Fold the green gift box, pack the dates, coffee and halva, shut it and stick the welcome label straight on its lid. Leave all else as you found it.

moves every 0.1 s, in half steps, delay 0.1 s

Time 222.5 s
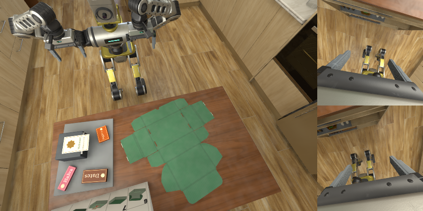C562 R393638385500600500403500474110e335617412 L480636401500600500403500474110e519615451

hold
R500498500 L500496500
R500490500e500488500 L500488500e500488500
R500478500e500476500 L500478500e502476500
R500466500e500466500 L500468500e502466500
R500458500e500460500 L500460500e500460500
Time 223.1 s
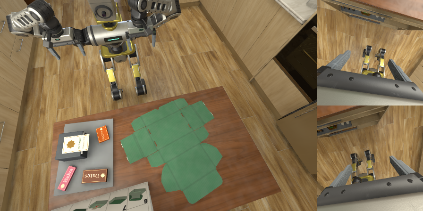C562 R393635385500600500403500474110e335614412 L480632401500600500403500474110e519612451

R500450500e504454501 L500450500e496454499
R500448500e504454501 L500448500e496454499
R500454500e502456500 L500454500e498456500
R500456500e502458500 L500456500e498458500
R500460500e500460500 L500458500e500460500
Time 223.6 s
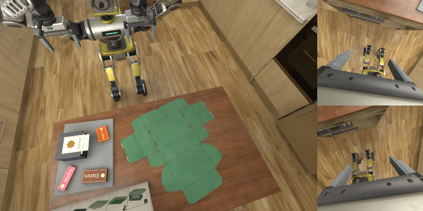C562 R393622385500600500403500475110e336603412 L480620401500600500403500474110e518600451

R500458500e500460500 L500458500e500460500
R500462500e500460500 L500462500e502460500
R500460500e500460500 L500460500e500460500
R500460500e500460500 L500462500e500460500
R500460500e500460500 L500460500e500460500
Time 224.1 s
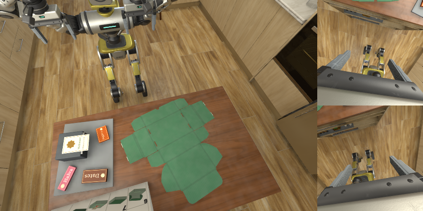C562 R393610385500600500403500475110e336592412 L480608401500600500403500474110e518589451

R500462500e498460500 L500462500e502460500
R500458500e500458500 L500458500e500458500
R500460500e500458500 L500458500e500458500
R500460500e500458500 L500458500e500458500
R500458500e500458500 L500458500e500458500
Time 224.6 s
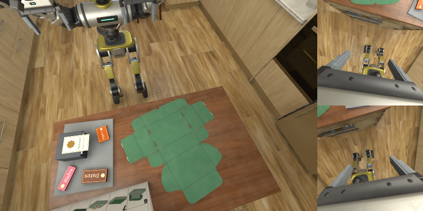C562 R393600385500600500403500474110e336581412 L480597401500600500403500474110e518578451

R500458500e500458500 L500460500e500460500
R500460500e500460500 L500460500e500460500
R500466500e498462500 L500466500e502462500
R500474500e494466497 L500474500e506464501
R500486500 L500486500
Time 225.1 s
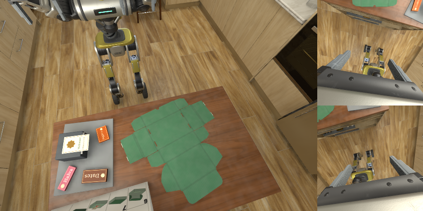C562 R393589385500600500403500474110e336570412 L480587401500600500403500474110e518567451

hold
hold
hold
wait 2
E503507
E510528
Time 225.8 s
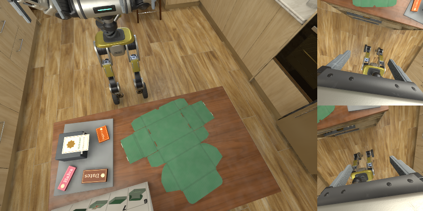C562 R393588385500600500403500474110e335567412 L480586401500600500403500474110e519565451

E520555
E526572
E525568
hold
hold
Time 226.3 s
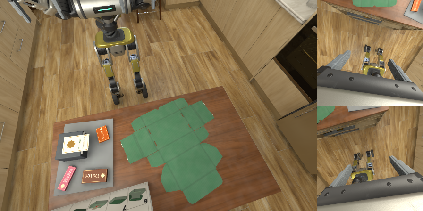C562 R393588385500600500403500474110e335567412 L480586401500600500403500474110e519565451

hold
hold
hold
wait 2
B501500502
B505500511
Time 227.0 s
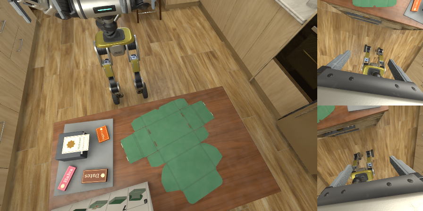C562 R393588385500600500403500474110e335567412 L480586401500600500403500474110e519565451

B511500527
R503500497 B518501544
L505502497 B523501557
R505500497 B526502565
L502500501 B528502568
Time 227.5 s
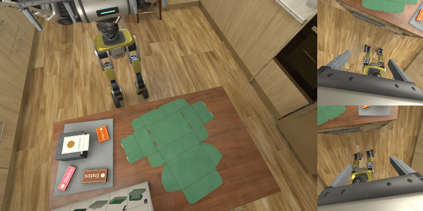C562 R410588374500600500408500461110e346567396 L494586402500600500408500461110e524565457

B527502566
B525501560
B520501549
B514500535
R496500502 B507500518
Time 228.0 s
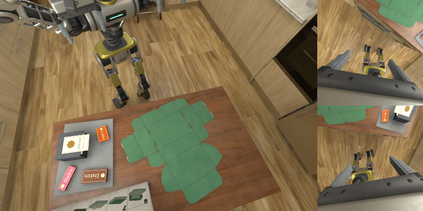C562 R439588362500600500419500442110e373567369 L514586408500600500419500442110e532565469

B506500504
L496498499 B514500493
R500500497 B529500487
B543499482
B554499479
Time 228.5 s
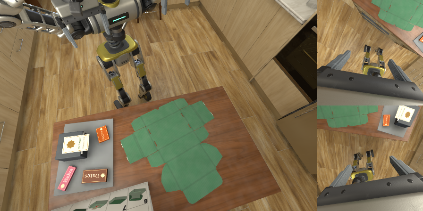C562 R443588355500600500418500442110e379567362 L519586401500600499418500442110e537565464

L501502496 B559499476
B560499476
B557499477
B550499480
B539499483
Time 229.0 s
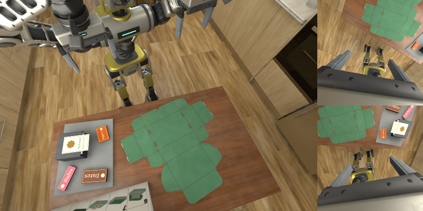C562 R451588328500600500414500450110e388567341 L531586367500600500414500449110e554565429

B526499489
B511500495
L499498506
hold
hold
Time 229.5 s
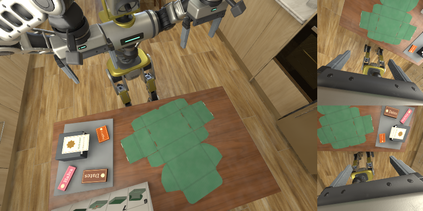C562 R453588321500600500412500452110e391567333 L534586357500600500412500452110e560565415

hold
hold
hold
hold
R500500500
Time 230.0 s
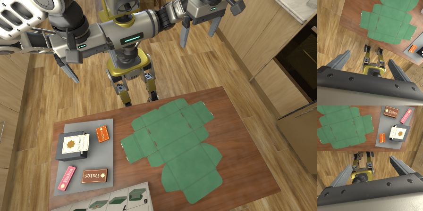C562 R453588321500600500412500452110e390567333 L534586357500600500412500452110e559565415

hold
E500502
E500515
E500536
E500552
E500550
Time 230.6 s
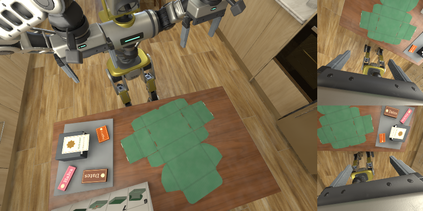C562 R453588321500600500412500452110e390567333 L534586357500600500412500452110e560565415

hold
hold
hold
hold
hold
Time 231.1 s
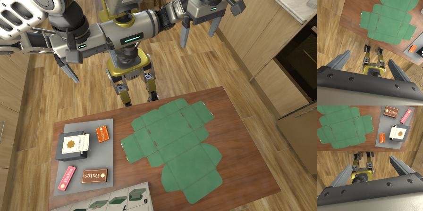C562 R453588321500600500412500452110e390567333 L534586357500600500412500452110e560565415

hold
hold
hold
B503500500
B505500500
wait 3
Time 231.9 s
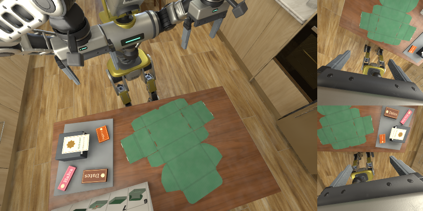C562 R454588319500600500412500452110e391567332 L535586355500600500412500452110e560565414

hold
hold
hold
hold
hold
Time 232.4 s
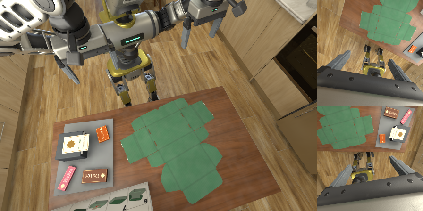C562 R453588319500600500412500452110e391567332 L534586356500600500412500452110e560565414

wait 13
E500509
E500523
E500532
E500526
hold
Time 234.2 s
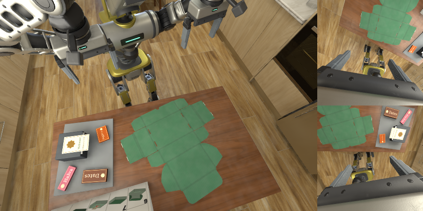C562 R453588319500600500412500452110e391567332 L534586356500600500412500452110e560565414

hold
hold
hold
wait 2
R517530493500500500493 L494532494500486500500e501496510
R535562485500500500487 L491564488500472500500e506498515
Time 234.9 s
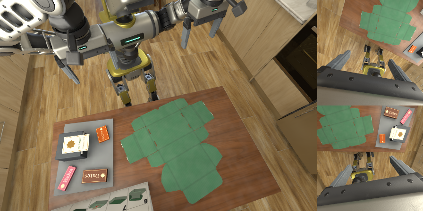C562 R453588319500600500412500452110e391567332 L534586356500600500412500452110e560565414

R544576483 L491576484500466500500
R544574485500500500493 L491576484500466500500
R543572487 L487576486500468500500
R543572487500500500493e524514481 L487574486499468502500e506510497
R543574487 L488574484499466502500
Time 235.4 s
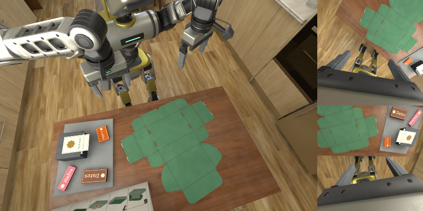C562 R464606316500600500412500452090e396572326 L531605352501600500430501429110e563567415

R543572487500500500494 L490574485500466500500
R544572485 L490574485500468500500
R544572485499502497493e535518482 L490576485500468500500e500510484
R543572484 L490576485500468500500
R541572483498500499493 L489574487498466499500
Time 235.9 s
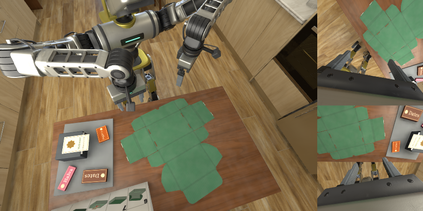C562 R476626312500600500412500453070e405577321 L528626348500600500455500411110e563570411

R543574484500500500500 L490574485498466499500
R543574484500500500494e543524484 L490574485499468502500e495510472
R543574484 L490574485499468502500
R543572487500500500493 L490574485500468500500
R543572487 L490576485500466500500
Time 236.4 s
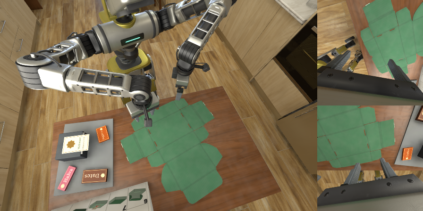C562 R487646308499600500412500453057e416583316 L526646344500600500485500401110e562573404

R542572486 L491574484498468499500
R533566490499500497500 L496566491498472499500e490514472
R523556492 L501556498497474501500
R515552492 L502552501497476501500e503522486
R515554492e524522497 L504554502498478499500e511534483
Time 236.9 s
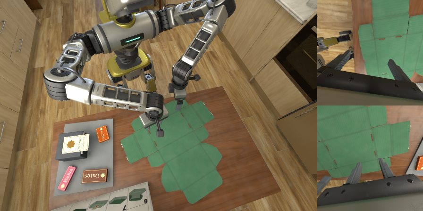C562 R497664305500600500412500453050e427593313 L524664341500600499513499401110e560577395

R517554493 L504554500498478499500e516540484
R517552493 L504552500497478501500e517542486
R515554494 L504552500497476501500e516544488
R515554492 L503554499498476499500e514544487
R517554493 L504554500498478499500
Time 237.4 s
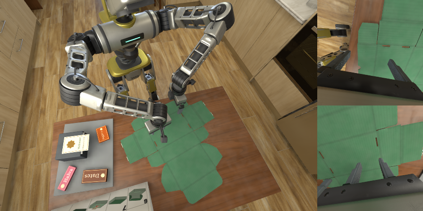C562 R501679303500600500412500453050e434600313 L525679341501600498534498406110e564588391

R517550493 L504550500498480499500e506536489
R509532496 L503530499498486499500
R503510499 L500510500
hold
hold
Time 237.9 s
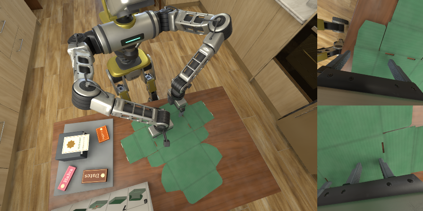C562 R504689302500600500412500453050e438607313 L526689341502600497548496412110e565595389

hold
R500502500
R500504500
R500506500
R500508500
R500508500
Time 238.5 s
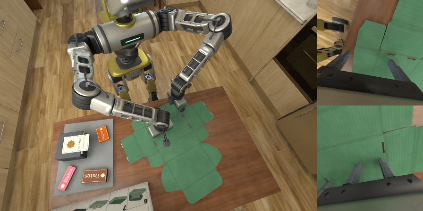C562 R504690302500600500412500453050e438607313 L526689341502600497547496412110e565595389

R500506500
R500506500
R500506500
R500506500
R500506500
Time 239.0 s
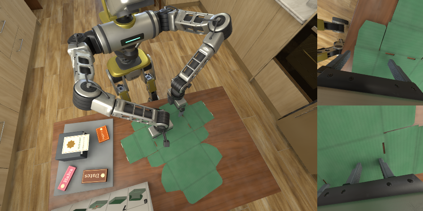C562 R504691302500600500412500453050e439608313 L526689341502600497547496412110e565595389

R500506500
R500500500
hold
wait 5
R500506500
R500510500
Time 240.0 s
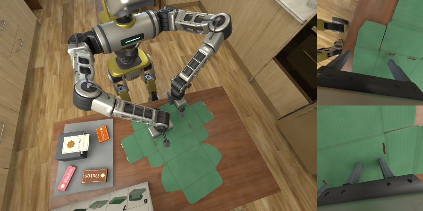C562 R504692302500600500412500453050e439609313 L526689341502600497547496412110e565595389

R500516500
R500518500
hold
R500520500
hold
R500518500
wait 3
L501502498
L502506496
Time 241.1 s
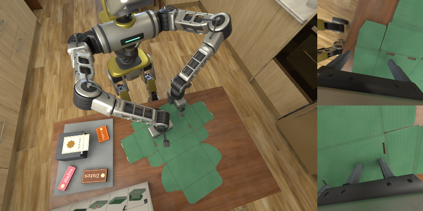C562 R504692302500600500412500453050e439609313 L526689342502600497547496412110e565595389

L502510496
L502510496
L502508496
L502506496
L501506498
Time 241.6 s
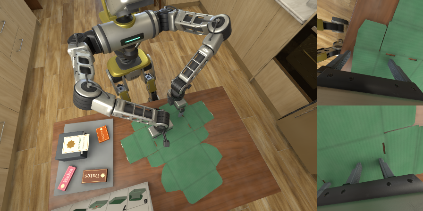C562 R504692302500600500412500453050e439609313 L526691341502600497547496412110e565596388

L501506498
hold
L502504496
Le507514504
L501504498
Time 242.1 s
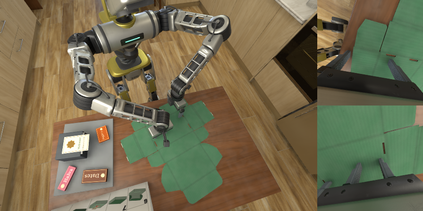C562 R504692302500600500412500453050e439609313 L526692341502600497547496412110e565597388

L502504501e510516503
L501502498e500500500
hold
hold
hold
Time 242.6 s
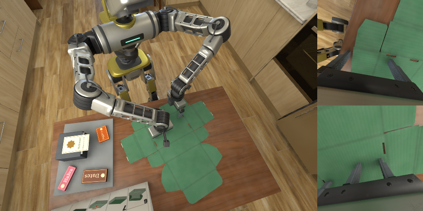C562 R504692302500600500412500453050e439609313 L526692341502600497547496412110e566599388

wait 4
L502502496
L503502495
L503502495
L503502495
L503502495
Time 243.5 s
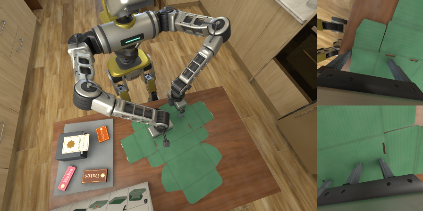C562 R504692302500600500412500453050e439609313 L526692341502600497547496412110e566599388

L503502495
L503500495
L503500495
L503502495
L504502493
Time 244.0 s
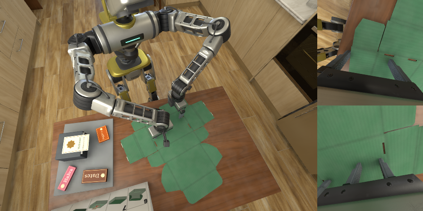C562 R504692302500600500412500453050e439609313 L526692340502600497547496412110e565599388

L501502498500500500500
R500520500
hold
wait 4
L502502496
L503502495
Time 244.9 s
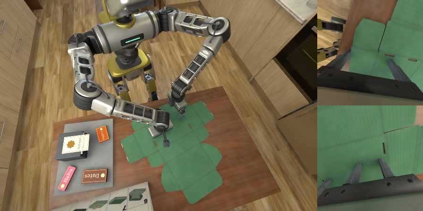C562 R505692302500600500412500453050e439609313 L526692340502600497547496412110e566599388

L503502495
L504500493
hold
hold
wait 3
L502498492
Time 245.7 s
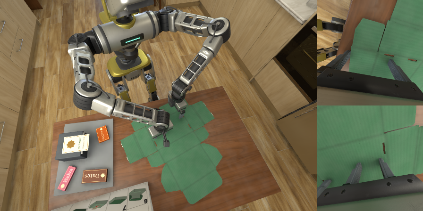C562 R505692302500600500412500453050e439609313 L527692340502600497547497412110e565599388

L502496492
L502494492
L502490492
L502488492
L502486492
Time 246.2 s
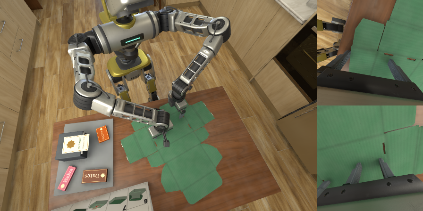C562 R505692302500600500412500453050e439609313 L527690339502600498547497412110e565599388

L502486492
L502484492
L503486495
L504486493
L505486491
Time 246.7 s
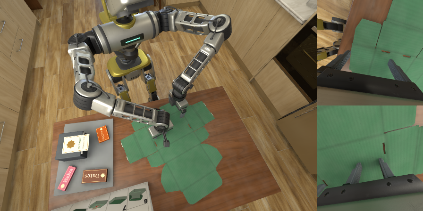C562 R505692302500600500412500453050e439609313 L527686338502600497547496412110e566597389

L506486489
L507488488
L507488488
L506490489
L505494491
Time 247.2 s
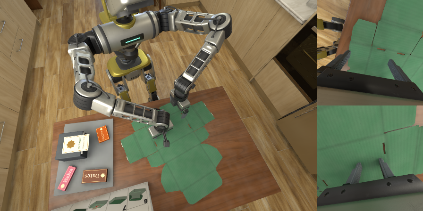C562 R505692302500600500412500453050e439609313 L529682336502600497547496412110e566596390

L503498495
hold
hold
L493512508
L486524517
L481532522502502501500
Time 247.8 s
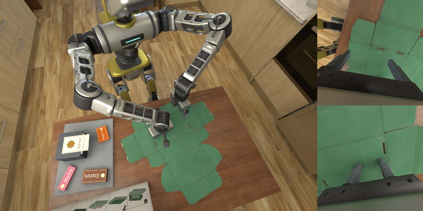C562 R505692302500600500412500453050e439609313 L528682336502600497547496412110e566596390

L485530519
L492526511
L497520501
L501518498
L502516496
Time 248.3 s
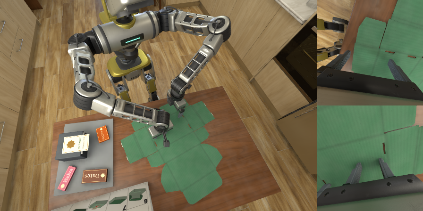C562 R505692302500600500412500453050e439609313 L525689340502600497547497412110e565598388

hold
L501504498
hold
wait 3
L502502496
hold
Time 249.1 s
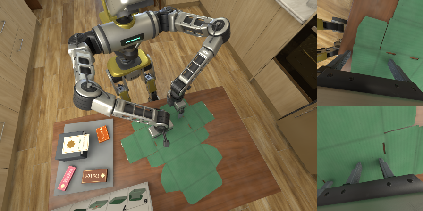C562 R505692302500600500412500453050e439609313 L525691340502600497547497412110e565599388

L502502496
hold
hold
hold
R499522502
R499524502
R499528502
hold
R499530502
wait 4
L502504496
hold
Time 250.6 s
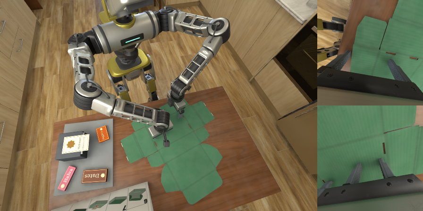C562 R505692302500600500412500453050e439609313 L525691340502600497547497412110e565600388

L501506498
L501506498
L501506498
L502506496
hold
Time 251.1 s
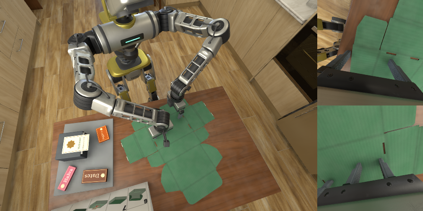C562 R505692302500600500412500453050e439609313 L525692340502600497547497412110e565600388

L502502496
hold
hold
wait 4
L503502495
L504502493
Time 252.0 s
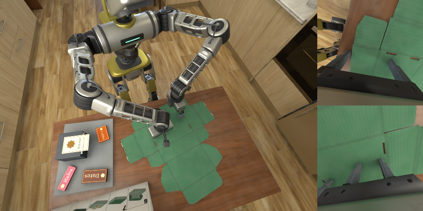C562 R505692302500600500412500453050e439609313 L525692339502600497547497412110e565600388

L504504493
L504504493
L505502491
L506502489
hold
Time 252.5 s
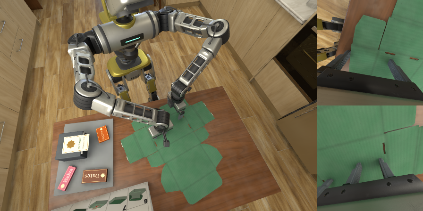C562 R505692302501600499412500453050e439609313 L526692339501600498547498412110e565601387

L505502491
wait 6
L505500491
L505498491
L505496491
L505494491
hold
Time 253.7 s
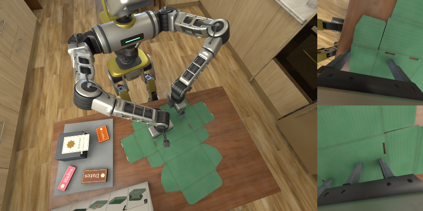C562 R505692302500600499412500453050e439609313 L526691339501600498546498411110e565601387

L503496490
hold
hold
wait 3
L504498489
L504494489
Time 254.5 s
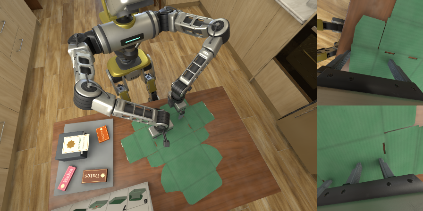C562 R505692302500600499412500453050e439609313 L526691339501600498546498411110e565600387

L504490489
L504490489
L504490489
L504492489
L504492489
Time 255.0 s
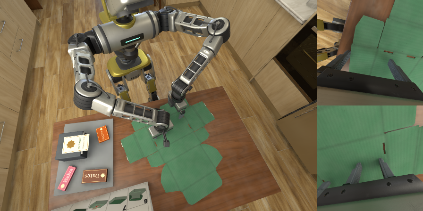C562 R505692302500600499411500453050e439609313 L526689338502600498546498411110e565599388

hold
L504498489
L504498489
hold
L504498489
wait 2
L504496489
L505492487
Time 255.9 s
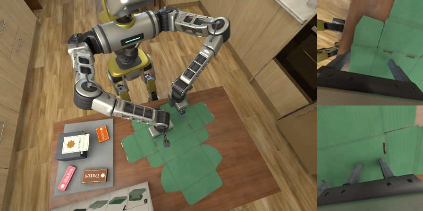C562 R505692302500600499411500454050e439609313 L526688338502600499546498411110e565599388

L505486487
L505484487
L503488490
L504494493
L505496491
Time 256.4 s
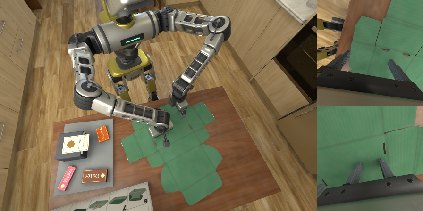C562 R505692302500600499411500454050e439609313 L527685336502600497547497412110e565598389

L505498491
L505500491
L505502491
L504504493
hold
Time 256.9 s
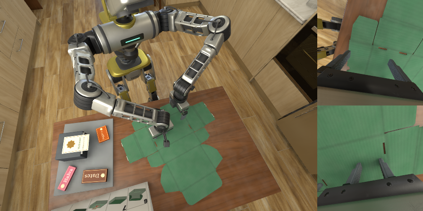C562 R505692302500600499411500454050e439609313 L528684335502600497547497412110e565598388

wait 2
R496526503
R496520503
R496516503
R496514503 L501500498
R496512503
hold
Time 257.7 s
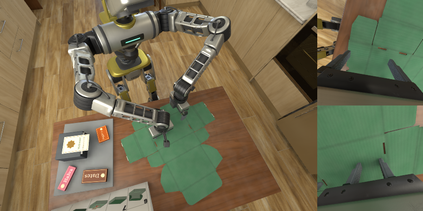C562 R505692302500600500411500453050e439609313 L528684334501600497547497412110e565598388

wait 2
R497512505
R495512509
R495512513
R493512517
R492512523
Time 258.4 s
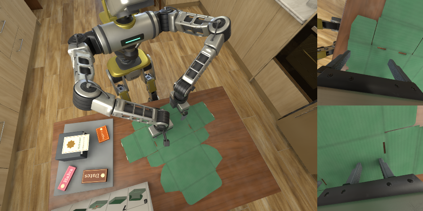C562 R505691303501600499412500453050e439609313 L528684334501600497547497412110e565598388

R492512527
R492512527
R490512531
R489512533
R489512533
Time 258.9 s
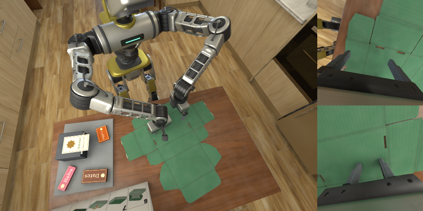C562 R503691308501600499412500453050e437607312 L528684334501600498547497412110e565598388

R489512533
R492512523
hold
hold
R495504502502502501497 L518500496500516500488
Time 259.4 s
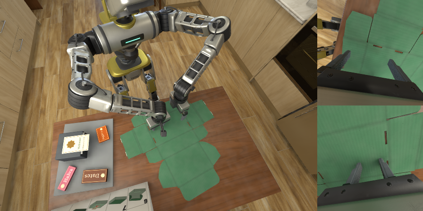C562 R502692313501600499412500453050e436606312 L528685334501600498547497412110e565598388

R493496496502504501490 L537498495502530501476
R491490491502504501496 L544498494502534501500
R492484489502504501500 L542496493502534501488
R492482489502504501496 L542496493502534501500
R492484486500504500491 L543496492501534498488
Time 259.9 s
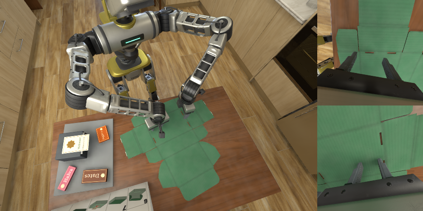C562 R500689311499600501411500455044e434605312 L538684333500600499521499402074e569600392

R484492475 L543498492501534498500
R476500464500500500495 L542498493502534501488
R473502458 L542498493502534501500
R472502460500500500495 L541498491500536500492
R472500460 L540500490501536498500
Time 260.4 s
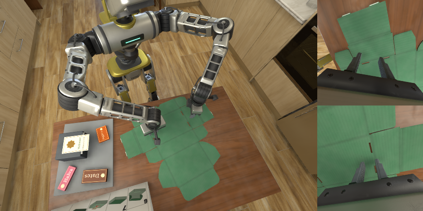C562 R494688303500600501410500456025e429605311 L549683331500600500489500401042e572603395

R472500460500500500495 L539504487501534498491
R474500461 L537506486500534500500
R474500461500500500495 L537508486500534500492
R474500461 L537508486500536500500
R472500460499500502495e487500500 L537506486500536500492e497508494
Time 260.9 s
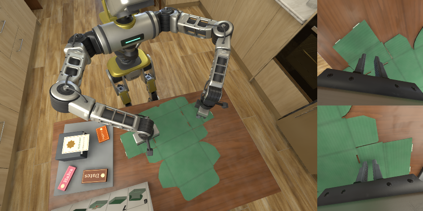C562 R487688292500600501410500456015e423606309 L560684328500600500458500409025e573607395

R472502460 L537506486500534500500
R472500460 L537504486498534499492
R472502460 L537506486500536500500
R474502461500500500491 L537506486500536500492
R473502458 L537508486500534500500
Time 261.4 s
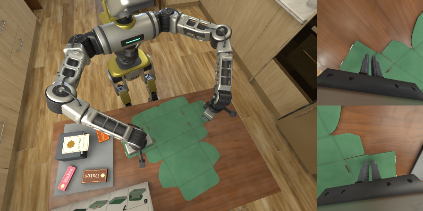C562 R480688281499600501410500456000e419608309 L570686324500600500431500428000e572610393

R474502461 L535506485498532499500
R483506473 L526510489501528498500
R493512483 L517514493501520498500
R498516487 L512518495500516500500
R499516490 L510516494500516500500
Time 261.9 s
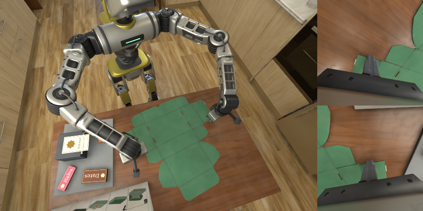C562 R475690273499600501410500456000e417610308 L577688321500600500415500447000e570614390

hold
R501504498 L501504498
L500500500498500499500
R500500500
hold
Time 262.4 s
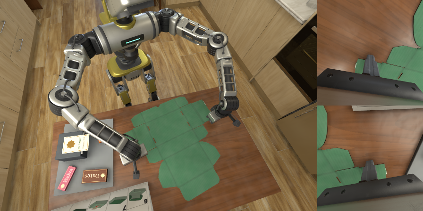C562 R475692272499600501410500456000e418612308 L578690321500600500412500452000e570616389

hold
hold
hold
L499500502
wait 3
R500502500
L500502500
R500504500 L500504500
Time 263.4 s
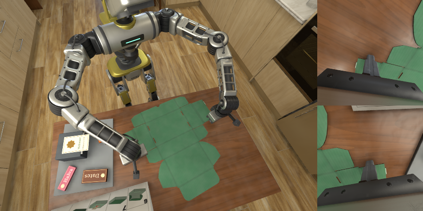C562 R475692272499600501410500456000e418612308 L578690321500600500412500452000e570616390

R500506500 L500504500
R500500500 L500500500
hold
hold
hold
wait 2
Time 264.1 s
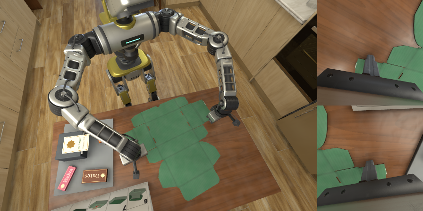C562 R475692272499600501410500456000e418612308 L578690321500600500412500452000e570616390

R501500498 L500502500
R502500496 L500504500
R502500496 L500506500
R502500496 L500506500
L500504500
hold
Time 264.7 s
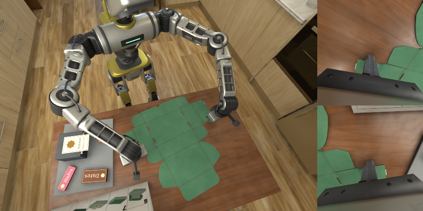C562 R475692271499600501410500456000e419612308 L578692321500600500412500452000e570617390

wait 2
L500502500
R500502500
L500502500
R500504500 L500502500
hold
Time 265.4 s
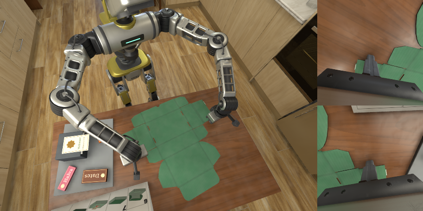C562 R475692271499600501410500456000e419613308 L578692321500600500412500452000e570617390

R498502499 L500502500
R498502499 L500502500
R500502500 L500502500
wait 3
R499502502 L499502502
R500502504 L500502504
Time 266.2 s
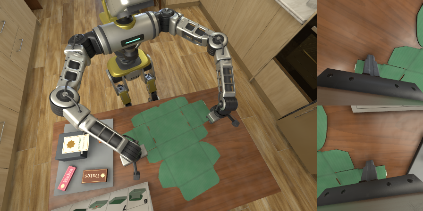C562 R475692271499600501410500456000e419613308 L578692321500600500412500452000e570617390

R498502508 L497502510
R498502512 L496502516
R497504514 L496502520
R497504519500498500500 L494502524
R495502522 L493502526
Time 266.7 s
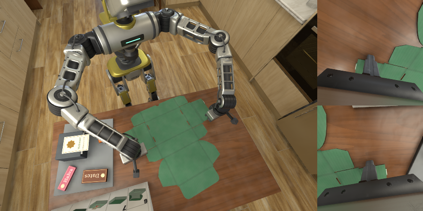C562 R475692273500600500410500456000e417612308 L577692324501600500412500452000e572616393

R496502525502498501500 L493502530
R495502522502496501500 L493502530
R495502522 L492502532
R494502524 L492502532
R494502524502498501500 L493502530
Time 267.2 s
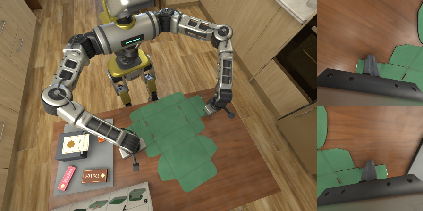C562 R473692279499600500411500454000e414610308 L575692332501600500412500452000e576614399

R495502522 L495502527
R497502519 L496502525
R496502516500498500500 L496502520
R498502512 L495502518
R497502510 L496502511
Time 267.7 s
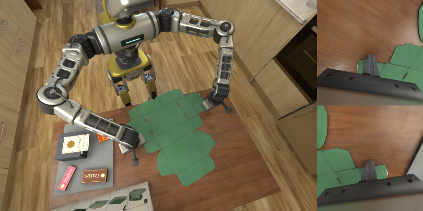C562 R472692284499600500412500453000e411609309 L573692338501600499412500452000e579613405

L498502508
R500502504
hold
hold
hold
R502500501502498501514 L500500500
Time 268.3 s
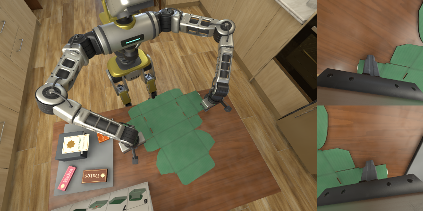C562 R472692285499600500412500453000e410609309 L573692339500600500412500452000e580612407

R510492503500500500507 L496488500
R520482504499500497504 L491474500
R524472502 L490464497499500502500
R526474503500500500509 L487466500
R536484508 L466478511498500499500e502478513
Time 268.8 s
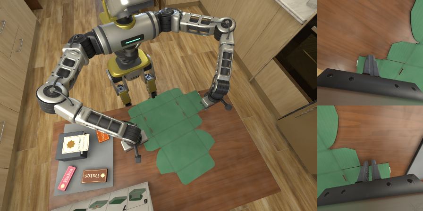C562 R476688286500600500412500452019e412608309 L571687340500600500412500452000e580610408

R546492516500500500509 L445490525495500497500
R550498521 L436496534495500497500
R550500521498500499509 L435498535495500497500
R551498519 L433496534495500497500
R554496518501500498508e548498508 L432496533495500497500
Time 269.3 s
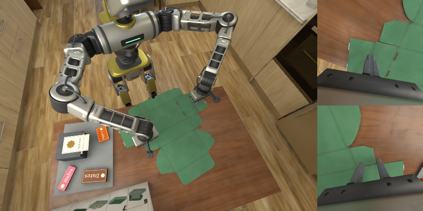C562 R488687290500600500412500452037e422607309 L556684347503600495412500452000e581606412

R553498520 L432496533495500497500e497486501
R550498518500500500504 L432498533495500497500
R542502516 L432498533495500497500
R534506514500500500504 L433498532494500499500
R529508514 L434496533494500499500
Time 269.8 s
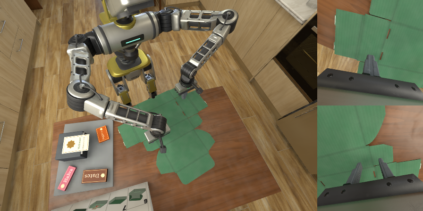C562 R501687295500600500412500452053e434608312 L537684356506599490412500452000e580603411

R528508515498500499504 L434496533495500497500
R528508515 L433496534495500497500
R529510514500500500503 L434500533495500497500e477490458
R529510514 L442508528493500496500
R526508514 L450518521491500495500
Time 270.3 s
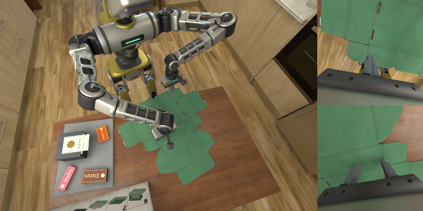C562 R509689299500600500412500453060e441610314 L520683365509598484412500452000e576602403

R516504509 L455522519489500494500
L455524519489500494500
L455524521489500494500
R500500500 L458524518489500494500
L474524511490500497500
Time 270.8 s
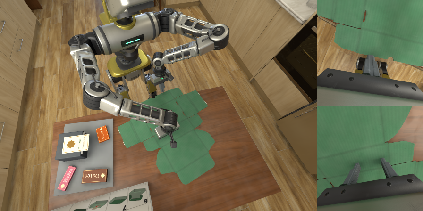C562 R512690301500600500412500453060e445612315 L507689370514596475412500452000e567606388

L489524503492500498500
L498524499493500496500
L499524497493500496500
L497524496493500496500
L498522499495500497500
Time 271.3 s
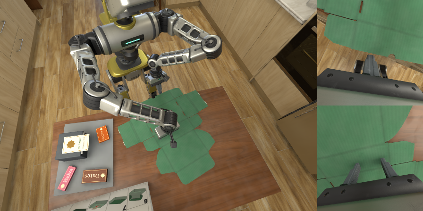C562 R512690301500600500412500453060e445612315 L505696370517593468412500452000e561613380

L498514499496500498500
hold
hold
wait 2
R500502500
R500506500
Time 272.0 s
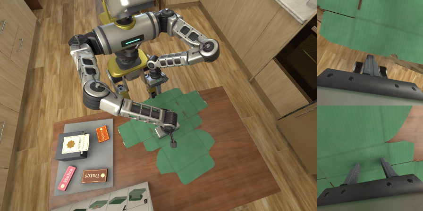C562 R512690301500600500412500453060e445612315 L505698370519592466412500452000e559616379

R500506500
R500506500
R500506500
R500506500
R500506500
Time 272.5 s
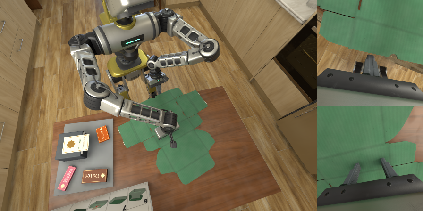C562 R512691301500600500412500453060e445613315 L505698370519592466412500452000e559616379

R500506500
R500508500
R500500500
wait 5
R500504500
R500508500
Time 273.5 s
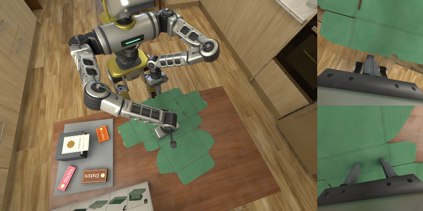C562 R512692301500600500412500453060e445613315 L505698370519592466412500452000e559616379

R500514500
R500518500
R500520500
R500522500
R500524500
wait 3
L502500496
L504500493
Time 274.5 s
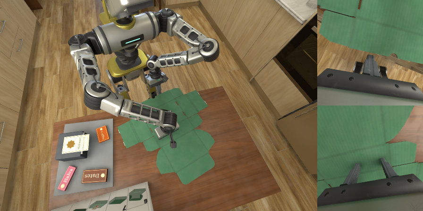C562 R512692301500600500412500453060e445613315 L504698370519592465412500452000e559616379

L505500491
L505502491
L505502491
L505500491
L505500491
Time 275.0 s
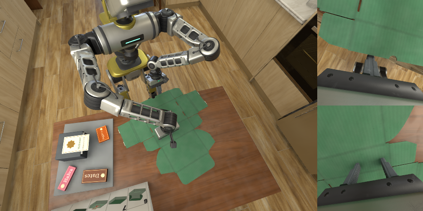C562 R512692301500600500412500453060e445613315 L505698369519592465412500452000e560616379

L505500491
L507500492
L507500492
L506502489
L501502498
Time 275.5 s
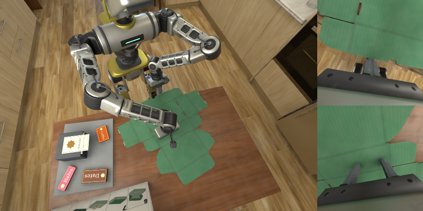C562 R512692301500600500412500453060e445613315 L506698367518592466412500452000e561615380

hold
hold
hold
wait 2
L501494498
L502486496
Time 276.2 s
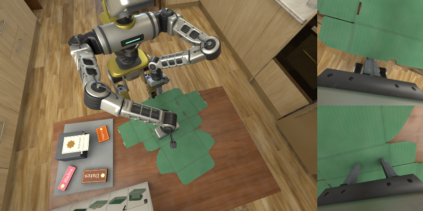C562 R512692301500600500412500453060e445613315 L506698368519592465412500452000e561615380

L502480496
L502476496
L503472495
L504468493
L505466491
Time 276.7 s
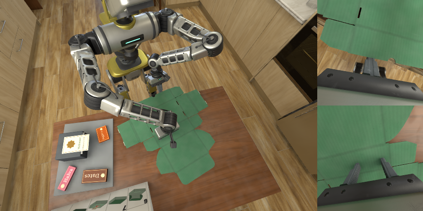C562 R512692301500600500412500453060e445613315 L506691367519592466412500452000e561611381

L506466489
L507466488
L507468488
L508468486
L509468484
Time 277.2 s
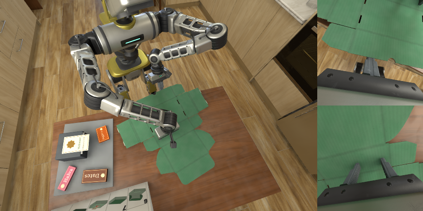C562 R512692301500600500412500453060e445613315 L507681365518592466412500452000e564602386

L510468482
L508472481
L506482485
hold
hold
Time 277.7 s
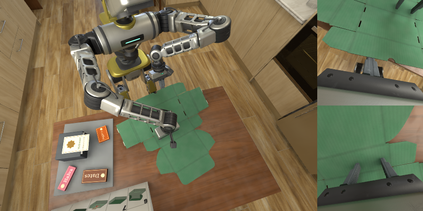C562 R512692301500600500412500453060e445613315 L509675363518592466412500452000e565598389

L503502495
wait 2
L506490489
L510476482
L511470479
L511472479
L512472477
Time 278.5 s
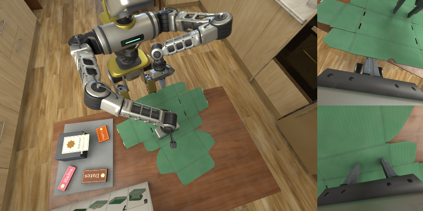C562 R512692301500600500412500453060e445613315 L510671361518592466412500452000e566595392

L512472477
L512474477
L513476475e503482515
L513476475
L514476474
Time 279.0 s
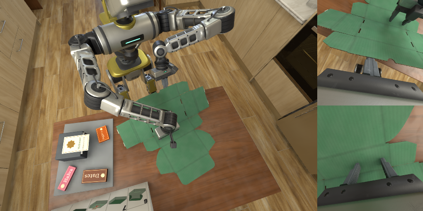C562 R512692301500600500412500453060e445613315 L512663356518592466412500452000e568591396

L513478475
L514478474
L515478472
L514478471
L513482475
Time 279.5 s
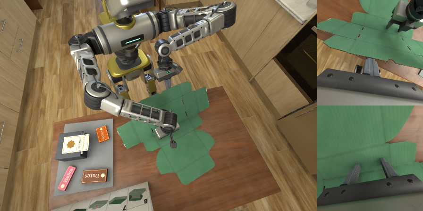C562 R512692300500600500412500453060e445613315 L516656350519592466412500452000e569589399

L511486479
L508492486
hold
hold
hold
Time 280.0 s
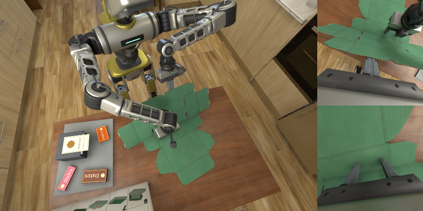C562 R512692300500600500412500453060e445613315 L518653346519592466412500452000e569589400

hold
hold
L502502496
L503504495
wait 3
L496510507
L490518518
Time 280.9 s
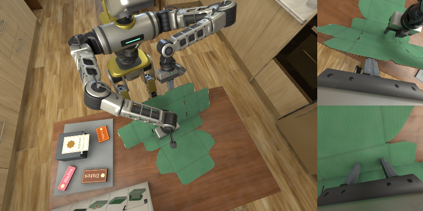C562 R512692300500600500412500453060e445613315 L518653346519592465412500452000e569589400

L487526525
L486530526
L486534526
L485538528
L482540529
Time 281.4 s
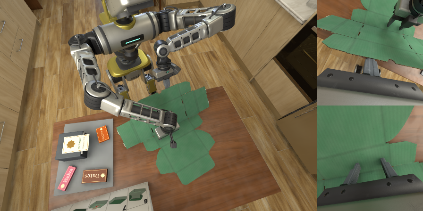C562 R512692300500600500412500453060e445613315 L513662355519592465412500452000e568591397

L481542531
L480546532e482514470
L478552531
L477558531
L478564529
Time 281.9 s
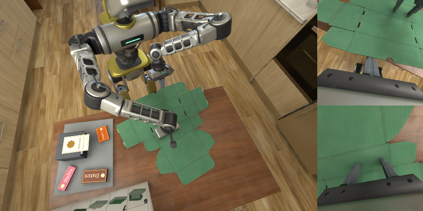C562 R512692301500600500412500453060e445613315 L508673363519592465412500452000e565595390

L479568525
L484568521
L491568516
L495562509
L498540504
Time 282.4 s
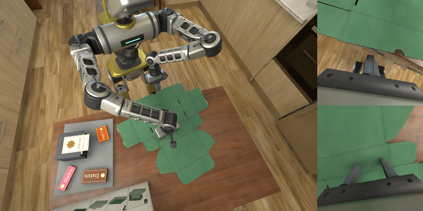C562 R512692301500600500412500453060e445613315 L503693369519592465412500452000e558611378

hold
hold
L501500498
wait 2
R498506499
hold
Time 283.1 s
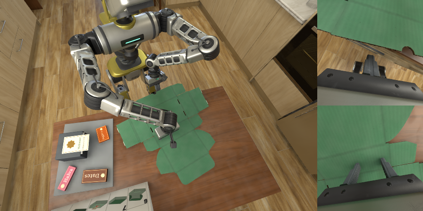C562 R512692301500600500412500453060e445613315 L503694369519592465412500452000e557613378

R498502499
R498494499500498500500
R497486496
R496482498500498500497
R489484512
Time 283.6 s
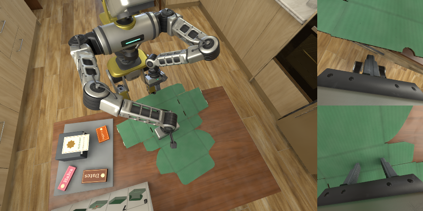C562 R511690300500600500412500452060e445612315 L503694369518592466412500452000e557613378

R479486525500500500495
R472488530
R471488532502500501497
R473488533
R474490531
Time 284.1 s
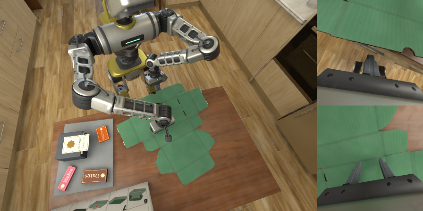C562 R505686307500600501412500452050e438607313 L503694369518592466412500452000e557613378

R479500525500500500500
R486508517
R491512513
R491512513
hold
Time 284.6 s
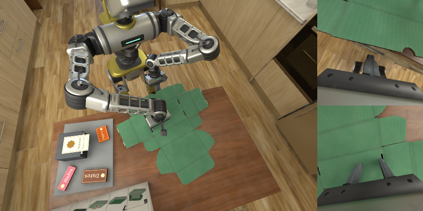C562 R501687313500600500413500452050e434605312 L503694369518592466412500452000e557613378

hold
hold
R500502500
R500506500
R500508500
R502510501
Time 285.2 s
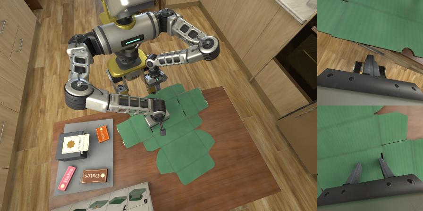C562 R500688313500600501413500452050e434606312 L503694369519592466412500452000e557613378

R502508501
R500508500
R500508500
R500510500
R500508500
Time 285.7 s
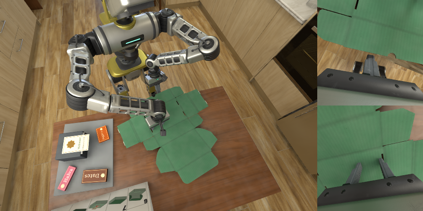C562 R501690313500600501413500452050e434607312 L503694369519592466412500452000e557613378

R500508500
R502508501
R502508501
R500510500
R500500500
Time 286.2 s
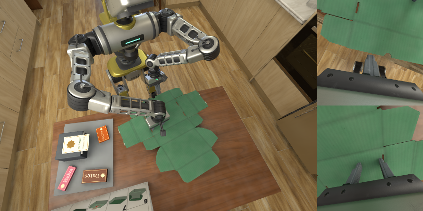C562 R501692314500600500413500452050e435608312 L503694369519592466412500452000e557613378

hold
hold
hold
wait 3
R500506500
R500510500
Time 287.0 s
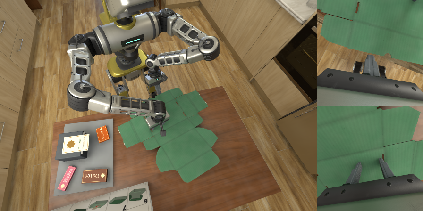C562 R501692314500600501413500452050e435608312 L503694369519592466412500452000e557613378

R500516500
R500520500500500500500
R500524500
hold
hold
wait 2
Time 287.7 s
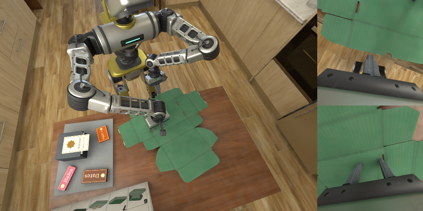C562 R501692314500600500413500452050e435608312 L503694369519592465412500452000e557613378

L506508497
L509514496
L512518495
L512518495500502500500
hold
hold
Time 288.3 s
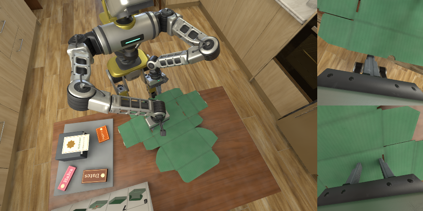C562 R501692314500600500413500452050e435608312 L505698369519592465412500452000e559614379

L501502498
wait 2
L503500495
L504500493
L505500491
L505502491
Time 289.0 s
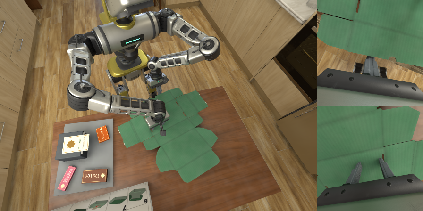C562 R501692314500600500413500452050e435608312 L505698368518592465412500453000e559614379

L505502491
L505500491
L505500491
L505500491
L501502498
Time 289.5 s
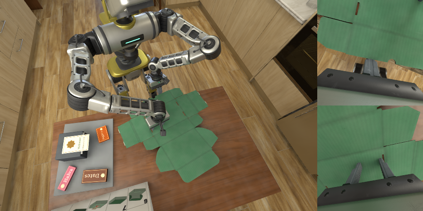C562 R501692314500600500413500452050e435608312 L506698367518592465412500453000e560614380

hold
hold
R500524500500500500500
hold
L501500498
L501498498502500501500
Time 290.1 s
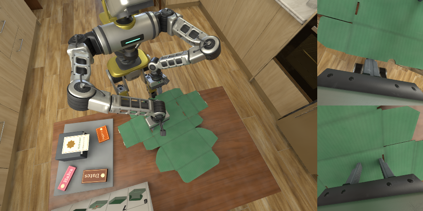C562 R501692314500600500412500452050e435608312 L506698367518592465412500453000e560614379

L499492497
L500488496
L503484495
L504482493
L505482491
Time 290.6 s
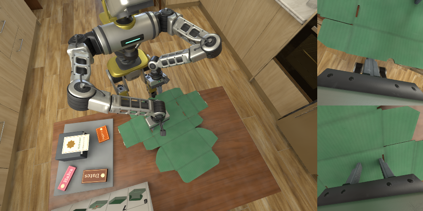C562 R501692314500600500412500452050e435608312 L506695367518592466412500453000e560612380

L505480491
L504478489500500500500
L505478487
L509476484
L512476482
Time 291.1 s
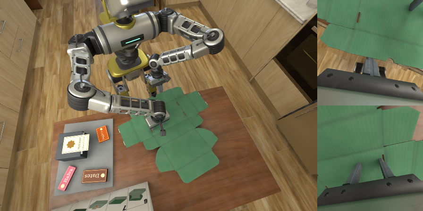C562 R501692313500600500412500453050e435608312 L507690366518593467412500453000e561607382

R497526501 L515476481
R497526501 L516478479
R497526501 L517478477
L521480475
L522482473
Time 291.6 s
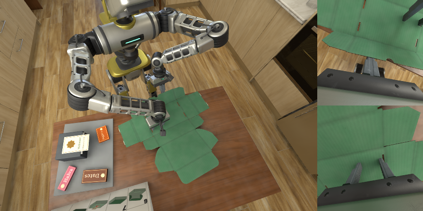C562 R501692313501600499412500453050e435608312 L510684362518593466412500453000e565602387

L522484473
L521486477
L522488480
L522490480
L523492478
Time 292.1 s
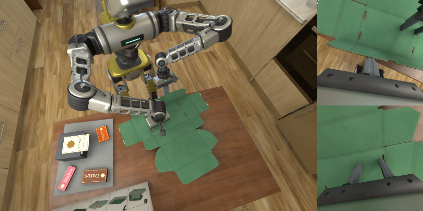C562 R501692313501600499412500453050e435608312 L515680357518593466412500453000e568599392

L523494474
L523498474
L522502476
L521506477
L521508477
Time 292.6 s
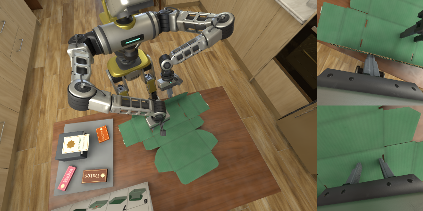C562 R501692313501600499412500453050e435608312 L520679352518592466412500453000e571598395

L520510479
L518512480
L513510484
hold
hold
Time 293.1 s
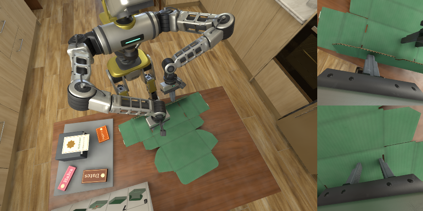C562 R501692313501600499412500453050e435608312 L523681349518592466412500453000e572600397

hold
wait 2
L500500500e495490497
L497494505
L491492513
L489492519
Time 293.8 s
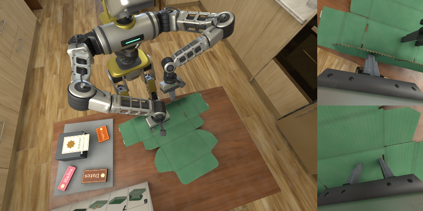C562 R501692313501600499412500453050e435608312 L522680350518592466412500453000e571598397

L488498526
L488502526
L488506526
L488508523
L489510521
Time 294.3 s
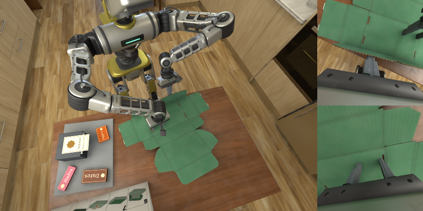C562 R501692313501600499412500453050e435608312 L519680357518592466412500453000e571598396

L493510517
L497506510
hold
L499502497
hold
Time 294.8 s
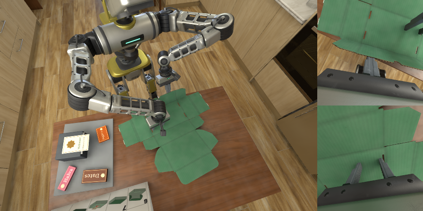C562 R501692313501600499412500453050e435608312 L517681360518592466412500453000e571599395

hold
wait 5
L508496489500504500500
L516492479500508500500
L520492472500506500500
L519494465
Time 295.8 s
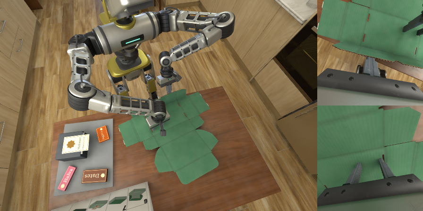C562 R501692313501600499412500453050e435608312 L519680358517592465410500456000e571598397

L517498461504502502500
L519504460508500502500
L518510462511500504500
L516516466512500507500
L515524465514500508500
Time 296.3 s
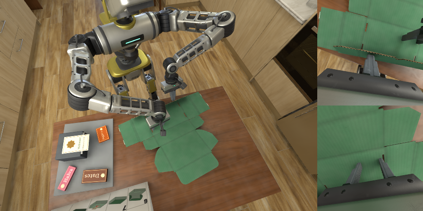C562 R501692313501600499412500453050e435608312 L524680349514595471410501457000e572598398

L515530467514500508500e493512483
L512530474517500507500
L508530481517500507500
L509536484517500507500
R496528503 L508540486516500509500
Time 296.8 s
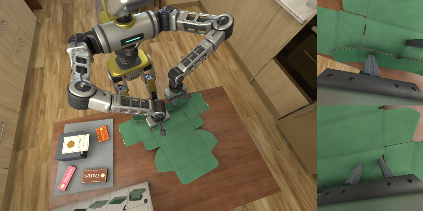C562 R501692313501600499412500453050e435608312 L526684344508599486410501457000e571601395

R496530503 L507538488514500508500
L505538491512500507500
L504536493509500505500
L504534493
hold
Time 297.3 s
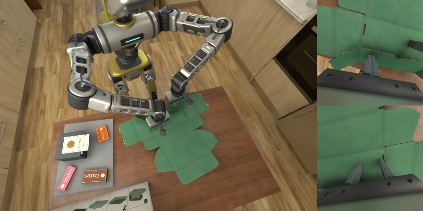C562 R501692313501600499412500453050e435608312 L526685343503600495410500457000e571603394

hold
R495528502
L500520500
L500522500
L500522500
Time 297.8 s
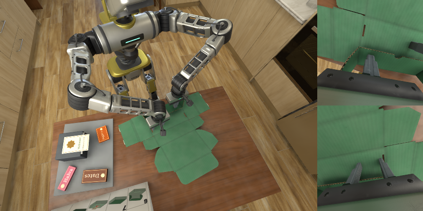C562 R501692313501600499412500453050e435608312 L527687343503600495410500457000e571604393

L500524500
L500528500
L500530500
hold
L501502498502500501500
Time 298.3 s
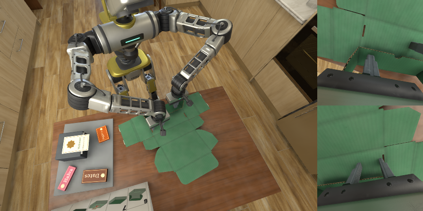C562 R501692313501600499412500453050e435608312 L527687342503600494410500457000e571604393

hold
hold
hold
hold
hold
L494496511489500494500
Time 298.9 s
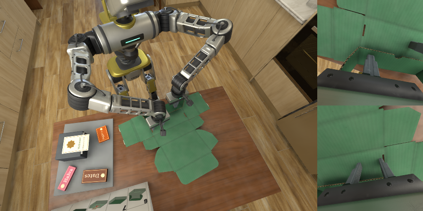C562 R501692313501600499412500453050e435608312 L526687343502600495410500457000e571604393

L488482523479500489500
L484476530478500490500
L486476526481500492500
L486480526483500493500
L485484528484500491500
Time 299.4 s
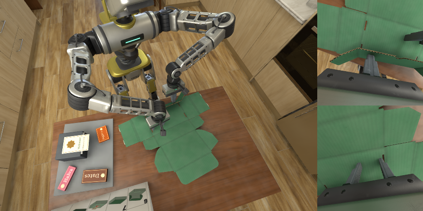C562 R501692313501600499412500453050e435608312 L523681349510597478410500457000e572599397

L485490533488500493500
L484496534491500495500
L485500533
L485504533
L487508527e496498495
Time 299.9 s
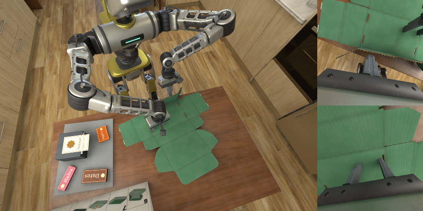C562 R501692313501600499412500453050e435608312 L519679358515594470410500457000e572597398

L490508522
L494506511
R495526502
hold
hold
hold
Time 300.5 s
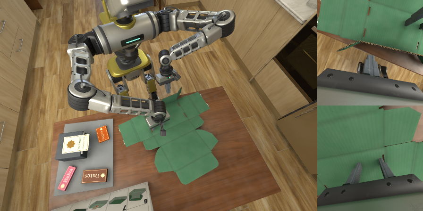C562 R501692313501600499412500453050e435608312 L517680362515594470410500457000e571597397

L510508507507498504500
L518518517511496508500
L523522521515494510500
L523522520516496509500
L525522516516496509500
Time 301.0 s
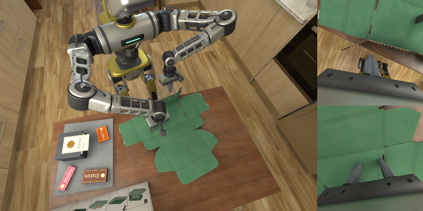C562 R501692313501600499412500453050e435608312 L520683366510597478411499454000e575599402

L528522511518498510500
L529522509519498508500
L530520507517498507500
L536514501516498509500
L541508495516500509500e510500524
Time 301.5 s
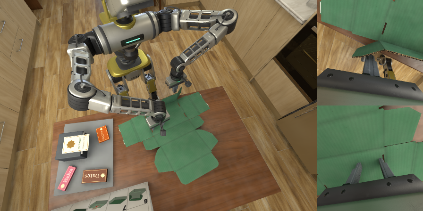C562 R501692313501600499412500453050e435608312 L528688369503600494412500452000e579602409

L542504486511500504500
L538502480
L533502477
L528502474
L522500471
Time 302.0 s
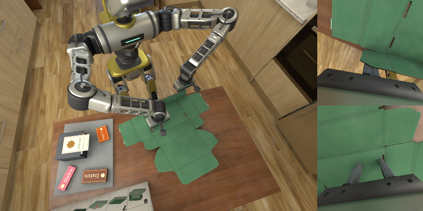C562 R501692313501600499412500453050e435608312 L539689364500600500412500452000e581603413

L517500473
L512502470
L508502468
L503502465
L499502463
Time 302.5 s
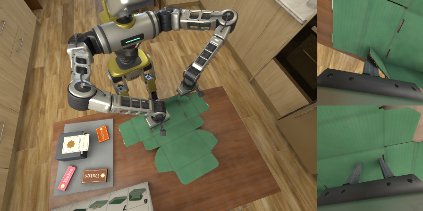C562 R501692313501600499412500453050e435608312 L541689358500600500412500452000e580603411

L491502461
R496528503 L484502457
L478504461
L476502469e481496467
L474502477
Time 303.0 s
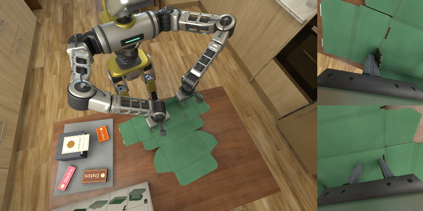C562 R501692313501600499412500453050e435608312 L538689349500600500412500452000e577604402

R496526503 L475500479
L475500484
L474502488
L472502494
L471502498
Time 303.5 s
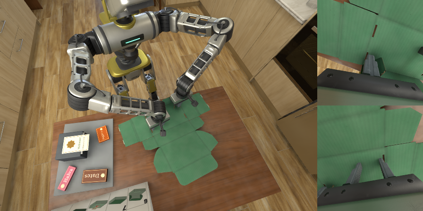C562 R501692313500600499412500453050e435608312 L531689345500600500412500452000e572604396

L474502502
L478502502
L488502500
hold
hold
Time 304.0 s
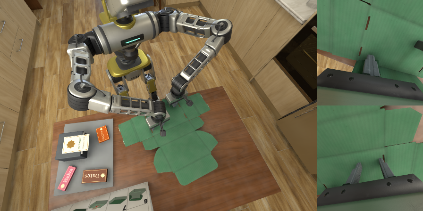C562 R501692313500600499412500453050e435608312 L526689345500600500412500452000e570604393

L498502499
L495500502
L491500504
L491500504
L491502504
L491502504
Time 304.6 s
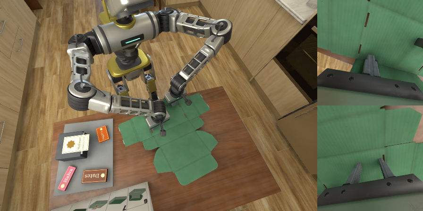C562 R501692313500600499412500453050e435608312 L524689346500600500412500452000e570603392

L491502504
L491502504
L501502498500500500500
R496526503 L504502497502500501500
hold
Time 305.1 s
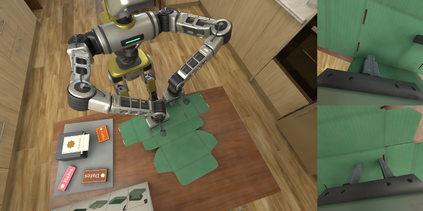C562 R501692313501600500412500452050e435608312 L522689347501600499412500452000e569603392

hold
hold
hold
L516502491
L531502485
L539500487
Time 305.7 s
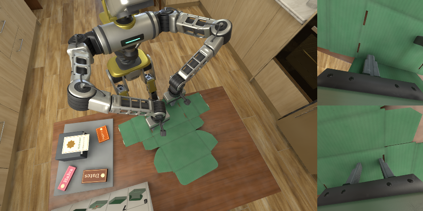C562 R501692313501600499412500452050e435608312 L524689346500600500412500452000e570604392

L542498493
L543496501
L542496507
L536498513
L533498518
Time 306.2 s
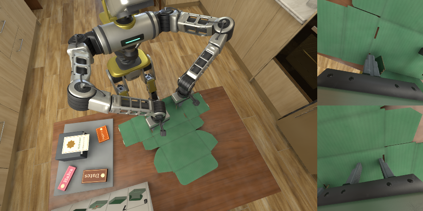C562 R501692313501600499412500452050e435608312 L535688346500600500412500452000e575604400

L536496522
L537496525502500501500
L533496523
L527498522
L517500511
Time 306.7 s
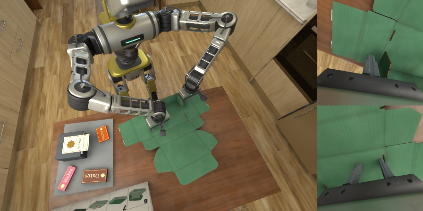C562 R501692313501600499412500452050e435608312 L544686353500600500412500452000e580604410

L506500501500500500500
hold
L499502497
L503502495499500502500
L520500484493494508500e505500516
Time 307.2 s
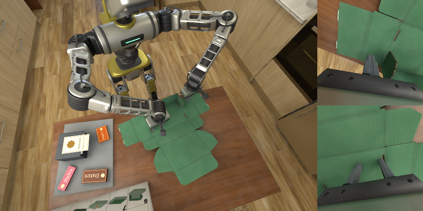C562 R501692313501600499412500452050e435608312 L545686354500600500412500452000e580604411

L537496470489486517500
L545494463484484521500
L546494461484484521500
L546494461484484521500
L545494463484484521500
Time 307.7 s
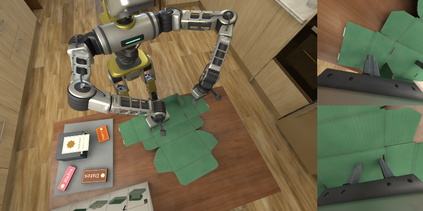C562 R501692313501600499412500452050e435608312 L555685346485598487420480443000e583607417

L545494463484484521500
L546492461484484521500
L546494461484484521500
L544496460483484518500
L533498452482482517500e500516496
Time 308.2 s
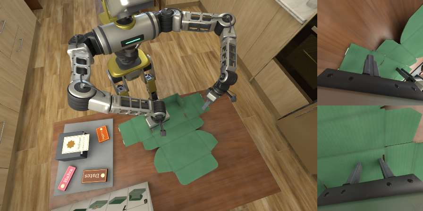C562 R501692313501600499412500452050e435608312 L567683336469590469436457437000e584614422

L520502443481482515500
L514504437480482512500
L514504437479482514500
L514502437479482514500
L514502437479480514500
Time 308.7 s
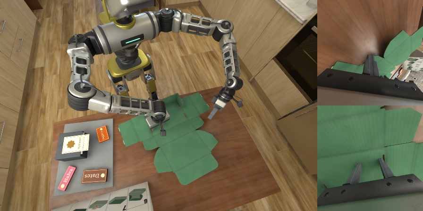C562 R501692313501600499412500452050e435608312 L572682321465578448454437438000e584619418

L513502434479480514500
L514504437481482515500
L516504438482482513500
L517504439480482512500
L512514440481482510500
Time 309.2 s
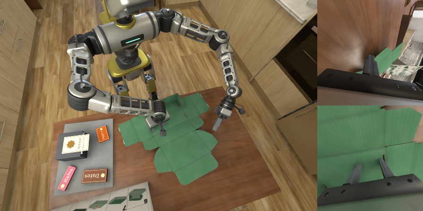C562 R501692313501600499412500452050e435608312 L576683304467562429473422444000e581628412

L506524447483482507500
L499520456489488503500
L493510467
L491506470
L491506470500500500500
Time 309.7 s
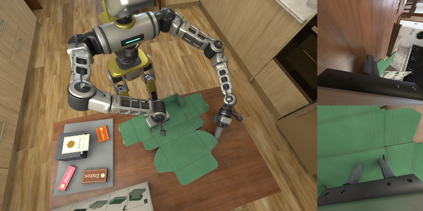C562 R501692313501600499412500452050e435608312 L576686292471553420482415450000e576637404

L491504470
L490502472
L494500481
hold
hold
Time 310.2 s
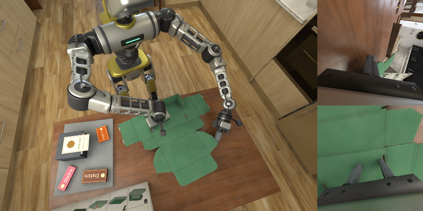C562 R501692313501600499412500453050e435608312 L575686287472553420482415450000e572638398

hold
L497504496
L496508498
L493508496
L489510496
L482510495
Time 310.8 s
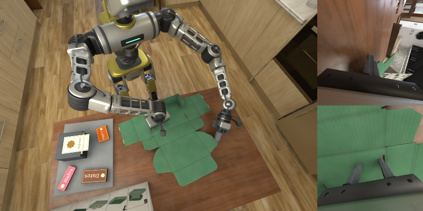C562 R501692313501600499412500453050e435608312 L575687287472553420482415451000e572638397

L481508494
L481508494
L480506496e498494495
hold
hold
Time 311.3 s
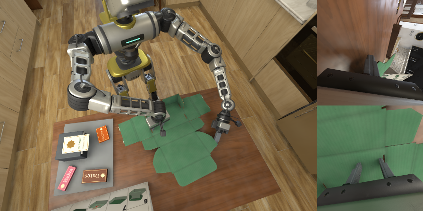C562 R501692313500600499412500453050e435608312 L574687286473553419482415450000e572638397

R497504501502500501500 L481506497
R494504503
R495498502
R494490503502502501500
R488488498504514497500
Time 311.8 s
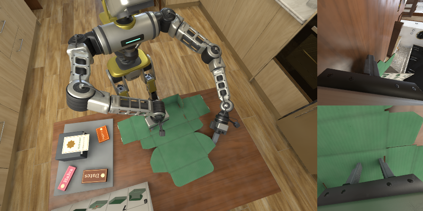C562 R500691314500600500411500453050e434608312 L572688286471553420482415450000e572638397

R477492497506526494500
R470496497507532495500
R470496497507532495500
R470496497506532494500
R471498495506532494500
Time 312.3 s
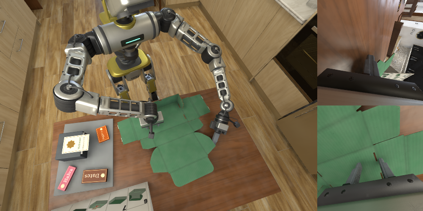C562 R493689313505600505403506477050e425606310 L572688286471553420482415450000e572638397

R471498495508532493500
R471496495508532493500
R471496495506532494500
R471496495506532494500e460492503
R471496495507532495500
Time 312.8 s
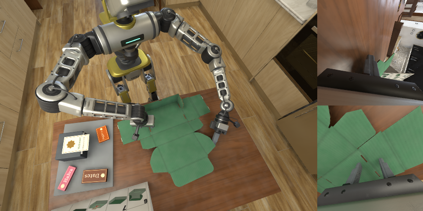C562 R486688312513599508401513508050e413606309 L572688286471553420482415450000e572638397

R471496495507534495500
R471498495507532495500
R472498496507532495506
R477498497509530496500
R481502497512528495507
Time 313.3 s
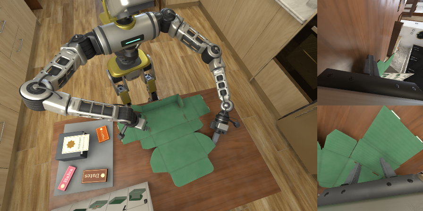C562 R478687311521597510409516538056e401605310 L572688286471553420482415450000e572638397

R484504496512528495500
R481504497512528495506
R481504497514528496500
R483504498514528496507
R484504496514528496500
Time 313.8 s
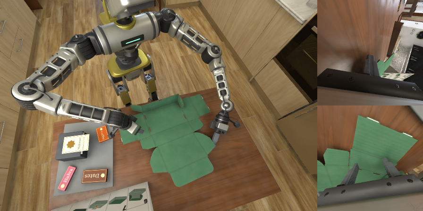C562 R473688309529595515423514562076e392608312 L572688286471553420482415450000e572638397

R484504496514528496506e476502507
R484502496514528496500
R482502495511528497507
R482504495511528497500
R485502494514528496507
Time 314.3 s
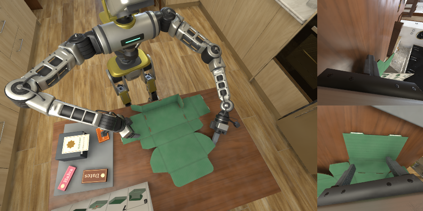C562 R469689308536592517443508582089e385609314 L572688286471553420482415450000e571638397

R484502496514528496500
R484504496512526495500
R488508498508516498500
R492512498
hold
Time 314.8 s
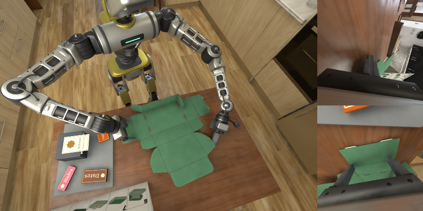C562 R465690307542589518461500592096e379612317 L572688286471553420482415450000e571638397

R498504499
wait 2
R500506500
R500510500
R500516500
R500522500
R500524500
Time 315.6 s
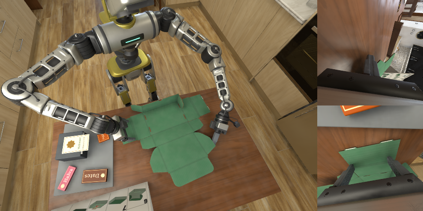C562 R465690307543589518461500592096e379613317 L572688286471553420482415450000e571638396

hold
R500526500
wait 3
L505498496500504500500
L506492494502508501500
L503482499502512501500
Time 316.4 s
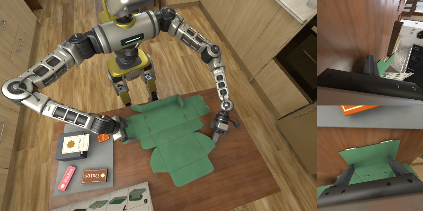C562 R465690307543588518461500592096e379613317 L572687286471553420481415451000e571638396

L499470506500514500500
L496464511497518501500
L492464514496522503500
L488464518496524503500
L483462523496526503500
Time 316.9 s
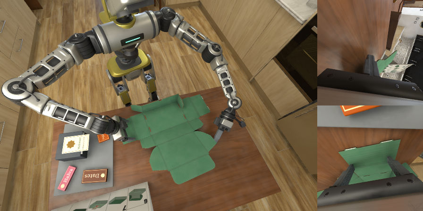C562 R465690307543588518461500592096e379613317 L571678289457551426474414456000e572635396

L478462527499528502500
L478466529502530501500
L476468532502530501500
L475470537500528500500
L475472541500528500500e508504514
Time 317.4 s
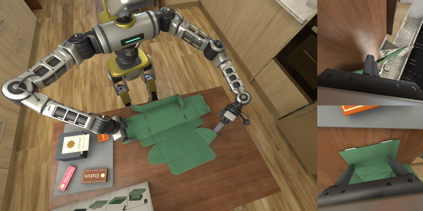C562 R465690307543588518461500592096e379613317 L566669297440550437466413464000e573631397

L474476543502528501500
L476482544502526501500e508510515
L476482544500526500500
L477486547500522500500
L477484547500520500500
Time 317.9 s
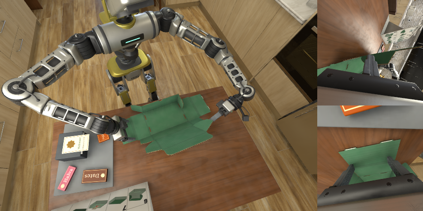C562 R465690307543588518460500592096e378613317 L560662309427550454458413473000e576632402

L476488548502516501500
L475492546502512501500
L485498528
hold
hold
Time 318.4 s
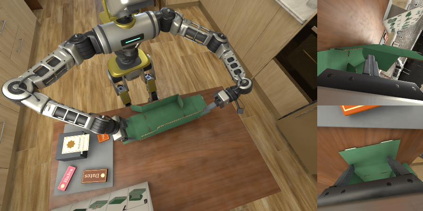C562 R465690307543588518460500592096e378613317 L554659321422550463455413479000e580632411

hold
hold
L504506484503498504500
L509510471505496507500
L510512465505496507500
L508512464505496507500
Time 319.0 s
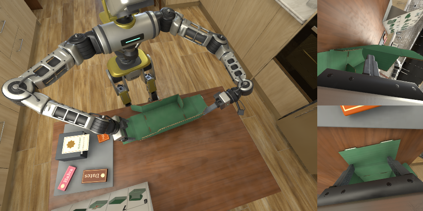C562 R465690307543588518460500592096e378613317 L555660318421548463457413477000e579632408

L497512464507498508500
L481510467507500508500
L473510470506498506500
L471510470507496504500
L470512472506500501500
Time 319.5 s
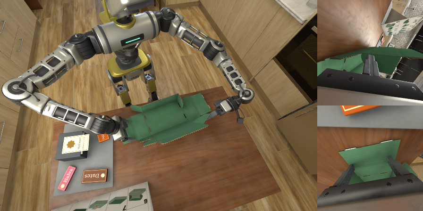C562 R465690307543588518460500592096e378613317 L554662310419545463464411471000e573634397

L470510472
L470508475500502500500
L473508479
L483508486
L489506494
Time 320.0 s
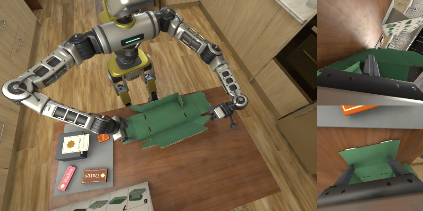C562 R465690307543588518460500592096e378613317 L546664304418545464465412469000e569634392

hold
hold
hold
L504506502
L513506509
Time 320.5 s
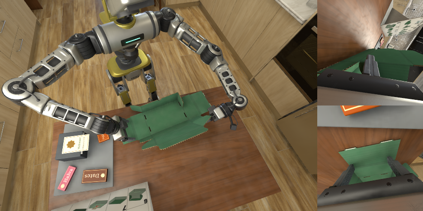C562 R465690307543589518460500592096e378613317 L546664304418545464465411470000e569635392

L520506513
L518502512
L508500515500502500500
L497500523500504500500
L489496533502504501500
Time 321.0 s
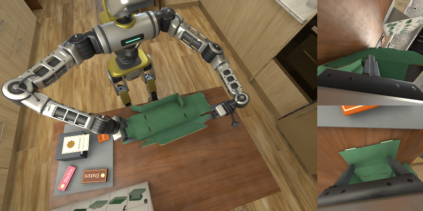C562 R465690307543588518460500592096e378613317 L549664308418545465464412470000e571635395

L485492540504504500500
L482490542504506500500
L483494541505508498500
L481500540509506496500
L481504540512504495500
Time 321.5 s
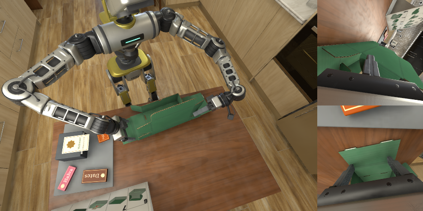C562 R465690307543588518460500592096e378613317 L544662319417547471462413468000e577635405

L482508538512502491500
L485512533513500489500
L489508519508498493500
L495504504
hold
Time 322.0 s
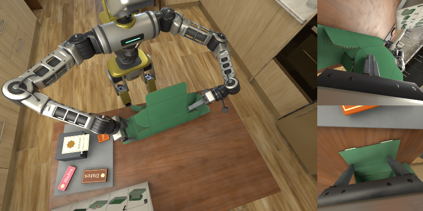C562 R465690307543588518460500592096e379613317 L540663328421555475456419461000e581633413

hold
hold
L492514507508496489500
L483526514514492478500
L482532513514490474500
L482536508517490473500e504474500
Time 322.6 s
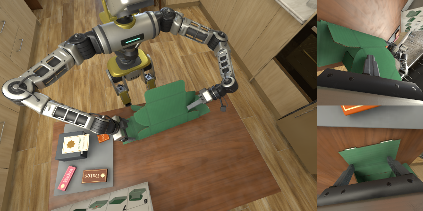C562 R465690307543588518460500592096e379613317 L539665330426563476451425456000e581631414

L484536500518488471500
R500528500 L485534494518486471500
L484534487517486473500
L487534482517490473500
L486530479518490471500
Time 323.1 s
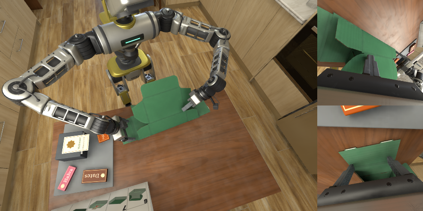C562 R465690307543588519460500592096e378613317 L535674330448583480440448439000e581625410

L488526480518488471500
L487522482515490472500
L488520484514490471500
L488520489513490473500
L489516496513492475500
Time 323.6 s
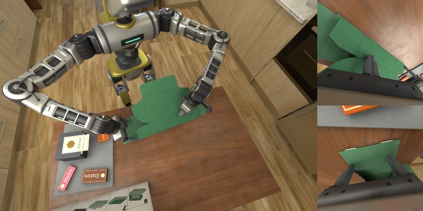C562 R465690307543588518460500592096e379613317 L531679326474596489436474427000e575620397

L489516499512494477500
L488514500511494481500
L490512501506498489500
hold
L491510500501500503500
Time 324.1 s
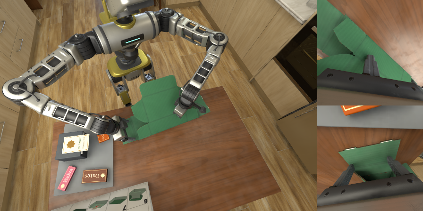C562 R465690307543588518460500592096e378613317 L530681326495600497437494422000e569616389

hold
hold
hold
hold
hold
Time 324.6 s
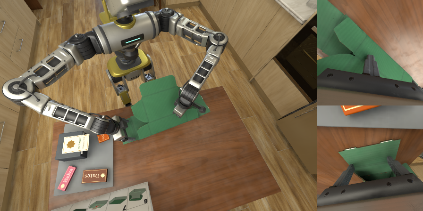C562 R465690307543588518460500592096e378613317 L530681326495600497438494422000e569616389

hold
hold
hold
hold
L493510501
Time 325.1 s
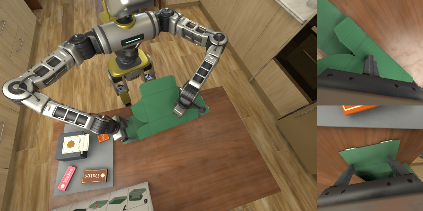C562 R465690307543588518460500592096e378613317 L530681326495600497438495422000e569616389

L495514502
L496516503
L498518504
L498522504
L498524504
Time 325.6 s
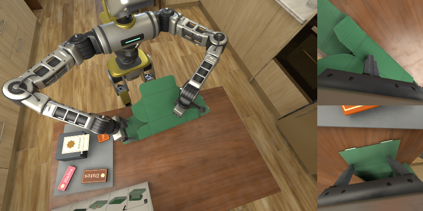C562 R465690307543588519460500592096e379613317 L530682326495600496438494422000e569616389

L498526504
L498530504
L502504496500500500500
L502502496502500501500
hold
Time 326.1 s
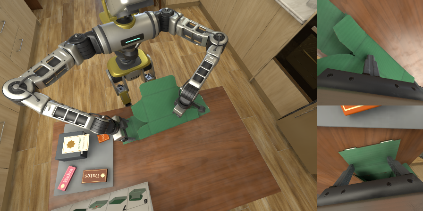C562 R465690307543588519460500592096e379613317 L530682326495600496438493422000e569616389

hold
hold
hold
L504504502501504510500
L506500501498508517500
L508498502496508520500
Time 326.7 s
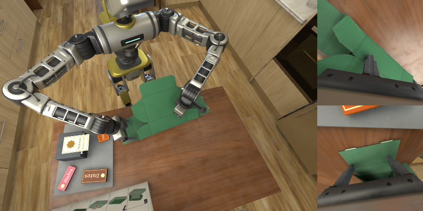C562 R465690307543588519460500592096e378613317 L530681326490599496437491423000e570617390

L510496503496508520500
L511492504492510523500
L514490508488510526500
L513490509486510529500
L513488509486510529500
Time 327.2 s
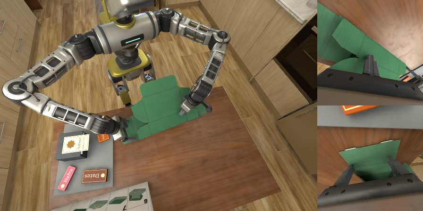C562 R465690307543588519460500592096e378613317 L533679327470595489435471430000e576621398

L512486507487510527500
L512484507488508526500
L512484507488508526500
L511482506487508525500
L510482503487510525500
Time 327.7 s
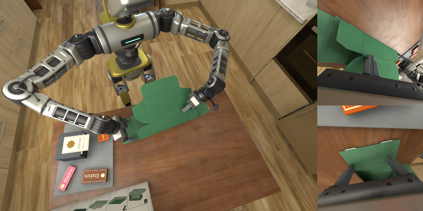C562 R465690307543588519460500592096e378613317 L536674330446582481440447440000e581626409

L512482500488510523500
L512482500488510523500
L513480498488510523500
L512482495489508519500
L511484488490508518500
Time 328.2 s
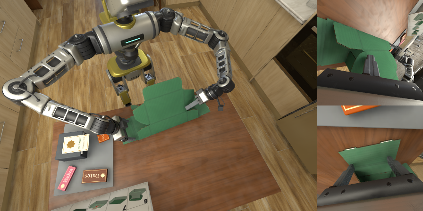C562 R465690307543588519460500592096e378613317 L539668330429566477448428453000e582631414

L510484485490508518500
L512484482491506516500
L518484471490504515500
L522486460488502514500
L522494455489498512500
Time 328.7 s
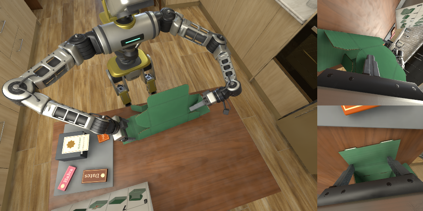C562 R465690307543588519460500592096e379613317 L542663325418553476457417464000e580634411

L523502453489496508500e486502467
L525510454491494504500
L525514454494492503500
L526520457497492501500
L528526461496492498500
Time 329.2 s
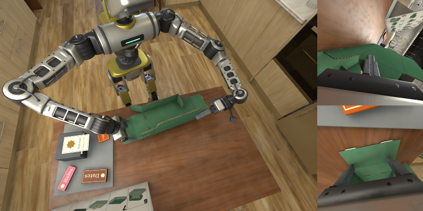C562 R465690307543588519460500592096e378614317 L549664314417545468464412469000e575636402

L530530466496490498500
L529530475500488500500e482518483
L519520485502490501500
hold
hold
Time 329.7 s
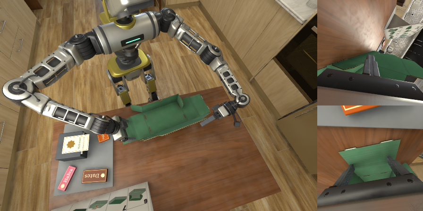C562 R465690307543588519460500592096e378613317 L555670308420545461466412467000e571639395

hold
hold
L513518509501500494500
L523532521501500489500e512514525
L528540529504498489500
L523540529504498489500e509520530
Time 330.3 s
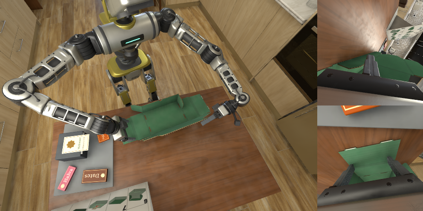C562 R465690307543588519460500592096e378614317 L557673311422548461463413467000e572640398

L509544525502500492500
L492548523503500495500
L484552521503500495500
L486546522503500495500
L491526525503500495500
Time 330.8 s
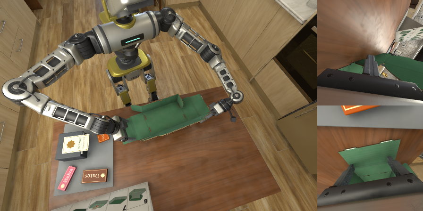C562 R465690307543588519460500592096e379613317 L558685318426555461457417465000e574646406

L496504528504500493500
L497496530506498485500
L495496529508498477500
L492496523508498477500
L491496513506498481500
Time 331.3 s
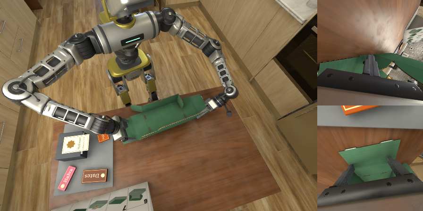C562 R465690307543588519460500592096e379613317 L556687326434565463448424461000e578644417

L490500510505498482500
L491498509505500482500
L489498508507500483500
L487496507507498483500
L487496507505498482500
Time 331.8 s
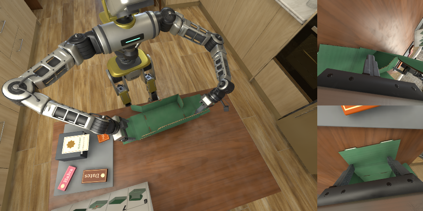C562 R465690307543588519460500592096e379613317 L553686330447578466436437456000e581640420

L486498504505500482500
L486498501505500482500
L484496500505500482500
L483496498505500482500
L481498497507500483500
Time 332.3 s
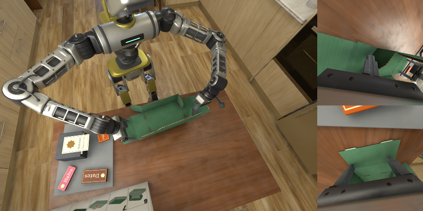C562 R465690307543588519460500592096e379613317 L550684332462587468427451453000e582636420

L473496495508498477500
L466496491506498472500
L466496486506498469500e488478450
L469498486506498469500
L474500481505498471500
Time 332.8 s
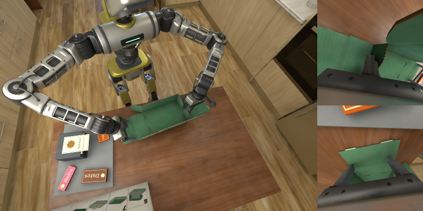C562 R465690307543588519460500592096e379613317 L542683330483595473418472450000e580632411

L475502479504500475500
L477504476503500481500
L479506475501500485500
L484506475500500487500
L489506478501500489500
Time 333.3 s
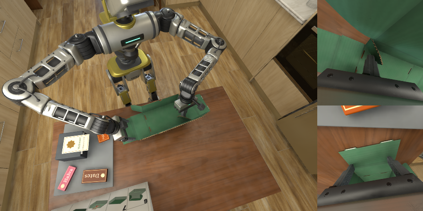C562 R465690307543588519460500592096e379613317 L536683325505597476415491448000e574630397

L494506485500500496500
hold
hold
L502502496500500500500
hold
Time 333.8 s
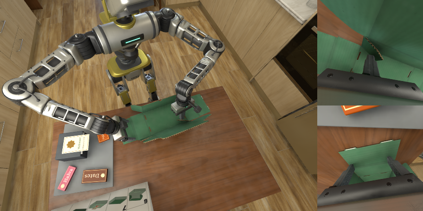C562 R465690307543588519460500592096e379613317 L534684323509597476414495448000e572629394

L500504496
L498508495
L497512494
L498514492
L498514492
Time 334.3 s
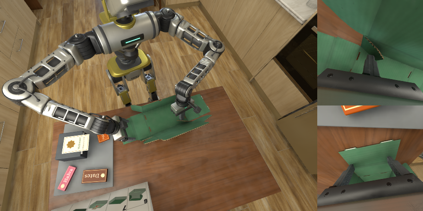C562 R465690307543588519460500592096e379613317 L534684322510597476415496448000e571630393

L497512489
L497508489
L498508487
hold
L501504494
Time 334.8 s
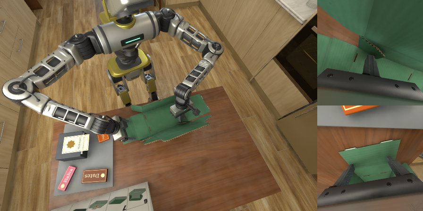C562 R465690307543588519460500592096e379613317 L533687320510597476415496448000e570631392

hold
hold
R498528499
hold
hold
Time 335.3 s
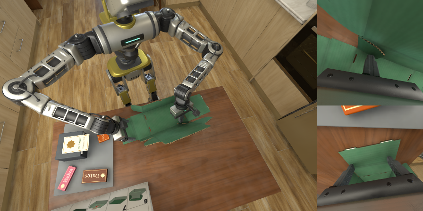C562 R465690307543588519460500592096e379613317 L533687320510597476414495448000e570631391

hold
L505492512503502499500
L508484527504504500500
L512482532506504501500
L513486530510504503500
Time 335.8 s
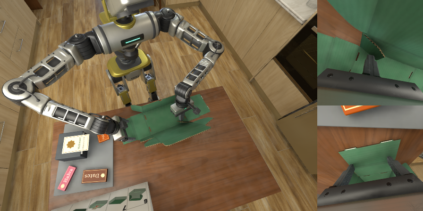C562 R465690307543588519460500592096e378613317 L534685323509597477414496450000e571630393

L513488530510506503500
L507492529510508503500
L482500524512510502500
L459508517514510503500
L452514508514510503500
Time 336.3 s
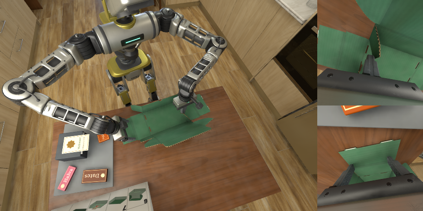C562 R465690307543588519460500592096e378613317 L535682331506599485411498455000e574628397

L459514500514508503520
L474514497513506505500
L486514497511506504540
L493514496510506503500
L493512496507504504518
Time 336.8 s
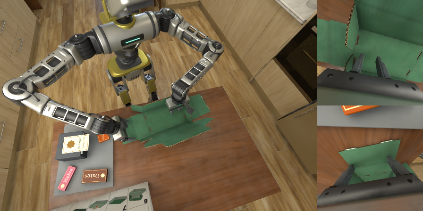C562 R465690307543588519460500592096e378613317 L526685333502600496408500461040e570629391

L496514498505502503500
L499516497502500501518
L501516498
L502514496500500500500
L502510496
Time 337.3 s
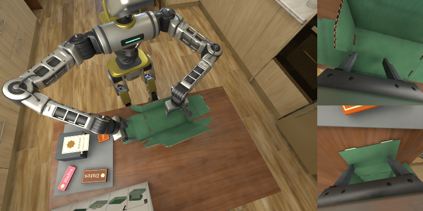C562 R465690307543588519460500592096e378613317 L525688333500600500407500463076e568631390

hold
hold
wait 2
L499504497
L499508497
L499510497
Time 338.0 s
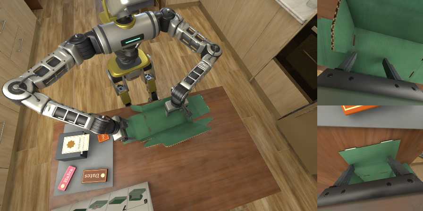C562 R465690307543588519460500592096e378613317 L525690333500600500407500463076e568632390

L502508496
L502508496
L501508498
L499508497
L499508497
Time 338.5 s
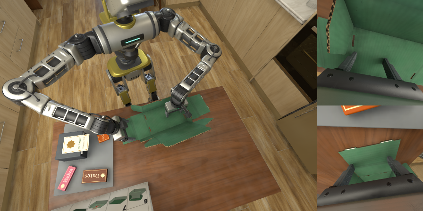C562 R465690307543588519460500592096e378613317 L525691333500600500407500463076e568632390

L499510497
hold
L501502498
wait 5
L502504496
L502508496
L502514496
L502520496
L502524496
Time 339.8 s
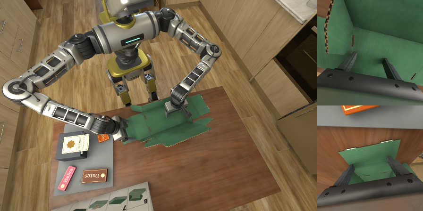C562 R465690307543588519460500592096e379613317 L525692333500600500407500463076e568633390

L502526496
hold
L502528496
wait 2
R497500496496500503492
R495494497496500503484
R495482497495502502500
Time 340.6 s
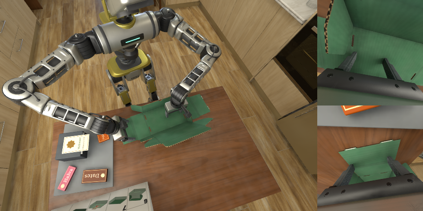C562 R464690307542589519460500592089e379613317 L525692333500600500407500463076e568633390

R494472499495498502486 L502526496
R493476508492486502500
R489490519488476505487
R488500526488470505500
R487502525488468505487
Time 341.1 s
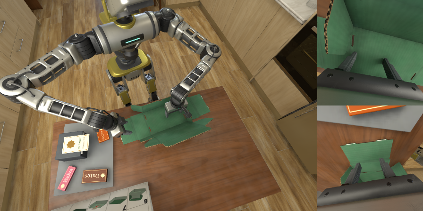C562 R462685310539591515452506588053e375611319 L525692333500600500407500463076e568633390

R487500525485468506500
R487500525485468506486
R487500525486470504500e498490504
R488500523486470504487
R488500523485468506500
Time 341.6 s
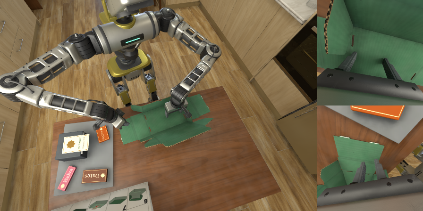C562 R458685317530594513428514568026e374609320 L525692333500600500407500463076e568633390

R485502524487468507487
R485502524488470505500
R489500524486470504500
R496502528487468507500
R503504531489468508500
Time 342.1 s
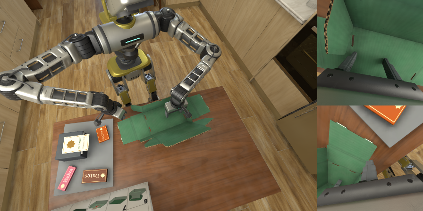C562 R454684324523597508411518543000e373608321 L525692333500600500407500463076e568633390

R507506533490468506500
R510504533490468506500
R510504533490468506500
R508504532492470507500
R508506532492470507500
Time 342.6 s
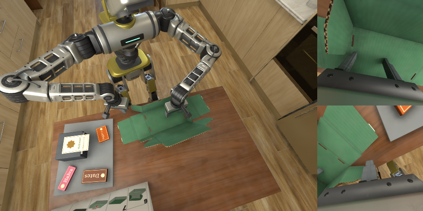C562 R455685334516599503402515512000e381606317 L525692333500600500407500463076e568633390

R510504533489468508500
R510504533489468508500
R512504529490470506500
R528506520493476508500
R546506511495482509500
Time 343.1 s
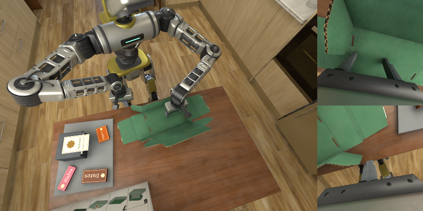C562 R458685343509600497402509482000e394603312 L525692333500600500407500463076e568633390

R557506508497486510500
R555506507498488508500e588490498
R534504505500492504500
R512502500
R502502496500500500500
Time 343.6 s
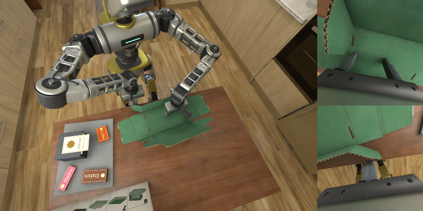C562 R470687346502600494405501470000e416601310 L525692333500600500407500463076e568633390

hold
hold
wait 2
R500502496
R501502494
hold
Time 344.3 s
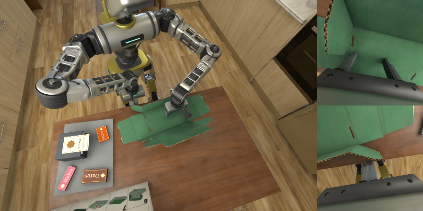C562 R470687346503600494405501470000e416601310 L525692333500600500407500463076e568633390

hold
R502502496
hold
R502506488504500502500
R504514472510500503500
R502518462511500504500
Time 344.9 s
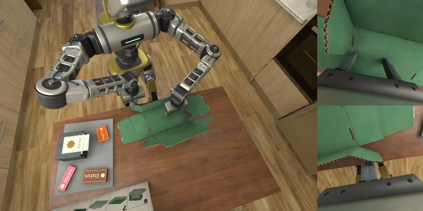C562 R470688343501600497405500470000e414603310 L525692333500600500407500463076e568633390

R496510461507500504500
R493502462
R496502461
R499502463
R503502465
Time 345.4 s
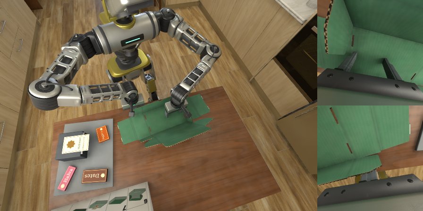C562 R469689334500600500405500470000e408604310 L525692333500600500407500463076e568633390

R506502469
R507502470
R511502472
R515502472
R521502475
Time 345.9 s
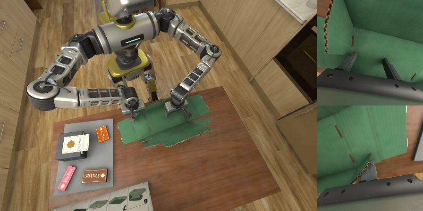C562 R470689327500600500405500470000e407605310 L525692333500600500407500463076e568633390

R524502477
R529502480501500498500
R535502482503500495500e519500499
R537502486505500491500
R539500491504500489500
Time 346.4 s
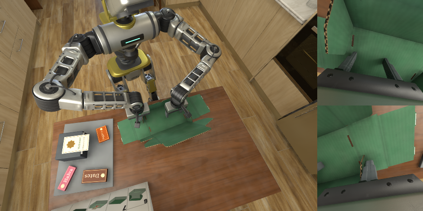C562 R478689323502600501405503470000e411605309 L525692333500600500407500463076e568633390

R536502497505500487500
R533502502505500487500
R529502505507500488500
R529502509507500488500
R527502513505500487500
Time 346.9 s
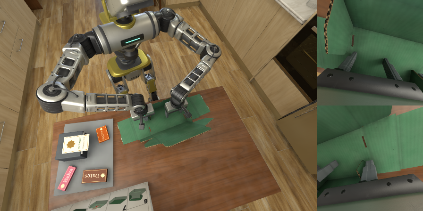C562 R486689323514599506406515470000e413608309 L525692333500600500407500463076e568633390

R524504518504500489500
R520504518505500491500
R516502518503500495500
R511502513502500496500
R508502507
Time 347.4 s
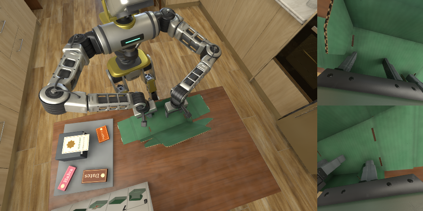C562 R491689328522597509407523471000e414610308 L525692333500600500407500463076e568633390

hold
hold
hold
R500504500
R503502504
R503502506
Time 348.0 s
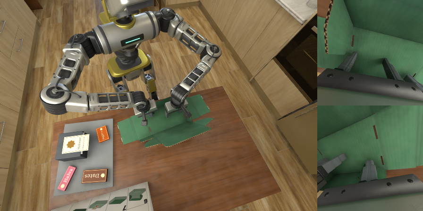C562 R492689329522597509407524471000e414610308 L525692333500600500407500463076e568633390

R505502507
R505502507
R504502509
R502502508
R502502508
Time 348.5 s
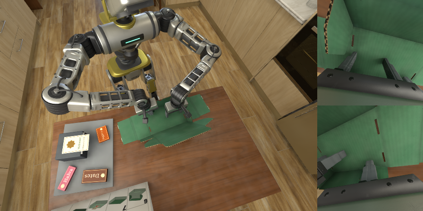C562 R492689332522597509407524471000e416610308 L525692333500600500407500463076e568633390

R502502505
hold
hold
R498502478
R491502461e479496500
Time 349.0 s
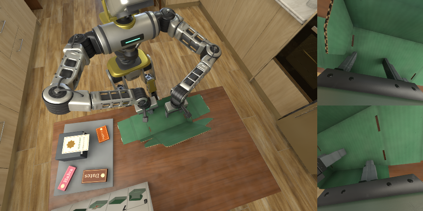C562 R493689333522597509408524470000e416610309 L525692333500600500407500463076e568633390

R483504456
R476502460
R472502469501500498500
R468504476502500496500
R464504483503500495500
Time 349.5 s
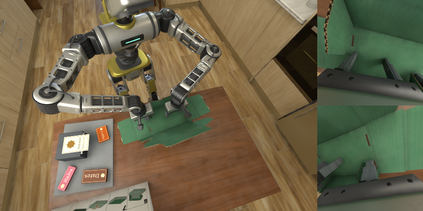C562 R487689324523597509408525471000e408610309 L525692333500600500407500463076e568633390

R462502486504500493500
R461502488505500487500
R461502488506500485500
R465498476506502485500
R473492462507504488500e447504519
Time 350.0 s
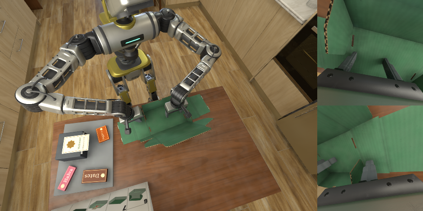C562 R476689320533593513411536472000e392613312 L525692333500600500407500463076e568633390

R476488455507506488500
R481490455505506487500
R489494453505504487500
R496496448506502485500
R501498448506502485500
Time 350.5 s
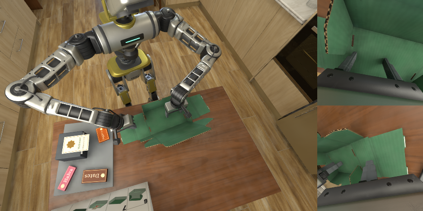C562 R471686309546588516415548478000e380615316 L525692333500600500407500463076e568633390

R503498445507504483500
R511498429507506479500
R521498416510506473500
R530500416512506470500
R537502427512506470500
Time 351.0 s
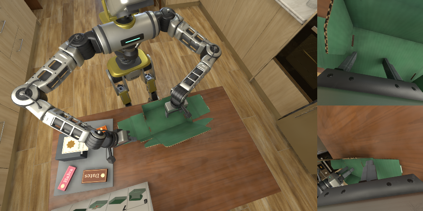C562 R474684291563575520426566486000e380621316 L525692333500600500407500463076e568633390

R551506460513506473500
R562512495511504479500e535528490
R547518526508502486500
R523520542
R498512538498502499500
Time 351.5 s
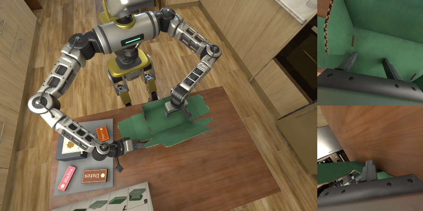C562 R486687289577559524440580495000e387631314 L525692333500600500407500463076e568633390

R485502528496504503500
R481498526494504511500
R484496530490502518500
R491494529488502523500
R498492529487504527500
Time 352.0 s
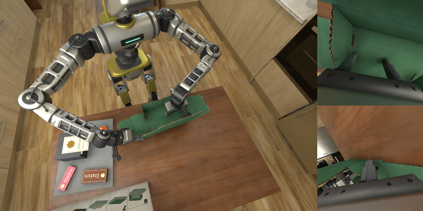C562 R482687297572567518433574491000e382626316 L525692333500600500407500463076e568633390

R505490528486504531500e525436488 Le497512501
R510490528486502531500
R516490525486502526500
R523492521487502525500
R529492518488504523500
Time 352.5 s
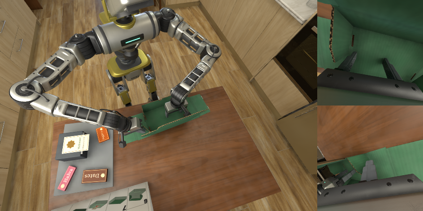C562 R484684305552585505416552484000e388611313 L525692333500600500407500463076e568633390

R533494515489504521500e567456489
R535496515490502518500
R535500510491502516500
R535502507492502511500
R532504504493500508500
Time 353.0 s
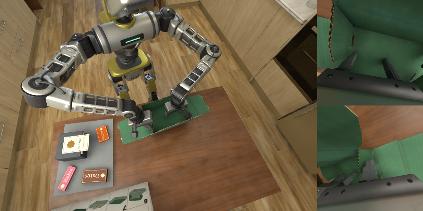C562 R492682309537593494408535482000e405601310 L525692333500600500407500463076e568633390

R532506499494500506500
R531508497494502503500
R526510494495502502500
R522510494495500502500
R513508493
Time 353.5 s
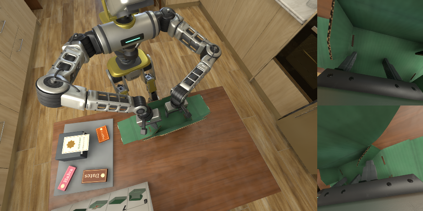C562 R500683309533594488407530481000e417600310 L525692333500600500407500463076e568633390

hold
hold
R501504498
hold
R504506497
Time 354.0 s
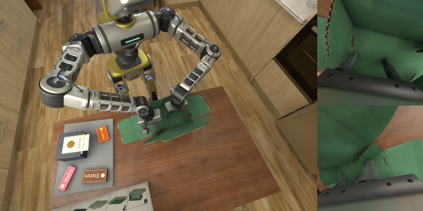C562 R501684309533594487407530480000e419600310 L525692333500600500407500463076e568633390

R507508495
R508510493
R508510493
R509512491
R511512492
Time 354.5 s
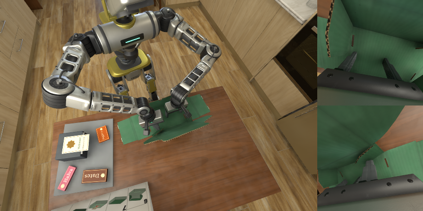C562 R502685308533594487407530480000e420601310 L525692333500600500407500463076e568633390

R508510493
R507508490
R507508490
hold
hold
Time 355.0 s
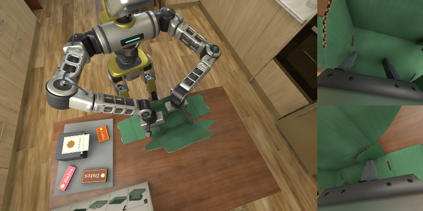C562 R504687307533594487407530480000e422603310 L525692333500600500407500463076e568633390

R502504496
hold
hold
R490492506504500502500
R476482514e478478504
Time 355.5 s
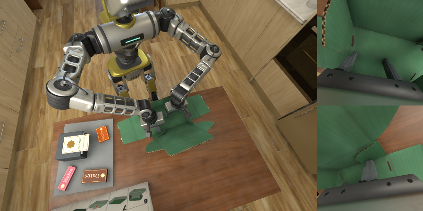C562 R504687307533594487407530480000e422603310 L525692333500600500407500463076e568633390

R468480512504498500500
R465484506505496498500
R462490500508494498500
R462494495509492496500
R459498487510492494500
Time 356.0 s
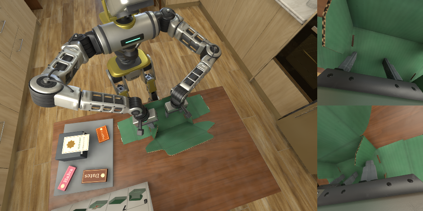C562 R494682309534594493408532479000e412600310 L525692333500600500407500463076e568633390

R460502481512492495500
R461506476511492497500
R459510475511492497500
R440512481509492496500
R420514488506490497500e422516522
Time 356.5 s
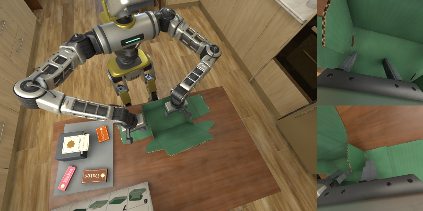C562 R482683305538592505411538475000e397605311 L525692333500600500407500463076e568633390

R423512495504490500500
R438508496504492500500
R446508495504494500500
R444510495504494500500
R431512492504492502500
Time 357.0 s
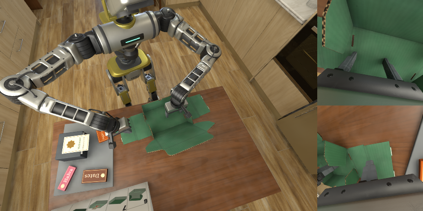C562 R464685304539591511414541470000e379609317 L525692333500600500407500463076e568633390

R423516490504490502500
R434518487504492502500
R455520487e474520518
R478514490
hold
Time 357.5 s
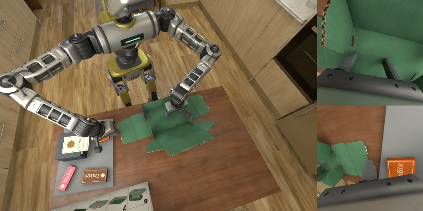C562 R448689302538591515415541466000e367614324 L525692332500600500407500463076e568633390

hold
hold
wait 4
L501496498504500502497
L502488501508500502494
L500474500509500505500
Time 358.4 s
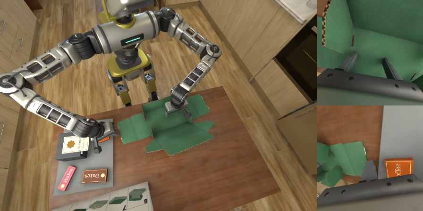C562 R447689301537591515415540466000e367615325 L525691333500600501407500463073e568633390

L501462503509498505487
L508466502513498505500
L512478502519500508487
L515482501522500510500
L517482502520500509500
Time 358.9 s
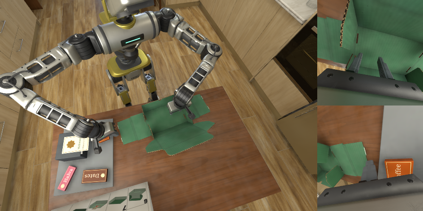C562 R448689301537591515415541466000e367615325 L526684333494599513407500463044e567629387

L524488506511500504500
L529496509504500500497
R502500501 L533500511501500498507
L530502512500500500500
L530502512
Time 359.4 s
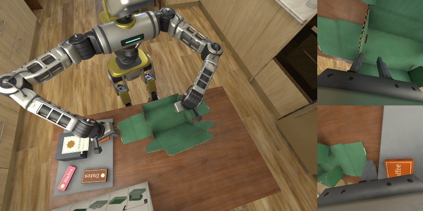C562 R448689301537591515415540466000e367615325 L533681335491597523407500462041e568628388

L528502511
L517502507
L505500503500500500503
L500500500
L500500500500500500496
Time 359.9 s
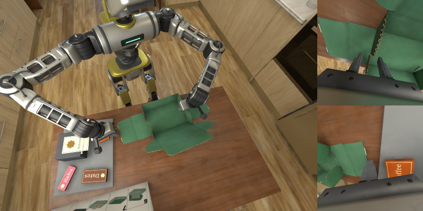C562 R448689301537591516415541466000e367615325 L538681337491597523407500462044e570628392

hold
hold
hold
L499500502
hold
hold
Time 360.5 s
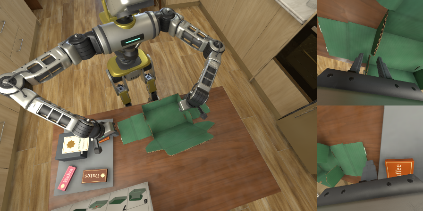C562 R448689301537591516415541466000e367615325 L538681337491597523407500463040e570628392

hold
L503506490504502500497
L506510481510502503493
L506514476511500504500
L508514477511500504497
L507512479511500504500
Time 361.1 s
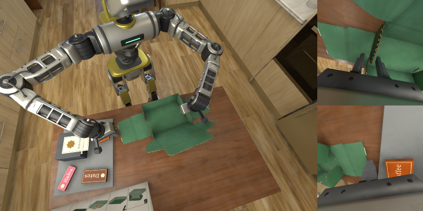C562 R448689301537591515415540466000e367615325 L539683334489595528407500463033e567629387

L508512481510500503500
L505508487506500501500
hold
hold
hold
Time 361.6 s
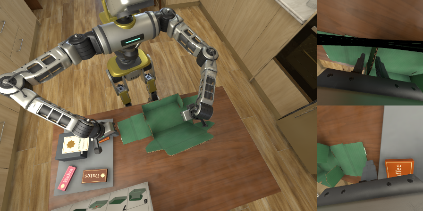C562 R448689301537591515415540466000e367615325 L540685330487593535407501463030e561629381

hold
hold
L500500500500500500470
hold
hold
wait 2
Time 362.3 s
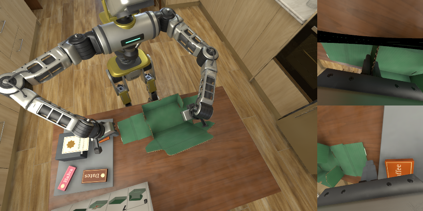C562 R448689301537591516415541466000e367615325 L541685330487593535407501463002e561629382

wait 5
L500500500498500499500
L499502502495500497500
L499504502487500495500
L498506504481502492500
L498508504478500490500
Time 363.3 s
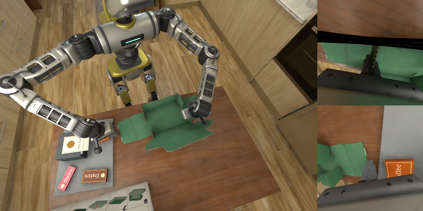C562 R448689301537591516415541466000e367615325 L540686330489595529407501463002e563629384

L499510506475500491500
L499510506472500489500
L500512504470500488500
L498512504470500488500
L498510504472500489500
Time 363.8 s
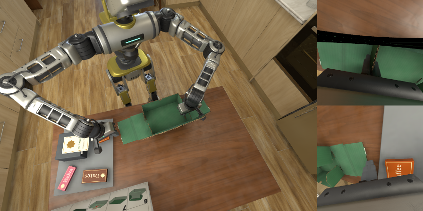C562 R448689301537591516415541466000e367615325 L540689331499600503407501463002e571630393

L499508502476500489500
L499508502481500492500
L500506500487500495500
L500504500490502497500
hold
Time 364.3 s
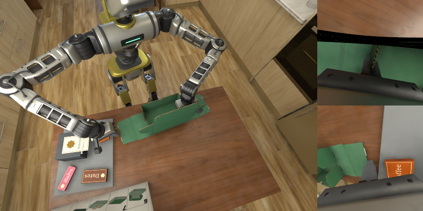C562 R448689301537591516415541466000e367615325 L540691332506599485407500463002e575631400

hold
hold
L500500500500500500500
L500500500498500504500
L500500500496500507500
L500500500495500509500
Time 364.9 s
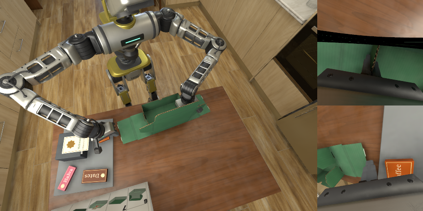C562 R448689301537591516415541466000e367615325 L540691332505599484407498463002e576631401

L500500500494500511500
L500498500494500511500
L500500500495500509500
L500500500497500505500
L503500499498500504500
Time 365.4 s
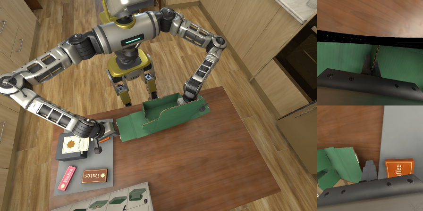C562 R448689301537591516415541466000e367615325 L540691332497598480407490464002e578632405

hold
L500500500
hold
hold
R506500501500500496500
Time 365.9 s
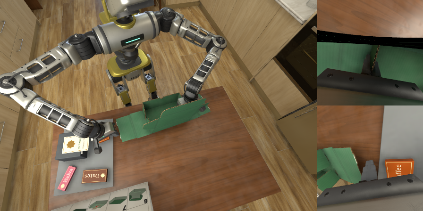C562 R448689301537591516415541466000e367615325 L540691332496598480408489464002e578632406

R512502502502500492500
R514502503503502490500
R514500503502502492500
R511498504
R510496503501500498500
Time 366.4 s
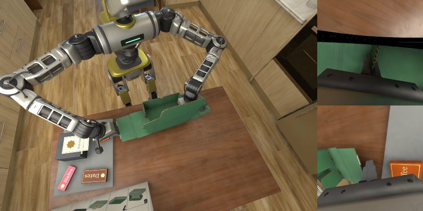C562 R451689302543589517418546467000e367615324 L540691332496598480407489464002e578632406

R507494504
R505494503
R504496502
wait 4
R499498502
hold
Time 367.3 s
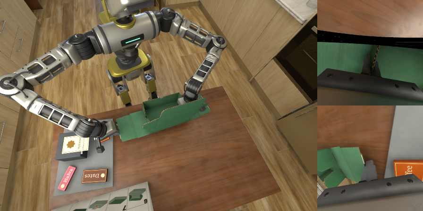C562 R452688302544588517418547468000e368615324 L540691332496598480408489464002e578632406

hold
hold
L501500498500500500500
R502498501 L500500500500500496500
R504496500 L500502500502498492500
R506496501 L500502500503500490500
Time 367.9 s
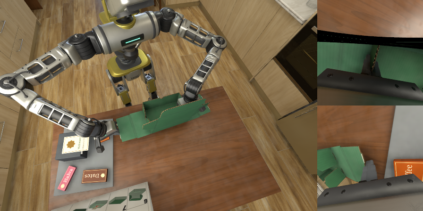C562 R452687303544588517418547468000e367615324 L540690332497598481407490464002e578632405

R508496502 L498502499503500490500
R508496502 L498500499503500490500
R506496501 L498500499501500494500
L498500499500500496500
hold
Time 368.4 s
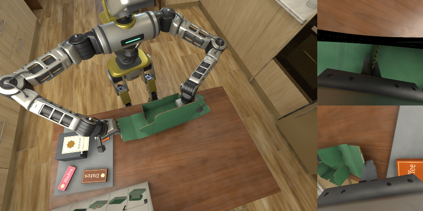C562 R454686303544588517418547468000e368615324 L540691332506599484407499463002e576631401

R502500501
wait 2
L498504499
L498510499
L500514500
L500516500
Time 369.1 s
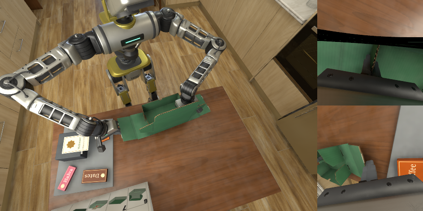C562 R454686303544588517418547468000e368615324 L540691332506599485407500463002e576632401

L500518500
hold
L500520500
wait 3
R507484504
R511468508
R516460509
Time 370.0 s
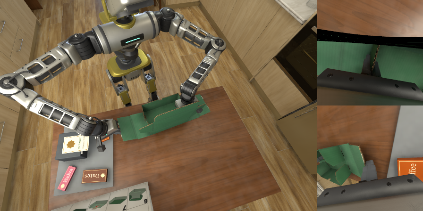C562 R454685303544588517418547468000e368614324 L540691332506599485407500463002e576632401

R519460508
R525458509
R528458511
R531460510
R535462510e520478488
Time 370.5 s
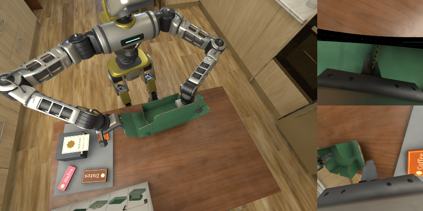C562 R459674306544588517418547468000e370611323 L540691332506599485407500463002e575632401

R537466511
R537468511
R537470511
R539474512
R541478513
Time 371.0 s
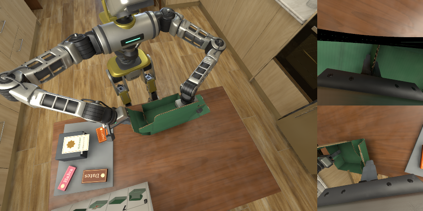C562 R469665310543588517418547468000e376606319 L540691332506599485407500463002e576632401

R542480514
R544484515e534478487
R544486515
R544492515
R542498516
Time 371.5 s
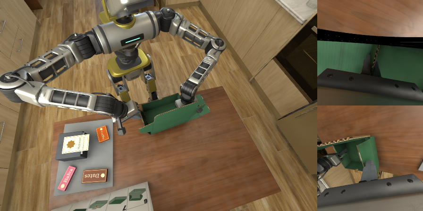C562 R480659314544588517418547468000e385601316 L540691332506599485407500463002e576632401

R527500508 L500522500
hold
L500520500
hold
hold
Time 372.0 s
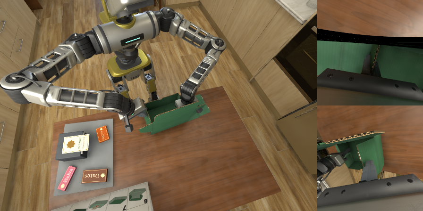C562 R486659316544588517418547468000e391600314 L540691332506599485407500463002e575632400

hold
hold
R502502496
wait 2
R501502498
hold
R503502499
R514506503
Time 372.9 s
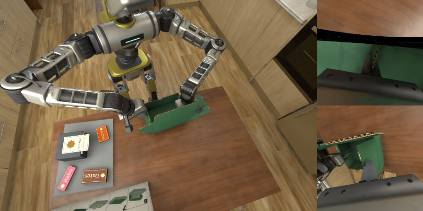C562 R486659316544588517418547468000e391600314 L540691332506599485407500463002e575632400

R525510509500500500526
R521518507499500502500
R510526503500500504540
R501530498499500506528
R495534497497500510529
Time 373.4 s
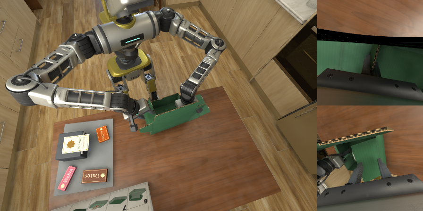C562 R489663318542589516417545467054e395601312 L540691332506599485407500463002e575632400

R493532496494500515500e524488497
R497528496491500520500
R503524499490502527500
R506522501489502528496
R508520502490500527500
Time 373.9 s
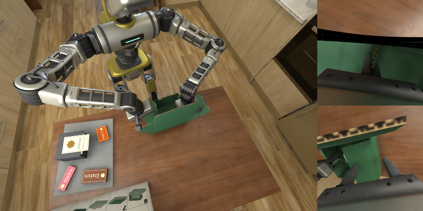C562 R489670318526596510410528466072e403598311 L540691332506599485407500463002e575632400

R509522500491498525495
R509522500493498521500
R506522501494500519493
R504524500493500517500
R503526499495500513493
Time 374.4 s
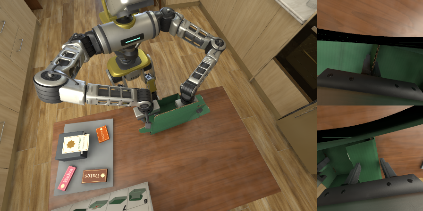C562 R491675318507600502407507464056e419595312 L540691332506599485407500463002e575632400

R501526498497500510500
R499524497499500506500
R499516497
hold
hold
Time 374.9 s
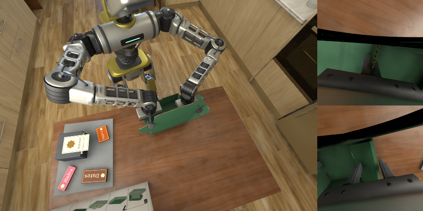C562 R491679318500600500407500464049e425596312 L540691332506599485407500463002e575632400

hold
hold
R498512499500500500490
R496518498500500500481
R496522498
R500524500503500499490
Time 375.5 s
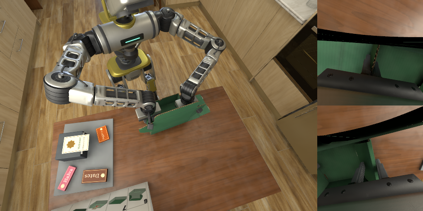C562 R490681318500600499407499464032e424596312 L540691332506599485407500463002e575632400

R496524498 L500522500
R501524498501498498490e503506499
R498522499
R500524500503500499490
R498524499
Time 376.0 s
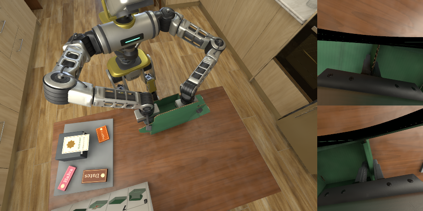C562 R488683317500600499407499464016e423597312 L540691332506599485407500463002e575632400

R500524500503500499493
R500526500502498501493
R502526501502498501494
R504526502502500501495
R504524500502500501495
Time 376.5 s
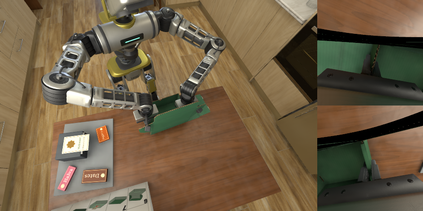C562 R487683317500600499407500464009e422597311 L540691332506599485407500463002e575632400

hold
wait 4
R504520500
R503516499
R503510499
R501506498
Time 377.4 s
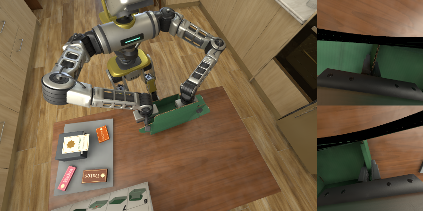C562 R487683317500600499407500464008e422597311 L540691332506599485407500463002e575632400

hold
hold
R501502498500500500500
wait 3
R501502498500500500507
hold
R501502498500500500514
R501502498500500500504
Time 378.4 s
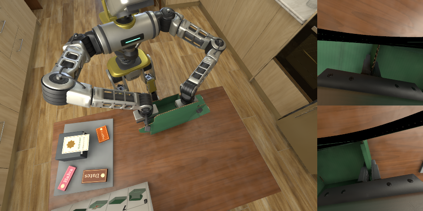C562 R487683317500600499407500464009e422597311 L540691332506599485407500463002e575632400

hold
hold
hold
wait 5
R502506492491498500500
R503512486480498496500
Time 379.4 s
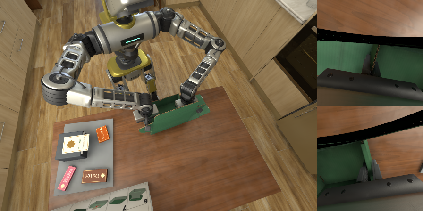C562 R487683317500600499407500464013e422597311 L540691332506599485407500463002e575632400

R505512482476498494500
R505510482476500494500
R506508481473500495500
R507508483473500495500
R507508483473498495500e515502501
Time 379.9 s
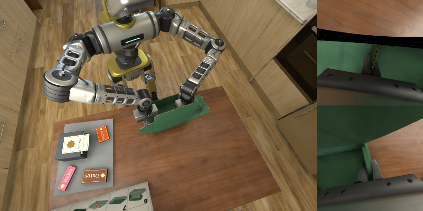C562 R488685313506597478407497464013e425594313 L540691332506599485407500463002e575632400

R507508483473498495500e511514497
R505510482475500496500
R504508484477500497500
R503506490486500497500
R502504496494500499500
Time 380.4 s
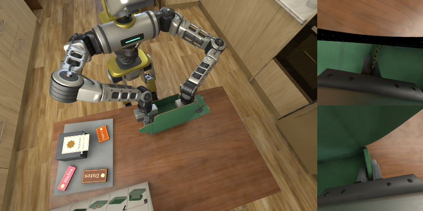C562 R489687309510589456407493464013e429596313 L540691332506599485407500463002e575632400

hold
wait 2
R501504498
R501506498
R501508498
R501508498
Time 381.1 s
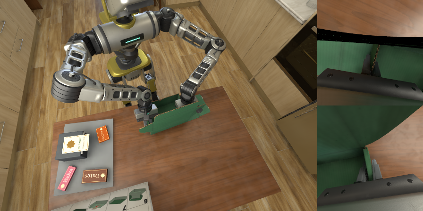C562 R489687309511588453407493464013e430596313 L540691332506599485407500463002e575632400

R501508498
R502508496e496516495
R502508496
R502508496e492520493
R501508498
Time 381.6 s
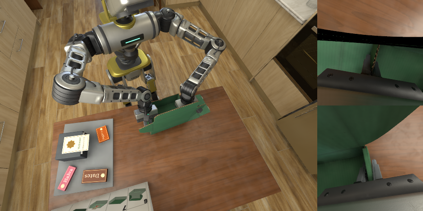C562 R489688309511588454407493464013e429598312 L540691332506599485407500463002e576632401

R501510498
R501510498
hold
hold
hold
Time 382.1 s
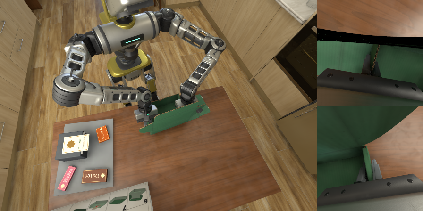C562 R489689309511588454407493464013e428600312 L540691332506599485407500463002e575632400

R499508497
R499510497
hold
R500512496
R500514496
hold
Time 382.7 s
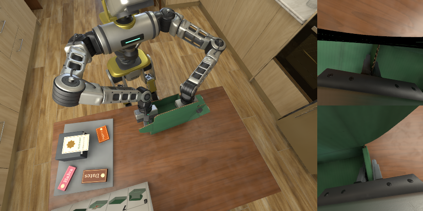C562 R489689309511588454407493464014e428600312 L540691332506599485407500463002e575632400

hold
hold
hold
hold
R498512495498500504500
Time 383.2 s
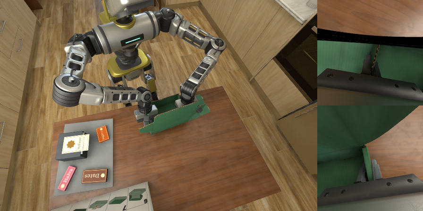C562 R489689309511588454407493464013e428600312 L540691332506599485407500463002e575632400

R496512495497500505500
R494510494497500505500
R492512493496500507500
hold
R495514493
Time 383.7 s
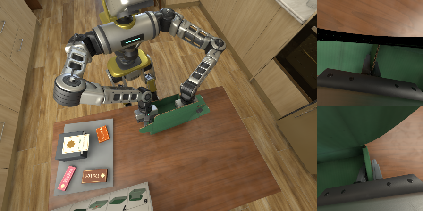C562 R489689309509588454407491464014e429600312 L540691332506599485407500463002e575632400

R495516493
R495518493
hold
hold
hold
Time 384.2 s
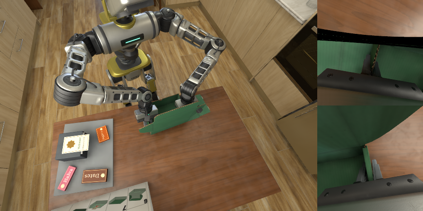C562 R489689309509588454407491464014e429600312 L540691332506599485407500463002e575632400

hold
hold
R494520494
hold
R494522494
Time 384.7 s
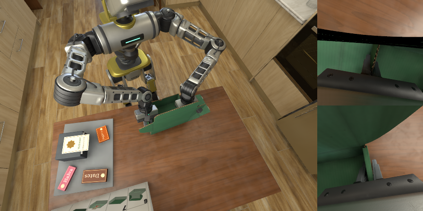C562 R489689309509588454407491464014e429600312 L540691332506599485407500463002e575632400

R494524494
R494526494
R492528493
hold
hold
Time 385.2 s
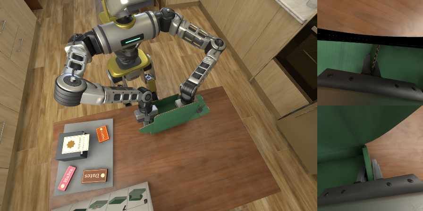C562 R489690309509588454407491464015e429601312 L540691332506599485407500463002e575632400

hold
hold
hold
hold
hold
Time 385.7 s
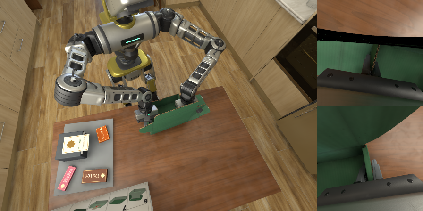C562 R489690309509588454407490464015e429601312 L540691332506599485407500463002e575632400

R495528493
R495530493
hold
R495532493
R493534492
R493536492 L500524500
hold
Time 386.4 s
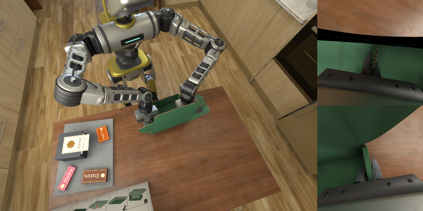C562 R489690309509588454407491464015e429601312 L540691332506599485407500463002e575632400

hold
R495536493
hold
hold
hold
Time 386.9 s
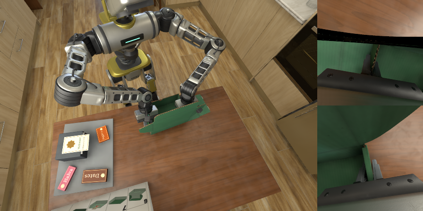C562 R489690309509589455407491464015e429601312 L540691332506599485407500463002e575632400

R493536492494500503500
hold
R492536489492500502500
hold
R492538489490500501500
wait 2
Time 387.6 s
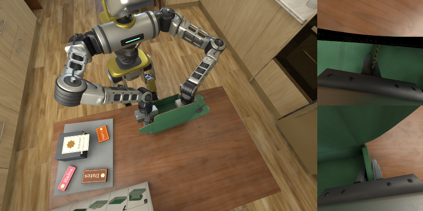C562 R489690309509588454407491464015e429601312 L540691332506599485407500463002e575632400

R492540489
hold
hold
hold
R502504496500500500500
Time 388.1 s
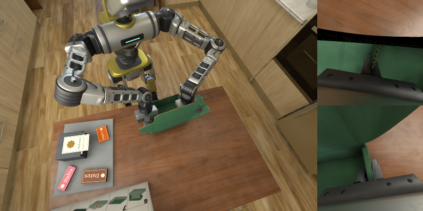C562 R489690309509588454407491464015e429601312 L540691332506599485407500463002e575632400

hold
hold
hold
hold
R501502498500500500500
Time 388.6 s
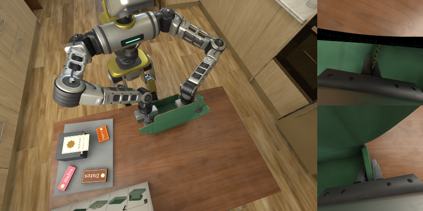C562 R489690309510589456407492464014e428601311 L540691332506599485407500463002e575632400

hold
hold
hold
R497522494494500503505
R492538489488500505510
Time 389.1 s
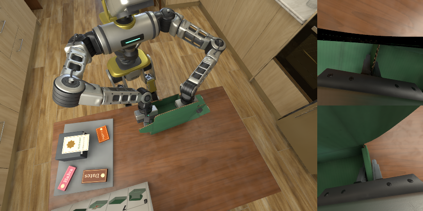C562 R489690309510589456407493464014e428601311 L540691332506599485407500463002e575632400

R491542491
R492542493495500504500
hold
L500526500
hold
L500524500
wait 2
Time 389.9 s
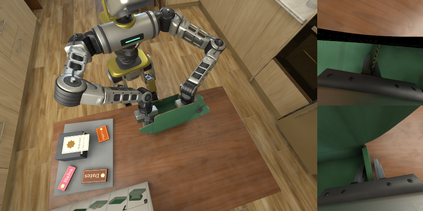C562 R489690308509588454407491463024e429601311 L540691332506599485407500463002e575632400

R493536496498502504500
R493530496499502502504
R496526495500502500500
R497520496500500500500
R501516498503500499500
R503510499504500497500
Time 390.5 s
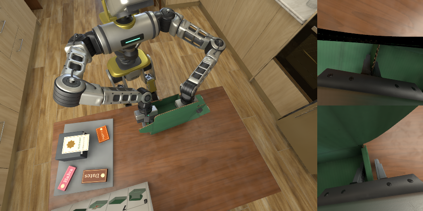C562 R489690308509589455407491464027e428601311 L540691332506599485407500463002e575632400

R504504497504500497500 L502522501
R504498497504500497500
R505494496502500496503
R505492498502500496500
R503494499504500497495
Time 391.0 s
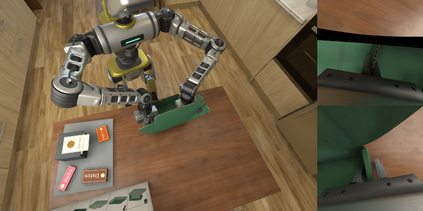C562 R489689309511591459407495464031e426601311 L540691332506599485407500463002e576632401

hold
R501502498500500500500
R503502499
hold
hold
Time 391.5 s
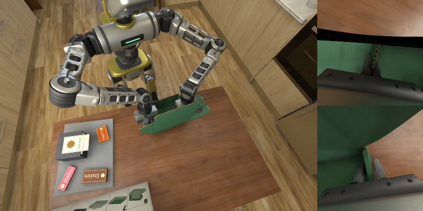C562 R490688309512591460407496464026e425600311 L540691332506599485407500463002e576632401

hold
hold
R502502501505500498494
R505500503509500496486
hold
R503502499503500499500
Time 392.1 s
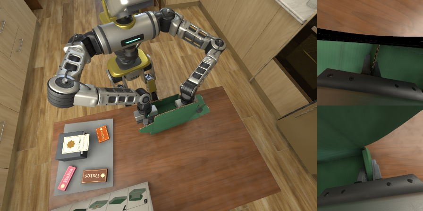C562 R490688309513592463407499464012e424601311 L540691332506599485407500463002e576632401

R503502499
R503502499500500500495
hold
L500522500
hold
R504500500501500498497
R504500500501500498497
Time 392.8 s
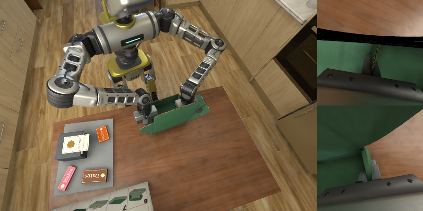C562 R490688309513592464407499464009e423601311 L540691332506599485407500463002e576632401

R504500500500500500497
R504502500500500500497
hold
L500522500498500499515
R503502499 L500518500498500499506
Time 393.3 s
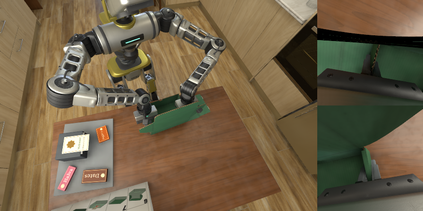C562 R490688309513592464407499464009e423601311 L540691332506599485407500463002e576632401

R501502498 L500512500498500499510
L500508500
L500498500
L502460501
R498502499 L502418501
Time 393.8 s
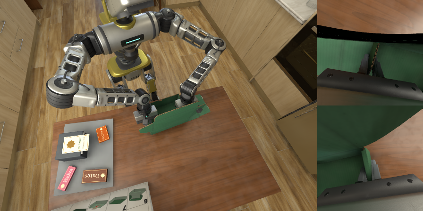C562 R490688309514592464407500464009e423601311 L540691332507599484407501463013e576632401

L502396501
L504400505502500501497
L527434517501502510500
L554472531500502521500
R500500500500500500500 L568492539500502525500
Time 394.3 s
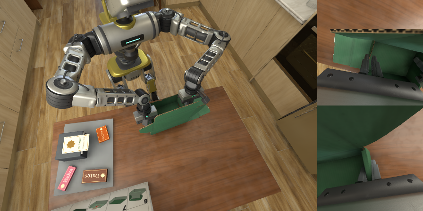C562 R490688309514592464407500464009e423601311 L542668334504599484407498463009e578622403

R500500500502500496500 L569496537502502526500
R500500500503500495500 L564508533501502523500
R500500500504500493500 L562520529499502522503
R500500500502500492500 L563526527497502521503
R498500499502500492500 L564526525497502521490
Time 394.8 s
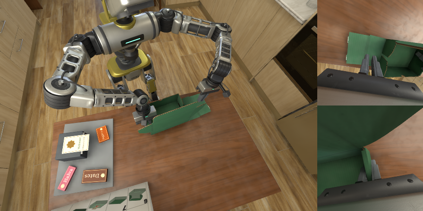C562 R490688309517592466407504464009e420601310 L559669343481597484409477465010e584625422

R498500499504500493500 L562526524497502521500
R498502499504500493500 L561526526497502521500
R500500500502500492500 L561526526497502521500
L556524523498502520500
L535516515
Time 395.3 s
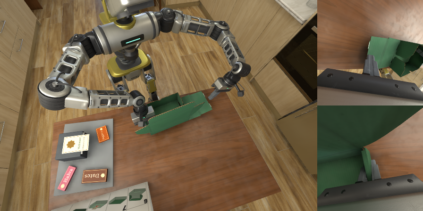C562 R489688309523592468407511464009e416602310 L576676350461591482415458468000e585628431

L511506504499500502500
L500502500500500500500
hold
hold
L500500500
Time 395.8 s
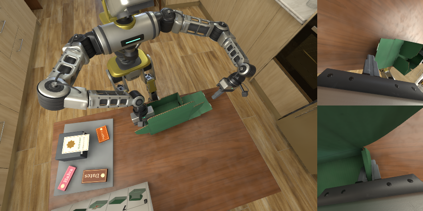C562 R489688309524592468407511464009e416603310 L581678352457588482417453469000e585630431

hold
hold
R499500502
hold
R499500502
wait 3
L484526491e498500492
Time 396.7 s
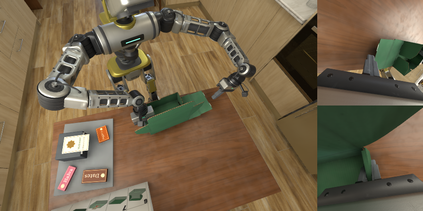C562 R489688309524592468407511464009e416603310 L581678352457588482417453469000e585629431

L469552486502502501500
L469552486
L480536491
R500500500499500502500 L487516495
R502500501500500504500 L490506497
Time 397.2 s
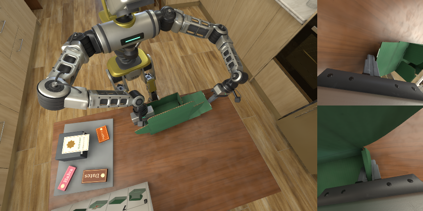C562 R489688309524592468407511464009e416602309 L575687349456588483417453469000e584632429

R502500501498500508500 L495500497
R502500501496498507500 L495498497
R502500501496498507500 L493496496
R504500502498500508500 L493494496
R504500502498500508500 L495494497
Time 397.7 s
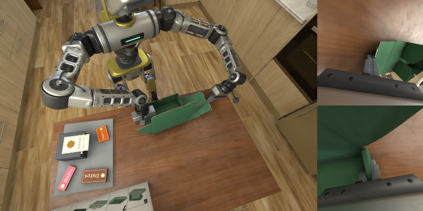C562 R489688309517592465407504464009e420601310 L574688349457589483417454469000e584632428

R504502502 L494494499
R502502501499498502500 L490480497
L485466494
L481458492
L480456491
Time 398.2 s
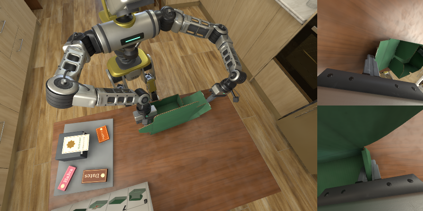C562 R489688309513592464407499464009e423600310 L572683348457589483417454469000e584631428

L476456489
L472458489
L469458490
L470462488
R502502501 L481478492
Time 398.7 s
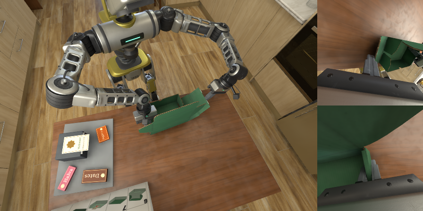C562 R489688309513592464407499464009e423600310 L565672346457589483417454469000e584628427

hold
hold
L481486494
L462472486500498500500
L454468484
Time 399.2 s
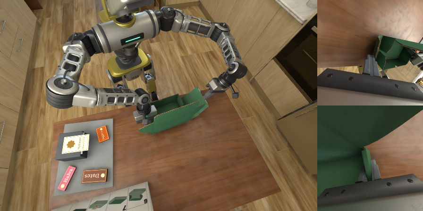C562 R489688309513592464407499464009e423600310 L562668344456588483417453469000e584627425

L460476485
L477486492
hold
hold
hold
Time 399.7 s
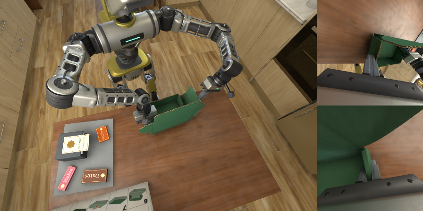C562 R489688309514592464407500463009e423600310 L554663342457589483417454468000e584626422

hold
L486494492
L471486486
L458484484e496490478
L455488482
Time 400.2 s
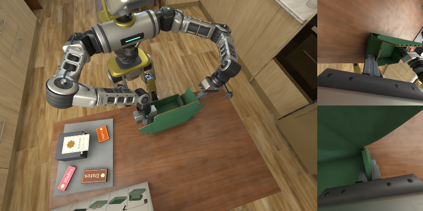C562 R489688309514592464407500464009e423600310 L550661340457589483417454468000e584625420

L455492482
L457496483
L460502485
L466508486499500502526
L480518491500500500500
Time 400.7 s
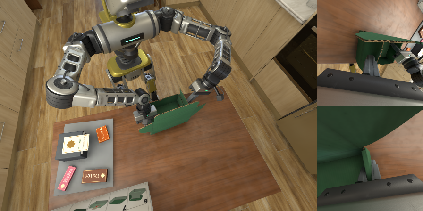C562 R490688309514592464407500464009e423600310 L538660335457589483417454468000e582625413

L492528498502500496540
L500530500503500495528
L504528502504500493500
L504518502
hold
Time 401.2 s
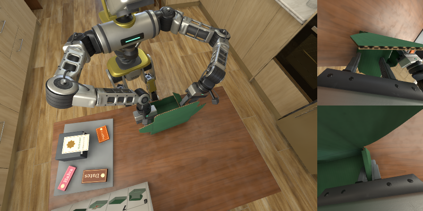C562 R489688309514592464407500463009e423600310 L537666335460590484416457467054e581627411

L502506501
hold
hold
L504514502504500489518
L504522502509500480516
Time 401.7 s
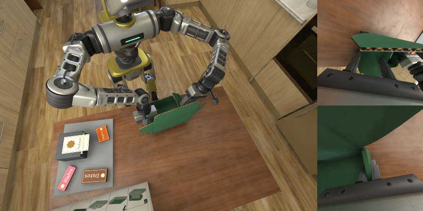C562 R490688309514592464407500463009e423600310 L537667335461591484416458467054e581627411

L498522499510500473500
L493518496511500472497
L492520498511500472500
L494520499509500475495
L494522499509500480500
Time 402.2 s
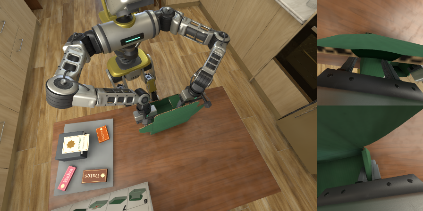C562 R490688309514592464407500463009e423600310 L536672335483598493408482464063e578625403

L495522497508502481493
L496522498507502483500
L498522499505500487493
L500522500505500491500
L502524501501500494490
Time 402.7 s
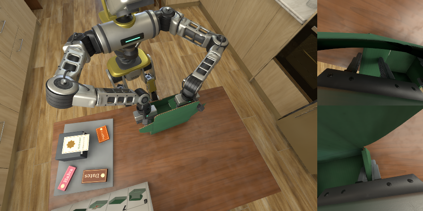C562 R490688309514592464407500463009e423600310 L535677334498600499407498464049e574624396

L502524501492500493500
L506526501483500493491
L508522502475500491500
L506522501472500489490
L511518501471500486493
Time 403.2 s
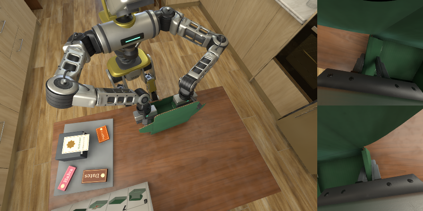C562 R489688309514592464407500464009e423600310 L537682335507599486407501464024e576626399

L506518501473500487500e512504527
L506510501481500492500
hold
L504506500501500498500
hold
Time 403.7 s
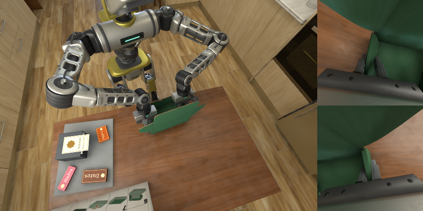C562 R489688309514592464407500464009e423600310 L537684334513594469407501464025e578627405

hold
L504504502502500501497
L504504502500500500496
L504504502501500498490
L504504502502500496515
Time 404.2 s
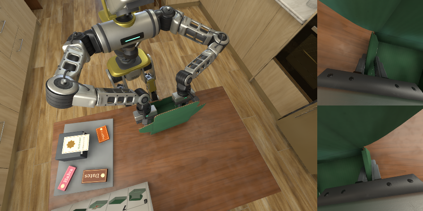C562 R489688309514592464407500464009e423600310 L537684334512594469407500464023e578627405

hold
L504504500502500496494
L503502499
hold
hold
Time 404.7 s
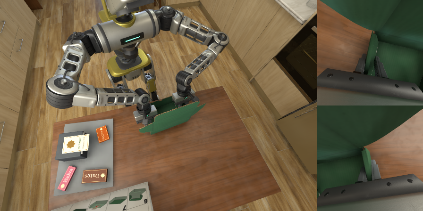C562 R490688309514592464407500464009e423600310 L537685335513594470407501464025e578627405

hold
L504502500496500495496
L507504499489500492493
L511506501486500488500
L513510500487500486490
L515512501488498484500
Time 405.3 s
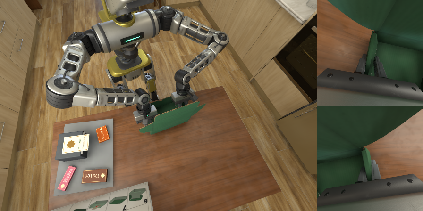C562 R490688309514592464407500464009e423600310 L537684335516592463406502465022e579627406

L515514501489498483500
L515518501491498484500
L515520501491498484500
L516520504
L516522504
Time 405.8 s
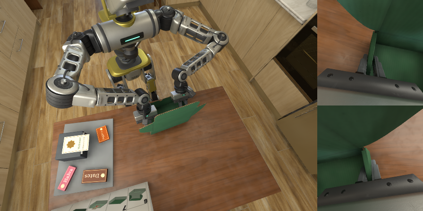C562 R490688309514592464407500464009e423600310 L538684334522585453406505465017e579629408

L516522504505496491507
hold
hold
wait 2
L513514505
L513510505
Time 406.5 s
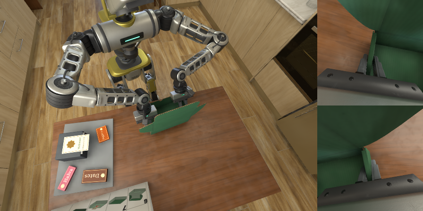C562 R490688309514592464407500464009e423600310 L539684334524584452406507465017e579629408

L513504505
L513502505
hold
L508502502502498496500
hold
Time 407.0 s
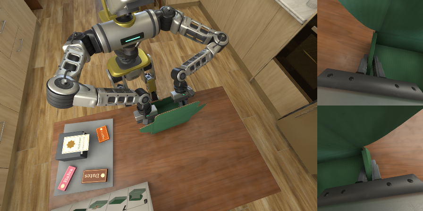C562 R490688310514592464407500464009e424600310 L539684335525584453407508465016e579629408

hold
hold
L508500502502498496504
hold
L506500501501498498509
hold
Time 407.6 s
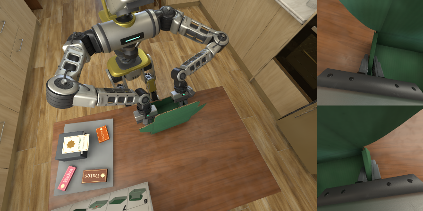C562 R490688310514592464407500464009e423600310 L540684335526584453407508465012e579629408

L506502501
hold
hold
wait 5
L506504501
L506508501
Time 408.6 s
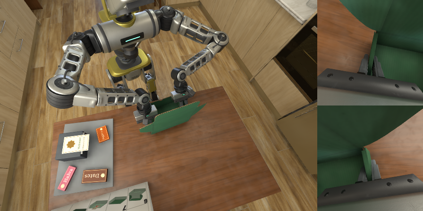C562 R490688310514592464407500464009e423600310 L540684335526584453407508464013e579629408

L506512501
L506516501
L506520501
L506522501
L506522501
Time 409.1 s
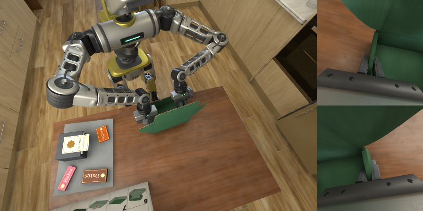C562 R490688310514592464407500464009e424600310 L540686335525584452407508464013e579629408

L505522503504500497500
L505522503
L505520503
L505522503
L505524503
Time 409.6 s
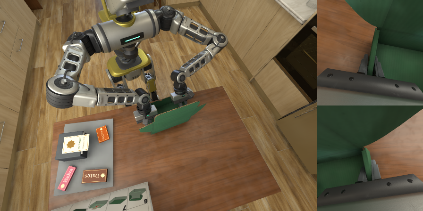C562 R490688310514592464407500464009e423600310 L540688335525584452407508465014e579630408

L507526504
L505530503
L505532503
L506534501
L506534501
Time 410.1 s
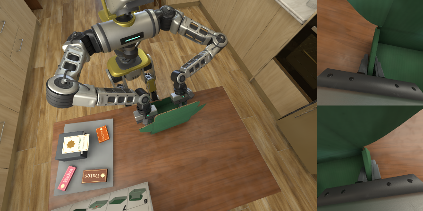C562 R490688310514592464407500464009e424600310 L540689335525585453407508465013e579631408

hold
hold
hold
hold
hold
L504524500499498497514
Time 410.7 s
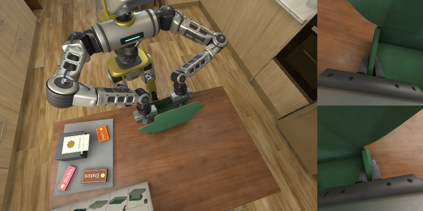C562 R490688310514592464407500464009e424600310 L540689335525585454407508465013e579631408

L503514499499498502513
L501504498498498504500
L500494496496498503500
L501488489502500505500
L501486485510500510500
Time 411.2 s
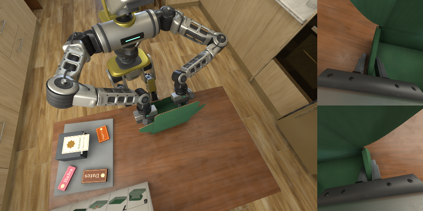C562 R490688310514592464407500464009e423600310 L540689335523586455407506464026e579630408

L501484485513500514500
L500486487511500513505
L499492493507500508500
L499496497503500504497
hold
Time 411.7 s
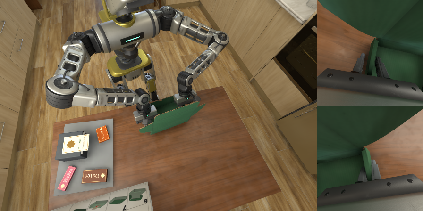C562 R490688309514592464407500463009e423600310 L540685332514592463407500464031e579627407

hold
hold
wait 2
R501502498500500500519
hold
hold
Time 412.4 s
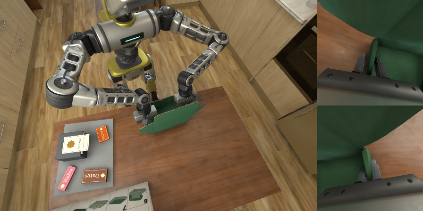C562 R490688309514592464407500463026e423600310 L540685332514592463407499464028e579627407

hold
L502484501503500499500
R500496500 L501452503504500500500
R498476504502502501500 L500426504505500503500
R494442511504506500500 L500418509505500503500
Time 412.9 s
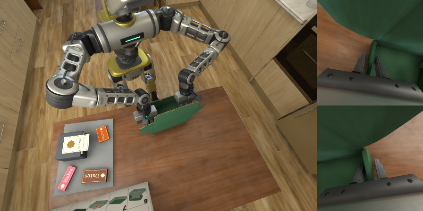C562 R489688309514592464407500464028e423600310 L540678332513593465407500464028e579625406

R492418514507508499500 L504432509506494506500
R493412512507510499500 L511456508504482514500
R482426504510516499505 L518472510501474519500
R462448491513526498500 L521478511501472519500
R445464479514534496506 L519476510501472519500
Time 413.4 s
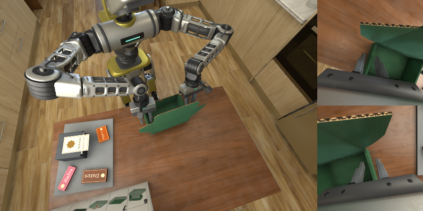C562 R486668311511595470403503474033e416590313 L543664335507595469413491452028e581619409

R441470475514536496500 L519476508501472519500
R443470476513536498506e439492512 L519476508500472521504
R443470478513536498500 L520478509500472521500
R442470477514536496505 L520476509501472519500
R442468477514536496500 L519476508501472519497
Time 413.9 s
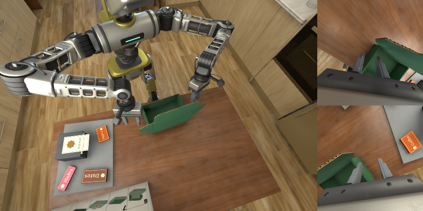C562 R470659305506598479401508508050e399589315 L548658337497596470431477431032e583618415

R447476471513534498504 L518476510501472519500
R455486462508534498500 L518476510500472521500
R459496455507532499504 L520476509500472521500
R460500451505532498500e480504507 L519474508501472519500
R462500452505532498505 L515478501504472518500
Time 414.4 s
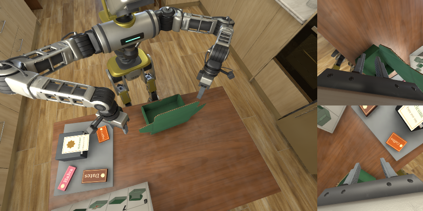C562 R457655295503599487409508540058e386591318 L553651340488594469457467416029e585617422

R461498454505532498500e494502503 L509484491508472518500e498488495
R460498453505532498504 L506488485510474519500
R460498453505532498500 L504488484511474517500
R460498453505532498504 L504488484511474517500
R460498453505532498500 L504488484513472518500
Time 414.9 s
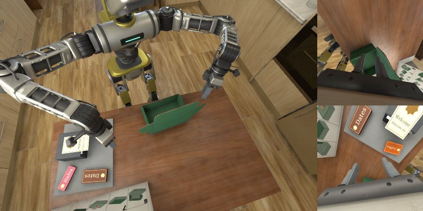C562 R447654283502600492425507566071e382593320 L555647337479594473486469406029e584615420

R461500454505532498504 L504490484513472518500
R461500454505532498500 L505488482511474517500
R464504453505532498500 L505488482511474517500
R472512451503532499500 L504488484513474518500
R477518451502532501505 L504488484514472517500
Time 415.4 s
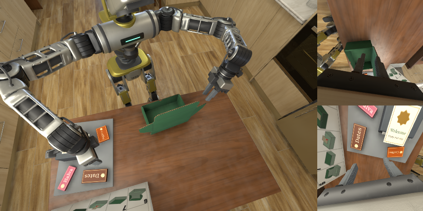C562 R437655270502600497448504585075e381595319 L556643333470592477515481403029e583614414

R477520451502532501500 L505486482511472517500
R475520450503534499500 L505486482511474517500
R475520450503532499500 L505486482511474517500
R478520449504532502505 L503486481511474517500
R478520449504532502500 L505488482511472517500
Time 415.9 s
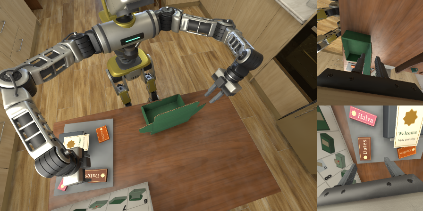C562 R430660256501600499476501597085e386598316 L558640328460589478541496409029e581613409

R483516461502526501500 L503490486508478514500
R490508481
R497500496498502499500 L500498500502498501500
hold
R500500500
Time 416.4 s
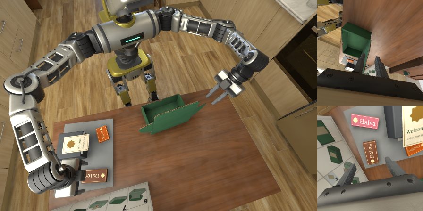C562 R427662250501600500491500600085e393601313 L558638326456587478552505415029e580613407

hold
hold
R504540502500502500495
R507578504499504502489
R508594507501504503500e509530491
R510588507500504500500
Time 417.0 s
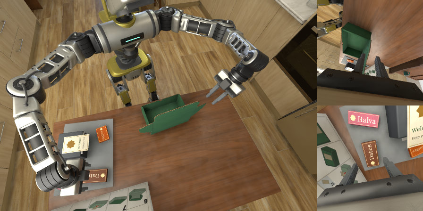C562 R428671250500600500492500600074e393604312 L558638326456587478552504414029e580613407

R507574504
R502558501
R500538500500500500500
R500524500
L500500500
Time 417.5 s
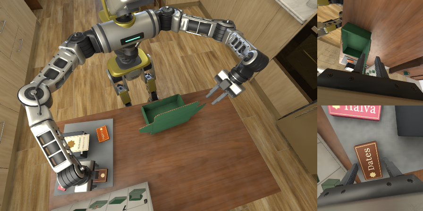C562 R429689251500600501494499600074e395611311 L558638326456587478552504414029e580612407

hold
R500502500500500500478
hold
hold
hold
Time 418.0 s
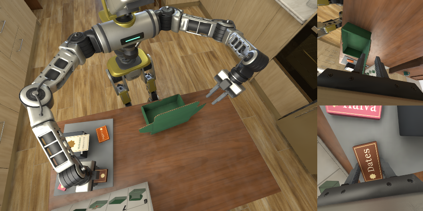C562 R429690251500600500494500600055e395612310 L558638326456587478552504414029e580612407

hold
R499502502500500500494
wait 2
R500472500
R502442501500498500500
R505424503500496500500
R508426511500494500500
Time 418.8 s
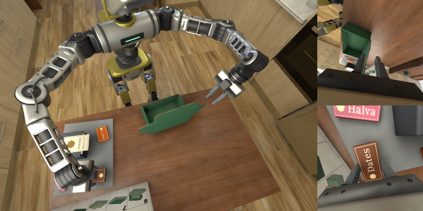C562 R429682251500600500493500600055e394609311 L558638326456587478552504414029e580612407

R511434517500486500500
R516442529500478500500e484464512
R528450549502470501500
R540456569502464501500
R546464582500462500500
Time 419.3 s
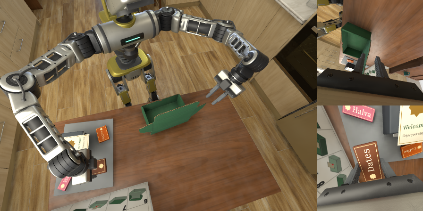C562 R435666260500600500474500597055e389600314 L558638326456587478552505414029e580613407

R548474588500462500500
R548484583502464501500
R547492578503464499500
R543498576501462498500e501488503
R540500574501462498500
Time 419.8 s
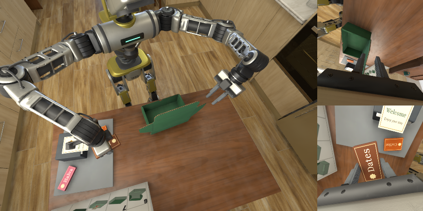C562 R447661282500600500442500582055e385596317 L558638326456587478552505414029e580613407

R540500574502462501500
R541500572502462501500
R543500567500464500500
R545500563501464498500
R551500557501462498500e541486491
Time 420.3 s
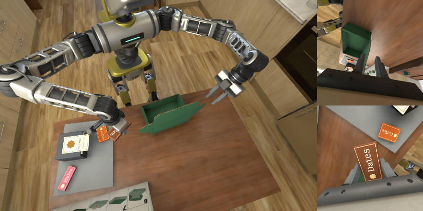C562 R458661301499600500418500557055e388593316 L558638326456587478552504414029e580613407

R556500551500462500500
R565498544500462500500
R573500542502462501500
R579502538500464500500
R584502539500464500500e586494497
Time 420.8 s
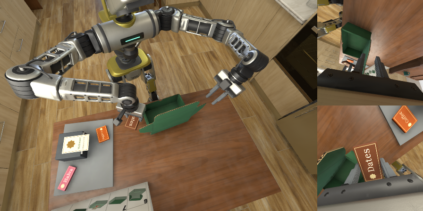C562 R475661314499600500403499524055e403590313 L558638326456587478552504414029e580612407

R589500537501462498500
R594500537501462498500
R596504534501464498500
R594508533498466499500e594510515
R592512532498470499500
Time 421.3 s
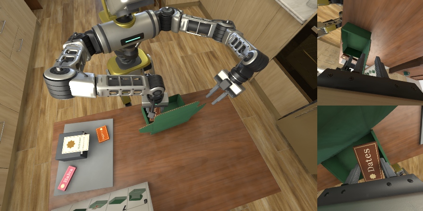C562 R500662324499600500400499490055e428591314 L558638326456587478552504414029e580613406

R588516530501474498500
R580520525501478498500
R572520519498480499500
R560518515498484499500
R548516512500488500500
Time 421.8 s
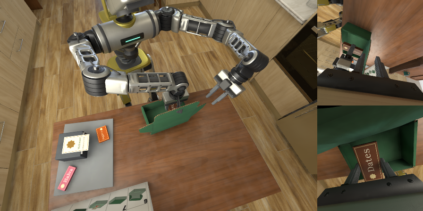C562 R521667331499600500405499468055e450597320 L558638326456587478552504414029e580613407

R527508505501492498500
R508502502
hold
R500500500
hold
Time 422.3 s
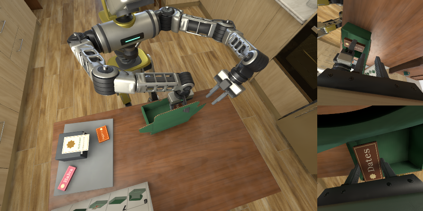C562 R526669333500600500407500464055e456600323 L558638326456587478552504414029e580613407

hold
R499530497
R499562497e509524500
R499576497
R500570500498500499500
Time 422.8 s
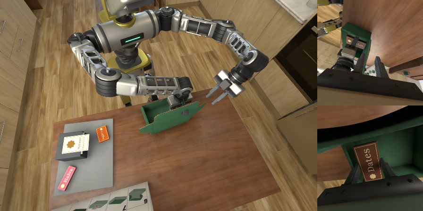C562 R526677332500600500407500464055e457603323 L558638326456587478552504414029e580613407

R500560500
R500544500
R501526498
R500514500
R500508500
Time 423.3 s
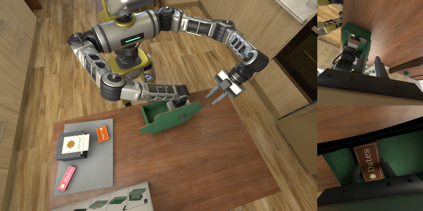C562 R526690332500600500407500464055e459611323 L558638326456587478552504414029e580613407

R500506500
R500504500
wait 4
R500500500
R500502500
hold
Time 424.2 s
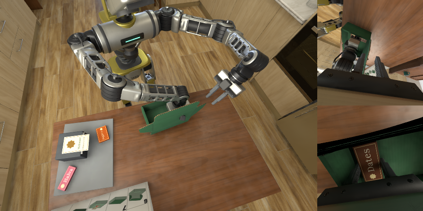C562 R526691332500600500407500464055e459612323 L558638326456587478552504414029e580613407

R500502500500500500514
R500500500500500500506
hold
hold
hold
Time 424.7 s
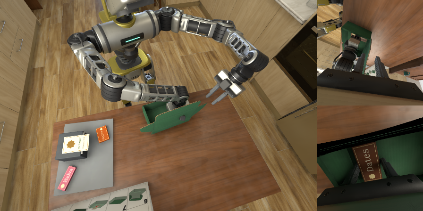C562 R526691332500600500407500464061e459612323 L558638326456587478552504414029e580613407

hold
R500478500
R500456500
R498438499
R494428499500500500505
R489422499
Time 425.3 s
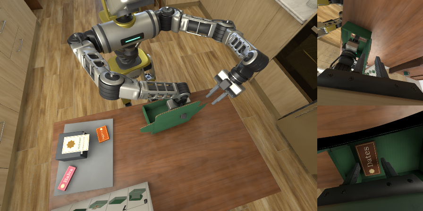C562 R526683332500600500407500464061e458607323 L558638326456587478552504414029e580613407

R482424499
R469444494500500500497
R453468486497500501500
R433482477497500501500
R416486470498498499500e418472471
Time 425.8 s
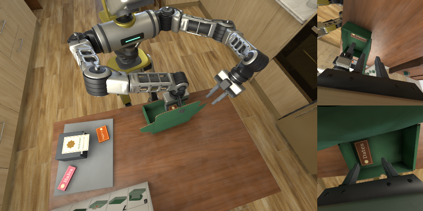C562 R519667331500600499407500464063e449597320 L558638326456587478552504414029e580613407

R402490467496498498500
R395492468
R396494469497500501506
R401496469497498501500
R406500472497498501500
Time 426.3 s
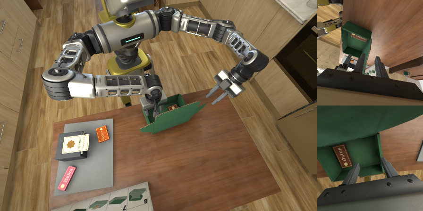C562 R494664322502600496407500463068e423592313 L558638326456587478552504414029e580613407

R411500475497500501497e410498503
R413500476497500501500
R412502477
R411504479498500499500
R412502477
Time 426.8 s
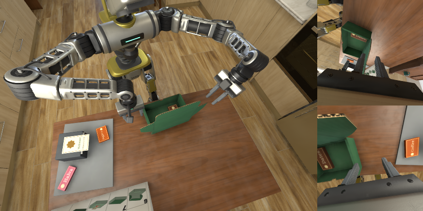C562 R469664315503600493408500462066e398593314 L558638326456587478552504414029e580613407

R412502477497498501500e409518533
R411506479
R413506480
R416508482498500499500
R424510484
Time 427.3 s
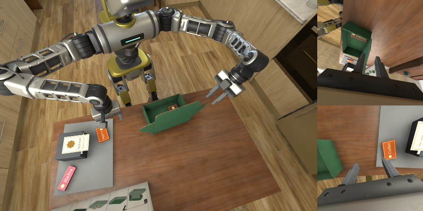C562 R445665309504600492408500461066e373601323 L558638326456587478552504414029e580613406

R433510484
R443510487499500502500
R455508491
R475504496
R492500498
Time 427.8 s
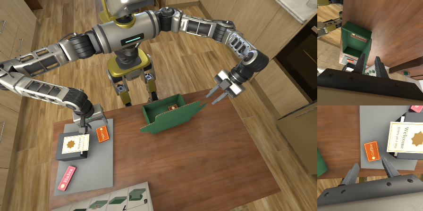C562 R428668306504599491408500461066e358610334 L558638326456587478552504414029e580613406

hold
hold
R500500500498500499500
hold
R500500500500500500500
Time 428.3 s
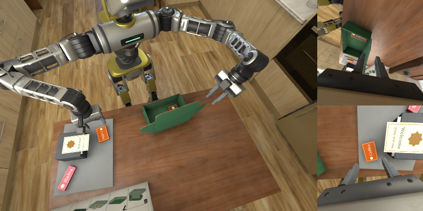C562 R427668306504599490408500461066e357611335 L558638326456587478552504414029e580613406

R501504498
R501528498
R501554498
R501566498
R502566496
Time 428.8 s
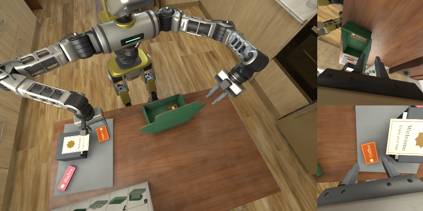C562 R428676305504599490408500461066e358612334 L558638326456587478552504414029e580613406

R502560496
R501552498
R500538500
R500522500
R500510500
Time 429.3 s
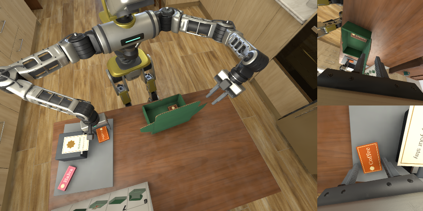C562 R428689305504599490408500461066e360614331 L558638326456587478552504414029e580613406

hold
hold
R500502500500500500483
hold
hold
hold
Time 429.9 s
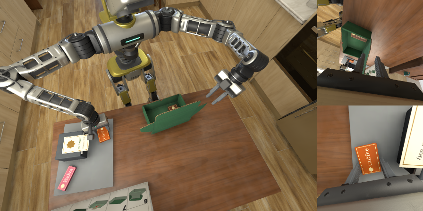C562 R428690305504599490408500461054e360614331 L558638326456587478552504414029e580613406

hold
R500500500500500500494
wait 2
R501474503
R506446506
R518424510
R532416513
R554424518
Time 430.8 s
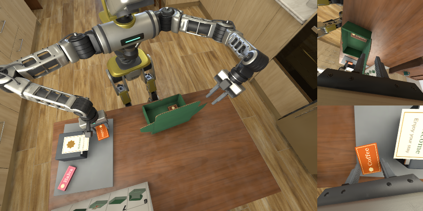C562 R430680306504599490408500461054e359613332 L558638326456587478552504414029e580613406

R571438520
R582462522
R589484521500502500500
R598496521500504500500
R604496522
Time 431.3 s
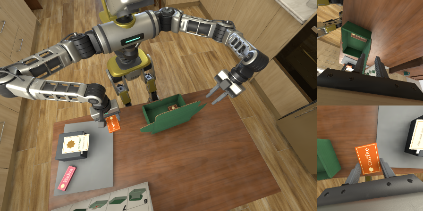C562 R448666311503599490408499461054e375603321 L558638326456587478552504414029e580613406

R607496524501502498500
R607498524
R605502525e611484480
R601504528498502499500
R593508530
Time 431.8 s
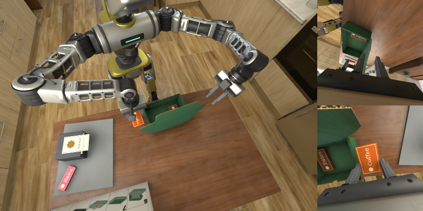C562 R477666318503599490407499463054e405597311 L558638326456587478552504414029e580613406

R586512531
R570512527
R554512522
R530506512
hold
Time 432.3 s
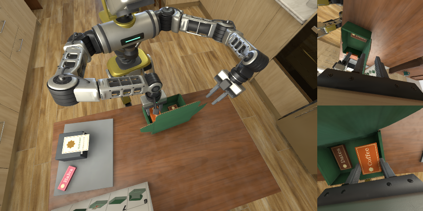C562 R498669325503599490407499464054e428598312 L558638326456587478552504414029e580613407

hold
hold
R500500500
hold
R500506500
R498532499
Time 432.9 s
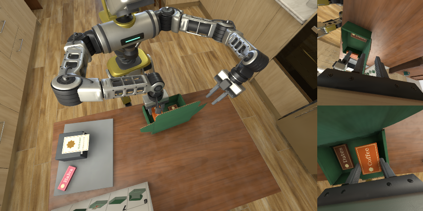C562 R499669326504599490407500464054e429599312 L558638326456587478552504414029e580613407

R499560497
R499576497e512532495
R498574499
R498562499
R500548500
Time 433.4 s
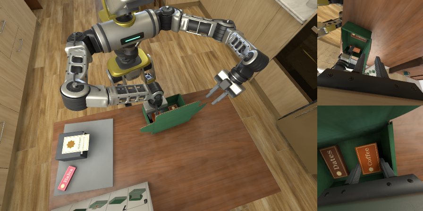C562 R499685325503599490407499464054e432605311 L558638326456587478552504414029e580612407

R500528500
R500514500
R500506500
R500504500
R500502500
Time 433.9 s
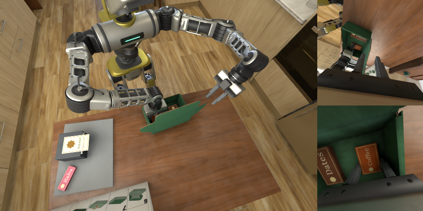C562 R499691325504599490407500464054e433610311 L558638326456587478552504414029e580612407

hold
hold
R500502500500500500514
R500502500500500500505
hold
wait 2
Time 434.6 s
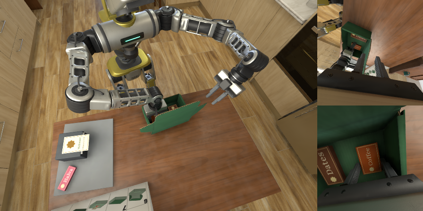C562 R499691325504599490407500464059e433610311 L558638326456587478552504414029e580612407

hold
R500482500
R500462500
R502446501
R499440502
R496426498
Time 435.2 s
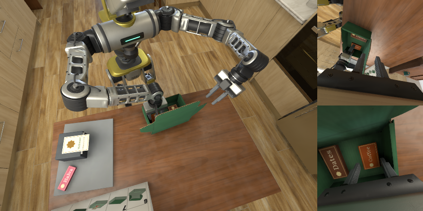C562 R499683326504599490407500464059e432606311 L558638326456587478552504414029e580612407

R490422497
R484436496502502501500
R478456490502506501500
R464472478502508501500e457482499
R447478467502508501500
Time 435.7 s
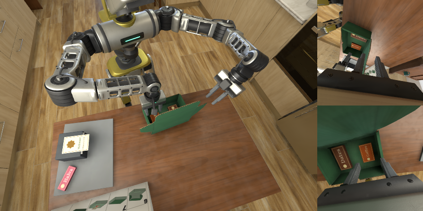C562 R495667324503599490406500467059e425598311 L558638326456587478552504414029e580612407

R433484457502510501500
R422486451502510501500
R416490445502510501500
R413492442502510501500e409506512
R414494440502510501500
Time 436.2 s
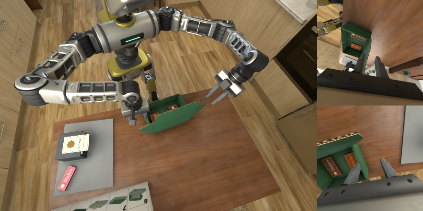C562 R475663311502600492403500475059e405597311 L558638326456587478552504414029e580613407

R418494442502510501500
R423498445502512501500
R427500446502514501500
R429500446504514502500e451508519
R432500445504514502500
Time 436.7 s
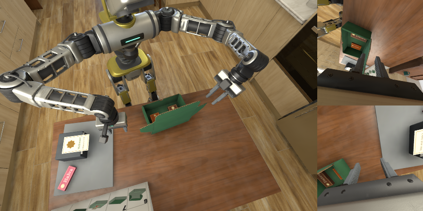C562 R454662296501600494401501486059e384601316 L558638326456587478552504414029e580613406

R434498446502514501500
R432500445502514501500
R433500443502514501500
R435500444502514501500
R435500444502512501500
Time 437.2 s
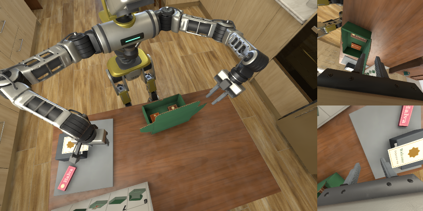C562 R436662281500600496400500499059e375604320 L558638326456587478552504414029e580613407

R435500444502514501500
R435500444502514501500e495498504
R435500444502514501500
R437498445502514501500
R437502448502514501500
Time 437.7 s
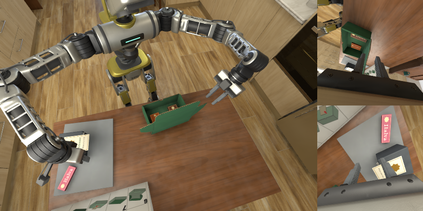C562 R418661265500600499401500512059e372605322 L558638326456587478552504415029e580613406

R440506451502512501500
R442510455500512500500
R449512459500510500500
R456516464499510502500
R463516471497508501500
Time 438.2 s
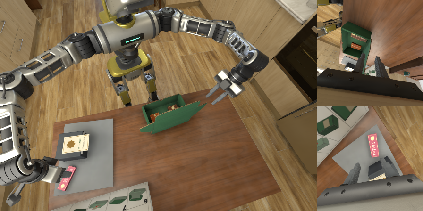C562 R403664253500600501403500522059e375607320 L558638326456587478552504414029e580613406

R471514478498506499500
R483508486500504500500
hold
R500500500
hold
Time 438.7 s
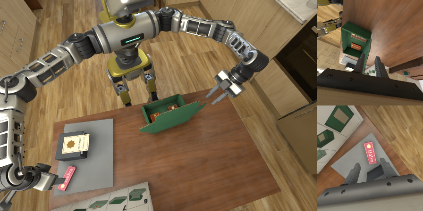C562 R398666249500600500404500526059e377608318 L558638326456587478552504414029e580613406

hold
hold
R500530500
R502562501
R501578503
R504574502e505520496
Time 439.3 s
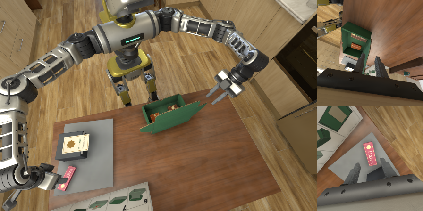C562 R398673249500600500404500526059e377611318 L558638326456587478552504414029e580613406

R502564501
R500554500
R500538500
R503522499
R500510500
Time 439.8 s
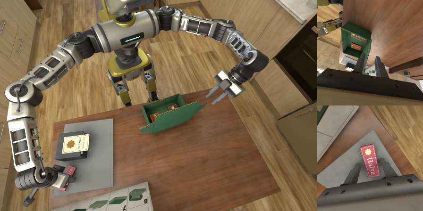C562 R398689250500600500404500526059e379616317 L558638326456587478552505414029e580612407

hold
hold
R500500500500500500474
hold
hold
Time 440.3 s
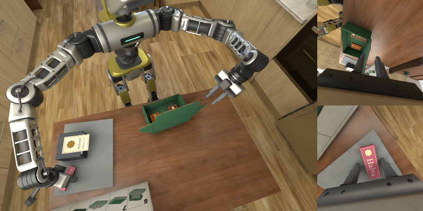C562 R398690250500600500404500526050e379616317 L558638326456587478552504414029e580612407

hold
hold
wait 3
R501474498
R504446497
R505432498
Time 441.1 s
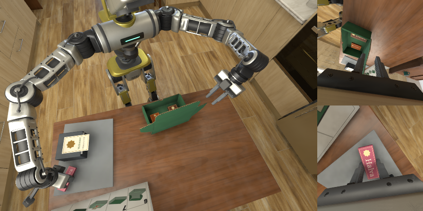C562 R398686249500600500404500526035e379616317 L558638326456587478552504414029e580612407

R510430503
R527426510500496500500
R547426519500492500500
R565440531500490500500e500470504
R577460542500488500500
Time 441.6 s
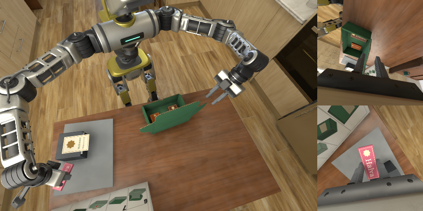C562 R406667252500600499403500523035e377609318 L558638326456587478552504414029e580612407

R578476549502486501500
R574488556502486501500
R574494565500486500500
R573494571501484498500
R574494577501484498500e502488501
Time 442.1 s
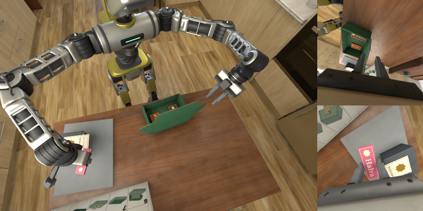C562 R426662267499600499400499510035e376605319 L558638326456587478552504414029e580613406

R575494580501484498500
R577496580500484500500
R577496580500486500500
R578498579503486499500
R580498575503484499500e546482482
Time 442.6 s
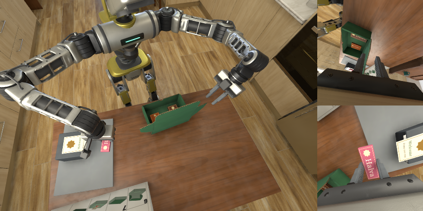C562 R447661289499600499400499496035e380602318 L558638326456587478552504414029e580613406

R581500569501484498500
R584500564500482500500
R583504561500480500500
R586508560501480498500e578488483
R588510557501480498500
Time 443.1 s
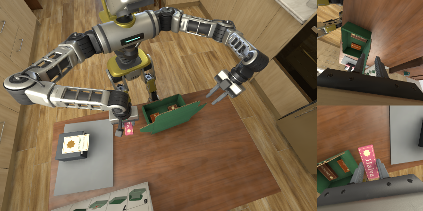C562 R469662307499600499402499479035e395599313 L558638326456587478552504414029e580613406

R589512553500480500500
R591514550500484500500
R592512545501486498500
R590512540e594502508
R587514533
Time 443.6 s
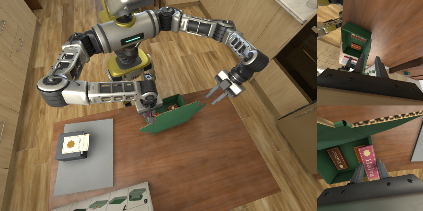C562 R493665320500600500407500464035e420598311 L558638326456587478552504414029e580613407

R578516529500500500500
R567514523
R556510519
R545508513
R527506508
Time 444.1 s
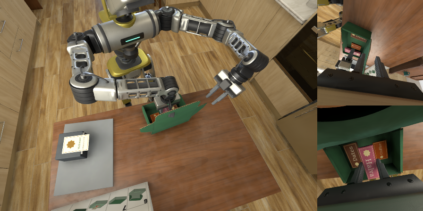C562 R512668327499600500407499464035e441600315 L558638326456587478552504414029e580613407

hold
hold
hold
hold
R498530499
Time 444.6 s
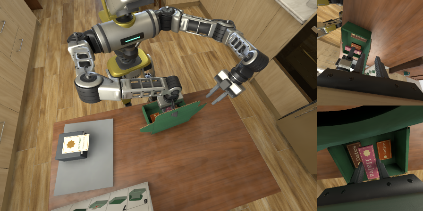C562 R514669328500600500407500464035e444601316 L558638326456587478552504414029e580612407

R498560499
R498576499
R499572497
R498560499
R498544499e506518501
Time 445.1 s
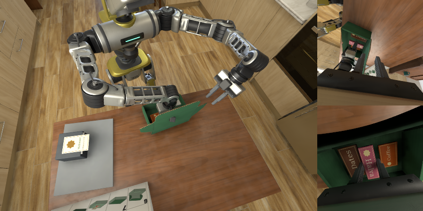C562 R513685327500600500407500464035e445609315 L558638326456587478552504414029e580613407

R500528500
R500514500
R500508500
R501506498
R500504500
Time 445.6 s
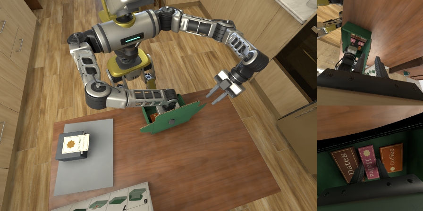C562 R513691327500600500407500464035e446612316 L558638326456587478552504414029e580613407

hold
hold
hold
R501500498500500500506
hold
R500500500
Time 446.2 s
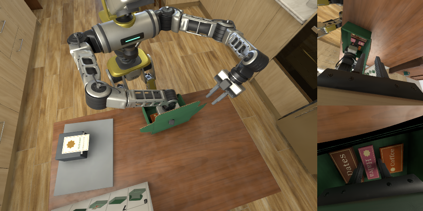C562 R513691327500600500407500464041e446613316 L558638326456587478552504414029e580613407

hold
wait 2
R500476500
R499448502
R497430501500502500500
R493422501500506500500
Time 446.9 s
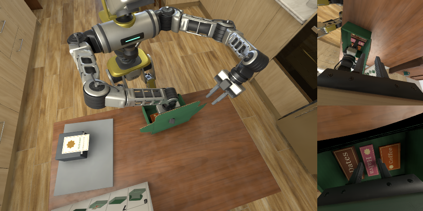C562 R513686327500600500407500464041e446610315 L558638326456587478552504414029e580613407

R480414498500512500500
R465410497500518500500
R456420492501526498500
R454434489500532496500e441456495
R451446485499534493500
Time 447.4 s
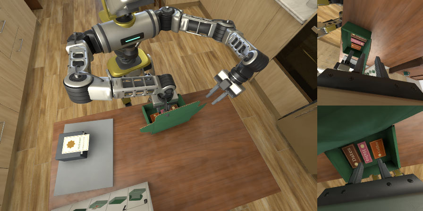C562 R507664327501600499403501477041e436598314 L558638326456587478552504414029e580613407

R446450482499534493500
R443454478501536494500
R444458477499536493500
R449462477499536493500
R451466478499536493500
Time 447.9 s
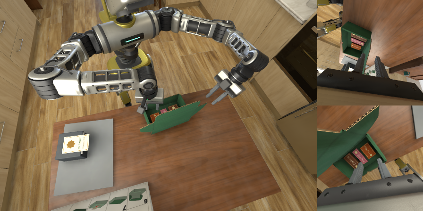C562 R492650321508600497401508510041e417590313 L558638326456587478552504414029e580613406

R458472477499536493500
R468476480501536494500e454488509
R478478481505534496500
R485480481507534495500
R492482477511536497500
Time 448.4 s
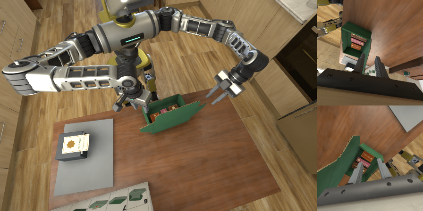C562 R482643316513599495410514542041e403587315 L558638326456587478552504414029e580613406

R495482472511536497500
R498484470511534497500
R500488466511534497500
R503492465511534497500
R505494466513534498500
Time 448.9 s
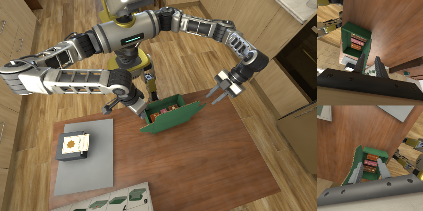C562 R481638307516599501432510573041e401588315 L558638326456587478552504414029e580613407

R508498468513532500500e513498498
R510500469513530500500
R514502471513528500500
R513504473511524501500
R513502475509520500500
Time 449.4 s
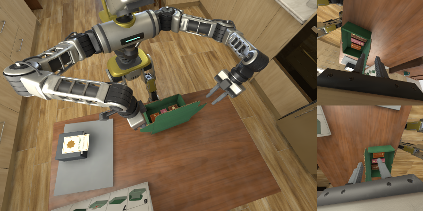C562 R483638300517598508453501588041e405588314 L558638326456587478552504414029e580613407

R511502481509516500500
R506502489
R502500496
hold
hold
R502500496 L501500498 B499500500
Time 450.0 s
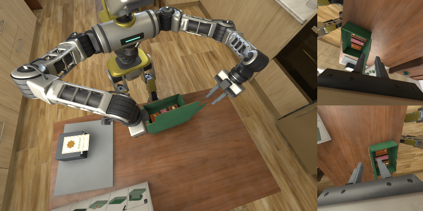C562 R486638296518598512464495593041e408590313 L558638326456587478552504414029e580613407

R504500493 L504500493 B497500500
R506500489 L506500489 B494500500
R509500484 L509500484 B491500500
R511500481 L511500481 B488500500
R511500479 L512500477 B487500500
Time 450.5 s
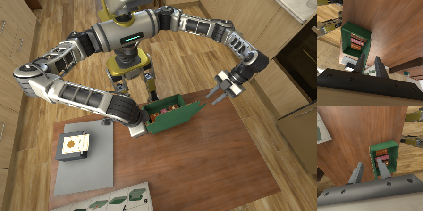C562 R486638295518598512463495593041e409590315 L558638326456587478552505414029e578612406

R512500477 L513500475 B486500500
R513500475 L513500475 B486500500
R512500477 L512500477 B487500500
R511500481 L511498481 B489500500
R509500484 L509500484 B491500500
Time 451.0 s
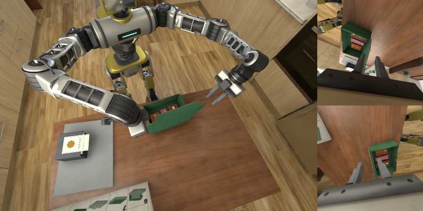C562 R486638295518598512463495593041e412591321 L558638326456587478552505414029e570611406

R507500488 L506502489 B493500500
L503500495
hold
hold
L501502498
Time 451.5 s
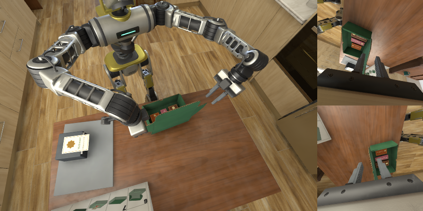C562 R485638296518598512463495593041e413592323 L558638326456587478552504414029e567610406

hold
hold
hold
R502506501 L496506500506500489500
R501512503498502499500 L489512499511500481500
R501516503 L486514497512500474500
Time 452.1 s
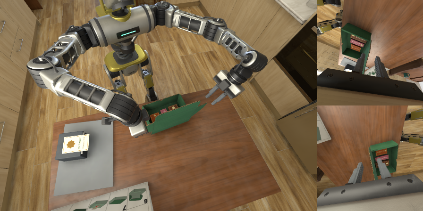C562 R486639296518598511464496593041e413592323 L558639326460590480552504415029e567610405

R502516501498502499500 L489514499512500474500
R503516504498502499500 L489512499512500474500
R503516504496502498500 L489514499512500477500
R504518502 L491516500508502486500
R504520502 L494522499
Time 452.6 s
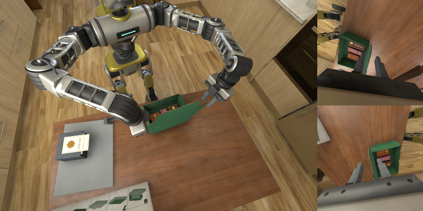C562 R486643296519598509465498594041e411593323 L554643325481598491552502415029e563606401

R505522503 L496526498500500500500
R505522503 L496524498
R504522502 L496522498
R504520502 L496520498
R504512502 L498514499
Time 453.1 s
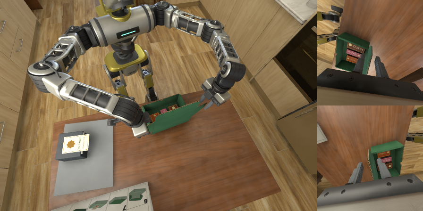C562 R487649297519598509465498594041e411595322 L553649325482598491552502415029e563609400

R502504501
hold
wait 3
L501498498
hold
hold
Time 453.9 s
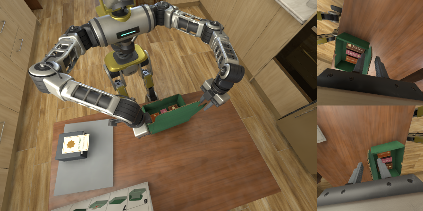C562 R488650297519598509465498594041e411596322 L553650324481598491552502415029e563610400

hold
R500500500500500500495 L500500500500500500495
hold
L500500500500500500495
R500500500500500500495
L499500502500500500495
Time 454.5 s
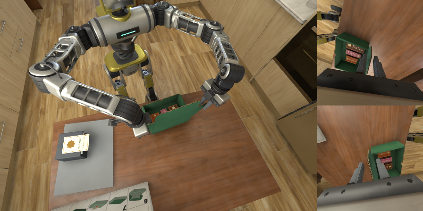C562 R488650297519598509465498594036e411596322 L553650324481598491552502415019e563610400

R500500500500500500495
L500500500500500500496
R500500500500500500495
L500500500500500500497
R500500500500500500495
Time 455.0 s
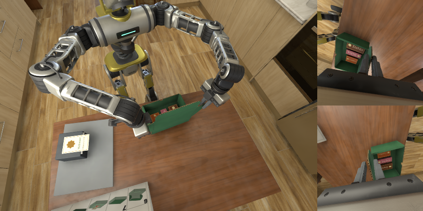C562 R488650297519598509465498594021e411596322 L553650325482598491552502415010e563610400

L500500500500500500497
R500500500500500500495
hold
R500500500500500500497
hold
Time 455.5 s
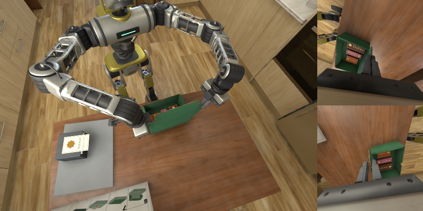C562 R488650297519598509465498594011e411596322 L553650325481598491552502415002e563610400

R500500500500500500497 L501500498500500500505
hold
L500500500
hold
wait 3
R500500500504514502500 L499498502503488499500
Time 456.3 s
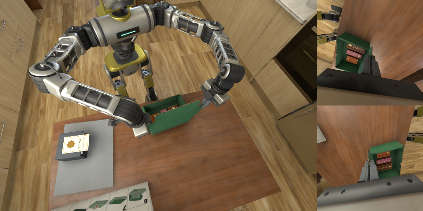C562 R488650297519598509465498594002e411596322 L553650325481598491552502415002e563610400

R499500502507528504500 L497498501506476501500
R500500504506532506500 L497498501509472500500
R499500506506534506500 L497498501509472500500
R501500507506534506500 L497498501509472500500
R502500505506534506500 L496498500509472500500
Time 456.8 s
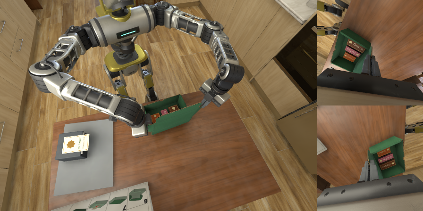C562 R488650298518598510487493599002e412595322 L553650325482598493567507426002e563609400

R503500504507532508500 L496498500509472500500
R504500505507532508500 L496498500510472499500
R504500505507534508500 L494498499510472499500
R503500506505534507500e515486506 L494498499510472499500
R505500507502532508500 L493498501508472498500
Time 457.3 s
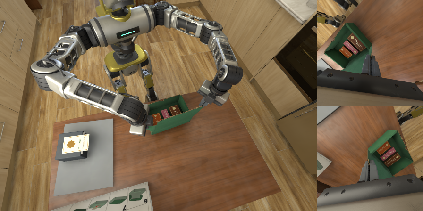C562 R488650299515598510518487597002e414594323 L551649325483599496584512447002e561608398

R506500510501532507500 L494498503505472496500
R505498512499532506500 L493498505503472495500
R505498512497532505500 L491500504502472496500
R506498510497532505500 L492500502502472496500
R506498510499532506500 L492500502502474496500
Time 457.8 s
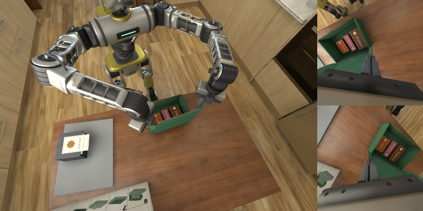C562 R490649302512599506547489587002e416590324 L549649325487599496595511471002e561608398

R504500505500520504500 L495500502502484496500
R502500501
R500500500
hold
R501500503500502500500 L500500500500498500500
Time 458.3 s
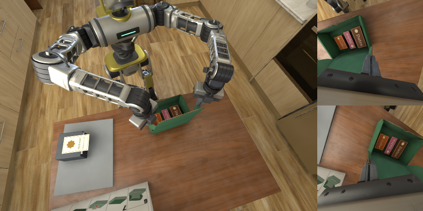C562 R490649303510599504560491580002e417588325 L548649326490599496598509482002e561607399

R504500505498516504500 L495500502501484498500
R508500507497530505500 L490500501502470496500
R509500509499536506500 L488498500503464495500
R509500509499536506500 L487498500503462495500
R510500507496536507500 L487500500501462494500
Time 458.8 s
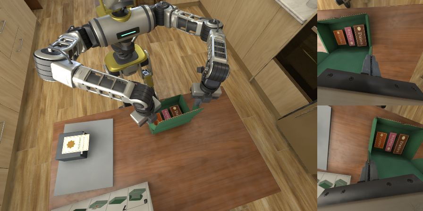C562 R492649305508600501576494565002e419586326 L546649326494600495600506504002e561606399

R510500510494536506500 L487500500501464494500
R510502510494536503500 L488500500498466495500
R508502511492534502500 L487500502497466494500
R506504515488530500500 L485502508492468493500
R503506515484526496500e501470514 L485504510486472492500
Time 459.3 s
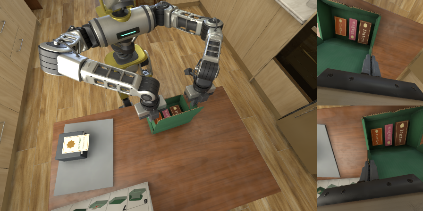C562 R494649307503600493593500538002e424583329 L542649326503600492594500535002e561605398

R499508518479520493500 L487506516480480491500
R497510521475514491500 L489508519478488490500
R494514524473508490500 L490510522473494490500
R492514523473502490500 L490510522475498491500e527500542
R493510517483500493500 L492506514485498494500
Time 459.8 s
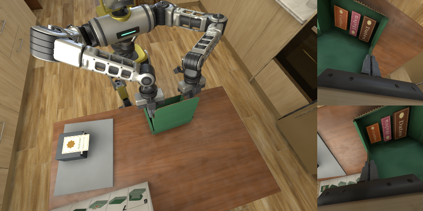C562 R494651313509595470597499525002e422574334 L539651331514595472588501547002e567605407

L497500505
hold
hold
R496508507490500497500e499498502 L498506508490500497500
R492514514479500493500e497498501 L494514515479500493500
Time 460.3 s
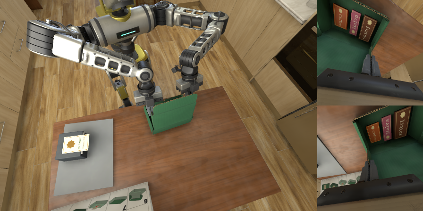C562 R493652314511593465597498525002e421571336 L538652332516593467588502548002e569605410

R490520518471500491500e500500500 L493520521473500490500
R490522518470500488500e508504498 L493522521473502487500
R490524518470500488500 L494522519473502487500
R491524516471498491500 L494524519473502487500
R492524514473498492500 L496524516474502488500
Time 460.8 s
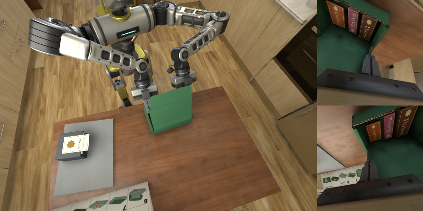C562 R491656320521578441596495527003e423570336 L537657337525578443589505545002e574609418

R492524511474498493500e531522494 L495522513476504489500
R492524511474498493500e528538481 L496522511477504488500
R493524510475498491500e530548478 L498522512479504489500
R495520509479496493500e526548478 L499520511482504490500
R496518507484498496500e519546478 L498516508487502491500
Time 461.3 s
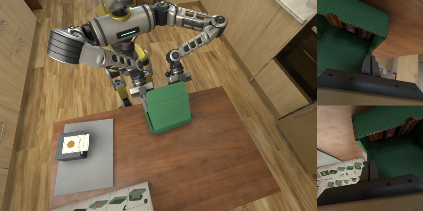C562 R489662323528559425595495532002e432577335 L535662341530560426591505541002e576617424

R498512504492500498500 L498508504492500493500
hold
R500504500502500501500
L500500500502500501500
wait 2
L500504500
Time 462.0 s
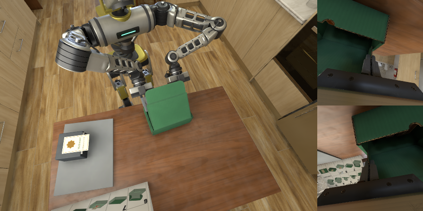C562 R489663324530554421594496533002e435583333 L535664342532554422592504540002e576620424

L500508500500500500514
L500508500500500500508
hold
hold
hold
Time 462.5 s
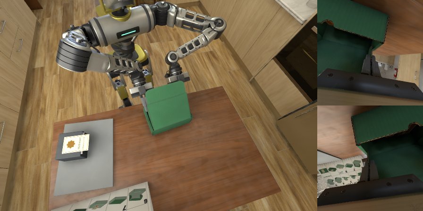C562 R489664324530554421594496533002e435583333 L535665342531554422592504540002e576621425

hold
L499498502
L493482521
L491466538502500501500
R500502500 L492470532504502509500
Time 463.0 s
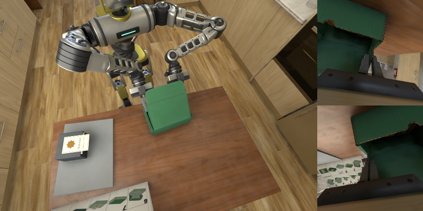C562 R489664324530554421594496533002e435583333 L534663345531554422592504540010e577620425

L502480513506502519500
L516490504509502525500
L526492503510504528500
L535494503510504533500e507480575
L541492504510504535500
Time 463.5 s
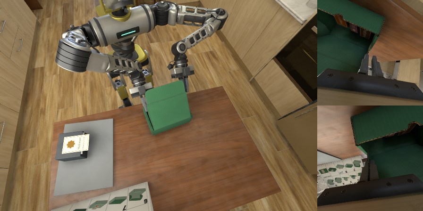C562 R489664324530554421594496533002e435583333 L538658348517565426590520538010e579616437

L543492505512506536500
L541492504510506535520
L533492502510504535500
L524490502512504536500
L520490502512504536500
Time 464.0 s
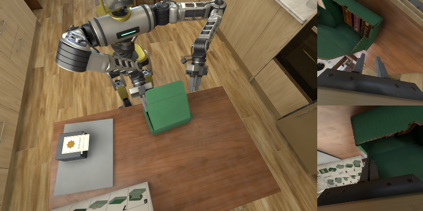C562 R489664324530554421594496533002e435583333 L549656349489574434580547538030e580613454

L518492501511506538500
L514492499511506538500
L512488500510504535500
L507486499510504535500
L503486499510506535500
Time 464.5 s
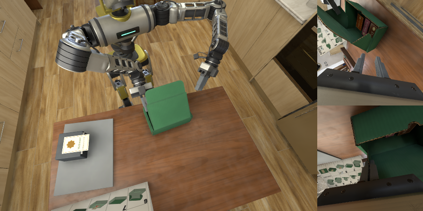C562 R489664324530554421594496533002e435583333 L552653349464572441564566540030e580614454

L497486501512506536500
L493486501512506536500
L492486498512504536500
L492486498512504536500
L489484499510506535500
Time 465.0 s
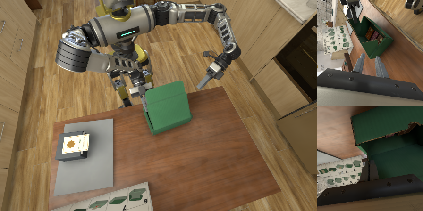C562 R489664324530554421594496533002e435583333 L551649349438561450541579546030e580616449

L489484499510506535500
L488488500510504535500
L488488500510504535500
L487492500512504536500
L488494498512504536500
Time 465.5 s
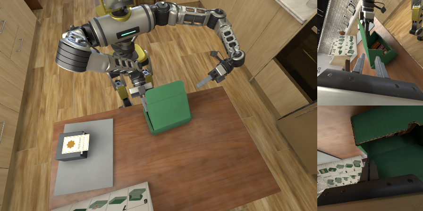C562 R489664324530554421594496533002e435583333 L548645349419541459516584552030e580620443

L485494499510506535500
L483494498510506535500
L483496498510504533500
L483498498509504530500e496514486
L483500498510504528500
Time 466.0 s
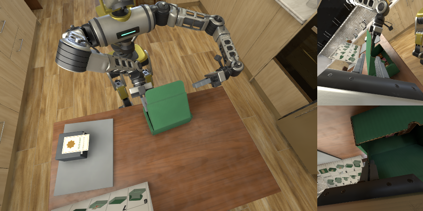C562 R489664324530554421594496533002e435583333 L544644349407515466490579561030e579626437

L488500498507502524500
L489500499506502522500
L491500500505502516500
L494500499502502508500
hold
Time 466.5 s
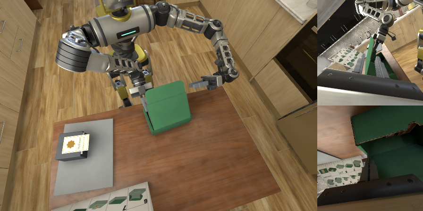C562 R489664324530554421594496533002e435583333 L541644348405500468479573565030e578629435

hold
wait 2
L488500498502496501500
L475500496504494502500
L471500498504492502500
L471498498504492502500
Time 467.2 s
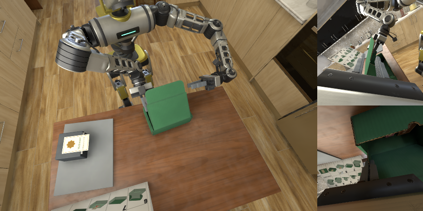C562 R489664324530554421594496533002e435583333 L537644348406500466476571566030e578629437

L473498495
L477498492
L477500492
L477500492
L485500494
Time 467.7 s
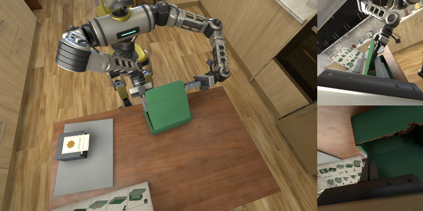C562 R489664324530554421594496533002e435583333 L531643346407500463474570566030e578630437

hold
hold
hold
L500502500500500500494
hold
L500500500500500500494
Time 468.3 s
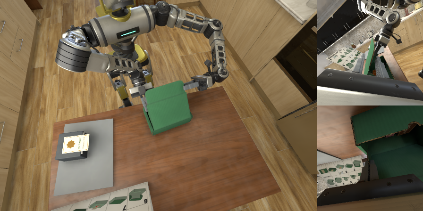C562 R489664324530554421594496533002e435583333 L529643346407500463474570566024e578630437

hold
L500500500500500500494
hold
L500500500500500500496
hold
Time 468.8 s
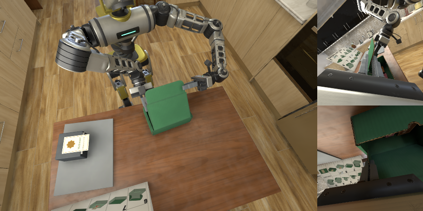C562 R489664324530554421594496533002e435583333 L529644346407500463474570566012e578630437

L500500500500500500497
hold
hold
hold
L501498498500500500497
hold
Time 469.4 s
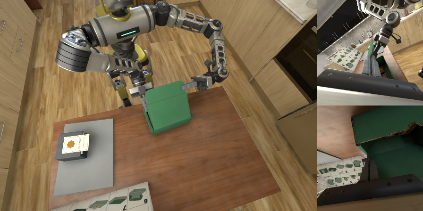C562 R489663324530554421594496533002e435583333 L529644346407500464474570566002e578630437

hold
L500500500500498500504
hold
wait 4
R500502500502500501508
hold
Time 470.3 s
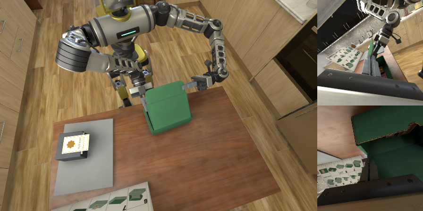C562 R489663324530554421594496533002e435583333 L529644346407500463474570567002e578630437

hold
L500500500
R494492511
R486478531
R466472529504500502500
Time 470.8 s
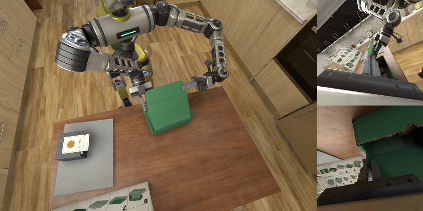C562 R488663326530555422594496533010e434583333 L529643346407500463474570566002e578630437

R443478505511500506500
R433486482519498508500
R437486473524498511500
R458472473527498513500e379488496
R486454476529498514500
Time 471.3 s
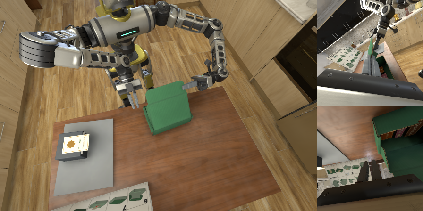C562 R473657324526568431594498534010e414576331 L529643346407500463474570566002e578630437

R504444475529498514500 L500502500492500498500
R512442474529498514500 L499504502482500495500
R529452477530498512500 L498508504475502491500
R553468481530496512500 L498508504468502487500
R576484494526496512500 L498510504466500488500
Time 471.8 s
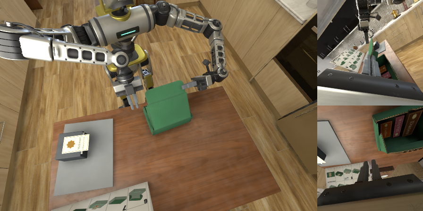C562 R477643318518586453594499535010e398573334 L529644346407500463478580556002e578630437

R589494508520498509500 L498510504464500487500
R591506517513500505500 L500508504465500485500
R583518520505500503500 L500508504465500485500
R569526519 L498508504462500486500
R555528516 L499510502462500486500
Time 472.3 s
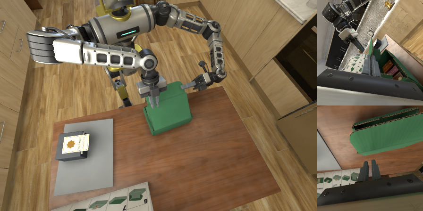C562 R499644321513593465593500536010e420575332 L528647347407500463489595528002e577633439

R537520511 L500506500472500489500
R516510504 L500504500
hold
L500500500498500499500
R500500500
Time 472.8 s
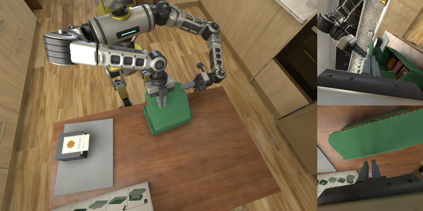C562 R506648323513593465593500536010e430578333 L528648348407500463495599513002e577635439

L500502500490500497500e503496499
Re500496504 L499504502477500492500
L499506502466500486500
L500508500463500484500
L501510498465500485500
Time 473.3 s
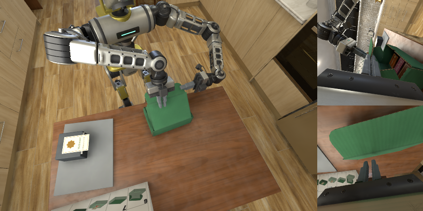C562 R506648323514593465593500536010e429577334 L528649348407500464502600495002e577635439

L501510498464500487500
L501510498464500487500
L501510498465500485500
L502510496465500485500
L502510496464500487500
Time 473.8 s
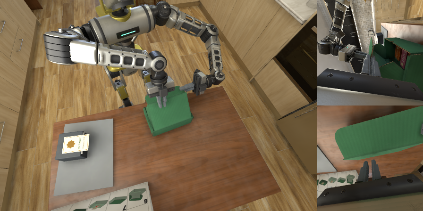C562 R506648323514593465593500536010e430577334 L529652347407500464514592464002e576639438

L502510496464500487500
L502510496465500485500
L501512498465498485500
L500514500465500485500
L499516502466500488500
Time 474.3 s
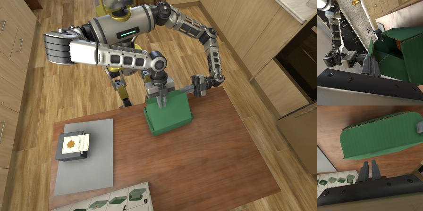C562 R506648323514593465593500536010e430577334 L529654347407500464525573436002e575642438

L499516502466500486500
L500516500466500486500
L499516502466500486500
L498518504470500488500
L498518504473500490500
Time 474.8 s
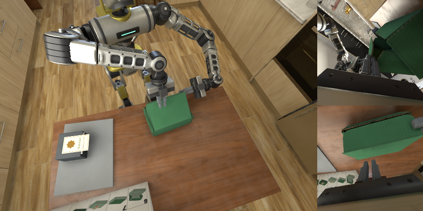C562 R506648323514593465593500536010e430577334 L529659347407500464532547418002e573646438

L499512502480500491500
hold
hold
hold
R508524489513500505500
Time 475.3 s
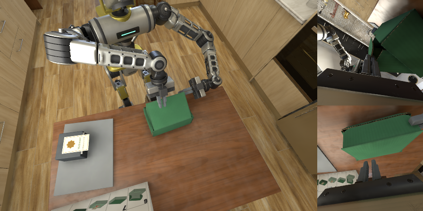C562 R506648323514593465593500536010e429577334 L528661348407500464533537413002e572648438

R519548478527500510500
R524560472530500512500
R521554475528500511500
R511536488517500507500
R503518499506500501500
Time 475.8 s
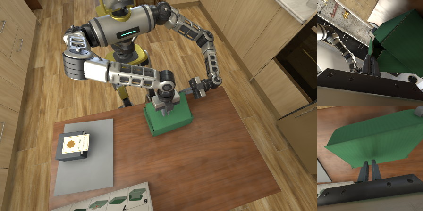C562 R510660317505599486593500536010e437589330 L528661348407500464534537413002e572648438

R499510506
R499508506
R499508506
R499508506
R499508506
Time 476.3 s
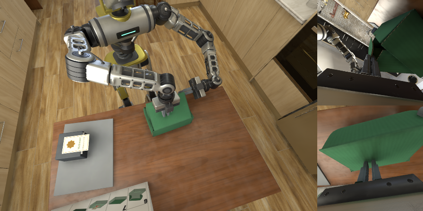C562 R510662318505599487593500536010e437592330 L528661348407500464534537413002e572648438

R498510508
hold
L501498498
hold
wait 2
R499508502
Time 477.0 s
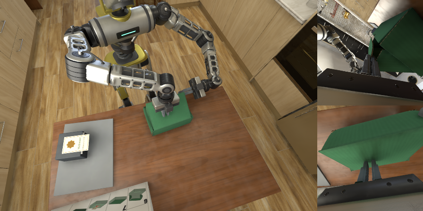C562 R510663319506599486593500536010e437592330 L528661348407500464533538414002e572648438

R500510500 L500498496
R501512498 L501498494
R502510496 L504498493
R503508495 L504496493
R502508492 L502496492
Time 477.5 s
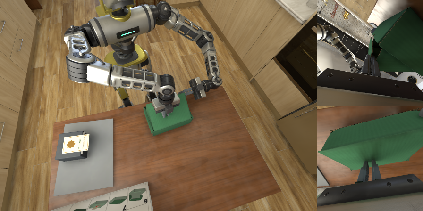C562 R511664318506599487593500536010e438592329 L529661347407501464533538414002e572648437

R501508494
hold
L501498498
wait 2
L500500500495498502500
R499508502 L499504502491498500500
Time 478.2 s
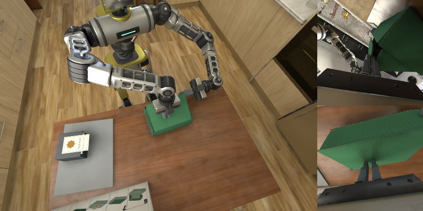C562 R511664317506599487593499536010e438593329 L529661346407501464533538414002e572648436

R498510504 L499508502488498498500e501500503
R498510504 L499510502487500495500
R498510504 L497510501489500496500
R498510504 L499510502489500496500
R498510504 L498510504489500496500
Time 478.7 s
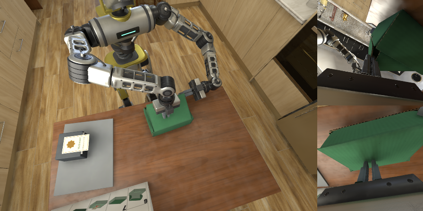C562 R511665317505599487593500536010e438593329 L529664347407500464534530411002e572648437

R498512504 L498510504489500496500
R498512504 L499510502489500496500
R496512503 L497512501489500496500
R495514504 L496516503489500494504
R501500498500500500500 L501500498502500501500
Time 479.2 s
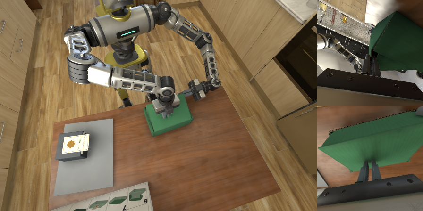C562 R511666318506599487593499536010e438593329 L529665347407499464535522409004e571650437

R501500498 L501500498504500500504
hold
L500500500498500499500
hold
hold
R507494488495502502500
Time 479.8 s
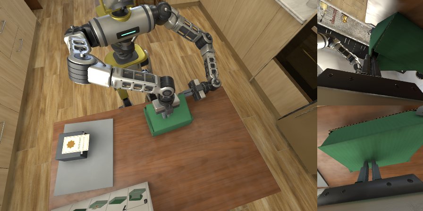C562 R511666318506599487593499536010e438593329 L529665347407499464535524409004e571650437

R517492473489504499500
R525508461490502497500
R529528459
R524532465
R512526477
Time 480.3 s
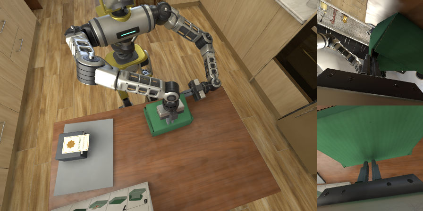C562 R517668309506598481594501535010e443597331 L529665347407499464534524409004e571650437

R504520489
R499516497
R500514500
R499516502
R499518502
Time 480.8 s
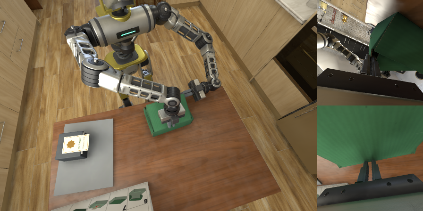C562 R518671307507598481594500535010e445600331 L529665347407499464535524409004e571650436

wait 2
L500496500501502498490
L500494500504504500500
L501490498504504500500
L501490498503502499500
R499518497 L501492498501502498500
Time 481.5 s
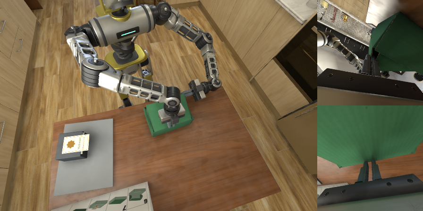C562 R518671307507598481594500535010e445600331 L529664347406500465534528410002e571649436

R500518496 L502494496
R501518494 L503496495
R501516494 L502498492
R501516494 L502498492
R501514494 L500498491
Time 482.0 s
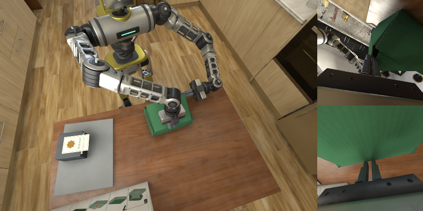C562 R518672306507598481594500535010e445601331 L530663346406500465533530410002e571649435

hold
L498500495
hold
hold
R497496505
R493480512
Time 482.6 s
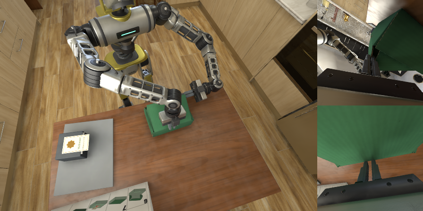C562 R518672305507598481594500535010e446602331 L530663345406500466533530410002e571649434

R488464534
R482456554
R480462562
R478472557
R484486542
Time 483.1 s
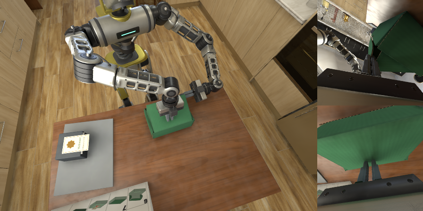C562 R515664315507598481594500535010e441593331 L530663345406500466533529410002e571649433

R490498527
R497506514
R500508509
hold
R499506506
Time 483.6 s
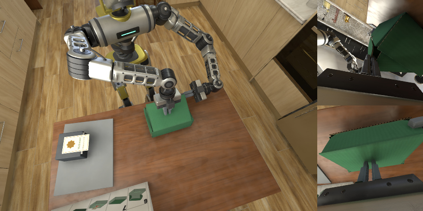C562 R512662321507598480594500534010e439590331 L530663345406500467532529410002e571649433

hold
hold
L501496498498496499515
L500496500498496499507
R501504503502500501500
L502500501
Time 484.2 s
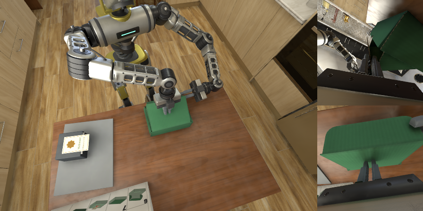C562 R512662321507598481594500535010e439590331 L530663345406501466533529410010e571649434

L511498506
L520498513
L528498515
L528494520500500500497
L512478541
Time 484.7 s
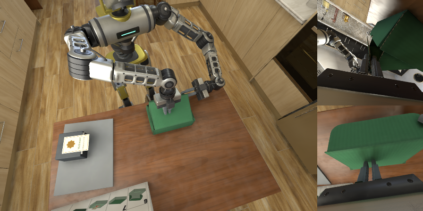C562 R512663322506598481594501535010e439591331 L534663348406500466533529410010e572648436

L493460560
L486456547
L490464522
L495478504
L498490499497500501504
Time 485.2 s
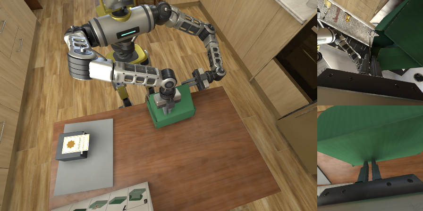C562 R512663321506598481594501535010e439591331 L532654358406501466533530410008e575643447

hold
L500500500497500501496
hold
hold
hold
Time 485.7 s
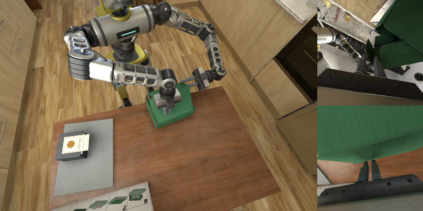C562 R512663321506598481594501535010e439591331 L533653357406500465533529410017e575643447

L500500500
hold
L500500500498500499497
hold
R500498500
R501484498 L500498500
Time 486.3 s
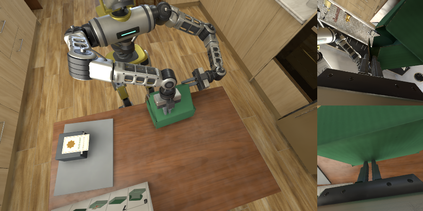C562 R512663321506598481594501535010e439591331 L533654357406501465533529410010e575643447

R501470494 L498498499
R502468483 L498498492
R508474477 L495500484
R519486481 L495500477
R528496490 L495500472
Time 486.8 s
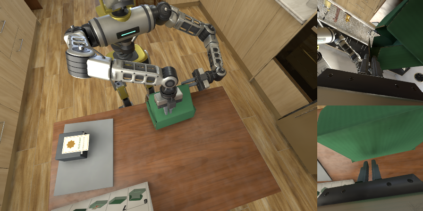C562 R513657318506598481594501535010e439589331 L532653356406501466533529410009e575643446

R521500495 L495500472499500502496
R508500498 L495500475502500501509
L498498483513500505500e501494485
L499496493526498512500
L501496498534498514500
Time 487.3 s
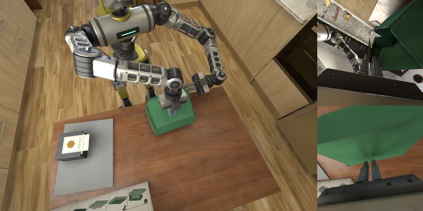C562 R517656317506598481594501535010e443591333 L531653349406501466532534412009e574644439

L500496500534500512500
L500496500534500512500
L501498498536500513500
L501496498536500513500
L502496501534500514500
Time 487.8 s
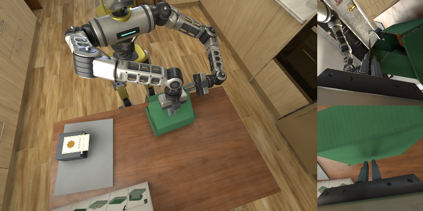C562 R517656317506598481594501535010e443591333 L531652349406500465527564428009e575642439

L502496501534500514500
L500496500536500513500
L501496498536500513500
L501496498534500512500
L502496496534500512500
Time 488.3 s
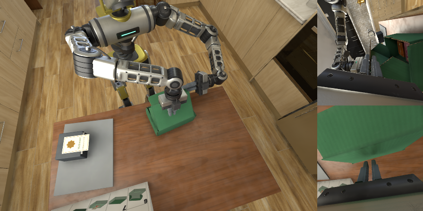C562 R517656317506598481594501535010e443591333 L531651349406500465518587454008e576640439

L500500500498500499500
hold
hold
hold
hold
R502502501 L504500502500500500508
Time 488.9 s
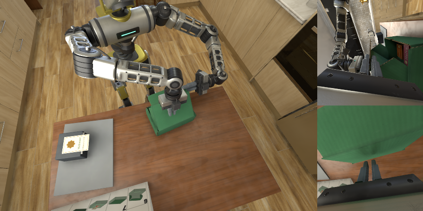C562 R517656317506598481594501535010e443591333 L531651348406500465516590459008e576639439

R504502502 L510500503
R508504502500498500500 L518500505
R508504502 L521500507
R507504504500498500500 L525500509
R509502505500496500500 L522500510
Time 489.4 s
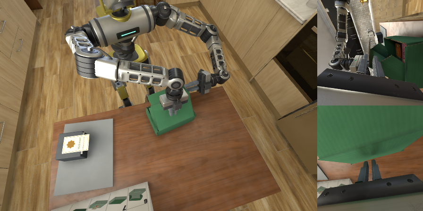C562 R519657317507598481594501535010e444591333 L535651350406500465516590459016e576639439

R509502505 L515498506503496495500
R507504504498498499500 L507494504503492490500
R507502504498498499500 L501490503504492489500
R509502505 L501488503504492489500
R509502505500498500500 L501484503504490489500
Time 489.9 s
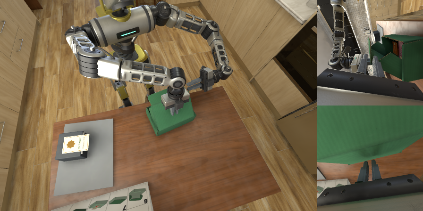C562 R521658318507598481593501538010e446592334 L538650351408508460524589462016e577636443

R508502507500496500500 L501484503505490487484
R506500506 L499486502505492487500
R506500506500498500500 L499490502504492489500
R506502506500498500500 L495492502504492489500
R508502507 L488494500504492489500
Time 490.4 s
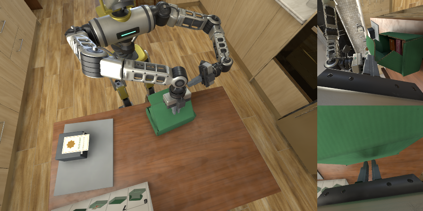C562 R523658320508598481592501540010e447593335 L538646352414520453537587468000e579631449

R508500507 L482494499505492487500
R505498507 L479494497507490488500
R505498507 L477496497504490489500
R505500507 L475500496504492489500
R505500507 L473502492
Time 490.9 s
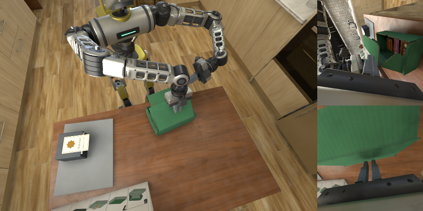C562 R524658322508598481591501540010e449593336 L532645351421531448549584476000e579627452

R502500508 L467502489501498498500
R502498508 L464506487
R505498507 L464508487
R503498506500498500500 L469510486
R502498505 L476508489
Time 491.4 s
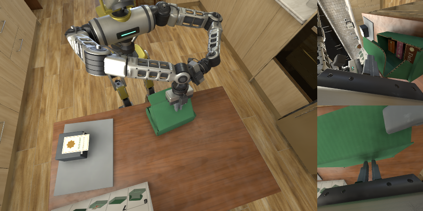C562 R526658324508598481591501540010e450593337 L524646348422533447551583477000e579627449

L485504494
hold
hold
hold
R499502502 L501508503491500495500
R498504504 L500514504481500492500
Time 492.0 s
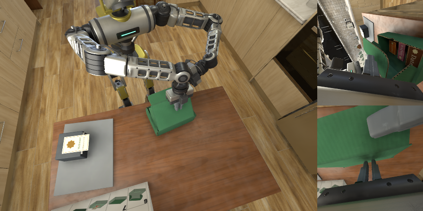C562 R526657324508598481591501541010e450592337 L521647347422533447551583477000e579628447

R498506504 L499514502478500490500
R498506504 L499512502478500490500e499504511
R498506504 L500512500480500491500
R498506504 L500512500480500491500
L500512500480500491500
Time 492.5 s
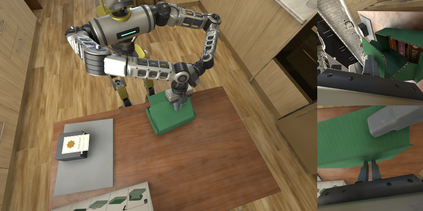C562 R525658325508598481591501541010e450593337 L521650347425529441557573463000e579630450

R499504502 L502512501480500491500
R499504502 L502512501480500491500
R499504502 L503512499481498489500
R499504502 L503510499479498489500
R499504502 L503510499478500490500
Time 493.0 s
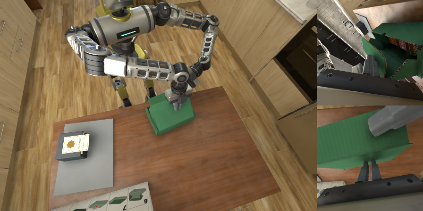C562 R525659326508598481591501541010e449593336 L521653348427524436563559450000e578634453

R499504502 L504512497480500491500
R501504503 L502512496480500491500
R501504503 L502510496478498490500
R500504504 L502510496478498490500
R498506504 L503510495480500491500
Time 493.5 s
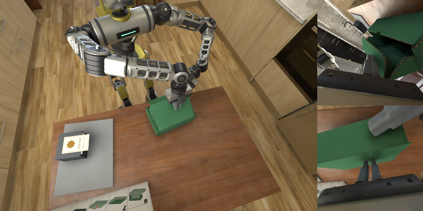C562 R525660326508598481591501541010e449593336 L521656348429517432568542440000e576639455

L504510493480500491500
R499506502 L504508493478498490500
R498506504 L503508495478498490500
R498506504 L504508493481500492500
R499506502 L504508493485500494500
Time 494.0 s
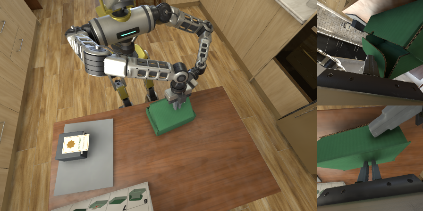C562 R525660327508598481591500541010e449593336 L521659347430510429571524433000e574645456

R499508502 L505506491491498495500
R498508504 L505506491496498498500
hold
L503500495
hold
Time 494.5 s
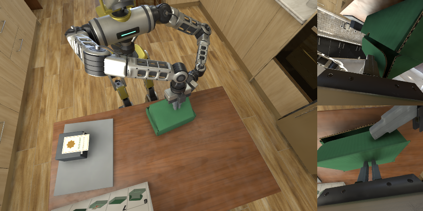C562 R524661327508598480591500541010e449593336 L521661346430507429571516432000e572649456

hold
R499508502 L502502496
R498510504 L501506498
R497510505 L503508499
R497510505 L503508499
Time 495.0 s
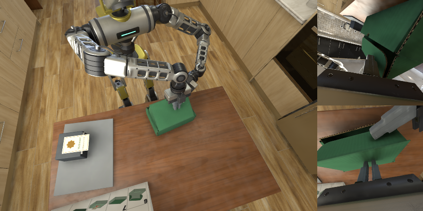C562 R524661327508598480591500541010e449593336 L521662346430507429571516432000e572649456

R497510505 L501508498
R497510505 L501508498
R497512505 L501510498
R497512505 L501510498
R498512504 L501508498
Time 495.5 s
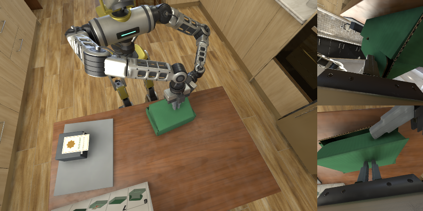C562 R524663328508598480591500541010e449593336 L521664347430507429571516432000e571651457

R498512504 L502508496
R498512504 L502508496
R500512504 L502508496
L502504496
hold
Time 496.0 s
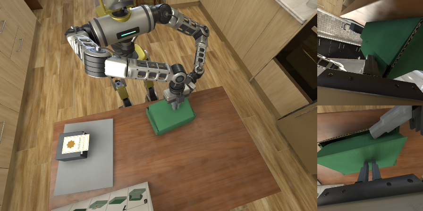C562 R524664329508598480591501541010e449594336 L521667348430507429571516432000e570652457

hold
R499508502 L501498503
R498510504 L500498509
R498510504 L500496513
R498510504 L499496515
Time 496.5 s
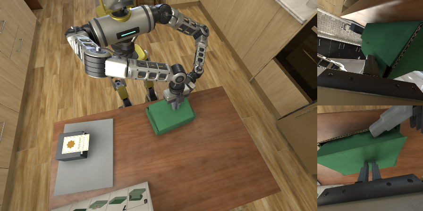C562 R524665329508598480591501541010e449594336 L521667349430507429571516432000e570652458

R499508502 L498496520
R499510502 L503494520
R499510502 L506492522
R499510502 L511490522
R500510500 L515490519
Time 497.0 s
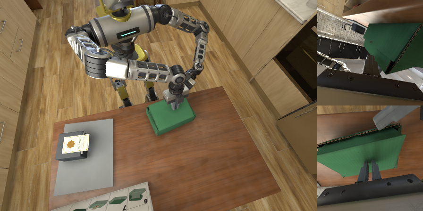C562 R523667330508598481591501541010e449595336 L521666354431507428572516432000e571649463

R500510500 L516490518
R500512500 L515490515
R500512500 L515488515
R500510500 L515488515
R500510500 L516490513
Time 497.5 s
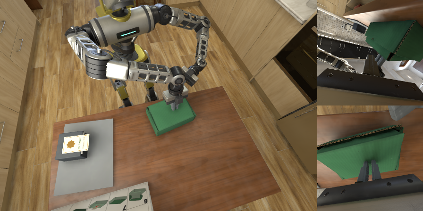C562 R523669330508598481591501541010e449596335 L525663359431507428572517432000e571644468

R500510500 L516490513
R500510500 L517488511
R500510500 L516488513
R501510498 L518490512
R501510498 L519488511
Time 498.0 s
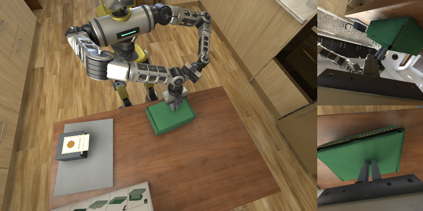C562 R523671331508598481591501541010e450596335 L529660362431507428572517432000e572639472

R501510498 L520488509
R501510498 L521488507
R501510498 L519490506
R501508498 L516492504
R501506498 L511494504
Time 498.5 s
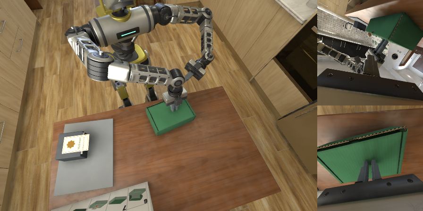C562 R523673331508598481591501541010e450597335 L535657365430507428572517432000e572635474

hold
hold
L500500500
hold
hold
R501504498
R501506498
R501508498
R501510498
hold
R501512498
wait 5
R501488498
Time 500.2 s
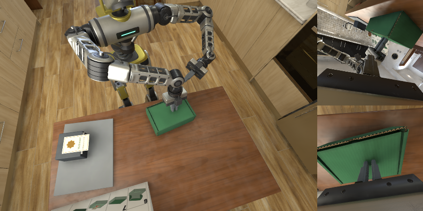C562 R523674331508598481591500541010e450598335 L536656365430507428571516432000e573634474

R501466498
R499454497499502502500
R493460496498504508500
R479470489498506517500
R465476481497506521500
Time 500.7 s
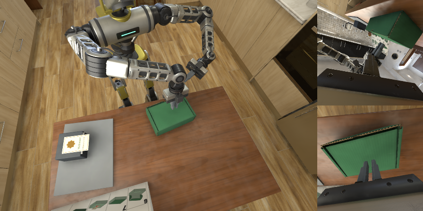C562 R522665330503598480592505540010e450594336 L536656365430507428571517432000e573634475

R446480473497508526500
R430482466496508528500
R417482460496508528500
R407482454497508526500
R400484450497510526500e458478484
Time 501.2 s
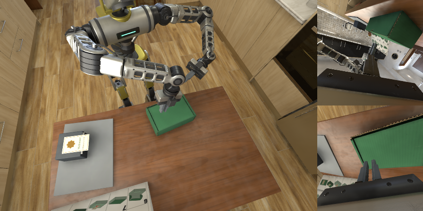C562 R504660321479595478590528533010e447591336 L536656365430507428571517432000e573634474

R398486449496510528500
R395490450496508528500
R397492451497508526500
R402492454497508526500
R409494458496508528500
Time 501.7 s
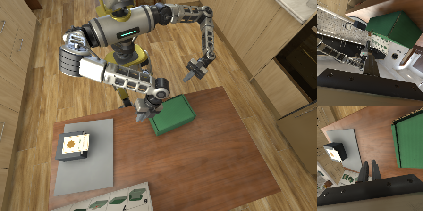C562 R476657308455587478583549524010e435586331 L536656365430507428571517432000e573634474

R418496462496508528500
R423500465496510528506
R427506467495510529500
R428512470495508529512
R429520471496508528500
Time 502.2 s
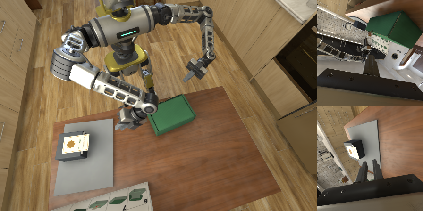C562 R455657298433571480569570516022e429588328 L536656365430507428571517432000e573634474

R429526471496508528506
R431530472496508528500e505526491
R436532475497508526506
R443530478497508523500
R447530480497506521506
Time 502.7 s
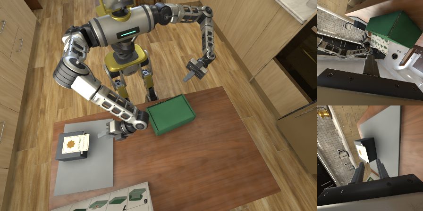C562 R437664290416552484551586509034e429595325 L536656365430507428572517432000e573633474

R456526485498504517500e495538488
R467520489500504513500
R482512495498502508500
hold
R500500500500500500500
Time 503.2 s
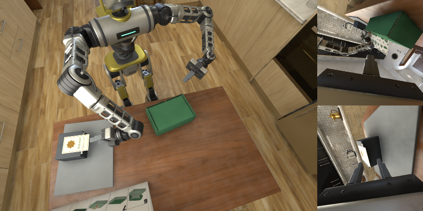C562 R428670287409540487540592505040e428603323 L536656365430507428571517432000e573634474

hold
hold
R493502501499500502500
R485502499500500504500
R479504497499500506500
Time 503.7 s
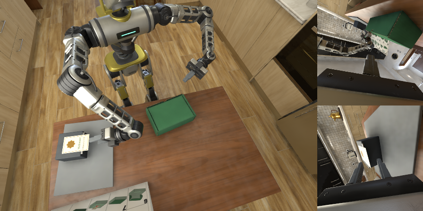C562 R427670287409539487539592505040e428603323 L536656365430507428571517432000e573634474

R479504497499500506496
R477504497499500506500
R474502497500500509495
R474502497500500509500
R477502497499500506495
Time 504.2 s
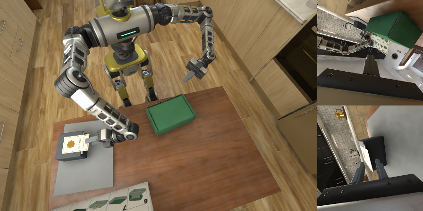C562 R420671286407533486533594505031e426604322 L536656365430507428571517432000e573634474

R480502498499500506500
R485502499499500506500
R491502500
hold
hold
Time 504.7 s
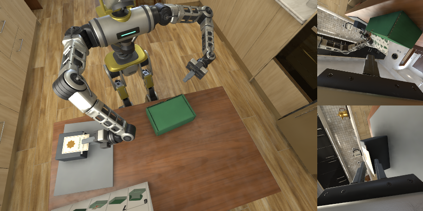C562 R416671286405529486528596504026e423606321 L536656365430507428571517432000e573634474

R501500498500500500490
hold
hold
hold
R500500500500500500493
hold
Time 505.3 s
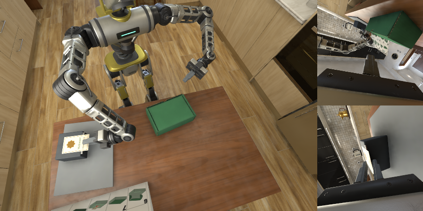C562 R416671286405529486528596504016e423606321 L536656365430507428571517432000e573634474

R500500500500500500492
hold
hold
hold
L501500498
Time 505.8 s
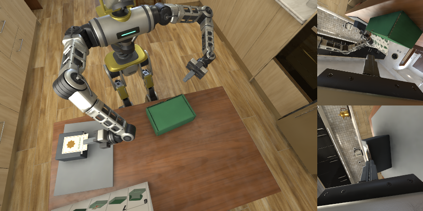C562 R416670286405527486527596504000e423606321 L536656366430507428571516432000e573634474

hold
hold
hold
R500504500502500488500
R500498500503500479500
R500496500504500472500
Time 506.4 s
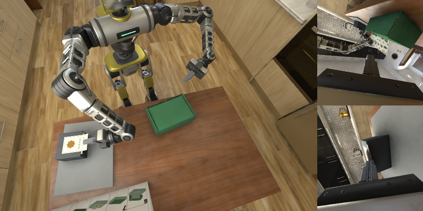C562 R416670286406531486530595504000e423606321 L536656365430507428571517432000e573634474

R500496500505500471500
R497492501505500471500
R497490501504500472500
R496488500503500477500
R496488500502500483500
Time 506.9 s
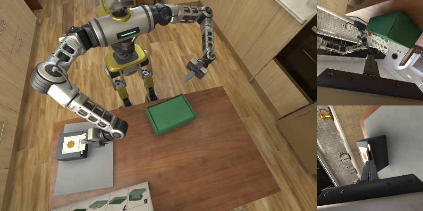C562 R415668286417554488553584507000e411597322 L536656365430507428571517432000e573634474

R496486500502500488500
R494488499502500492500
R496492500500500496500
hold
hold
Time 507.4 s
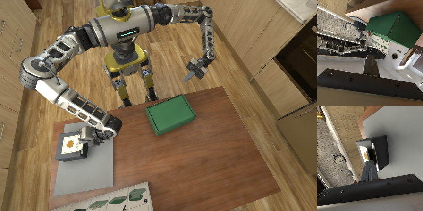C562 R414665286422561488561579509000e404594323 L536656365430507428571517432000e573634474

hold
R496490500
R492480498
R490472497
R490470497501500503500
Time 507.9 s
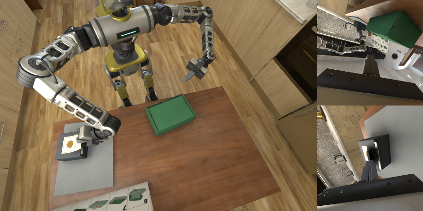C562 R413661285422561488561579509000e402592324 L536656365430507428571517432000e573634474

R491468500499500506500
R493466501499498511500
R497466501499498511500
R499470502499496511500
R502472501498496512500
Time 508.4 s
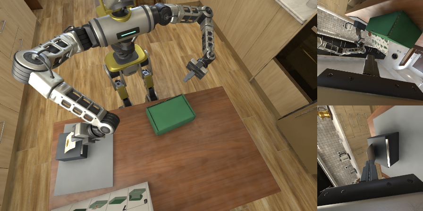C562 R412653285418556487555583509000e402589325 L536656365430507428571517432000e573634474

R505472503498496512500
R509472505498494512500
R511474506498494512500
R513478505497496510500
R516482504497496510500
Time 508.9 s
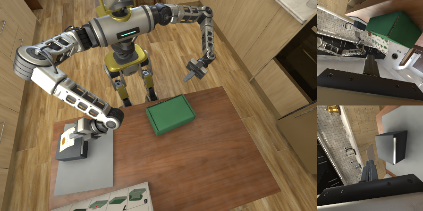C562 R413646286413546482545589509000e405585326 L536656365430507428571517432000e573634474

R516486504498496508500
R513492505501498507500
R507496504500498504500
hold
hold
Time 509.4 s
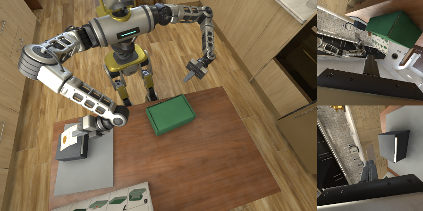C562 R417643287411540479539592509000e410584326 L536656365430507428571517432000e573634474

hold
R513500505501496498500 L502496496505498498500
R527498510501490498500 L504492493510494499500
R535496515501484498500 L504490489513492498500
R539498517501482498500 L505490487515492494500
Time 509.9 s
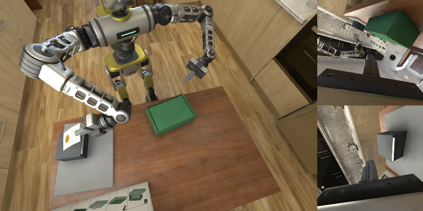C562 R420643289412541474539591512000e411584327 L537655364433511427573519435000e573632475

R543498517501480498500 L505486487516492495500
R547498519501478498500 L508488486519490494500
R549498520501478498500 L507488483521490495500
R550500521501476498500 L507486483521488495500
R551500523501474498500 L508486481522488494500
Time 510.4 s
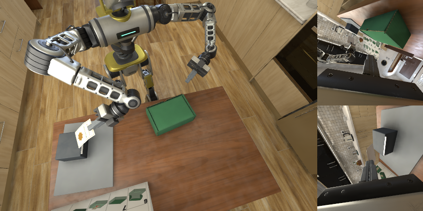C562 R433642294420543458538590520000e416581328 L538651360440526425580526445000e574628473

R550498525500474500500 L509488480522488494500
R547498526498474499500 L509488480523488495500
R546500525497474501500 L509490480523486495500
R545500527499474502500 L509492480523486495500
R545502527499474502500 L509494480523488495500
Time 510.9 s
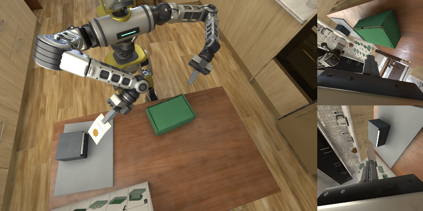C562 R447642302434542437531591529000e424579332 L541648354452547426587531462000e577628466

R545502527499474502500e534482521 L511494479523488495500
R542502527499474502500e540472531 L511494479522486494500
R542500527497474501500 L510496478522486494500
R542502527497474501500 L508498477523486495500
R545502527499474502500 L505498473523488495500
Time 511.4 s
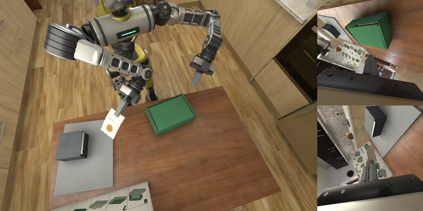C562 R457642308449540424523592533000e431574336 L543647349462563432592532478000e578629457

R545502527499474502500 L504498472522488494500
R546504528497474501500 L499498472522488494500
R547506526495474502500 L497498471523488495500
R549508527495474502500 L494498469523488495500
R549508527495474502500 L492500468523488492514
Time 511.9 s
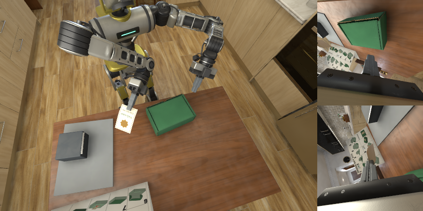C562 R470643316469536412513593534000e439574340 L544646341472578444595530495000e579628439

R547510526496474500500 L492500468523488492508
R547512526496474500500 L490500467522486494512
R550514525495474502500 L488500468522486494500
R551516523495474502500e535508524 L488500468522488494506e476472435
R549516522496474500500 L487500470522488494500
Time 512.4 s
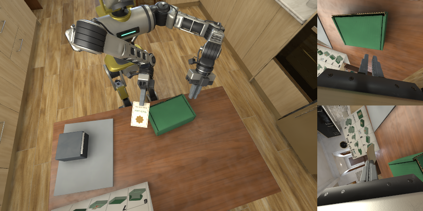C562 R483647323491532406503595532000e448576345 L541646333484590459596523513018e575624420

R550514521496474500500 L483500473523488495506
R551516519496474500500 L479502472523488495500
R550518516494474499500 L475504471522488494506
R548520517494474499500 L469506469522488494500
R548522517494474499500e522524505 L462506470521488495506
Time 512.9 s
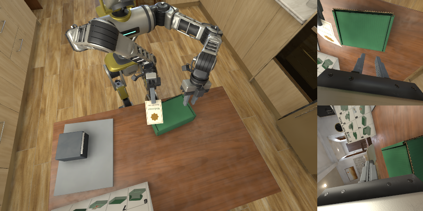C562 R497651328514527405497596527000e455579350 L535647325492597478595514528030e565617403

R544522515494476499500e516534491 L458508473519490494500
R541522513496480500500e510538485 L460510474517490493500
R535520510496482498500 L461510476516490495500
R533518511496482498500e509526491 L461508479514492496500
R527514508496484498500e506526489 L467506482511494497500
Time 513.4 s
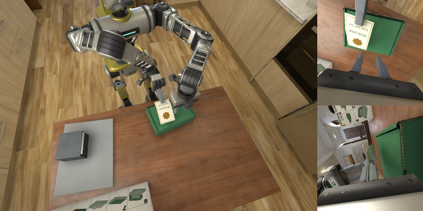C562 R508657332533522408493597521000e460587349 L525649318498600495592504538036e550613388

R521514507498488499500e503522490 L474506486508494498500
R513508505 L484504491505496498500
hold
R502500501500498500500
hold
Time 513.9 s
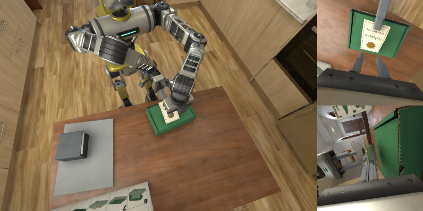C562 R512659333539521410492598519000e461591348 L520650315500600500591500541036e542611382

hold
R500506496 L500506500
R501510494 L500512500
R503512495 L500518500
R504512497 L499522502
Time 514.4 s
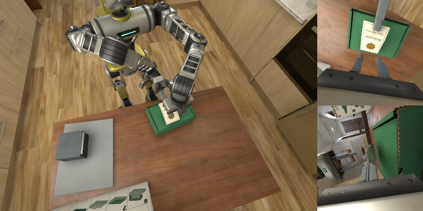C562 R512660332540521411492598519000e461592348 L520652315500600500591500541036e542612382

R503510499500498500500e499514493 L501524503
R500510500502498501500 L502524501
R499512502504500502500e492518485 L500522500
R497516505505500503500 L497524501
R497516505507500504500 L497524501
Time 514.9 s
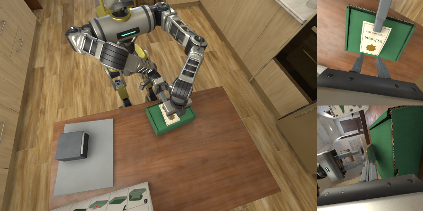C562 R513664332540523411491597521000e461596346 L520658316500600500591500541036e543616383

R496516507507500504500e496510491 L499524502
R497518505509500505500 L500524500
R497518505509500505500 L500524500
R498516504508500502500 L500522500
R499512502506500501500 L500520500
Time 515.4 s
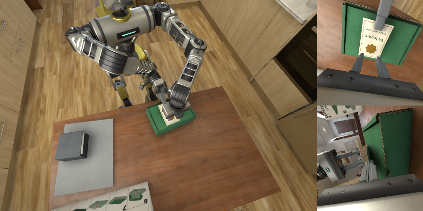C562 R512668334539531413487595528000e460598343 L520665316500600500591500541036e544619383

R500508500505500503500 L500518500
R500506500 L500514500
L501508503
hold
L500500500
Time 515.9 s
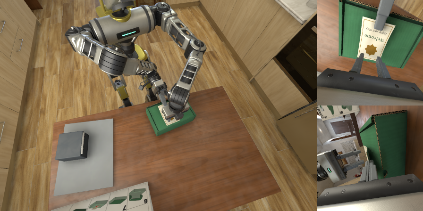C562 R512670334539534414486594531000e459599342 L520668316500600500591500541036e544621383

hold
hold
L500508500
L500516500
L500518500
L500516500
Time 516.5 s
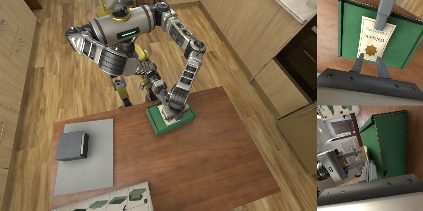C562 R512670334539534414486594531000e459599342 L520670316500600500591500541036e544622383

L500514500
L500510500
L500508500
L500508500
L500508500
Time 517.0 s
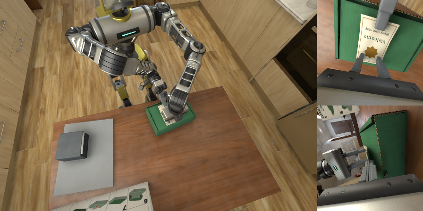C562 R512670334539534414486594531000e459599342 L519673316500600500591500541036e544624384

L500508500
L500510500
hold
L500512500
hold
L500514500
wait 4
R500498500500500500514
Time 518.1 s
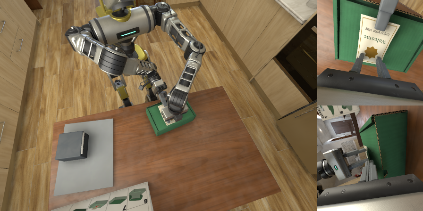C562 R512670334539534414486594531000e459599342 L519673316500600499591500541036e544624384

R500498500500500500510
R499498502
R500498500
R498496504
R495496509
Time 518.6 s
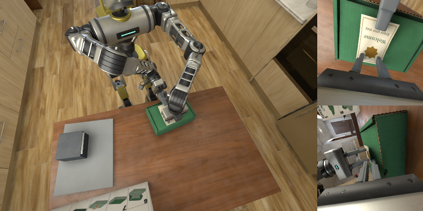C562 R511669335539534414486594531010e459598343 L519673316500600499591500541036e544624384

R494496515
R492496519
R491496520
R490494522
R489492524
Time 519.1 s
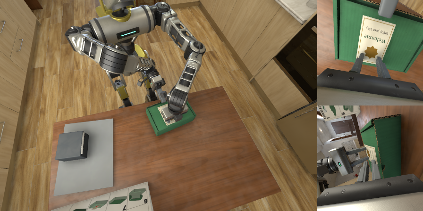C562 R509668339539534414486594531010e460598344 L519673316500600499591500541036e544624384

R490490522
R495494513
hold
hold
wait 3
R502502496
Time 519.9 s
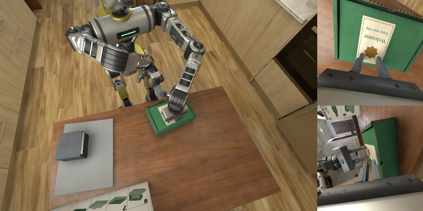C562 R507666343539533414486594530010e461598345 L519673316500600499591500541036e544624384

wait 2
R501502498
hold
R499500497502500501500 L500512500
R489496494504500502500 L500504500
R477490488507500504500 L500496500
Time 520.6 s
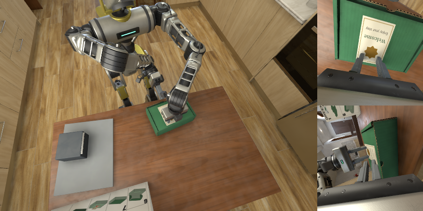C562 R507666343538534414486594531010e461598345 L519673316500600499591500541036e544624384

R468486483510500503500 L498488504
R463482480511500504500 L495484509
R458482477512500507500 L491488520
R457482474512500507511 L488494530
R455482473513502505500 L485502535
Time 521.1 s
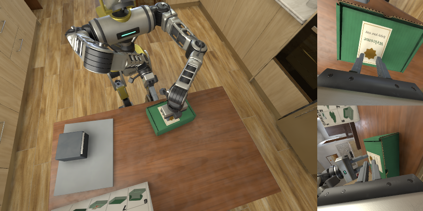C562 R498662338537544418481590540011e450591338 L518671319500600500591500541036e546623385

R454482471513502505511 L485508533
R455484469513504505500 L489512524
R456486467511504504511e432472483 L493514512
R456488467511506506500 L497514505
R455488466511506506511 L499514502
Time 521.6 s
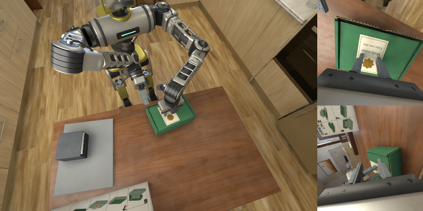C562 R486657330533555423479584551043e431583331 L515673325500600500591500541036e550625388

R456488464511506504500 L500512500
R457486461511506504511 L501512498
R458488459511506504500
R459490457511506504512
R460492456511506504500 L502514501
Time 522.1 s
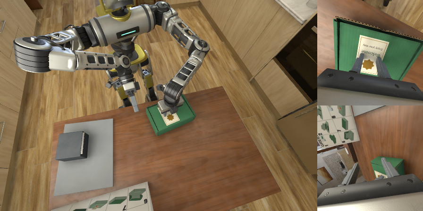C562 R474654320526564428479577561077e409580329 L515674325500600499591500541036e550625388

R463492455511506504511e420520500
R463492455511506504500
R463494455511506504511e432526504 L501512498
R466494459511504504500 L501504498
R469498460509504505511e452526504 L500496500
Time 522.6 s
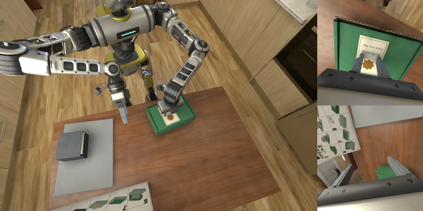C562 R464652308520573434480569570099e389584329 L515674325500600499591500541036e550626388

R475498466507504504500 L499490502
R480498473505504503500 L496484507
R490496485 L491486520
L488494530
L486502534
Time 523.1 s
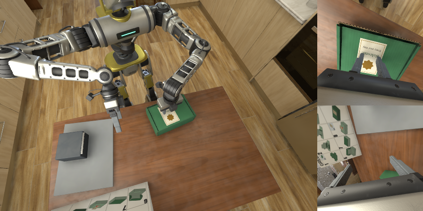C562 R459651301517576438480565573110e381588330 L514671328500600500591500541036e551625389

L487508532
L489512524
L495514513
L497514505
L499512502
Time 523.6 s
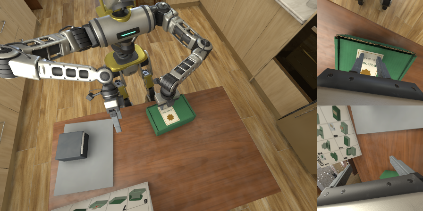C562 R459651301517576437480565573110e381588330 L511674334500600500591500541036e555627392

L500510500
L500514500
hold
hold
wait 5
L500498500
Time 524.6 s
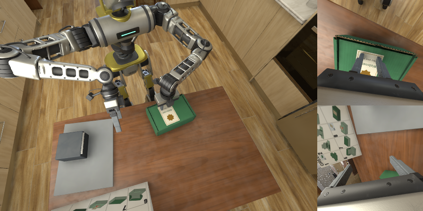C562 R459651302517576437480565573110e381588330 L511674334500600499591500541036e555627392

L500482500
L500462500
L504452502500502500510
L511450506496502498500
L520452509493500496519
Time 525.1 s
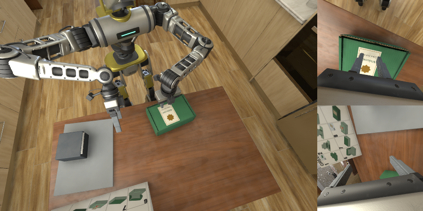C562 R459651301517576437480565573110e381588330 L512666335500600500591500541046e555624391

L528454515491500495500
L536458522491500495511e535462533
L540462522490500497500
L540466522490500497510
R500502500 L539470521493500496500
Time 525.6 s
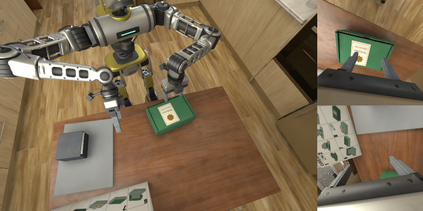C562 R459651301517576437480565573110e381587330 L521655340504599491591500541078e562616398

L540470522495500497511
L541470525495500497500
L543472526493500496511
L541478525493500496500
L540482522495500497510
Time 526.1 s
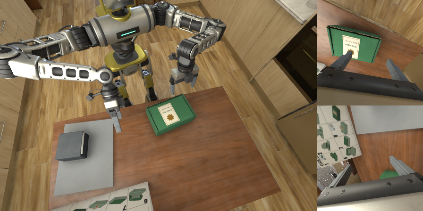C562 R459651301517576437480565573110e381588330 L532647346507598484591500541100e569613409

L535486519496500498500
L528490515496500498500
L516494509
L505498503
hold
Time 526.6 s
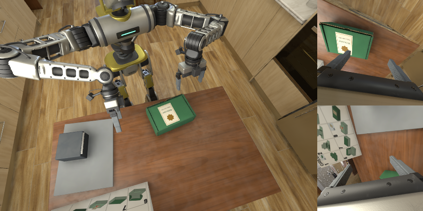C562 R459651301517576437480565573110e381588330 L539644350508598481591500541110e573612417

hold
hold
hold
hold
hold
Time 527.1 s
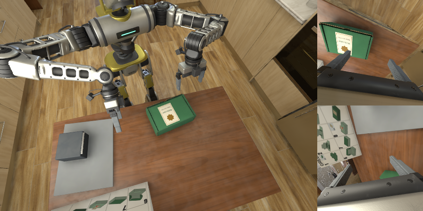C562 R459651301517576437480565573110e381588330 L539644350509598481591500541110e573612417

hold
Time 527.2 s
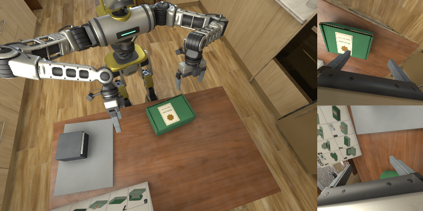C562 R459651301517576437480565573110e381588330 L539644350509598481591500541110e573612417

hold
hold
hold
hold
hold
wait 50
done
